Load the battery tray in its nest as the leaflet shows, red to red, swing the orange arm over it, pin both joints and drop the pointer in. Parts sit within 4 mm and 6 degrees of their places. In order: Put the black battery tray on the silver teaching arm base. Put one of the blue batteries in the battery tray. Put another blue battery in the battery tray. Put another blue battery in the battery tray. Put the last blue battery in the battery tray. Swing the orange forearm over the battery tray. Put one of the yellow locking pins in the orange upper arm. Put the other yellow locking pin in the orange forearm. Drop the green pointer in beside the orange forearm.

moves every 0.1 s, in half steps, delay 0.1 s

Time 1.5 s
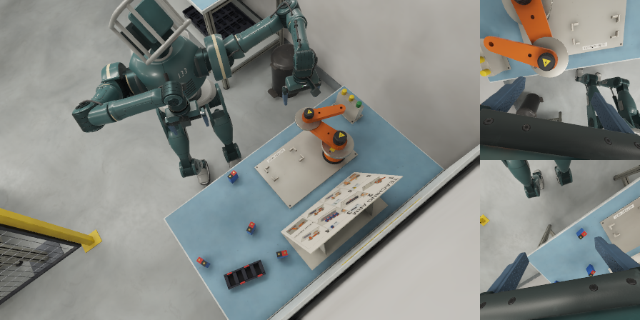C566 R426741388500600500597500523110e352698381 L530755422501600500403501476110e523718495

hold
B502500504
B507502513
B513504526
B520506538
B526507550
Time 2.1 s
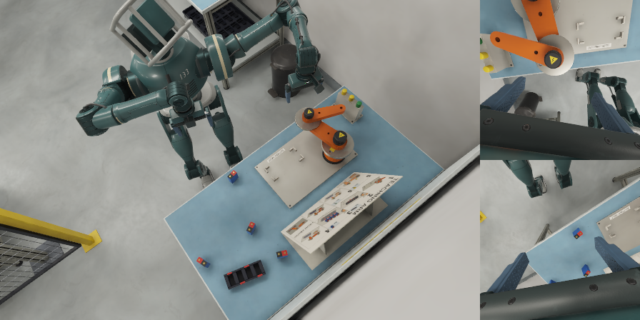C566 R432741386500600500596500528110e357698377 L534755426501600500404501471110e523718497

B531509560
B535511568
B538512574
B539512577
B540513579
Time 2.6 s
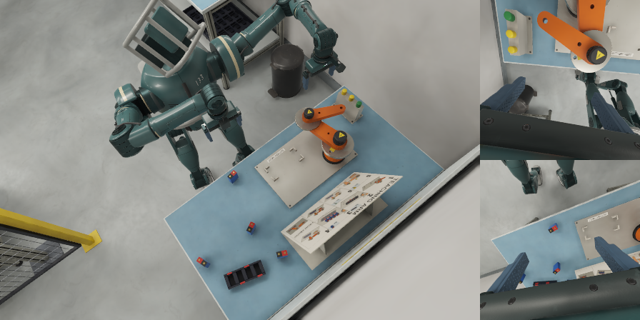C566 R461741382500600500587500550110e388698357 L551755445501600500414501449110e524718511

B539513577
B537512574
B534510568
B531509561
B526508551
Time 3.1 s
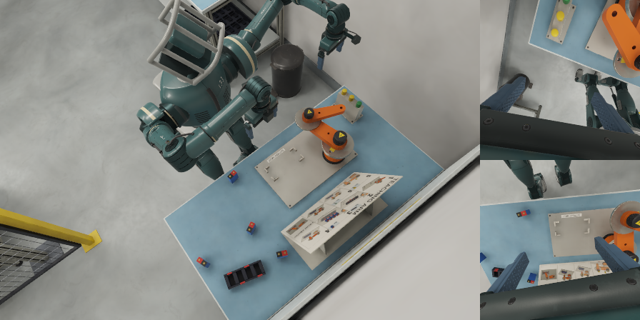C566 R494741386499600500570501571110e432698342 L564756471501600500430501428110e519718528

B520506539
B514504527
B507502514
hold
hold
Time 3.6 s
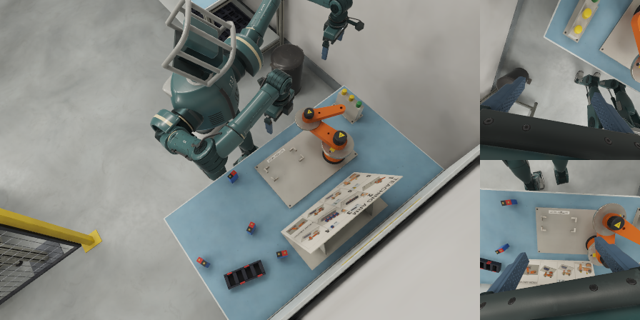C566 R507741391499600500562501579110e453698339 L567756482501600500439501421110e516718535

hold
hold
R501502496500502500476
R495510481500508500500
R487522462500518500500
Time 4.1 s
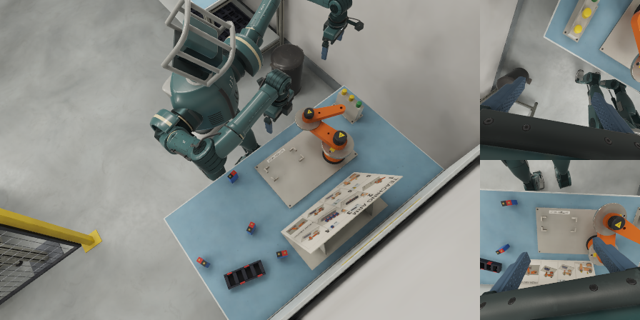C566 R506742390500600500563500578100e453698339 L567755482501600500439501421110e516718535

R480534441500528500500
R476540426500534500500
R475544420500538500500
R474546417500540500500e445518449
R474548417500540500500
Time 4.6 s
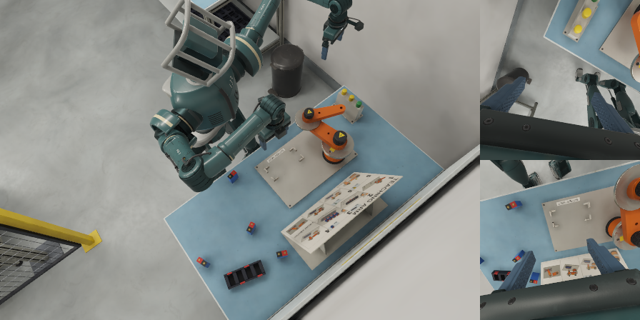C566 R501751373500600500582500557086e444703327 L567755482501600500439501421110e516718535

R474546417500540500500
R474546417500540502500
R474546415500540502500
R474546417500538500500e446522470
R476546418500538500500
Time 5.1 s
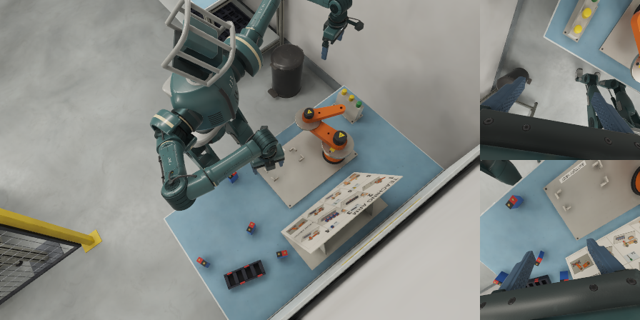C566 R494763353499600500596501527086e429710316 L567755482501600500439501421110e516718535

R474546417498540500500
R474548417500540500500
R474546417500538500500
R474546417500540500500
R474546417498540500500
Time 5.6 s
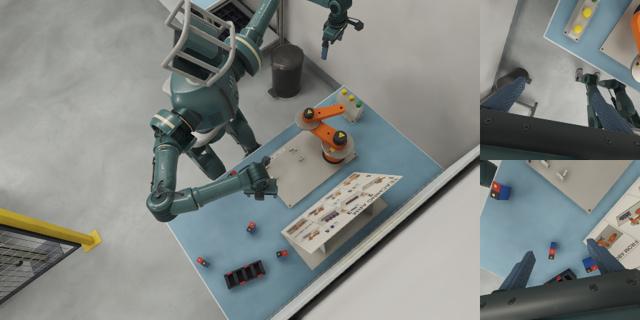C566 R486776329500600501599500488086e415717310 L567755482501600500439501421110e516718535

R474546417498540500500e463524491
R476546416500538500500e467520493
R476546418500538500500
R474546417500540500500
R474546417500540500500
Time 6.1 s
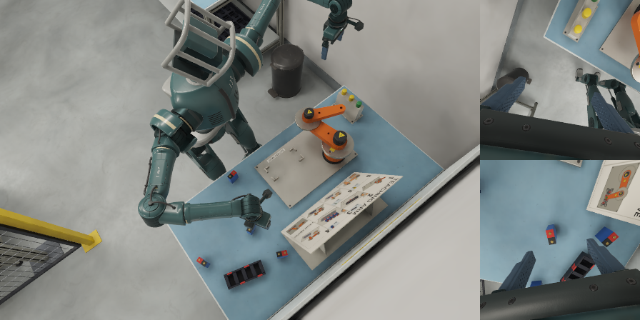C566 R479789307500600501588501453086e405724307 L567755482501600500439501421110e516718535

R474548417500540500500
R474548417498538500500
R474546417498540500500
R474546417500540500500
R474546417500540500500e510512497
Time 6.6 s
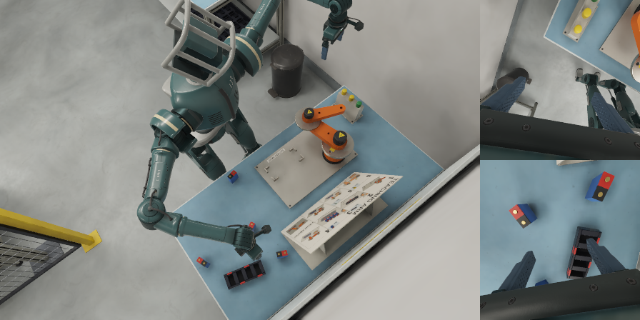C566 R471801285500600501565500424086e401731306 L567755482501600500439501421110e516718535

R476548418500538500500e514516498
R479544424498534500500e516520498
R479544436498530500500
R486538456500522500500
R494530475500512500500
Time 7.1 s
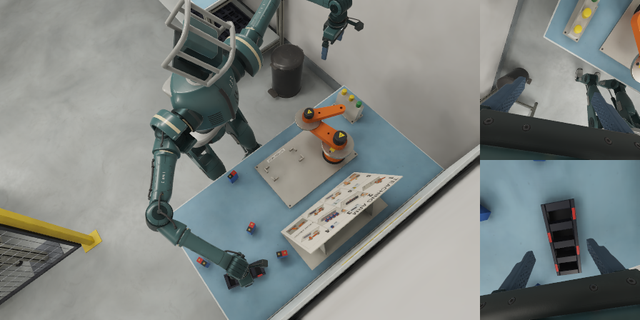C566 R465813266500600501538501408086e405736305 L567755482501600500439501421110e516718535

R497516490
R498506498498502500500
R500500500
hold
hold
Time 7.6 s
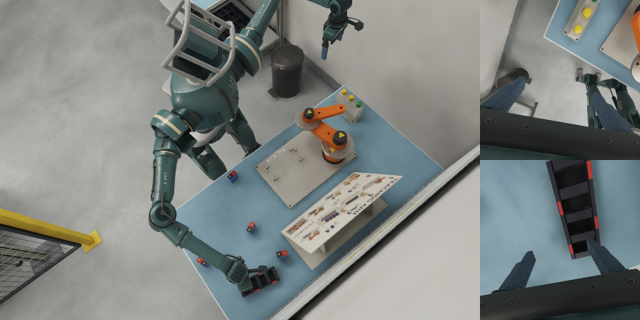C566 R464816264500600500535500406086e406738305 L567755482501600500439501421110e516718535

hold
hold
hold
B500497504
B501490514
B503482527
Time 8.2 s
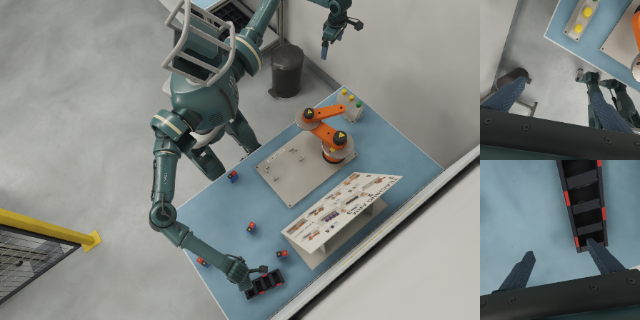C566 R465816263500600500536500407086e407738305 L566756483501600500439501421110e516718535

B504475537
B505473539
B504476535
B503484525
hold
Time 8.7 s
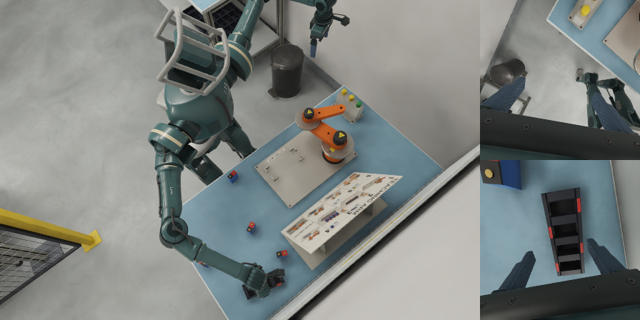C566 R481817258500600500547500412086e417738292 L553755488501600500450501414110e498718534

hold
hold
hold
hold
hold
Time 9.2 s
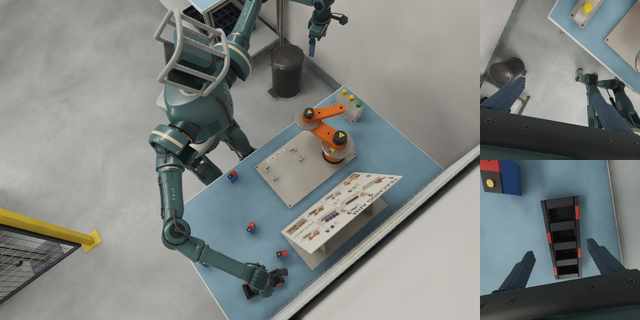C566 R482816258500600500548500412086e419738291 L553755489501600500450501413110e495718534

hold
R501512494500510500500
R502528488500518500486
R502540488500514500500
R501544494500508500500
R498536498
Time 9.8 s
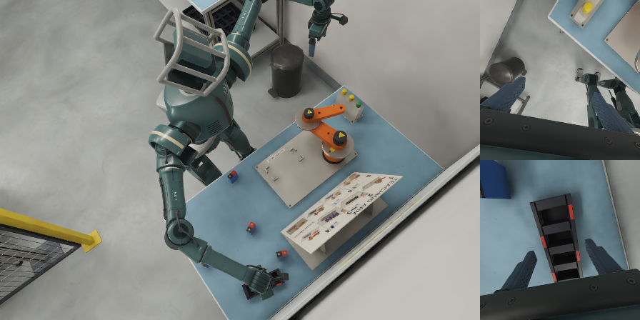C566 R483821256500600500540500408076e421741291 L553755489501600500450501413110e495718534

R500526500
hold
R500504500
hold
R500500500500500500477
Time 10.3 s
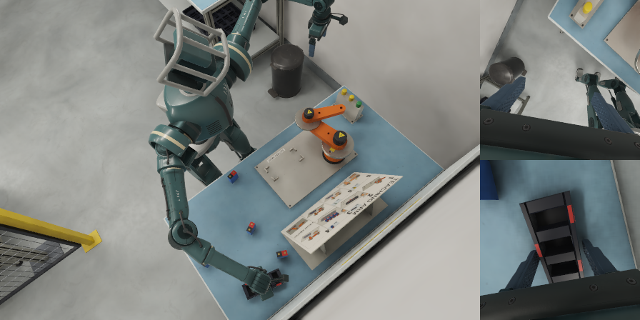C566 R483827256500600500539500408072e423744291 L553755489501600500450501413110e495718534

R500502500
hold
hold
hold
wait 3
R500480500
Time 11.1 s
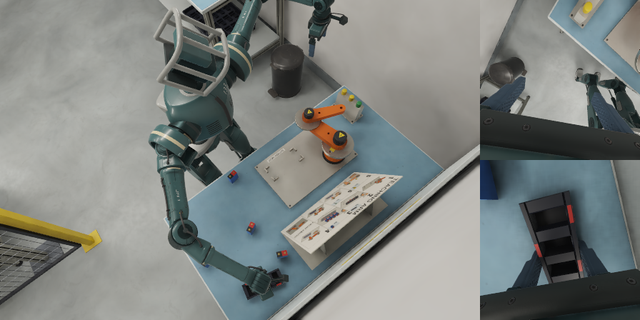C566 R482827256500600500539500408057e423744292 L553755489501600500450501413110e495718534

R500456500
R500434500
R500424502
R497420506
R496422512
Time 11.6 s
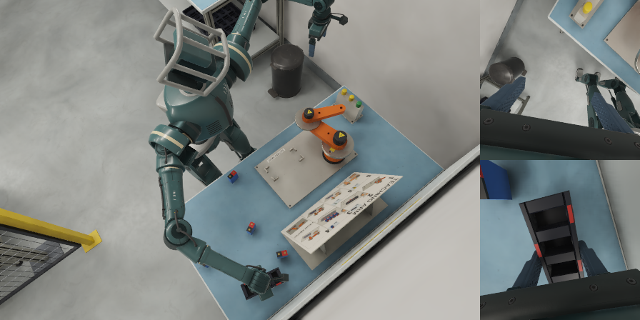C566 R482815256500600500539500408057e419739291 L553755489501600500450501413110e495718534

R495424518
R495424523500498500500e478464501
R489430533
R485436544500498500500
R478450566500496500500
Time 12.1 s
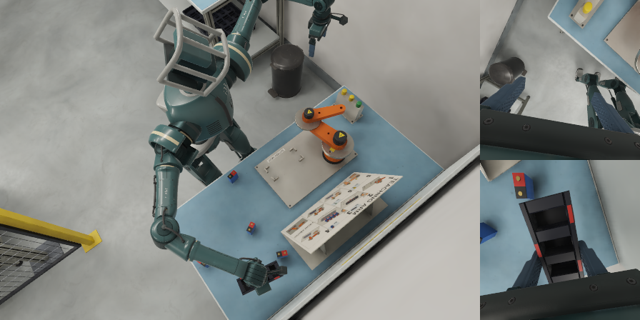C566 R481795261500600500539500408057e412730291 L553755489501600500450501413110e495718534

R473464587500494500500
R469488599500494500500
R471510605502494500500
R480524608502494502500
R490528610502494502500e496502499
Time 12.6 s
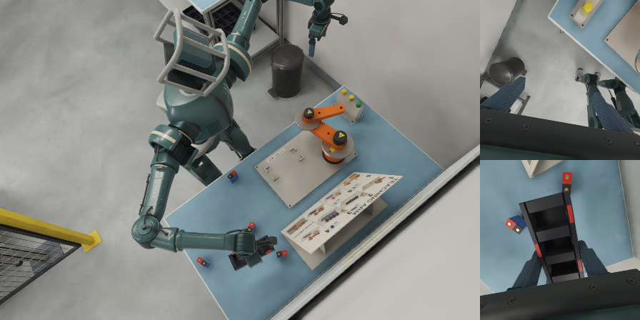C566 R475788281501600499543499410057e399729291 L553755489501600500450501413110e495718534

R502528609502494500500e514494500
R510528611502494500500e531492498
R516530610500494500500e549492499
R523530608500494500500e564488501
R529530607502494500500e578488505
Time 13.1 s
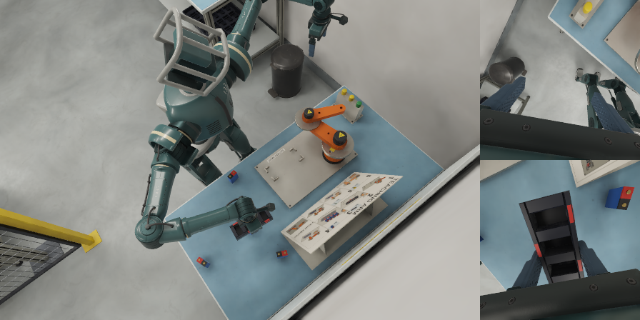C566 R475795310500600500548500412057e405728291 L553755489501600500450501413110e495718534

R533526608502494500500e589488511
R535526606502494498500e594492518
R538526603502494498500e601496527
R542526601502494500500e606500536
R546526602500494500500
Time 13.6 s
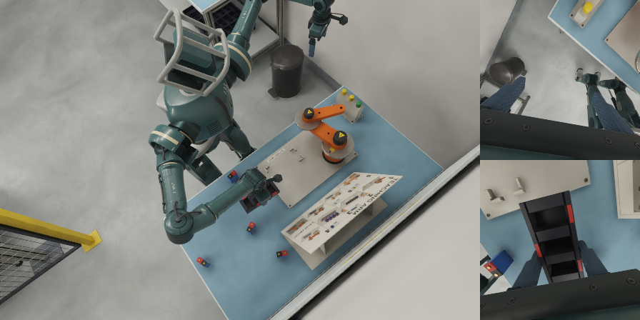C566 R484804340500600500553500415057e429725295 L553755489501600501450501413110e495718534

R546526602500494498500
R544526597502494498500
R540522587502494500500
R534518572500496500500
R524512554500496498500
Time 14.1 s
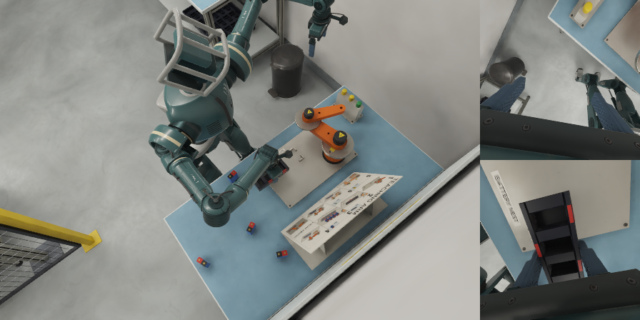C566 R496811365499600500557500418057e455729308 L553755489501600500450501413110e495718534

R517510537
R510504518
hold
hold
hold
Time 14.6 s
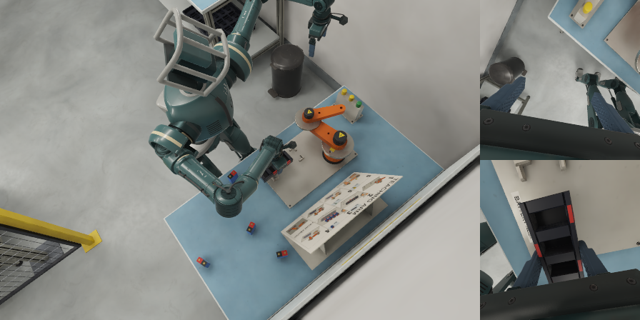C566 R500813374500600500559500419057e463731314 L553755489501600500450501413110e495718534

R516504512e516496518
R534512527e530506533
R543518535
R543524535
R533528525
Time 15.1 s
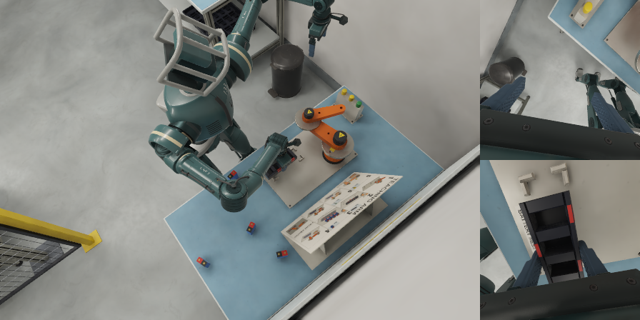C566 R506815378500600500559500419057e468732320 L553755489501600500450501413110e495718534

R518532515
R507530505
R502524502
R502518500
R500518500
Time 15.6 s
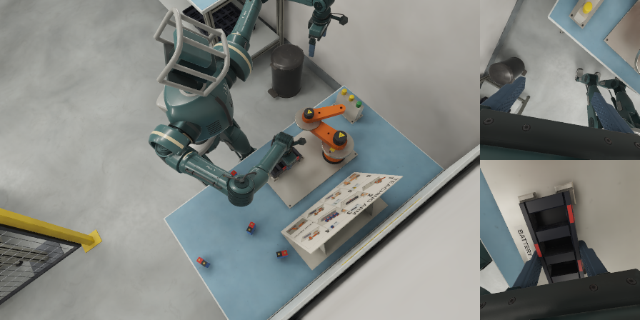C566 R511822382500600500559500419057e472738325 L553755488501600500450501413110e495718534

hold
hold
hold
R500502500500500500512
hold
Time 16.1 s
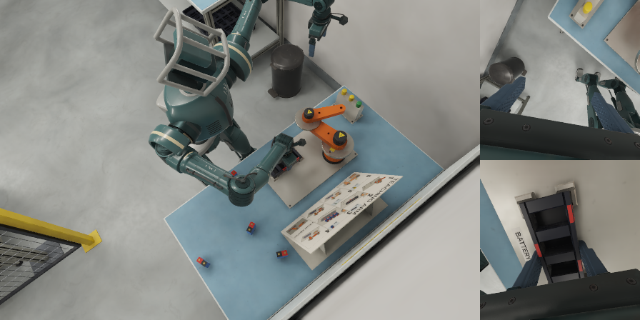C566 R511825382500600500559500419057e472739325 L553755489501600500450501413110e495718534

hold
hold
R500490500
R500472500
R498452500
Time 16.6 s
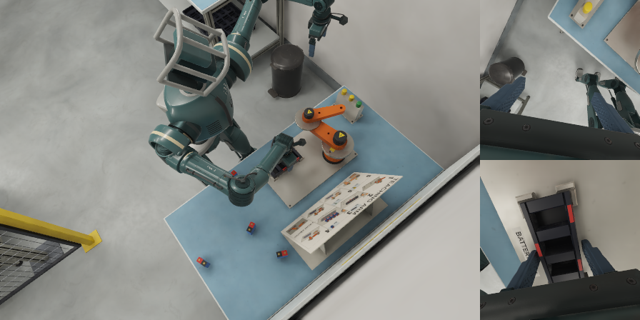C566 R511824382500600500559500419069e472739325 L553755489501600500450501413110e495718534

R498438500
R482438501497498504478
R454448507492496511500
R428466510488494516500
R408482509485492520500e504470515
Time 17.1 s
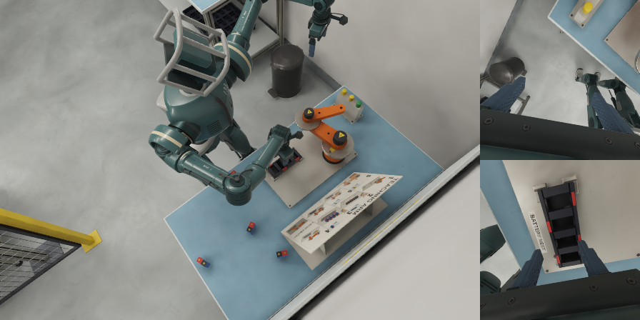C566 R504809383496600497560500420055e470731324 L553755488501600500450501413110e495718534

R395492499483492522500
R391494486480492523500
R393492474478490525500
R396492463478490525500
R399492455478492523500
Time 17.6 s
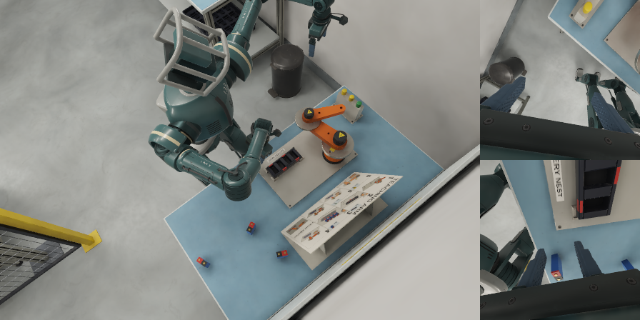C566 R477807380477595479567500426047e470725326 L553755489501600500450501413110e495718534

R404492450479492521500
R414494451481492519500
R427498457483494518500
R446504466488496514500
R467512479493498509500
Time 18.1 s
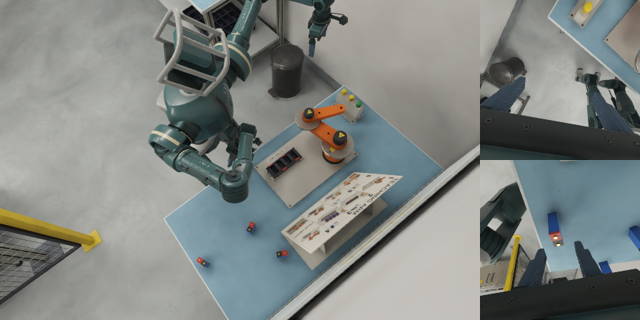C566 R455805369463585462572500430047e468723324 L553755489501600500450501413110e495718534

R481514489495498503500
hold
hold
hold
hold
R500514500500500500486
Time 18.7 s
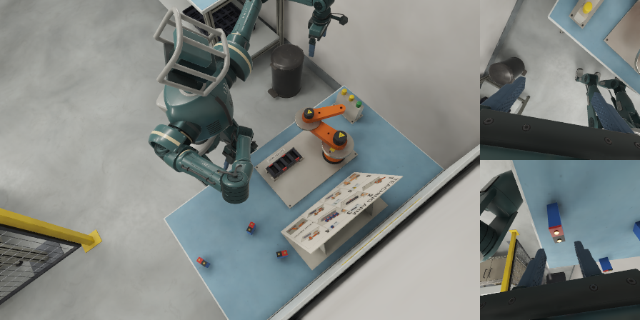C566 R451807367462583459572500431047e469725324 L553755489501600500450501413110e495718534

R502530500
R502542500500502502500
R502544500
R500536498
R500526500
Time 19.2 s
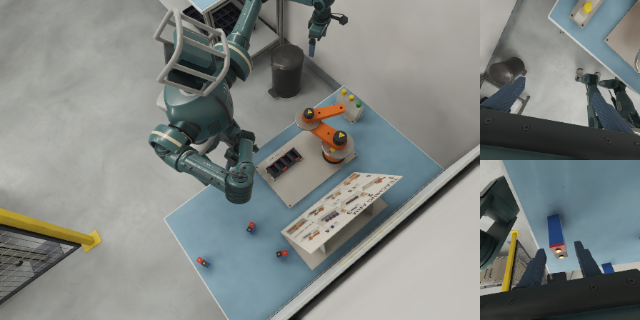C566 R451816367460582459572500431047e471730325 L553755489501600500450501413110e495718534

hold
hold
R502500500
R502500500500500500477
hold
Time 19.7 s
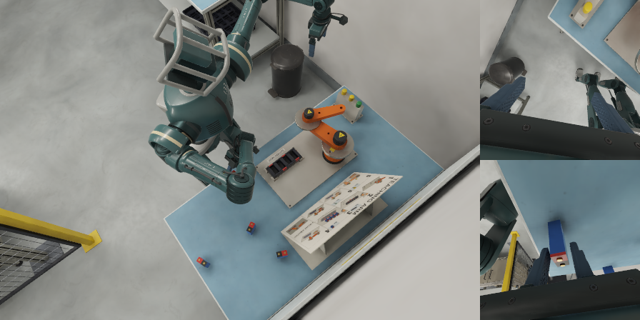C566 R451818367460582459572500431029e472733325 L553755489501600500450501413110e495718534

R500500500
hold
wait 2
R500480500500502500500e496478499
R504458503500504500500
R518450517500516500500
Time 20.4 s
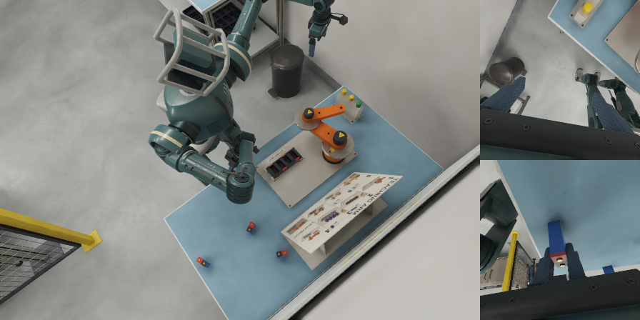C566 R451818367460582459572500430020e471731325 L553755489501600500450501413110e495718534

R530458529500528500500
R541472536500536500500
R545482539500538500500
R545488537500540500500
R545490535502540500500
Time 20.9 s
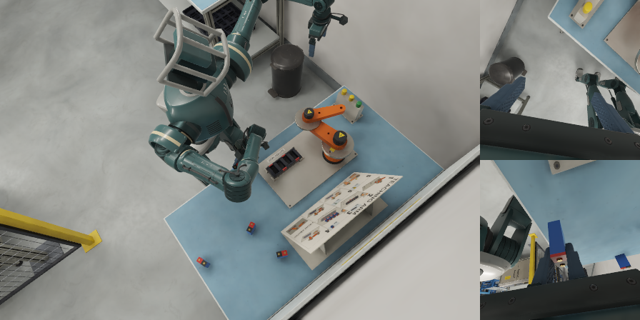C566 R460807374452583470552500415020e470727326 L553755489501600500450501413110e495718534

R548492531502540500500
R550492530500538500500
R551490528500538500500
R551490526500540500500
R553490522500540500500
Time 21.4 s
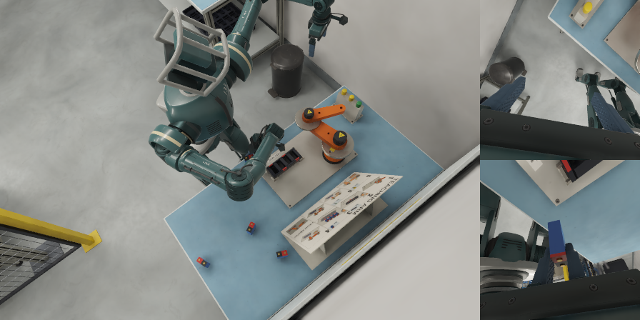C566 R473805382444582490519500402020e472729327 L553755489501600500450501413110e495718534

R554490520500538500500
R554490520500538500500
R556490518500540500500
R557490514500540500500
R557490512500540500500
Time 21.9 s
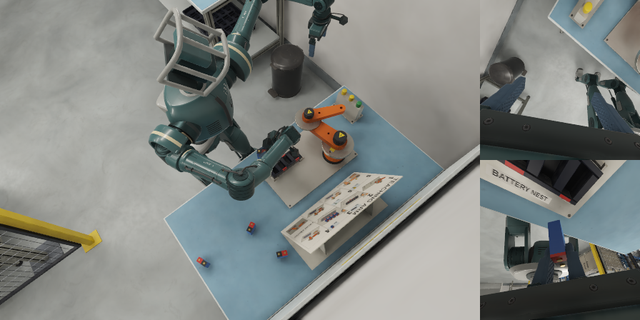C566 R487802387444582510482500402020e473731328 L553755489501600500450501413110e495718534

R557490512500538500500
R559490511500538500500
R559490509500540500500
R561490509500540498500
R562492507500540498500
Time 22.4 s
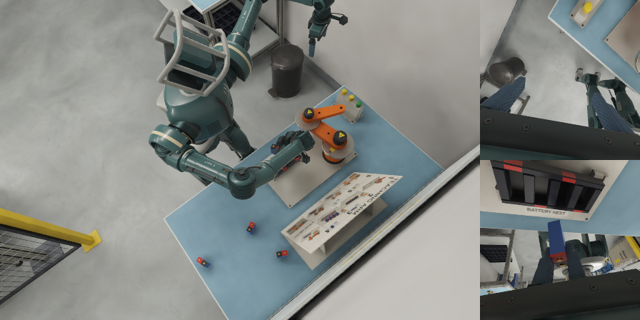C566 R501800390450582527452500412020e474732329 L553755489501600500450501413110e495718534

R562496507500538500500
R558508504500538500500
R554522504500534500500
R536530503500524500500
R518530503500512500500
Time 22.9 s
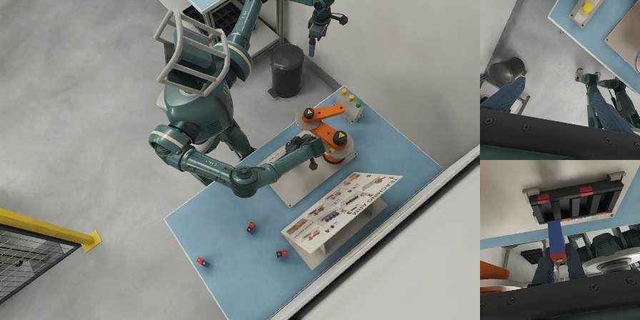C566 R519801391464583544422500437020e475735331 L553755489501600500450501413110e495718534

R506520501
hold
hold
hold
R500508498
R500518498
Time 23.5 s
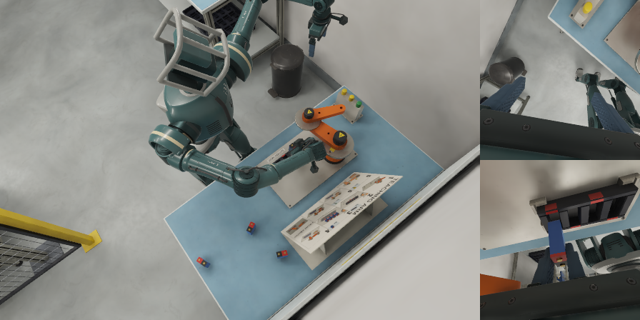C566 R521805392467583545419500441020e476738332 L553755489501600500450501413110e495718534

R500522500
R500520500
R500522500
R500524500
R500526500
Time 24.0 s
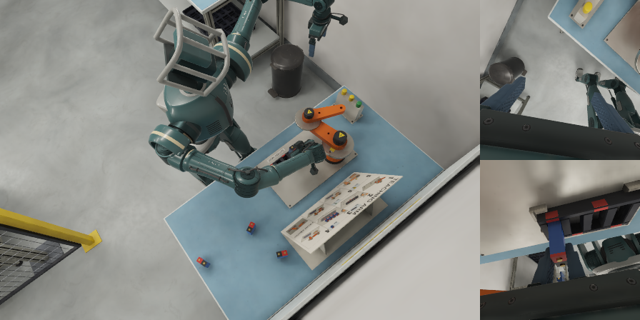C566 R521810391467583545419500441020e476741333 L553755489501600500450501413110e495718534

R500522500
R500514500
hold
hold
R500502500500500498510
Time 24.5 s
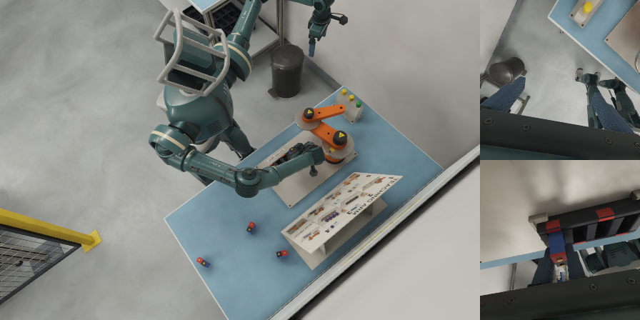C566 R521815391467583545419500441020e477744334 L553755489501600500450501413110e495718534

R500502500500500498507
hold
hold
R500488500
R500470500e501478496
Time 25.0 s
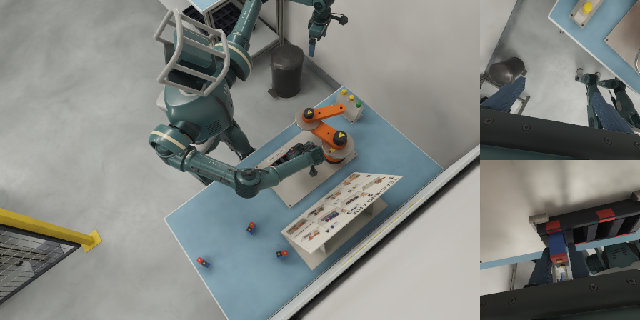C566 R521815391467583545419501441027e477744333 L553755489501600500450501413110e495718534

R500448500e499464496
R498434500e497458493
R495432493500502500521e492456487
R490436482498506500500e480454473
R479452463494514497500
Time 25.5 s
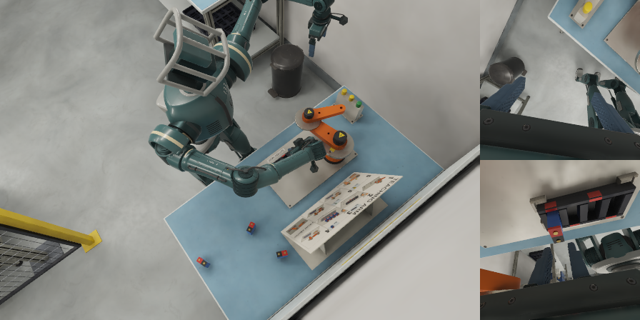C566 R521802391468583546419501441027e475735331 L553756489501600500450501413110e495718534

R468474443489522494500
R460494427487528492500
R455506419485532492500
R454510416485534494500
R454510416482532495500
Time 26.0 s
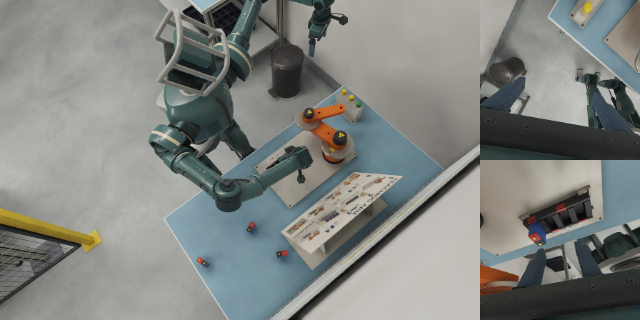C566 R512796376482589543408501460048e461723315 L553755489501600500450501413110e495718534

R454512414482532495500
R452512414482532495500
R452512414482532497500
R452510414482532499500e423502458
R452510414482532499500e420522456
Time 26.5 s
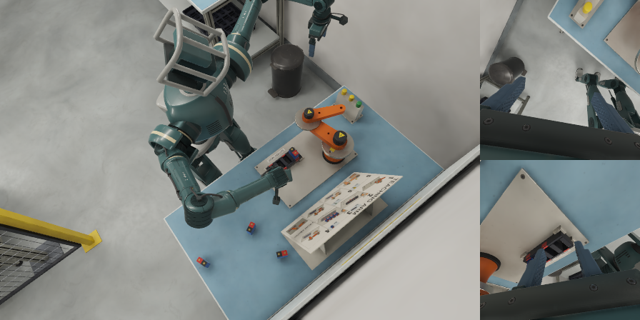C566 R499799353497595531401501489048e441715303 L553755488501600500450501413110e495718534

R450512412482534501500e415532457
R450512412482534501500e418534466
R450512414481532503500e421532472
R450510414483532504500e422534479
R448510414483532506500e427530485
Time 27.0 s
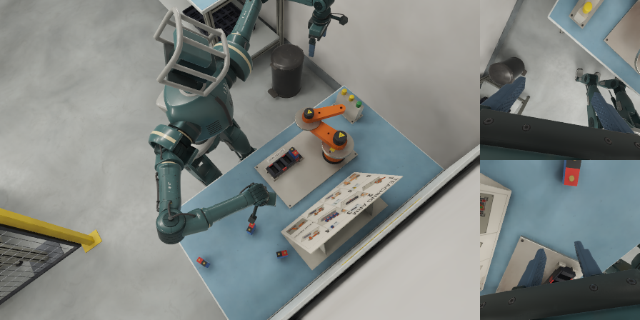C566 R485802331504599515402501519048e419723293 L553755489501600500450501413110e495718534

R449512418483532506500e435532490
R456514427485528506500e448528494
R466518444489522506500
R479520465491514505500
R489516480
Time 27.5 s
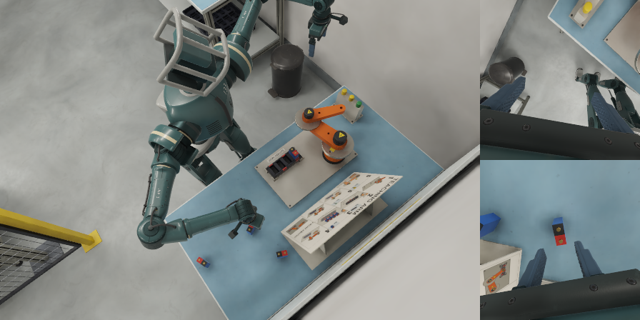C566 R473805311501600502410500544048e403730291 L553755489501600500450501413110e495718534

hold
hold
hold
hold
hold
R500516502500502500486
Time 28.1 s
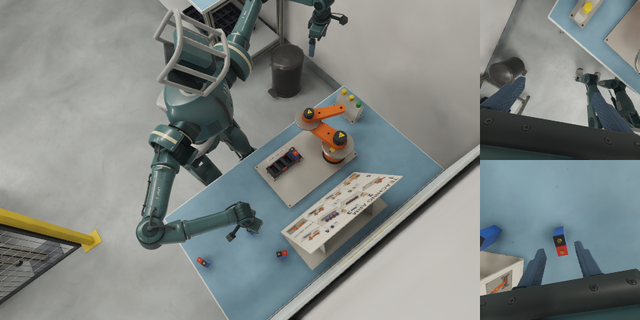C566 R472807309500600500411500546048e402731291 L553755489501600500450501413110e495718534

R502532502
R501544504e512522498
R501544504e512526498
R502538502
R502526500500500500500
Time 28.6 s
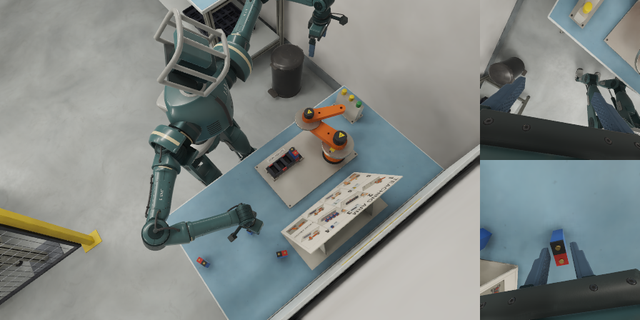C566 R472817310500600500412500547034e404735290 L553755488501600500450501413110e495719534

R500514502
hold
hold
R500500500500500500477
hold
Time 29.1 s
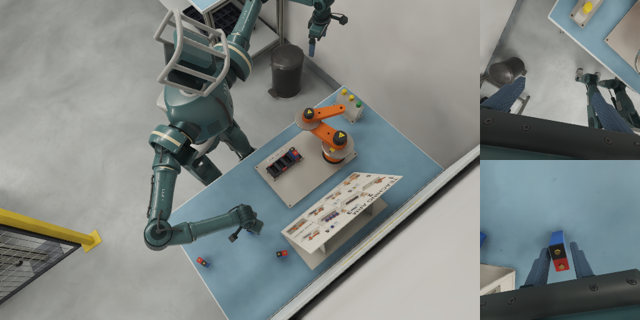C566 R472819310500600500412500547034e405736290 L553755489501600500450501413110e495718534

hold
hold
hold
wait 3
R500480500
R500458500
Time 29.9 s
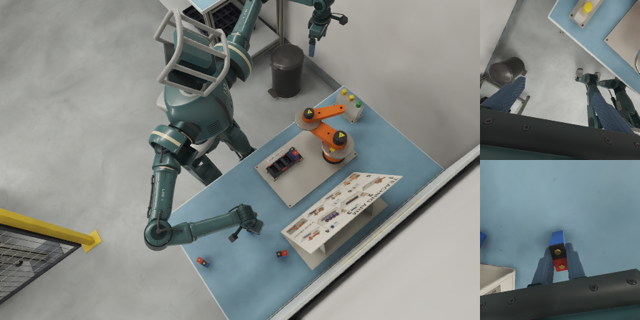C566 R472819310500600500412500547020e405736290 L553755489501600500450501413110e495718534

R507442507500496500500
R518440517500490500500
R539454536500482500500
R558474557500472500500
R567490570500466500500e593480512
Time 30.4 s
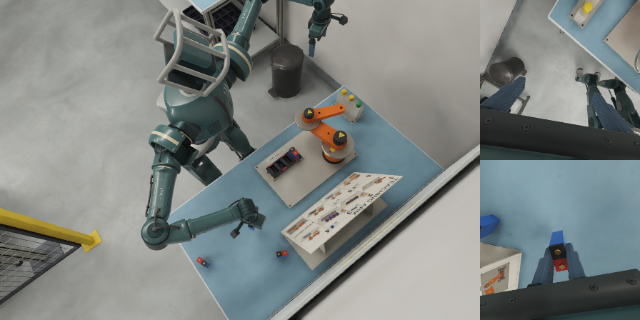C566 R476806313500600500409500541020e407732290 L553755488501600500450501413110e495718534

R568494577500464500500e596480518
R563496582500462500500e596486524
R556496587502462500500e591490529
R552496588502462500500
R550496588500462498500
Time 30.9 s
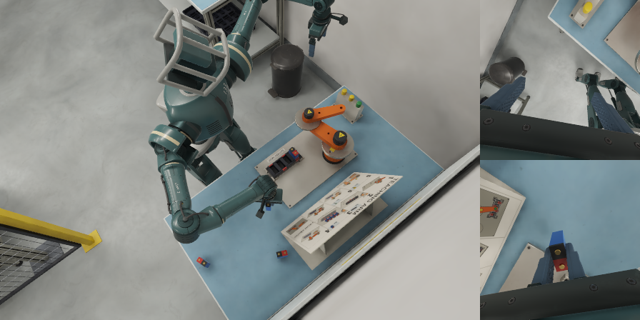C566 R492805331499600499401499512020e433728296 L553755489501600500450501413110e495718534

R545498591500462498500
R541496593500464498500
R539496595500464500500
R536496596500462500500
R533496596502462500500
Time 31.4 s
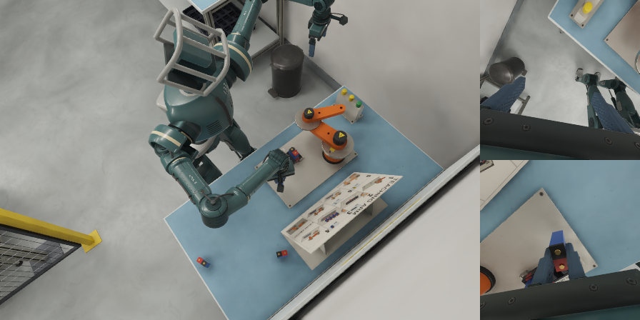C566 R505804358500600499403500474020e454728307 L553755488501600500450501413110e495718534

R531496595502464498500e559500563
R526498587500468498500
R522502572500474500500
R515508551500482500500
R510512532500488500500
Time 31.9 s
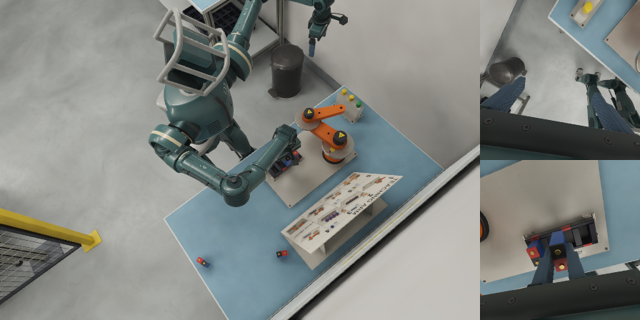C566 R513804381500600500416499446020e470729323 L553755489501600500450501413110e495718534

R504508515
hold
hold
R500510498502500498500
R500518498
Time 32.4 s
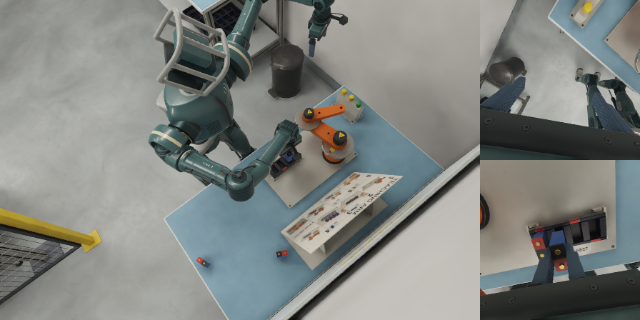C566 R515806385500600499419499442020e472730327 L553755489501600500450501413110e495718534

R500520498
R500516500
R500516500
R500516500
R500518500
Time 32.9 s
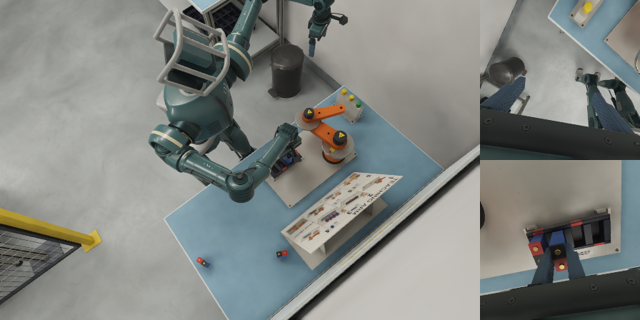C566 R515810385500600500419501442020e472733326 L553755489501600500450501413110e495718534

R500520500
R500522500
R500520500
R500512500
hold
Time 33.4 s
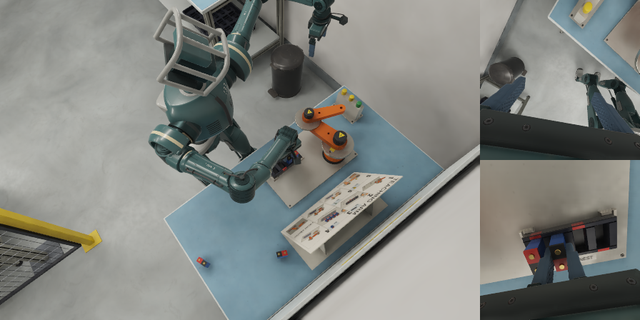C566 R515816385500600500419500442020e473736327 L553755489501600500450501413110e495718534

hold
R500500500
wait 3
R500500500500500500510
R500500500500500500507
hold
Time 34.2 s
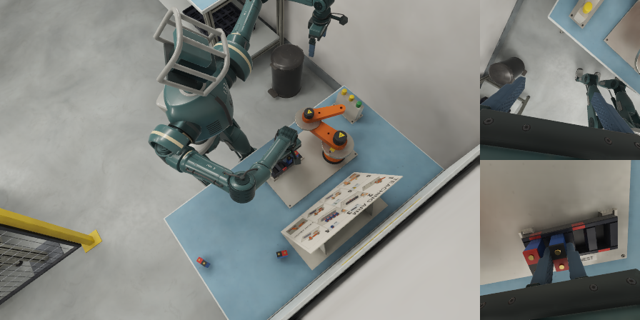C566 R515816385500600500419500442026e473736327 L553755489501600500450501413110e495718534

hold
hold
R500484500
R500466500
R498446498500498500500
R495434493498496500521
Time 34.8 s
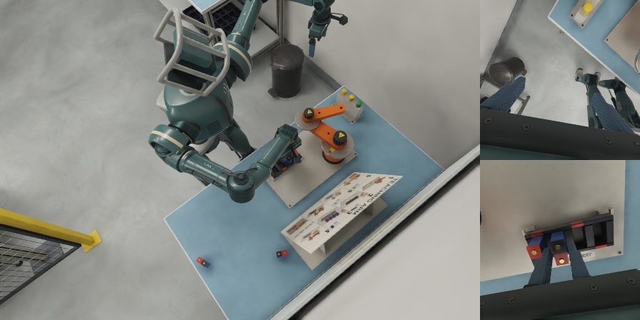C566 R515812385500600500419501442027e473734327 L553755489501600500450501413110e495718534

R483442477497492495500
R468460453493486493500
R454478431489478490500
R445492417487472490500
R442498411488470488500
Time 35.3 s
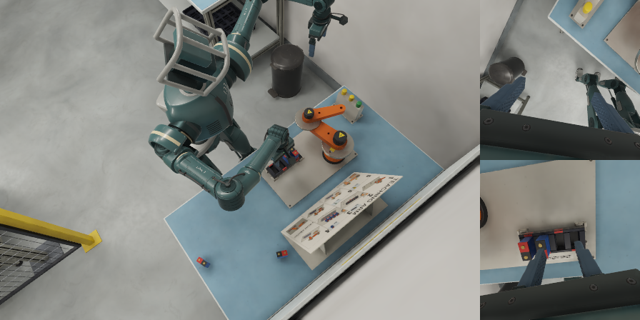C566 R508800376506600496426501433048e465725318 L553755489501600500450501413110e495718534

R443500409488470486500e415482431
R443500405488470486500
R447500403488470484500
R454500402488470484500
R460500403488470484500e372514449
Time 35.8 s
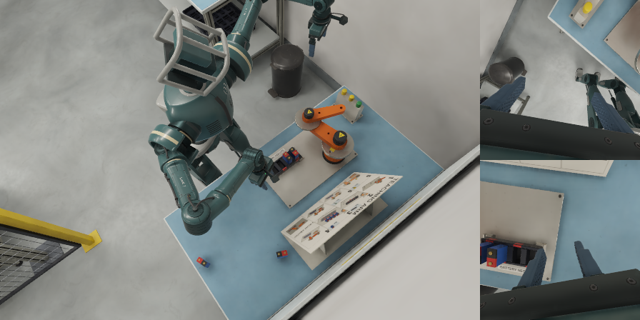C566 R492800349523597489450502414048e440722300 L553755489501600500450501413110e495718534

R470498403490470482500e360518459
R476498401493468481500e356530475
R486498399493468481500
R495498398493468481500
R507498396495468481500
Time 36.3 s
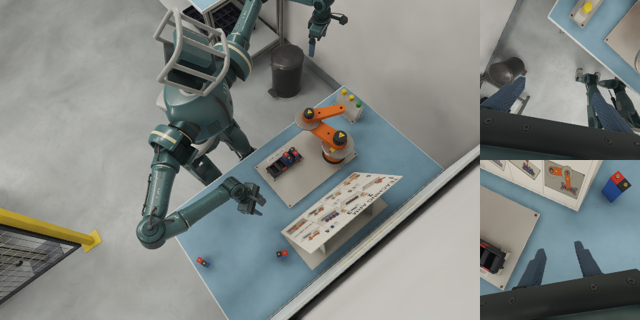C566 R485799326540591490474501404048e403729291 L553755489501600500450501413110e495718534

R517498395497468481500
R533498400496470483500
R544496403498472484500
R555498411500472484500
R561502416500474484500
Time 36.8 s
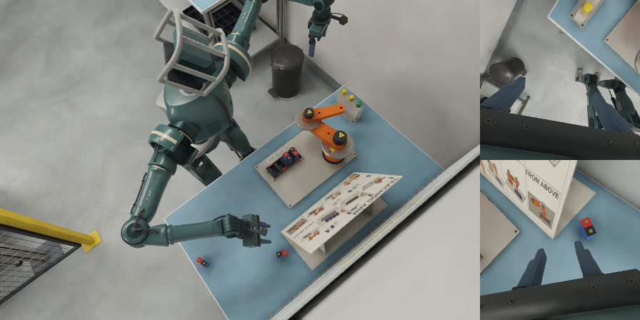C566 R492799297557582503504501400048e387736292 L553755489501600500450501413110e495718534

R556516431500478486500
R546530448499484490500
R529536470499490494500
R512534488
R502522498
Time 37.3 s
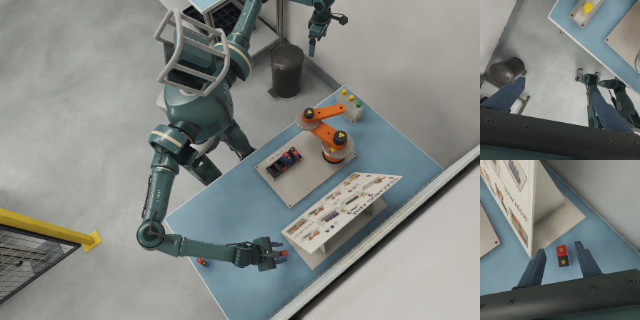C566 R503804283563577512518501402048e399738290 L553755488501600500450501413110e495718534

R500508500
R500502500
hold
hold
R501512504500500498500
R505526507500500498486
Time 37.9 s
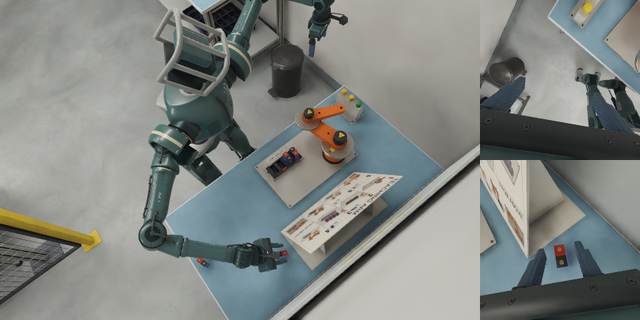C566 R504807282563577512519500402048e400739290 L553755489501600500450501413110e495718534

R503540507
R501544504
R500540502
R500528500
R500516500
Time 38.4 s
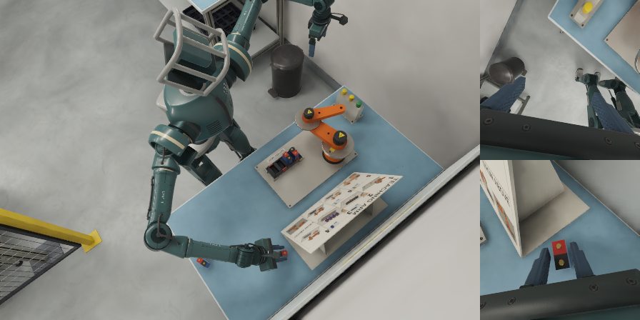C566 R504817283564576512519500402034e402742290 L553755489501600500450501413110e495718534

hold
hold
R500500500500500500477
hold
hold
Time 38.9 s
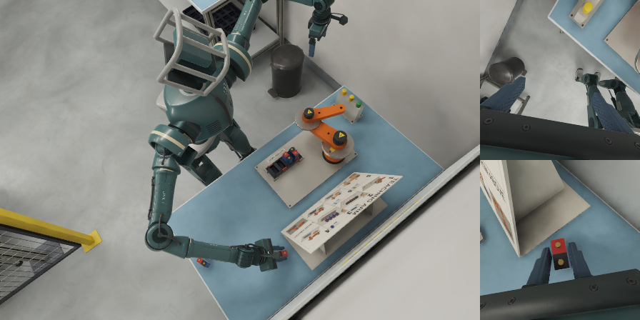C566 R504818283564576512519500402025e403743290 L553755489501600500450501413110e495718534

hold
R500502500
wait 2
R500480500
R500456500500502500500
R495436503500508500500
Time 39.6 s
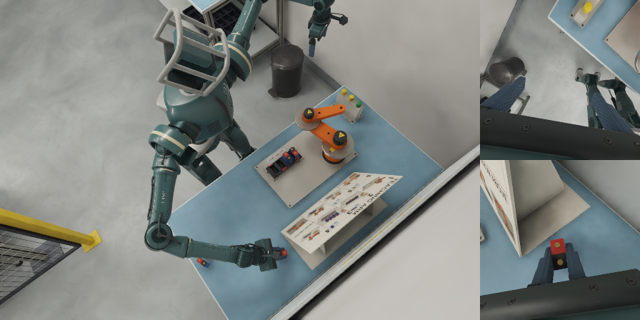C566 R504816283564576512518500402020e403743290 L553755488501600500450501413110e495718534

R486436512500516500500
R479452519500526500500
R474470527500534500500
R471482530500538500500
R471486532500540500500
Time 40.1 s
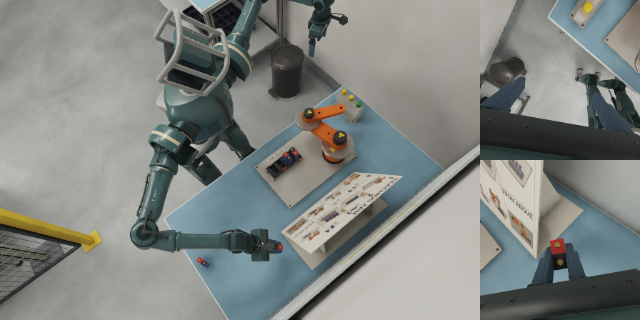C566 R500804287565576500501500400020e394737291 L553755489501600500450501413110e495718534

R474488537502540500500
R478488543502540498500
R482490554500538498500
R485490564500538500500
R491490577500538500500
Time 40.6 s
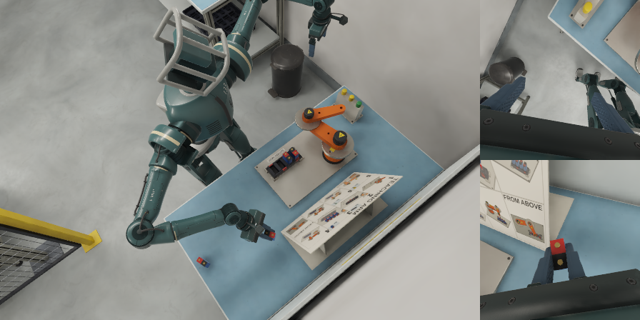C566 R494801298561576478466500406020e390738292 L553755489501600500450501413110e495718534

R497490589500538498500
R504492600502536498500
R509492606502532500500
R514494611502526500500e663486530
R518496612500522500500e665486548
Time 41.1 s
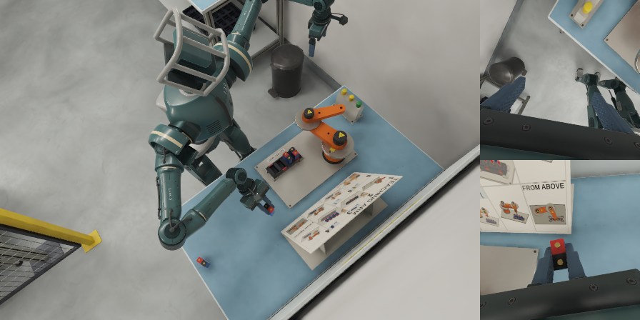C566 R494798325550576459436500423020e417737291 L553755488501600501450501413110e495718534

R523496608500520500500e655494563
R527498609502518500500e640508577
R529496609502514500500e628498593
R529500609500512500500e616478606
R531498608500510500500e599464613
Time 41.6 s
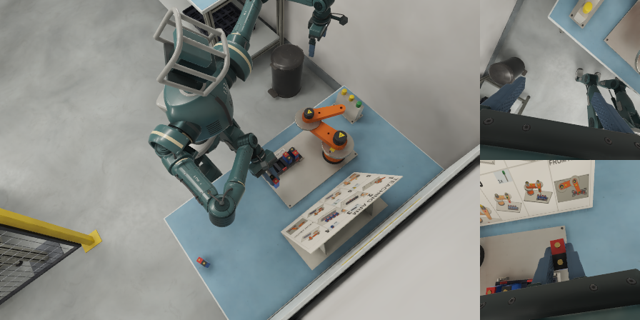C566 R500797351543576452425500434020e456735308 L553755488501600501450501413110e495718534

R529504603502510500500e579474611
R525516589502508500500e559502595
R520528572502506500500e543508579
R512534544e526502556
R505530521e513498534
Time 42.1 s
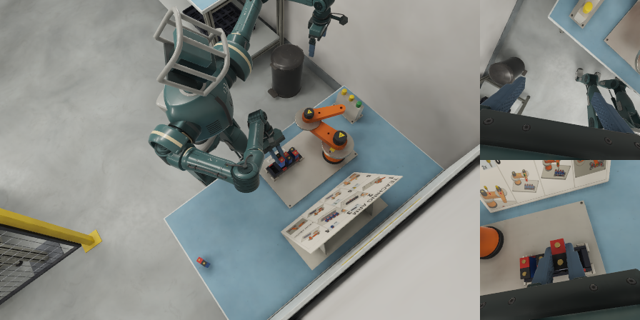C566 R508801377538576448419500441020e477732334 L553755489501600500450501413110e495718534

R501518504500500500500
R500506500
hold
hold
R500508498
R503518496
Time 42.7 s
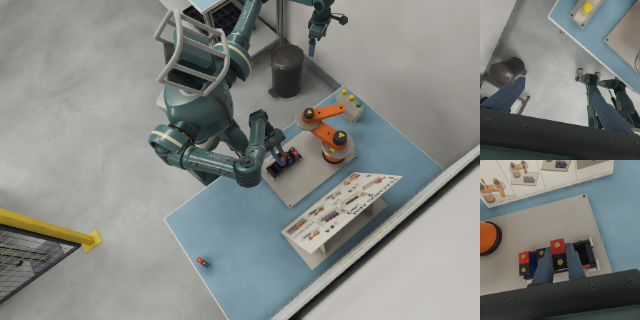C566 R508805378538576448419500441020e478732339 L553755489501600500450501413110e495718534

R503522496
R500520500
R498522500
R500524500
R500524500
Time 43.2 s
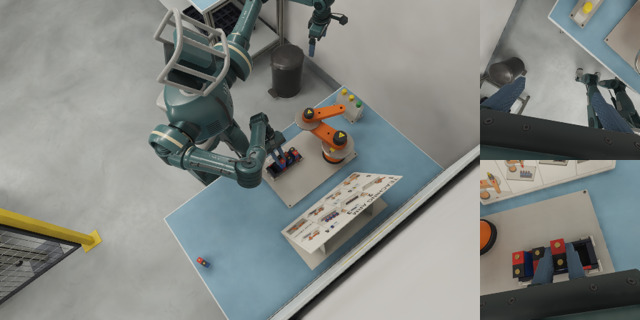C566 R508810377538576448419500441020e479735339 L553755489501600500450501413110e495718534

R500522502
R500514502
hold
R500502500
hold
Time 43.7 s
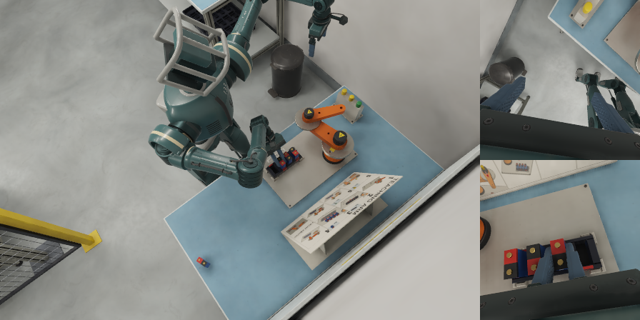C566 R508814378539576447419500441020e479738340 L553755489501600500450501413110e495718534

R500502500502500500510
R500502500502500502507
hold
R500500500500500500500
R500496500
R500478500
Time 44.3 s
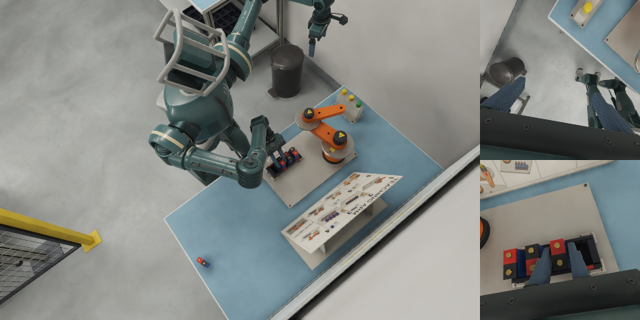C566 R508815377538576448419500441027e479738340 L553755489501600500450501413110e495718534

R500456500
R500436498
R499428494500500500521
R494438475504498503500
R485456449505496505500
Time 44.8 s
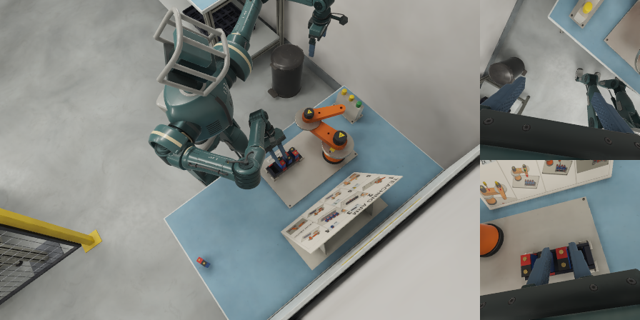C566 R508802377538576448419500441030e478731337 L553755489501600500450501413110e495718534

R477478422509494507500e442470411
R472496403511494510500e424480396
R465506396511494510500e409490392
R461508395511492510500e392496393
R454510398511492510500e381498404
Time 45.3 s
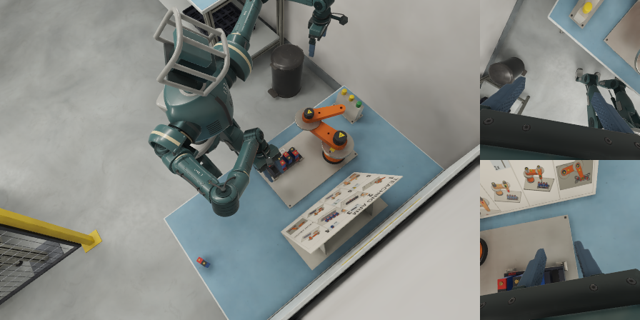C566 R500797354535584458423500436048e461725314 L553755489501600500450501413110e495718534

R450508400512492512500e369502416
R443508403512492512500e360510431
R439508404510492512500e355514444
R435508408510492512500e352518462
R430508411510492514500e352524476
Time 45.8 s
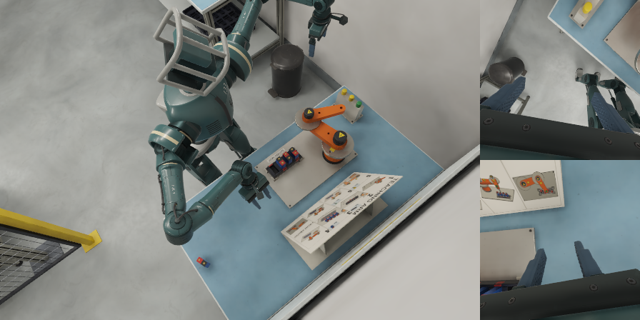C566 R486800329529591471428500430048e425726293 L553755488501600500450501413110e496719534

R426508414510492514500e354532491
R423508416510492514500e358538504
R419508417510492514500e366546517
R417508421510492514500
R412508424510490514500
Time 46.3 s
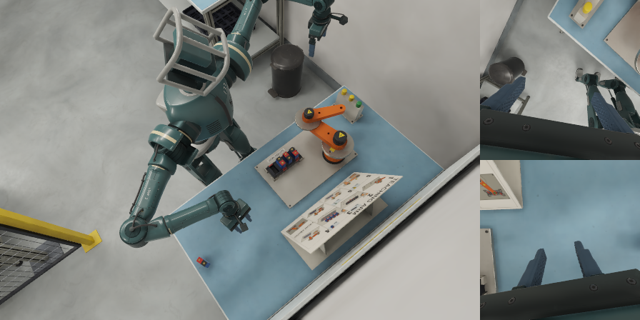C566 R467802309521596482433500426048e387735293 L553755489501600500450501413110e496718534

R409508428510490514500
R407506430508492513500e421546545
R407508432508492515500e435544541
R407508434508492515500e448538539
R406506436508492515500
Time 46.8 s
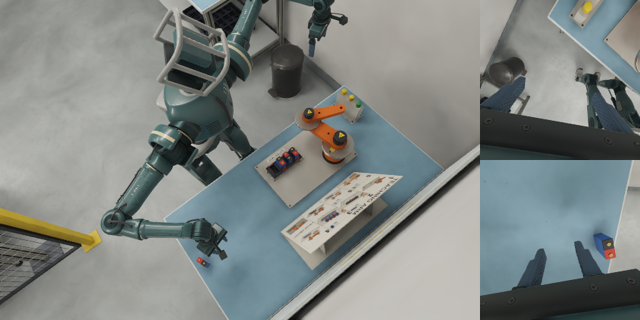C566 R441804289510599493440500420048e363748304 L553755489501600500450501413110e496719534

R417508443508492513500
R432512452506494511500
R453516465503496508500
R471518480501498506500
R487512490
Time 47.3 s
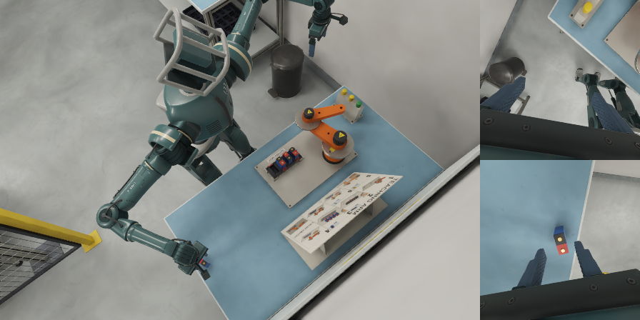C566 R423807277501600500444500417048e355752310 L553755489501600500450501413110e496719534

hold
hold
hold
R503514505500498500500e504508499
R507530509500496500486
R505542507
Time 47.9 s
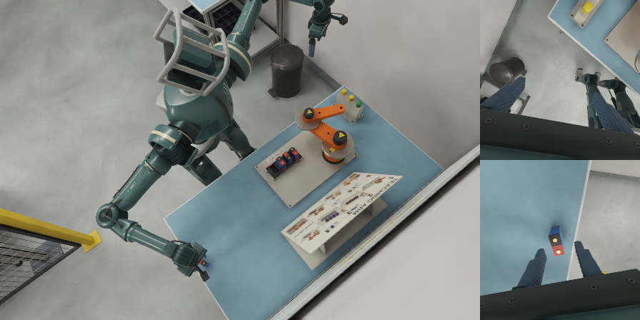C566 R422808276500600500444500417048e355752311 L553755489501600500450501413110e496719534

R501544504
R502538500
R502528500
R500514500
hold
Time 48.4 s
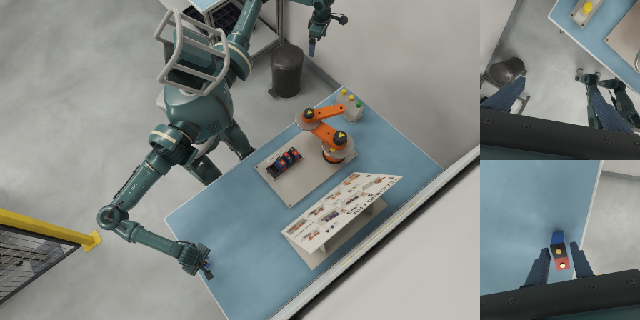C566 R423819277500600500446500416034e356751310 L553755489501600500450501413110e496719534

hold
R500500500500500500477
hold
hold
hold
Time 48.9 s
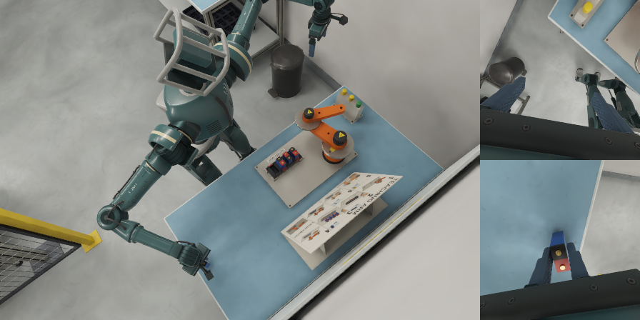C566 R423819277500600500446500416025e356751310 L553755489501600500450501413110e496719534

hold
hold
R500480500
R503460505
R519454523500502500500
R536462546500504500500
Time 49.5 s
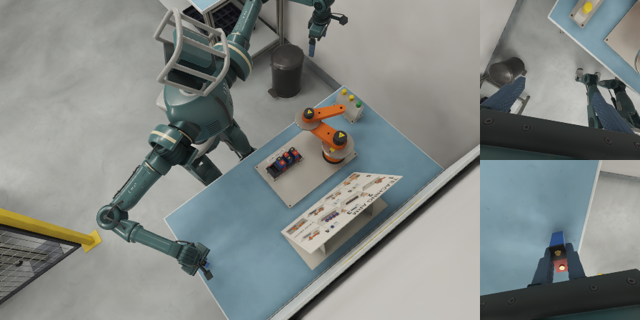C566 R423816277500600500446500416020e356751310 L553755488501600500450501413110e496719534

R551474564500506500500
R559486577500508500500
R566492584502510500500
R568492587502510500500
R570492587500510498500
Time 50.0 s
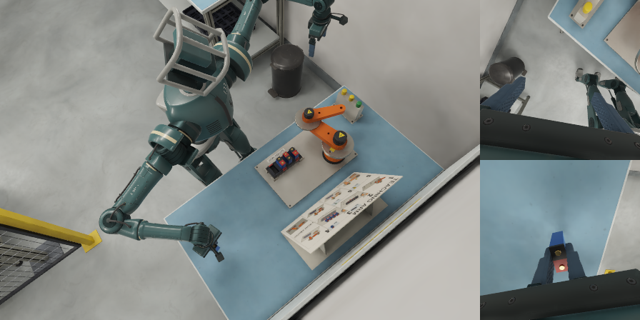C566 R436809294500600499441499420020e362747304 L553755489501600500450501413110e496719534

R570494589500510498500
R570494589502508498500
R570492589502508500500e608454463
R570492589500510500500e621452471
R568492587500510498500e629456487
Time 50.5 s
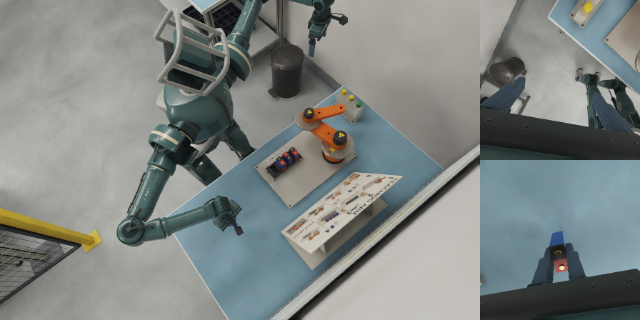C566 R455808317500600500434500425020e386737293 L553755489501600501450501413110e496718534

R568494589502510498500e628464496
R570492587502510498500e632470509
R570492589502510498500e629478519
R570492589500510498500e627484531
R568492589500510500500e622486540
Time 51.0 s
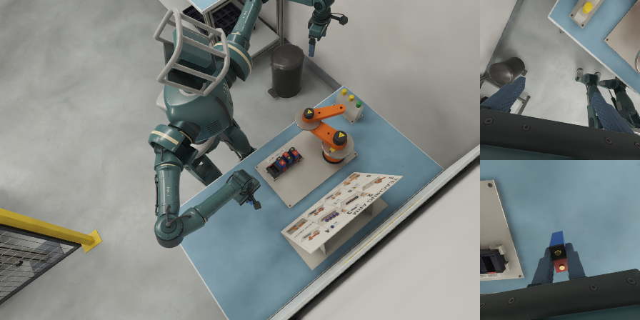C566 R471806338500600500428499430020e421728292 L553755489501600501450501413110e496719534

R568492587502508500500e612488549
R568492587502508498500e603492555
R566492584502510498500e594496560
R559496577500508500500
R549500564500506500500
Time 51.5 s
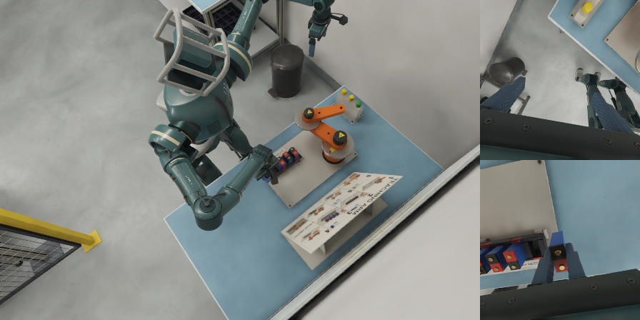C566 R492804363500600500422500437020e450725305 L553755489501600501450501413110e496719534

R534506543500504498500
R521510525502504498500
R510508512
hold
R500500502
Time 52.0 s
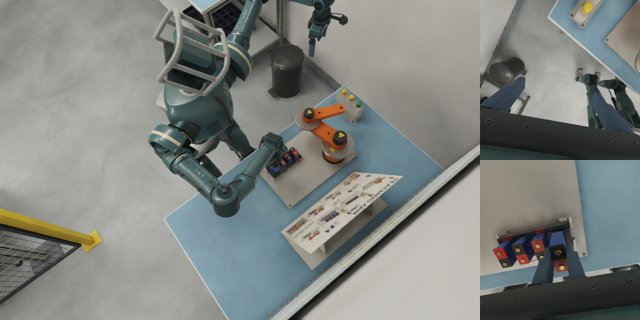C566 R500806373500600500419500441020e461727314 L553755489501600500450501413110e496719534

hold
hold
R498508500498500500500
R496518499498502500500
R496522499
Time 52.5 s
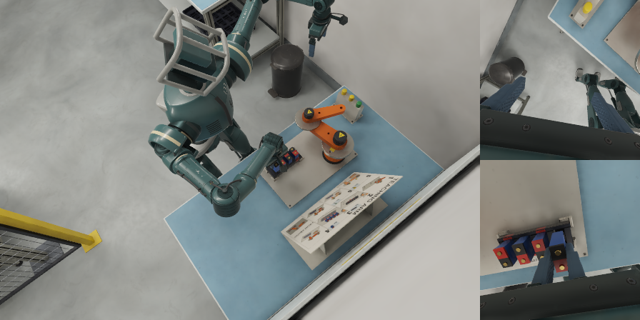C566 R500806374500600500419500441020e461727314 L553755489501600500450501413110e496719534

R498520500
R498522500
R500524500
R500526500
R500522500
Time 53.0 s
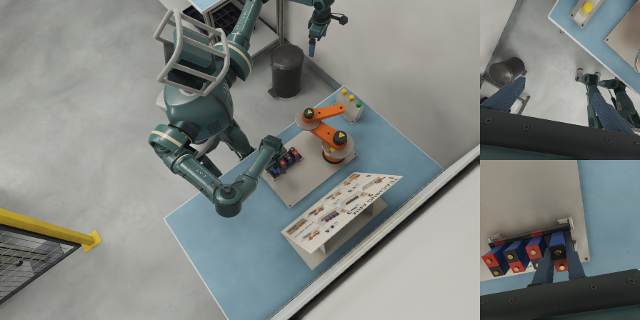C566 R499813374500600499419500441020e462730314 L553755489501600500450501413110e496719534

R500514500
hold
hold
hold
R498500498500500500510
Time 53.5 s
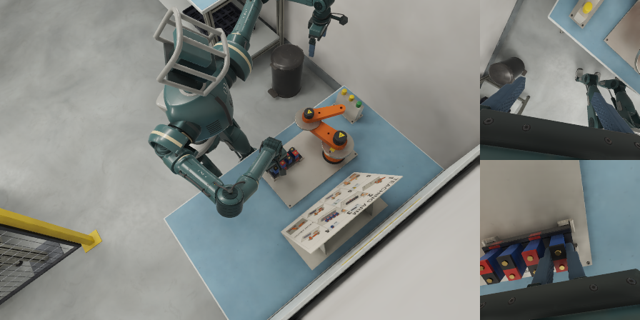C566 R499816374500600499419500441020e463732315 L553755489501600500450501413110e496719534

R498500498500500500507
R500500500
hold
R500488500
R500468500
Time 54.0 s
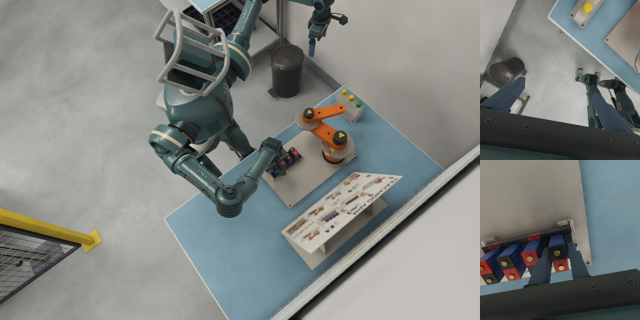C566 R499816374500600499419500441027e463732315 L553755489501600500450501413110e496719534

R500446500
R500432500
R496428489500500500533
R488436474e466460481
R479454448
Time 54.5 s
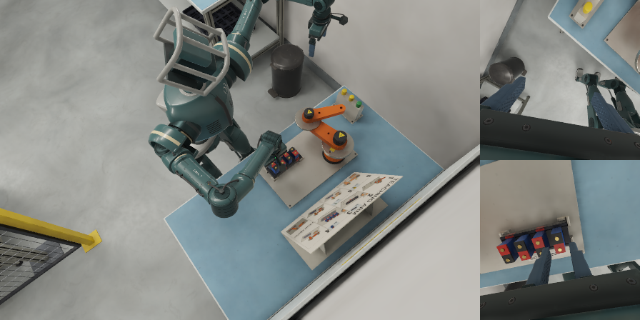C566 R499802373500600499419500441031e460725313 L553755489501600500450501413110e496719534

R469476423
R459492405
R456502397
R456506397
R456506397e399510457
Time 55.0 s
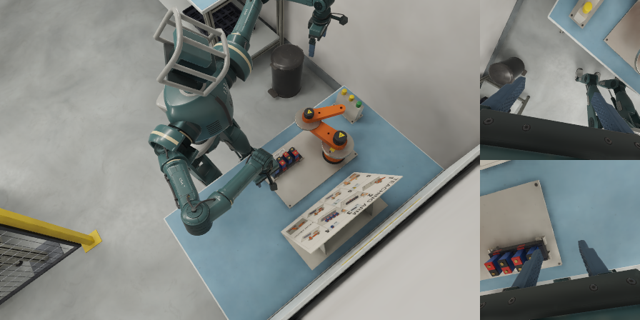C566 R490796353501600500419501441060e440723300 L553755488501600500450501413110e496719534

R460506403
R464504416
R471504433498500502500
R481502451
R490502472
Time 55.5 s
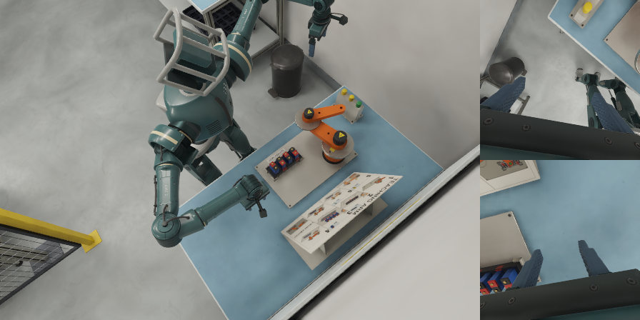C566 R479797328500600500419500441060e417726292 L553755488501600500450501413110e496719534

R496500489
hold
R500500500
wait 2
L502504500498504500500
L504508501496508501500
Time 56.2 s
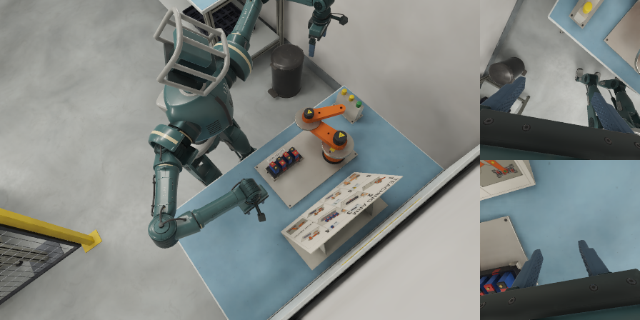C566 R478797326500600499419500441060e414727291 L553755489501600500450501413110e496719534

L506514499493514503500
L508520497490520503500e507530505
L511526494488528502500e511542506
L514532488486534502500e518548503
L519536481484542500500e525552498
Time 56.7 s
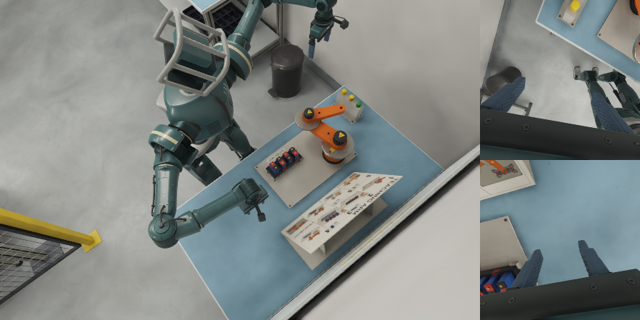C566 R478797326500600499419500441060e414727291 L555761488498600492435493424110e497725535

L523538469482548499500e533560493
L522538457482556497500e543558484
L526536445482562495500e546556474
Re500500502 L526532433485568492500e554548465
L527524423485572490500e559542456
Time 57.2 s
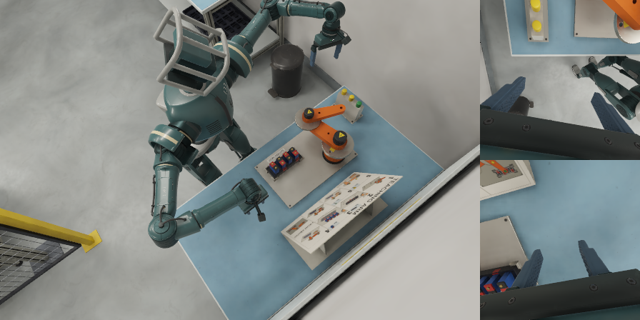C566 R478797326500600499419500441060e414727291 L561771477492597478407484466110e507740531

L529514411488580486500e564528449
L526510405490582484500e568516437
L522500404492582483500e562502436
L518494406496584483500e561490430
L515486411499582482500e555476431
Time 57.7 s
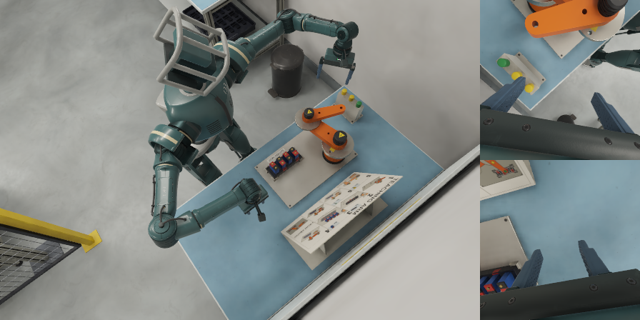C566 R478797326500600499419499441060e414727291 L567774453487597478408496538110e523746517

L512480419503578480500e546470434
Re500500500 L510474429505572480500e538462437
L509472437509566483500e531460438
L508472447511558483500e522458449
L508472457510550485500e515458456
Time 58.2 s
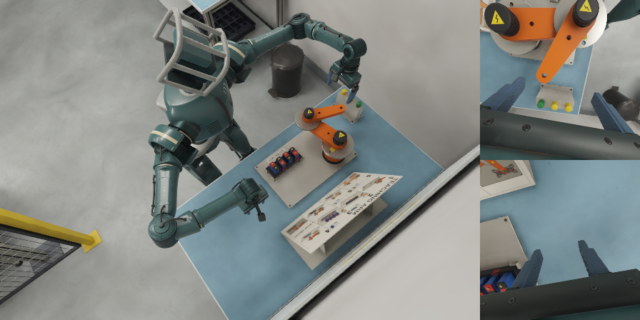C566 R478797326500600499419499441060e414727291 L570768435490599489447504585110e535738499

L507474467508542487500e509462465
L506478475508532489500e506470471
L505484482507522491500e503476480
L501490490505512495500
hold
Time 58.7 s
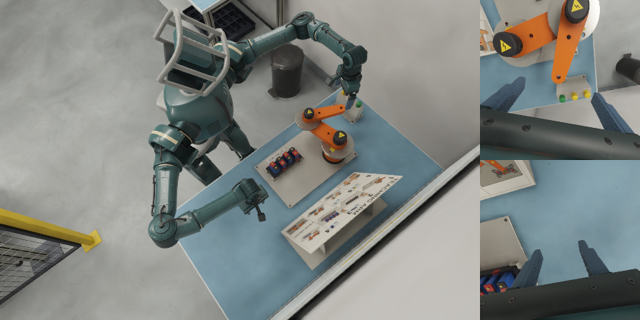C566 R478797326500600499419500441060e414727291 L572762427499600500480500598110e537729489

L500500500500502500500
hold
hold
L500518500500498500460
L500536502500498500460
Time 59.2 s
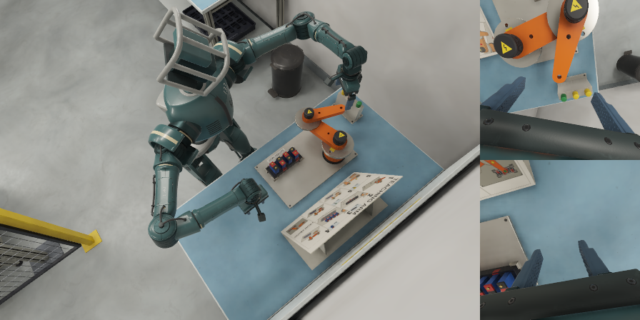C566 R478797326500600499419500441060e414727291 L572761426500600500483500599110e537728489

L500558502500498502464
L500568502500498500460
L498568500500498500468
L498560500
L500556500e496516512
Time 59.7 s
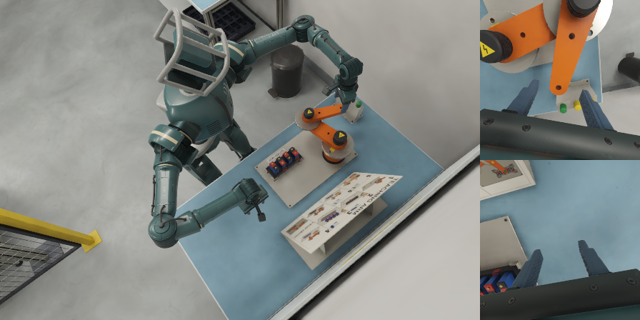C566 R478797326500600499419500441060e414727291 L572777426500600500481500598064e537734491

L500552500
L500542500
L500530500
L500516500498500500500
hold
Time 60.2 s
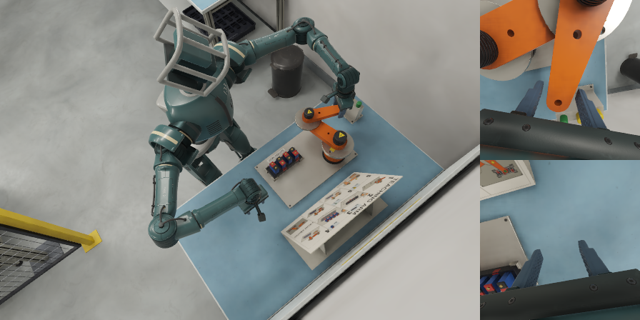C566 R478797326500600499419500441060e414727291 L572788426500600500481500598054e537738492

hold
L500498500500500500477
hold
L500500500
hold
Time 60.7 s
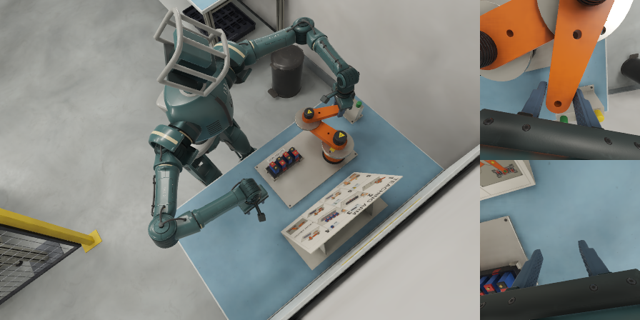C566 R478797326500600499419500441060e414727291 L572789427500600500481500598039e537739493

hold
hold
hold
L500502500500500500490
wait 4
L487502504500488500500
L475502508500474500500
L468502512500464500500
L466502511500464500500
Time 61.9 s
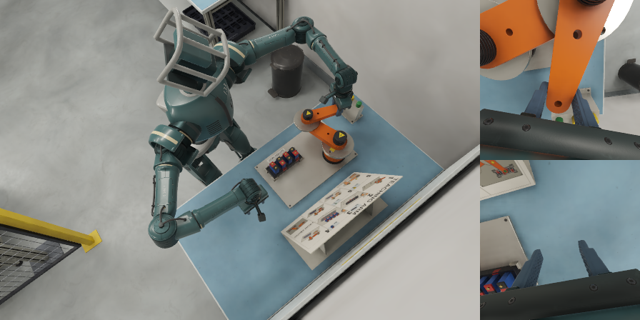C566 R478797326500600499419500441060e414727291 L569789427500600500472500596039e536739494

L464502511500464500500
L460502508500464500500
L459502506500462500500
L459502502500464500500e494496511
L460502500500464502500e495492509
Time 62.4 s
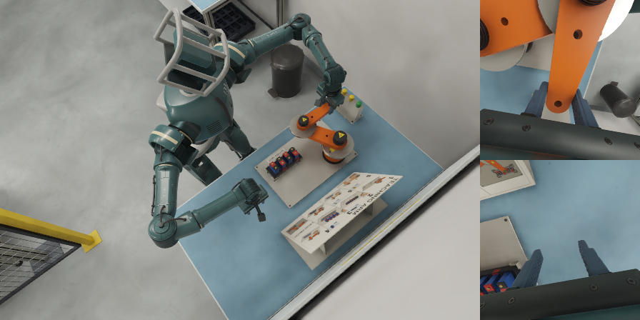C566 R478797326500600499419500441060e414727291 L560789430500600500444500583039e534739500

L458502498500464502500
L456502496500464500500
L457502492500464500500
L457502490500464500500
L458502486500464500500
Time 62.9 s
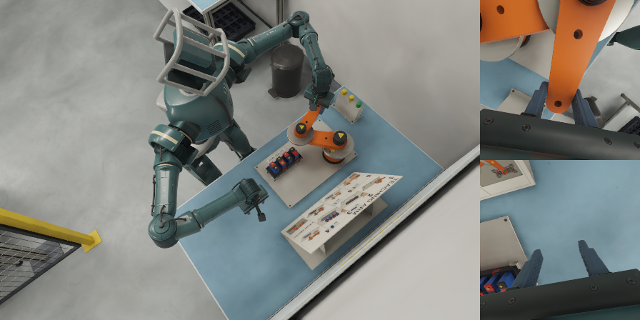C566 R478797326500600499419500441060e414727291 L550789429501600500419501558039e533738502

L458502484500464502500
L458502480500464502500
L457502478500464500500
L459502474500464500500
L460502472500464500500
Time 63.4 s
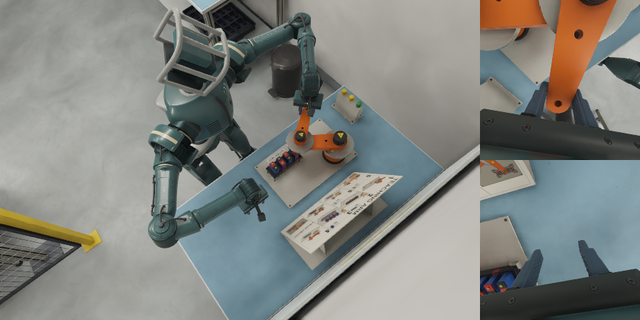C566 R478797326500600499419500441060e414727291 L537789424500600500403500523039e535738499

L462502468500464500500
L464502467500464500500e514492462
L465502463500464500500e514490458
L467502461500464500500
L470502459500464500500
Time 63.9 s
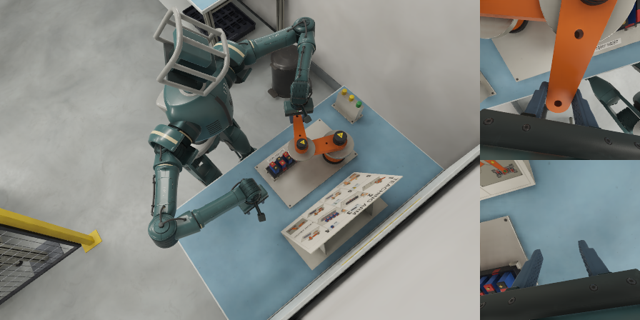C566 R478797326500600499419500441060e414727291 L527789416500600500401500489039e538737490

L472502456500464500500
L475502452500464500500
L477502450500464500500
L479502448500464500500
L481502447500464500500
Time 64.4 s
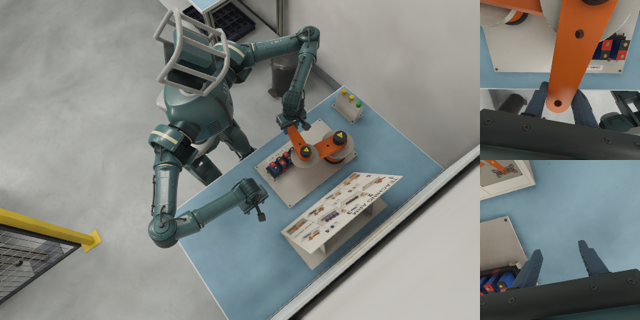C566 R478797326500600499419500441060e414727291 L520789404500600500410500456039e541736476

L486502445500464500500
L488502444500464500500e499488439
L492502444500464500500e497490441
L495502453500470498500
L497502463500478498500
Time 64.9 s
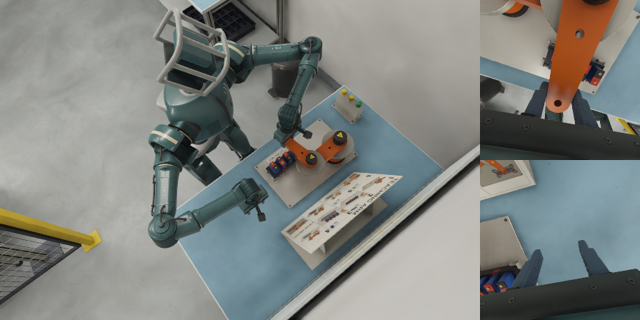C566 R478797326500600499419500441060e414727291 L516789390500600500430500428039e541734461

L499502480500488498500
hold
L500502498
hold
L500502498500500500500
L499502490500494500500
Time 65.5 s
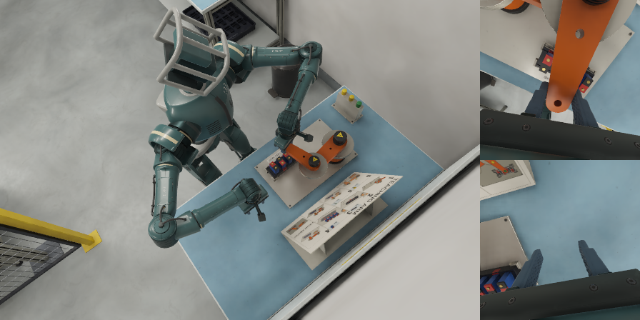C566 R478797326500600499419500441060e414727291 L515789385500600500439500421038e540734456

L499502482500488500500
L499502478500486500500
L499502480500488500500
L500502488500492500500
hold
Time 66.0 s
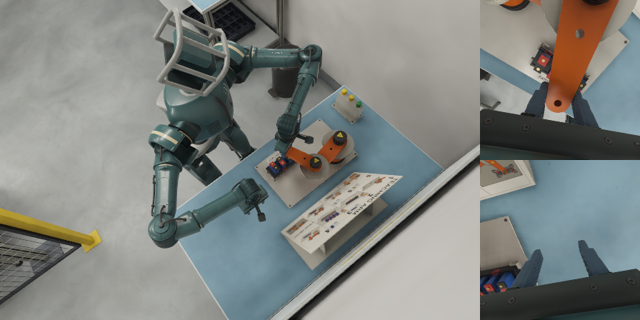C566 R478797326500600499419500441060e414727291 L514789382500600500446500416038e540734452

hold
L500502500500500500518
hold
hold
hold
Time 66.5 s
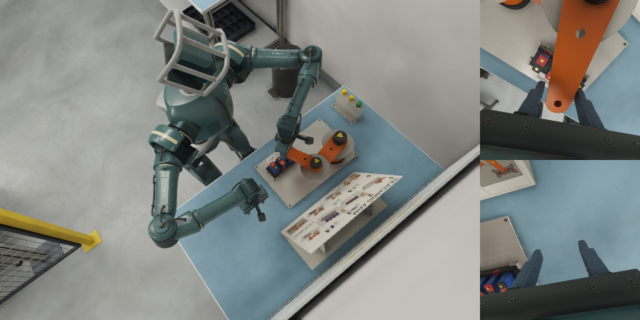C566 R478797326500600499419500441060e414727291 L514789381500600500448500414054e540734451

L500496498
L500478498
L500458500
L502442500
L505434505500502500490
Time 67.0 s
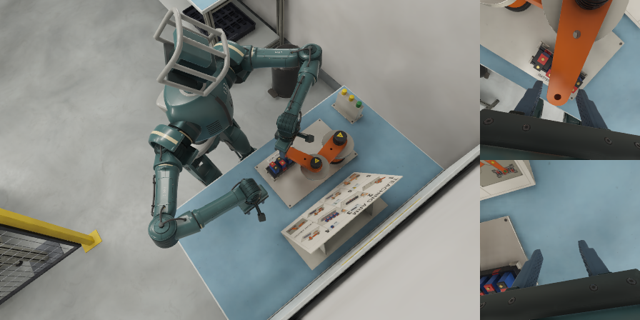C566 R478797326500600499419500441060e414727291 L514783381500600500448500414056e539732451

L517444519500506500500
L535464539500512500500
L552488558500518500500e508500570
L565506570500522500500e506508582
L570516577502524500500
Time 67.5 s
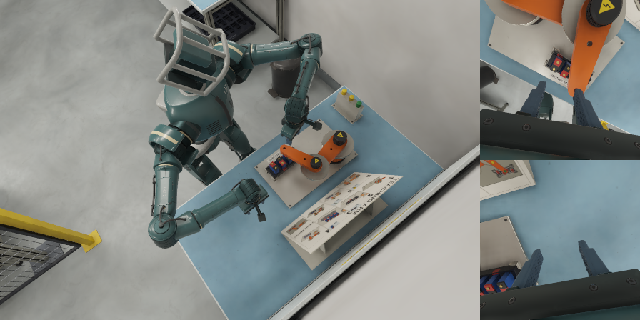C566 R478797326500600500419500441060e414727291 L521773388500600499441499419046e540728460

L571520579502524500500
L571520579500524500500
L570520577500524500500
L570520577500524498500
L572520577500524498500e480508570
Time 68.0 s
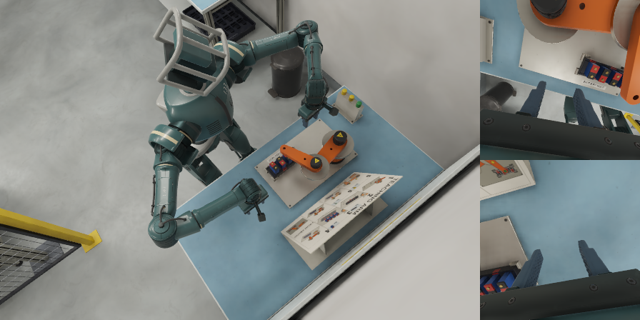C566 R478797326500600500419500441060e414727291 L542778411500600500424499435046e540734483

L571518579500524500500
L572518577500524500500
L570520577502524500500
L572520577500524500500
L572518577500524500500
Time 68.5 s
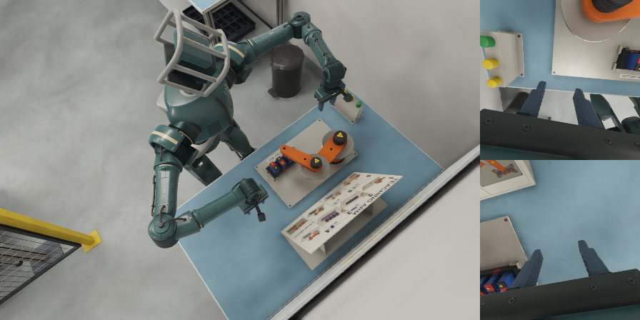C566 R478797326500600500419500441060e413728291 L561784432500600500411500454046e534737499

L571520579500524498500
L570520577500524498500e486502524
L568520575500524498500e489500519
L561520566500520498500e492504513
L549522554500516500500e495506507
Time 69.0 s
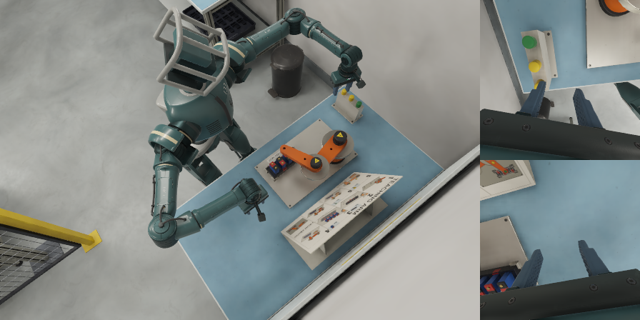C566 R478797326500600499419500441060e414727291 L579789452500600500403500474046e530739508

L533522535500512500500
L519520521
L509514509502502498500
hold
hold
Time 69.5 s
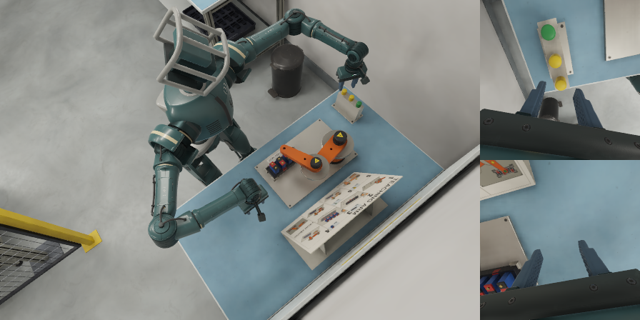C566 R478797326500600499419500441060e414727291 L586794459500600500402500481046e530741508

hold
L498512500500500500490
L498526502
L497538504
L497540504498500500500
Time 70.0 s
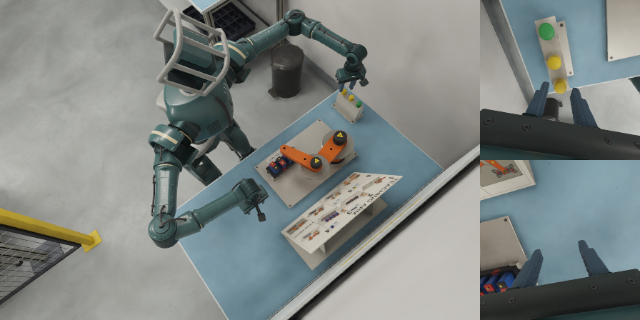C566 R478797326500600499419500441060e414727291 L585797459500600500402500481036e529742508

L498534502
L498522502
L498512500
hold
hold
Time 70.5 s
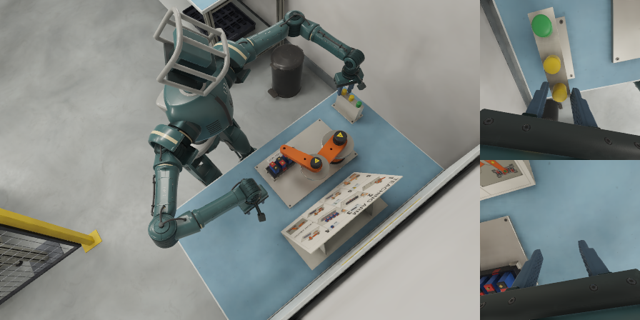C566 R478797326500600499419500441060e414727291 L585804460500600500402500481036e529744509

L500498500500500500477
L500500500
hold
hold
hold
hold
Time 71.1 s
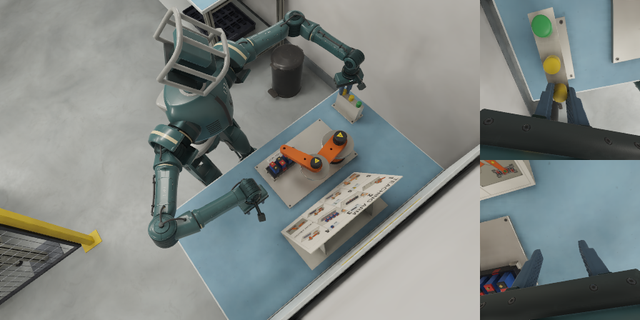C566 R478797326500600499419500441060e414727291 L585804460500600500402500481021e529744509

hold
L500500500500500500490
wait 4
L500480500
L502458500
L502438500
L498432498
L485436490500504500500
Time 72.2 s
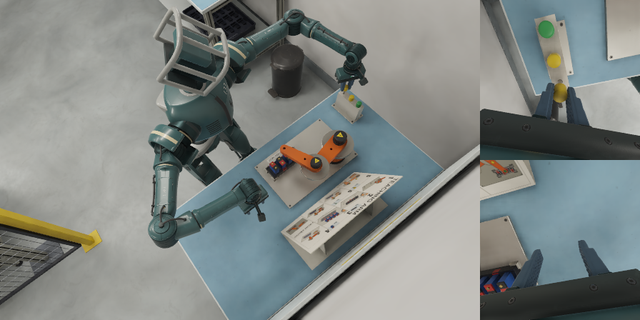C566 R478797326500600499419500441060e414727291 L585794460500600499402500481021e529742509

L469446477502508500500
L447462462502512500500e498484502
L429474447500516500500e497488504
L420482438500518502500e500490498
L417486431500520502500
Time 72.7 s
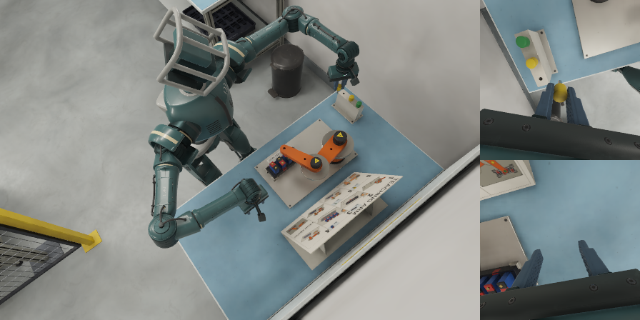C566 R478797326500600499419500441060e414727291 L575783452501600500401501489021e528738510

L420488426500520502500
L425488420500522502500
L432486413500522502500
L441486408500522500500
L456486401500524500500
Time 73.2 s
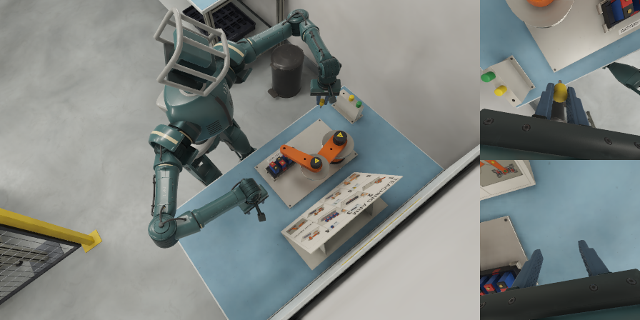C566 R478797326500600499419500441060e414727291 L554780432500600500400500508021e533736502

L471486397500524500500e534484408
L491486394498522502500e527480401
L510488392498522500500
L529488397498520500500
L542486403498518500500
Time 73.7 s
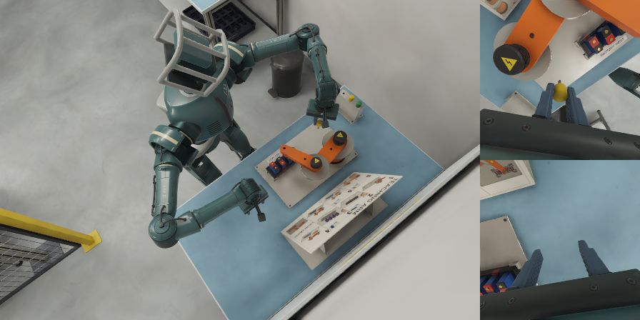C566 R478797326500600499419499441060e414728291 L548776405500600500404499529021e540733478

L548494418498514500500
L546500432498510498500
L535508455498506498500
L522514475500504498500
L512512490
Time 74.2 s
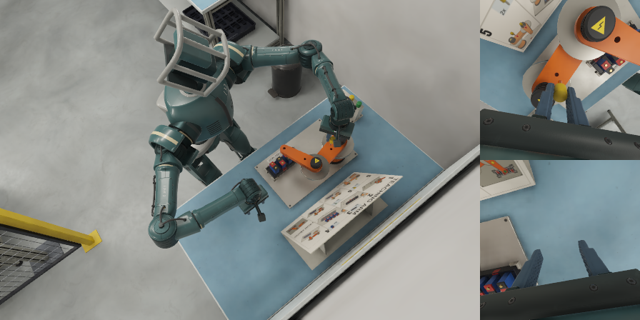C566 R478797326500600499419500441060e414728291 L559775384500600500408500540021e540732456

hold
hold
hold
L502512502
L502524502
L502528502
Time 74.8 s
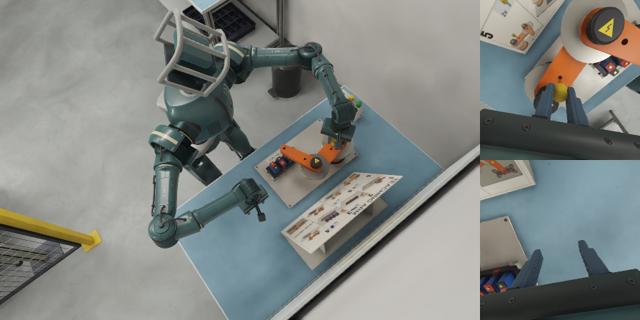C566 R478797326500600499419500441060e413728291 L560778383500600500409500541021e540733454

L500524502e501502508
L500522502e501502508
L500520500
L500522500
L500522500
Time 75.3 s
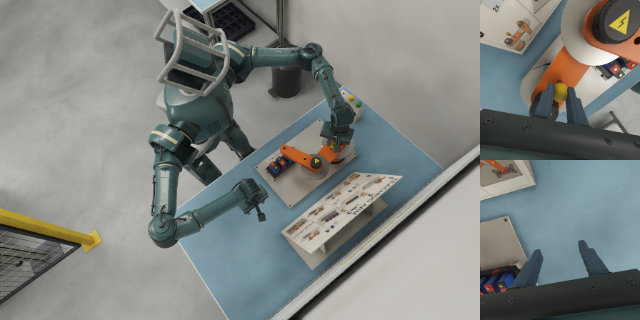C566 R478797326500600499419500441060e414727291 L560784383500600500409500541021e540735455

L500522500
L500522500
L500520500
L500518500
L500510500
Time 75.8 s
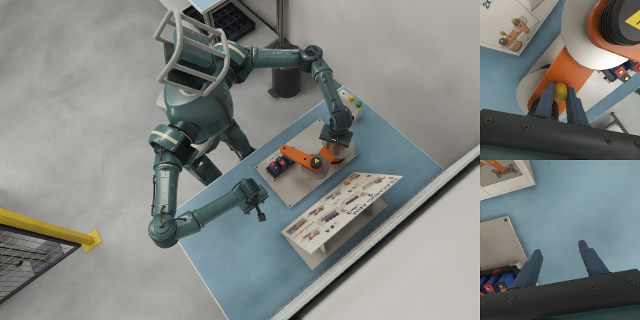C566 R478797326500600499419500441060e414727291 L560790383500600500409500541021e541738455

hold
hold
L500500500498500500512
hold
hold
hold
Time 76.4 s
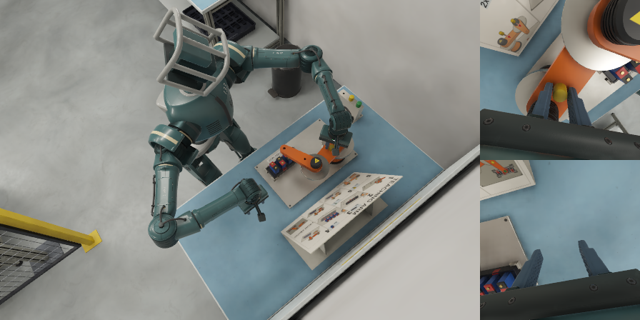C566 R478797326500600499419500441060e414727291 L560791384500600499409501541030e541739456

L500496500
L500478500
L500456500
L500438500
L500428500502500500513
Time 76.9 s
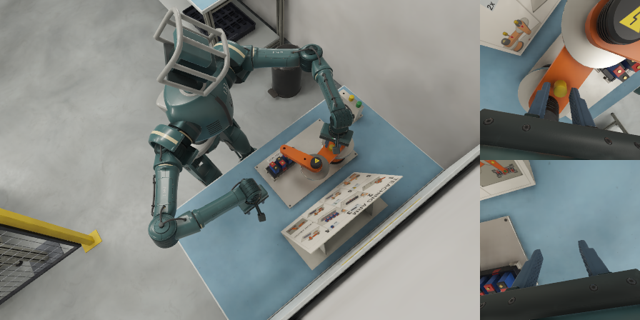C566 R478797326500600499419500441060e414727291 L560787384500600499409501541033e541737456

L499422504
L501422508500498500500e494456501
L503426519500494500500
L503432533500490500500
L504452555500484500500
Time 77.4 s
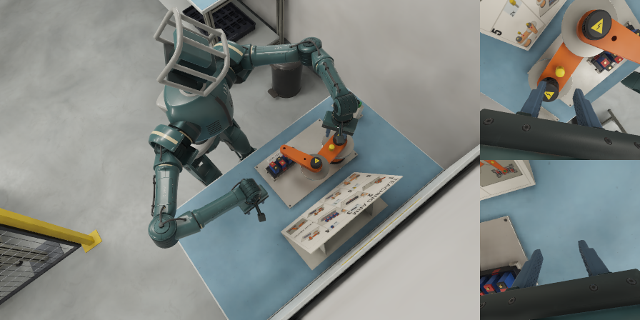C566 R478797326500600499419500441060e414727291 L560767385500600500408500539046e539727456

L507478580500478500500
L512512595500472500500
L520538598500470500500
L529550595502470502500e493526590
L537550592502470502500e488522581
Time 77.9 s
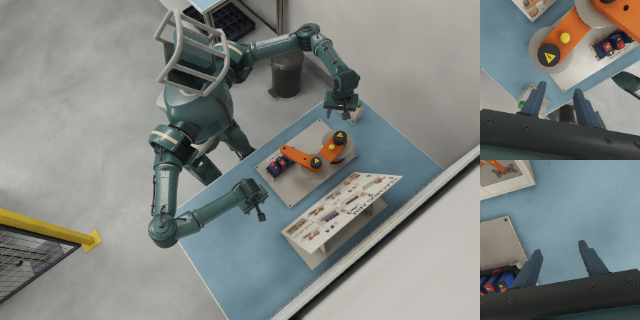C566 R478797326500600500419500441060e414727291 L563764406501600499402501519046e540728475

L544552589500470500500
L550552586500470500500
L555550583500470500500
L559550581500470500500
L559550581500470500500
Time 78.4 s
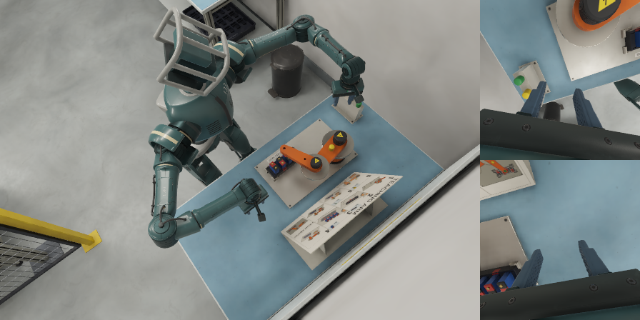C566 R478797326500600500419500441060e414727291 L575777429500600499400500491046e537735492

L559550577500472500500
L553546566500474500500e491510519
L545542555502480500500
L529534535500486498500
L517530519500492498500
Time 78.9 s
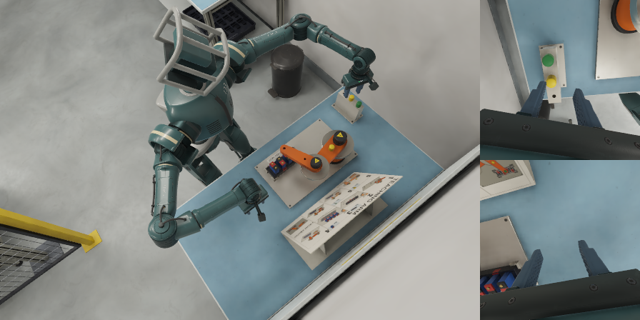C566 R478797326500600499419500441060e414727291 L590790448500600500405499467046e535739499

L507516509
hold
hold
hold
L500512500500500500490
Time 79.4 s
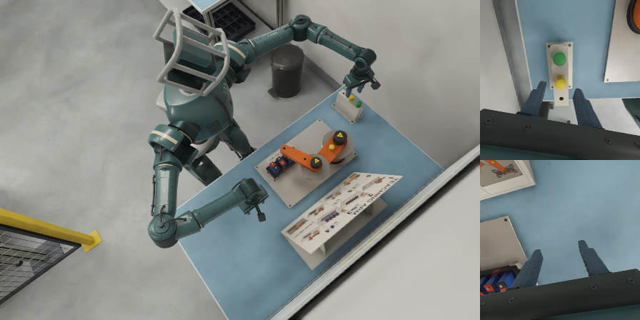C566 R478797326500600499419500441060e414727291 L592794451500600500407500464046e534741499

L500524498
L500536500
L500536498
L498532500
L498520500500500500500
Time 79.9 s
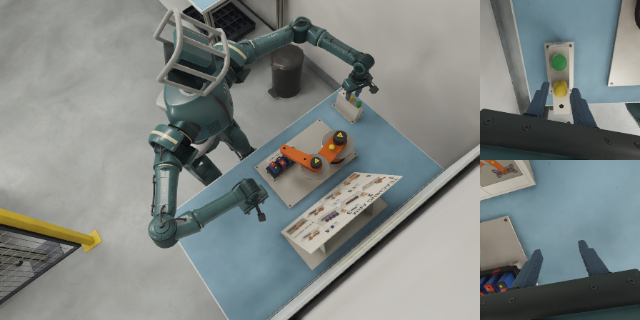C566 R478797326500600499419500441060e414727291 L592801451500600500407500464036e535743499

L500510500
hold
hold
L498500500500500500477
hold
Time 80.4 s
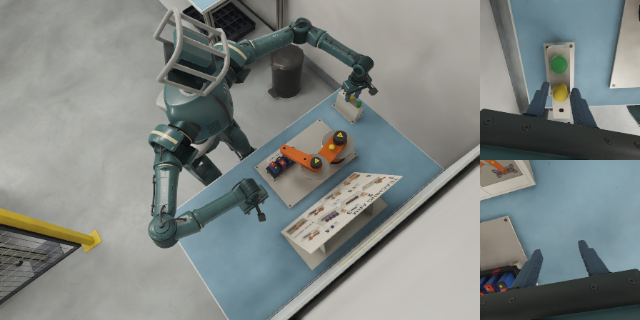C566 R478797326500600499419500441060e414727291 L592803451500600500407500464036e535744499

L500502500
hold
hold
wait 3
L500480500
L500458500
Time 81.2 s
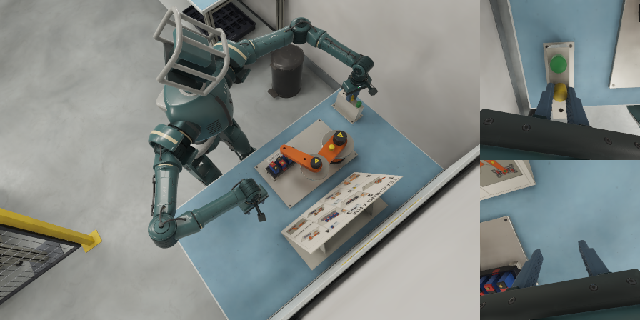C566 R478797326500600499419500441060e414727291 L592803451500600500407500464021e535744499

L500438500
L500432500
L498428498e503470494
L494432489502498500500e503468490
L480444471502496500500
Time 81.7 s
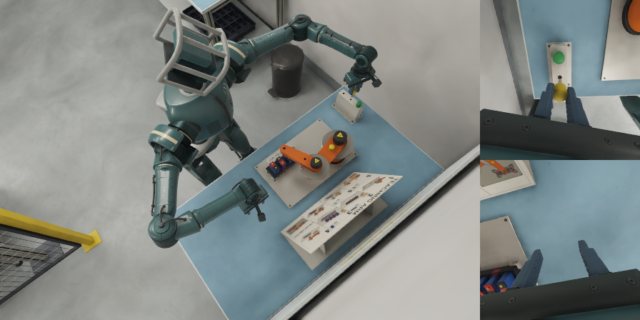C566 R478797326500600499419500441060e414727291 L592788451500600500407500464021e535739499

L465458452500492500500
L451470434500490500500
L441478421500488502500
L436482412500486502500
L434484412500486500500e514486460
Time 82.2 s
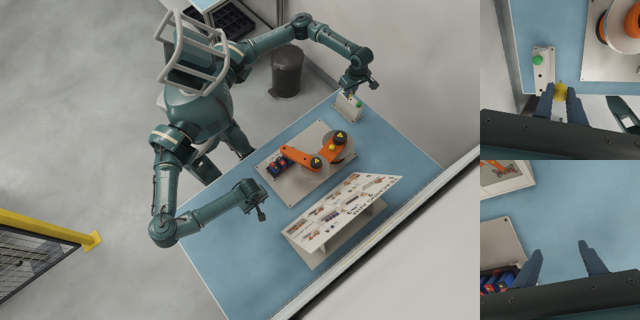C566 R478797326500600499419500441060e414727291 L582777437500600500410500457021e536735495

L434484412500486500500e512484457
L434484412500486502500e514486447
L436484412500486502500e512490445
L436484412500486500500e511488439
L436486412498488500500e510488433
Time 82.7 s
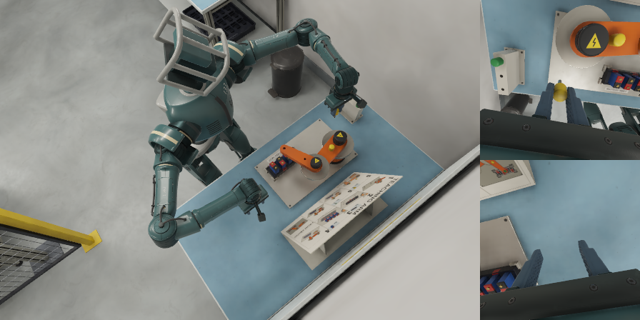C566 R478797326500600499419500441060e414727291 L566774415500600501415500447021e540732482

L436486412498488500500e506488430
L436486412500486500500e501482425
L436484412500486500500
L436482412500486500500
L437484416500486500500
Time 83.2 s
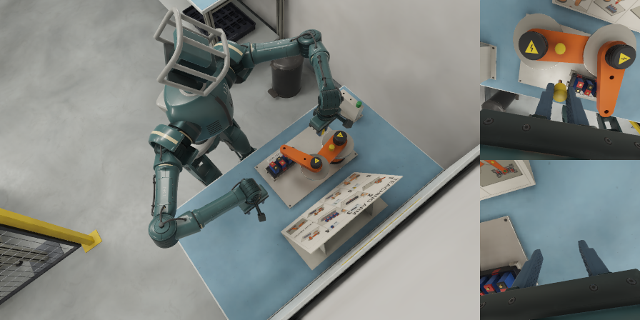C566 R478797326500600499419499441060e414727291 L547769390500600501423500436021e540728462

L444490425498488500500
L453496437498490500500
L468506455
L482512471500496500500
L492510487
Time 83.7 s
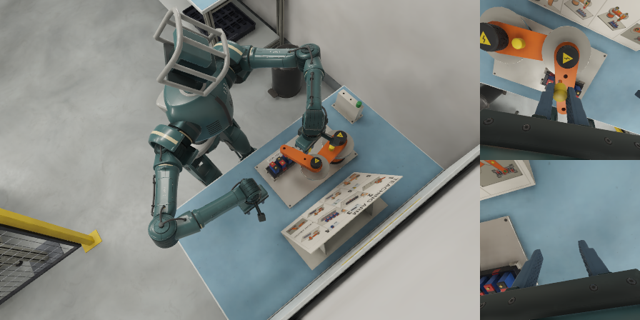C566 R478797326500600499419500441060e414727291 L533767371500600500430500428021e537726445

hold
hold
hold
L500512502
L500524502e503506507
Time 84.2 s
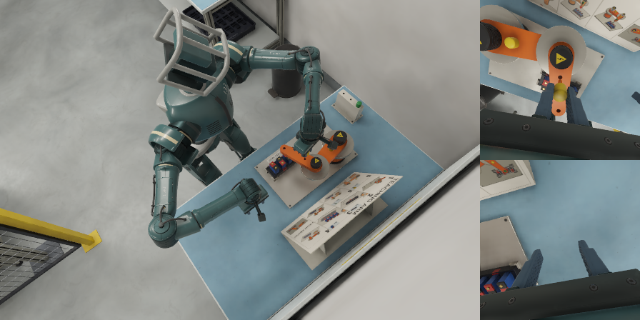C566 R478797326500600499419500441060e414727291 L532769370500600500431500428021e536726443

L500526500
L500522500498500502500
L498522500
L500520500
L500520500
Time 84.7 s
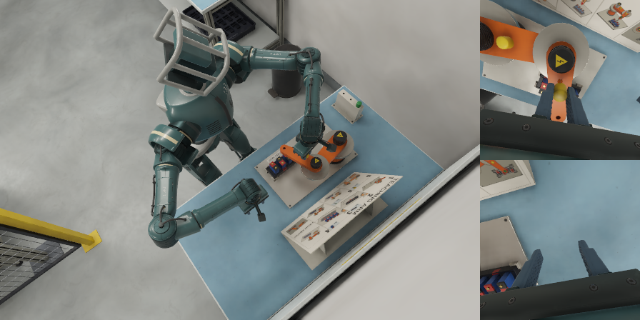C566 R478797326500600499419500441060e414727291 L532774370499600499431499428021e537729444

L500522500
L500522500
L500520500
L500520500
L500518500
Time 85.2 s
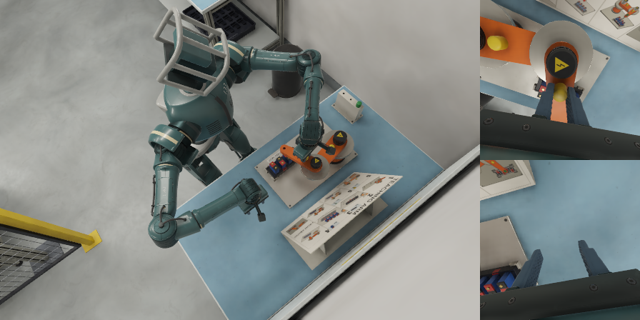C566 R478797326500600499419500441060e414727291 L532781370499600499431499428021e538732444

L500512500
hold
hold
L500500500
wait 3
L500500500500500500512
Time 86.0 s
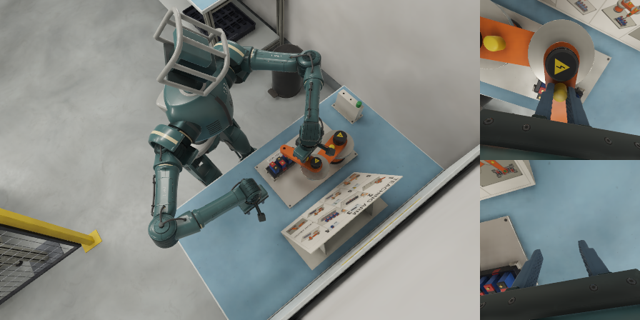C566 R478797326500600499419500441060e414727291 L532782370499600500431499428021e538733444

hold
hold
hold
L500492500
L500474500
L500452500
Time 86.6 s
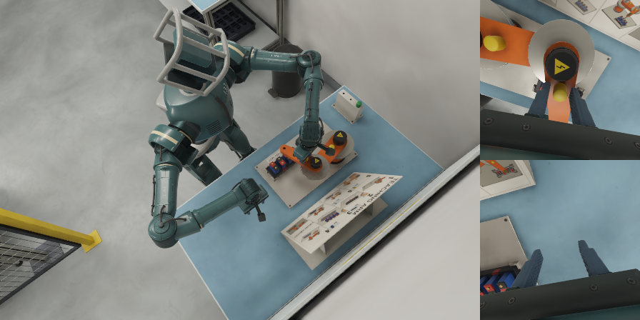C566 R478797326500600499419500441060e414727291 L532782370499600500431499428033e538733444

L500434500
L505432509500502500513
L516444531500504498500
L530470559502508500500
L541498581500512500500e517504579
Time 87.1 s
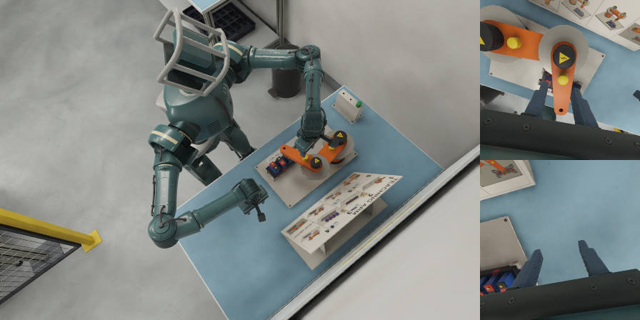C566 R478797326500600500419500441060e414727291 L533768371500600499430499428038e537726446

L551522592500512500500e516516595
L557530595500514500500e511518593
L562532590502514500500
L566532586502514500500
L570532585500514500500
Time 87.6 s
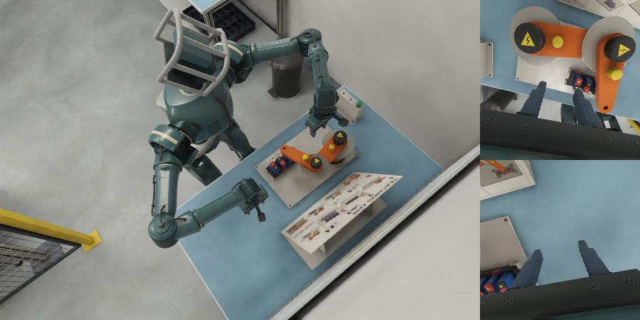C566 R478797326500600500419500441060e414727291 L547771395500600499422500438046e541730469

L575532582500514500500
L578532578500514500500
L578530574500514500500e492512543
L580530572500514500500e490510539
L582530573500514500500e494510525
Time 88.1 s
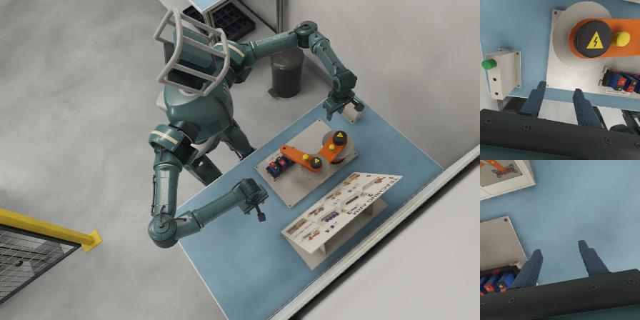C566 R478797326500600500419500441060e414727291 L567780417499600499414499448046e539736485

L585532571500514500500e495510518
L587532567500514498500
L582530562500512498500
L573530553500512498500
L559528541500510498500
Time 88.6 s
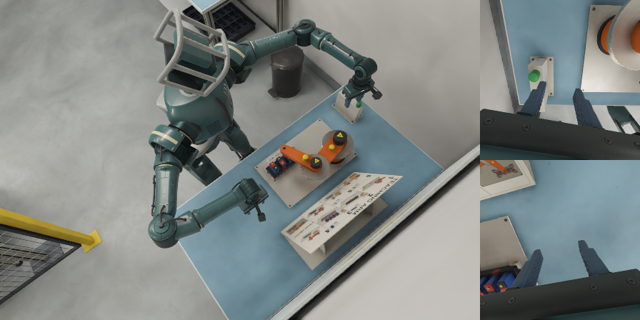C566 R478797326500600499419500441060e413728291 L589788435499600499409499459046e538739489

L537526526
L520522513500502500500
hold
hold
hold
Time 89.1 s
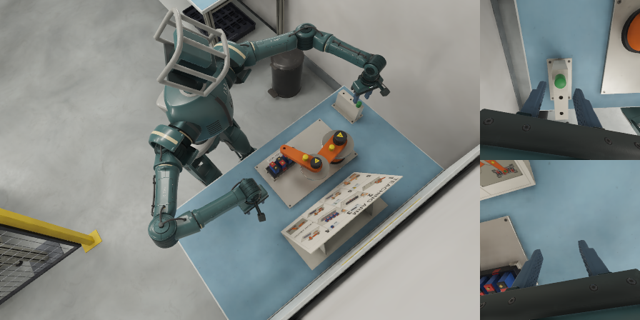C566 R478797326500600499419500441060e413728291 L598794442499600499407499464046e539741487

L500500500
L500506500500500498490
L500518500
L500528498
L500536498
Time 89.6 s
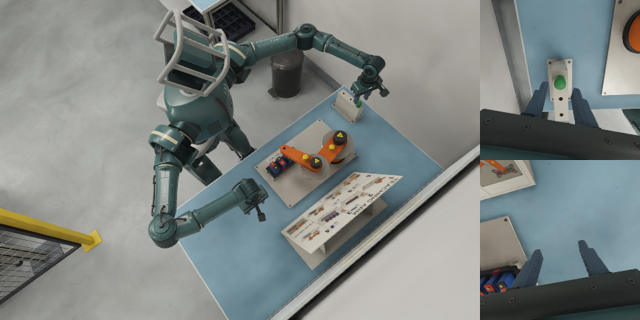C566 R478797326500600499419500441060e414728291 L598795442500600500407500464036e539742487

L500536498502500498500
L500530500
L500518500
L500508500
L500502500
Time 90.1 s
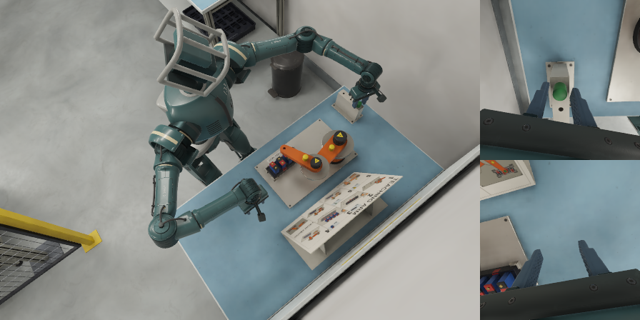C566 R478797326500600499419500441060e414728291 L598803442501600501407501464036e539745487

L500500500500502500477
hold
L500500500
hold
hold
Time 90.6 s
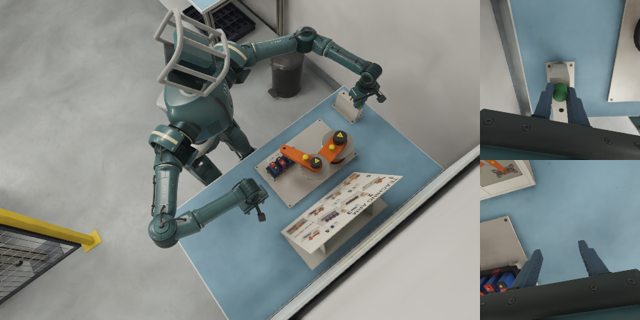C566 R478797326500600499419500441060e414728291 L598803442501600501407501464021e539745487

hold
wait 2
L500480500
L500458500e500478502
L500438500e502470502
L500432500e500470498
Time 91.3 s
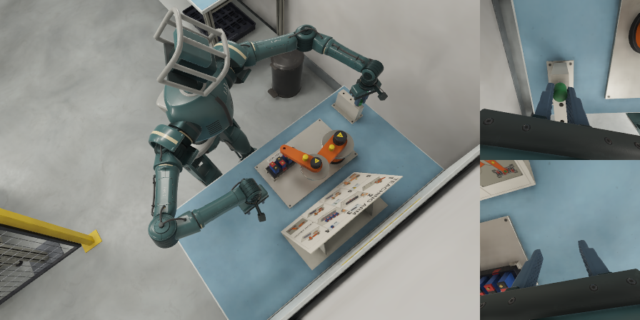C566 R478797326500600499419500441060e414727291 L599799442501600501407501464021e539743487

L500428500e501470496
L500428500
L500428500
L498428498
L491432491
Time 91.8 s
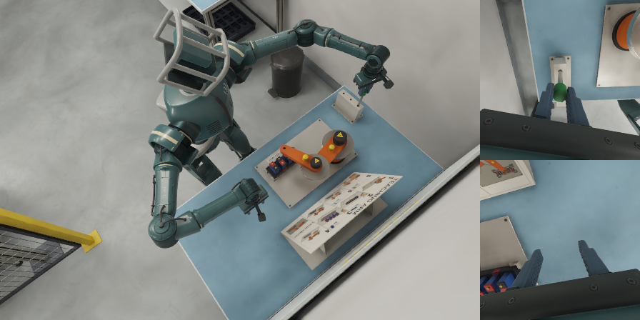C566 R478797326500600499419500441060e414727291 L598779442501600500407501464021e539736486

L479438481
L459452460
L440466441500502500500
L427476431e499484496
L422482428500502500500
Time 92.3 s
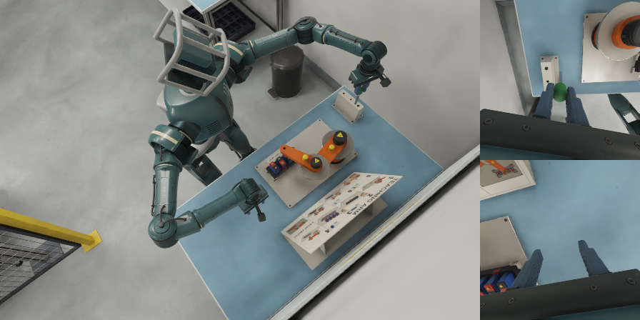C566 R478797326500600499419500441060e414727291 L588766432501600501406501465021e539731485

L420486426500504502500
L418486425
L417486429500502502500
L415484431500502500500e503484468
L413484431500504500500e499468465
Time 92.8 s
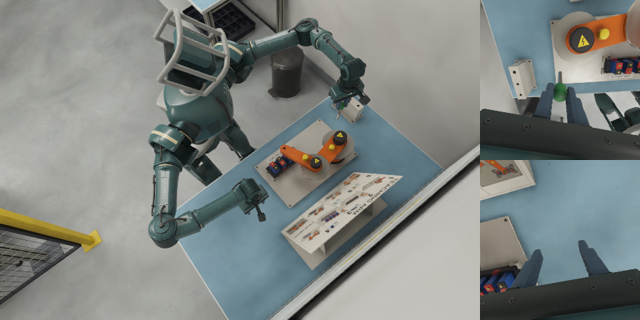C566 R478797326500600499419500441060e414727291 L567762413501600501406501467021e539728480

L413486433e498466461
L412486439500502502500e498474459
L410486440500502502500
L407484444500504500500
L405484446
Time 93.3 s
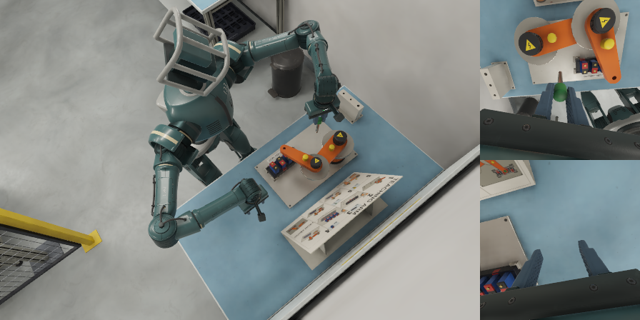C566 R478797326500600499419499441060e414727291 L543758396501600501405501469021e539721469

L404484452
L405488458500502502500e489476452
L414492467500504502500
L425496475
L448504484
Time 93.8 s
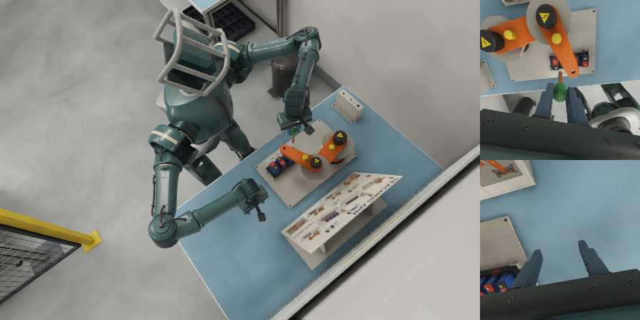C566 R478797326500600499419500441060e414727291 L519755385501600501404501472021e536716456

L469512491
L486510496
hold
hold
L498512498
L499522496
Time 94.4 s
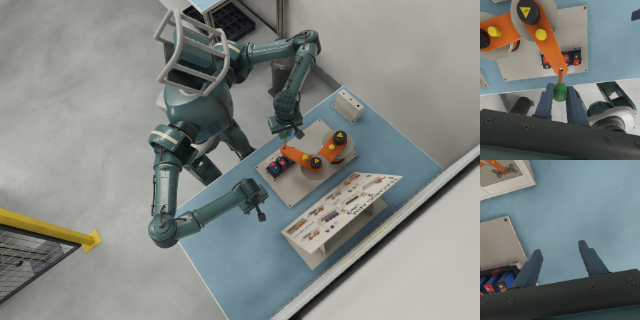C566 R478797326500600499419500441060e414727291 L513756383500600501404501472021e536715452

L498524498498502500500
L498520500
L500518500
L500518500
L500520500
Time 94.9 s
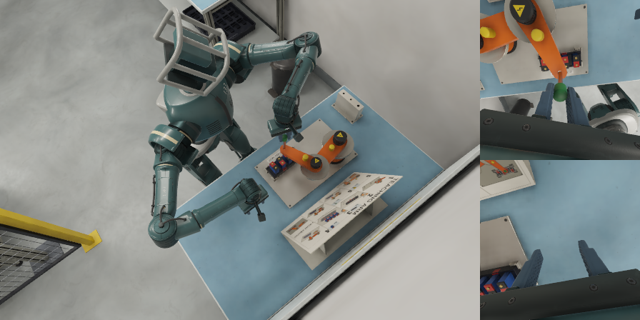C566 R478797326500600499419500441060e414727291 L512762382500600500404500473021e537718452

L500522500
L500526500
L500532500
L500536500
L500536500
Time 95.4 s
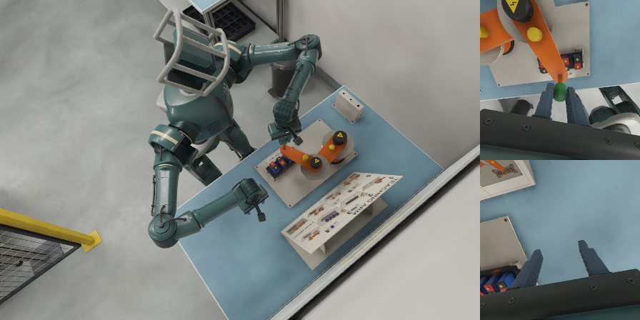C566 R478797326500600499419500441060e414727291 L512768382501600500404500473021e538722452

L500536500
L500536500
L500536500e502510500
L500532500
L500524500
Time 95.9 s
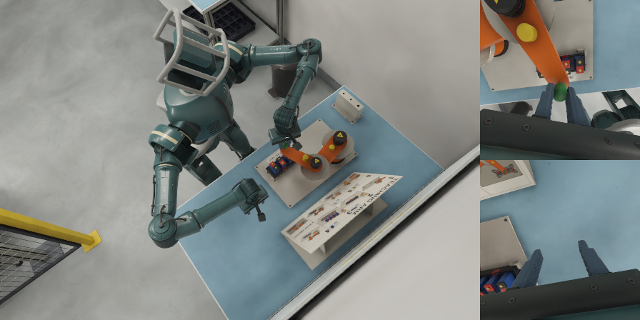C566 R478797326500600499419500441060e414727291 L512777382501600500404500473021e539726452

L500518500
L500510500
hold
hold
L498502500500500502512
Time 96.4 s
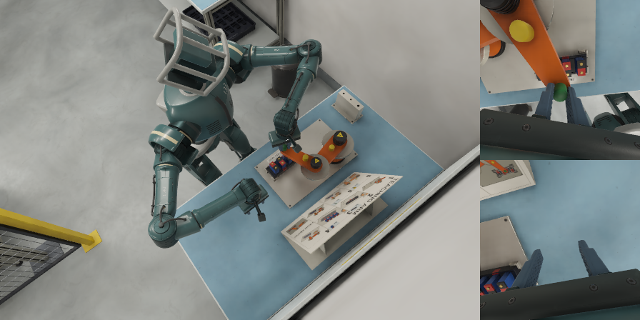C566 R478797326500600499419500441060e414727291 L512782382501600500404501473021e539728452

hold
hold
hold
L502488500
L502472500
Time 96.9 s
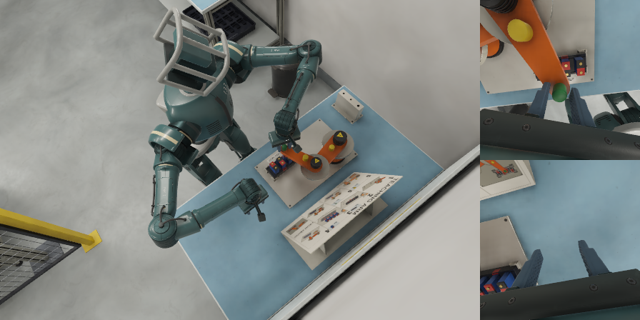C566 R478797326500600499419500441060e414727291 L512782382500600500404500473033e539728452

L500454500
L499440504
L501438520500500498527
L501450547
L502466571
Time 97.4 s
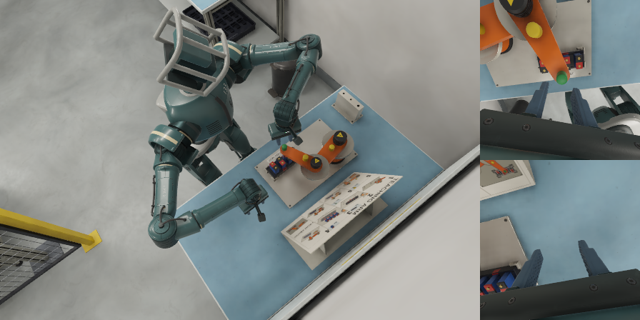C566 R478797326500600500419500441060e414727291 L512769385501600499404500473042e538723454

L501478587
L501486589e499496587
L501490579e495498576
L499494561e493500560
L500496542
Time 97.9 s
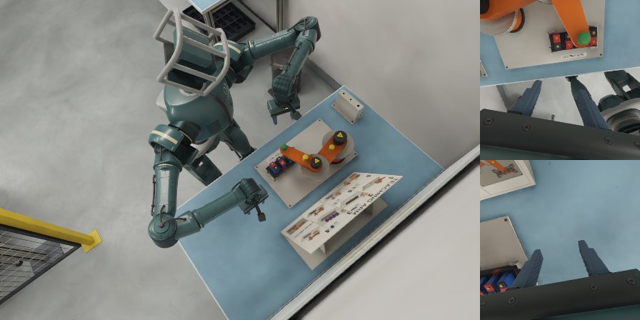C566 R478797326500600500419500441060e414727291 L513764406501600499404500473060e539721474

L500498524
L501500510
hold
hold
L500500500
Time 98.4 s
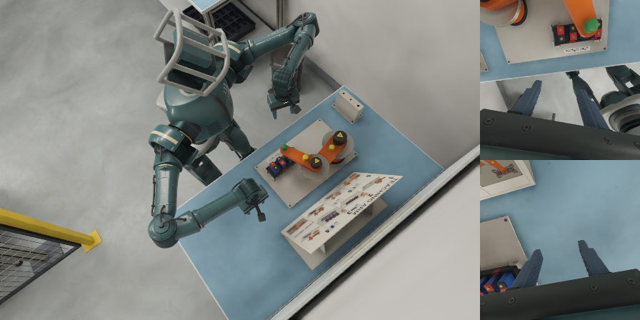C566 R478797326500600499419500441060e414727291 L513764411501600499404500473060e538722480

hold
hold
hold
hold
hold
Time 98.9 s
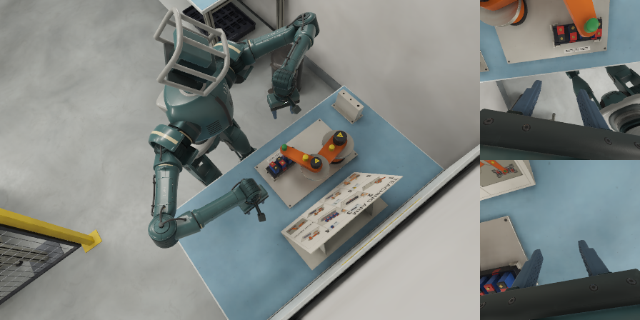C566 R478797326500600499419500441060e414727291 L513764411501600500404500473060e538722480

done
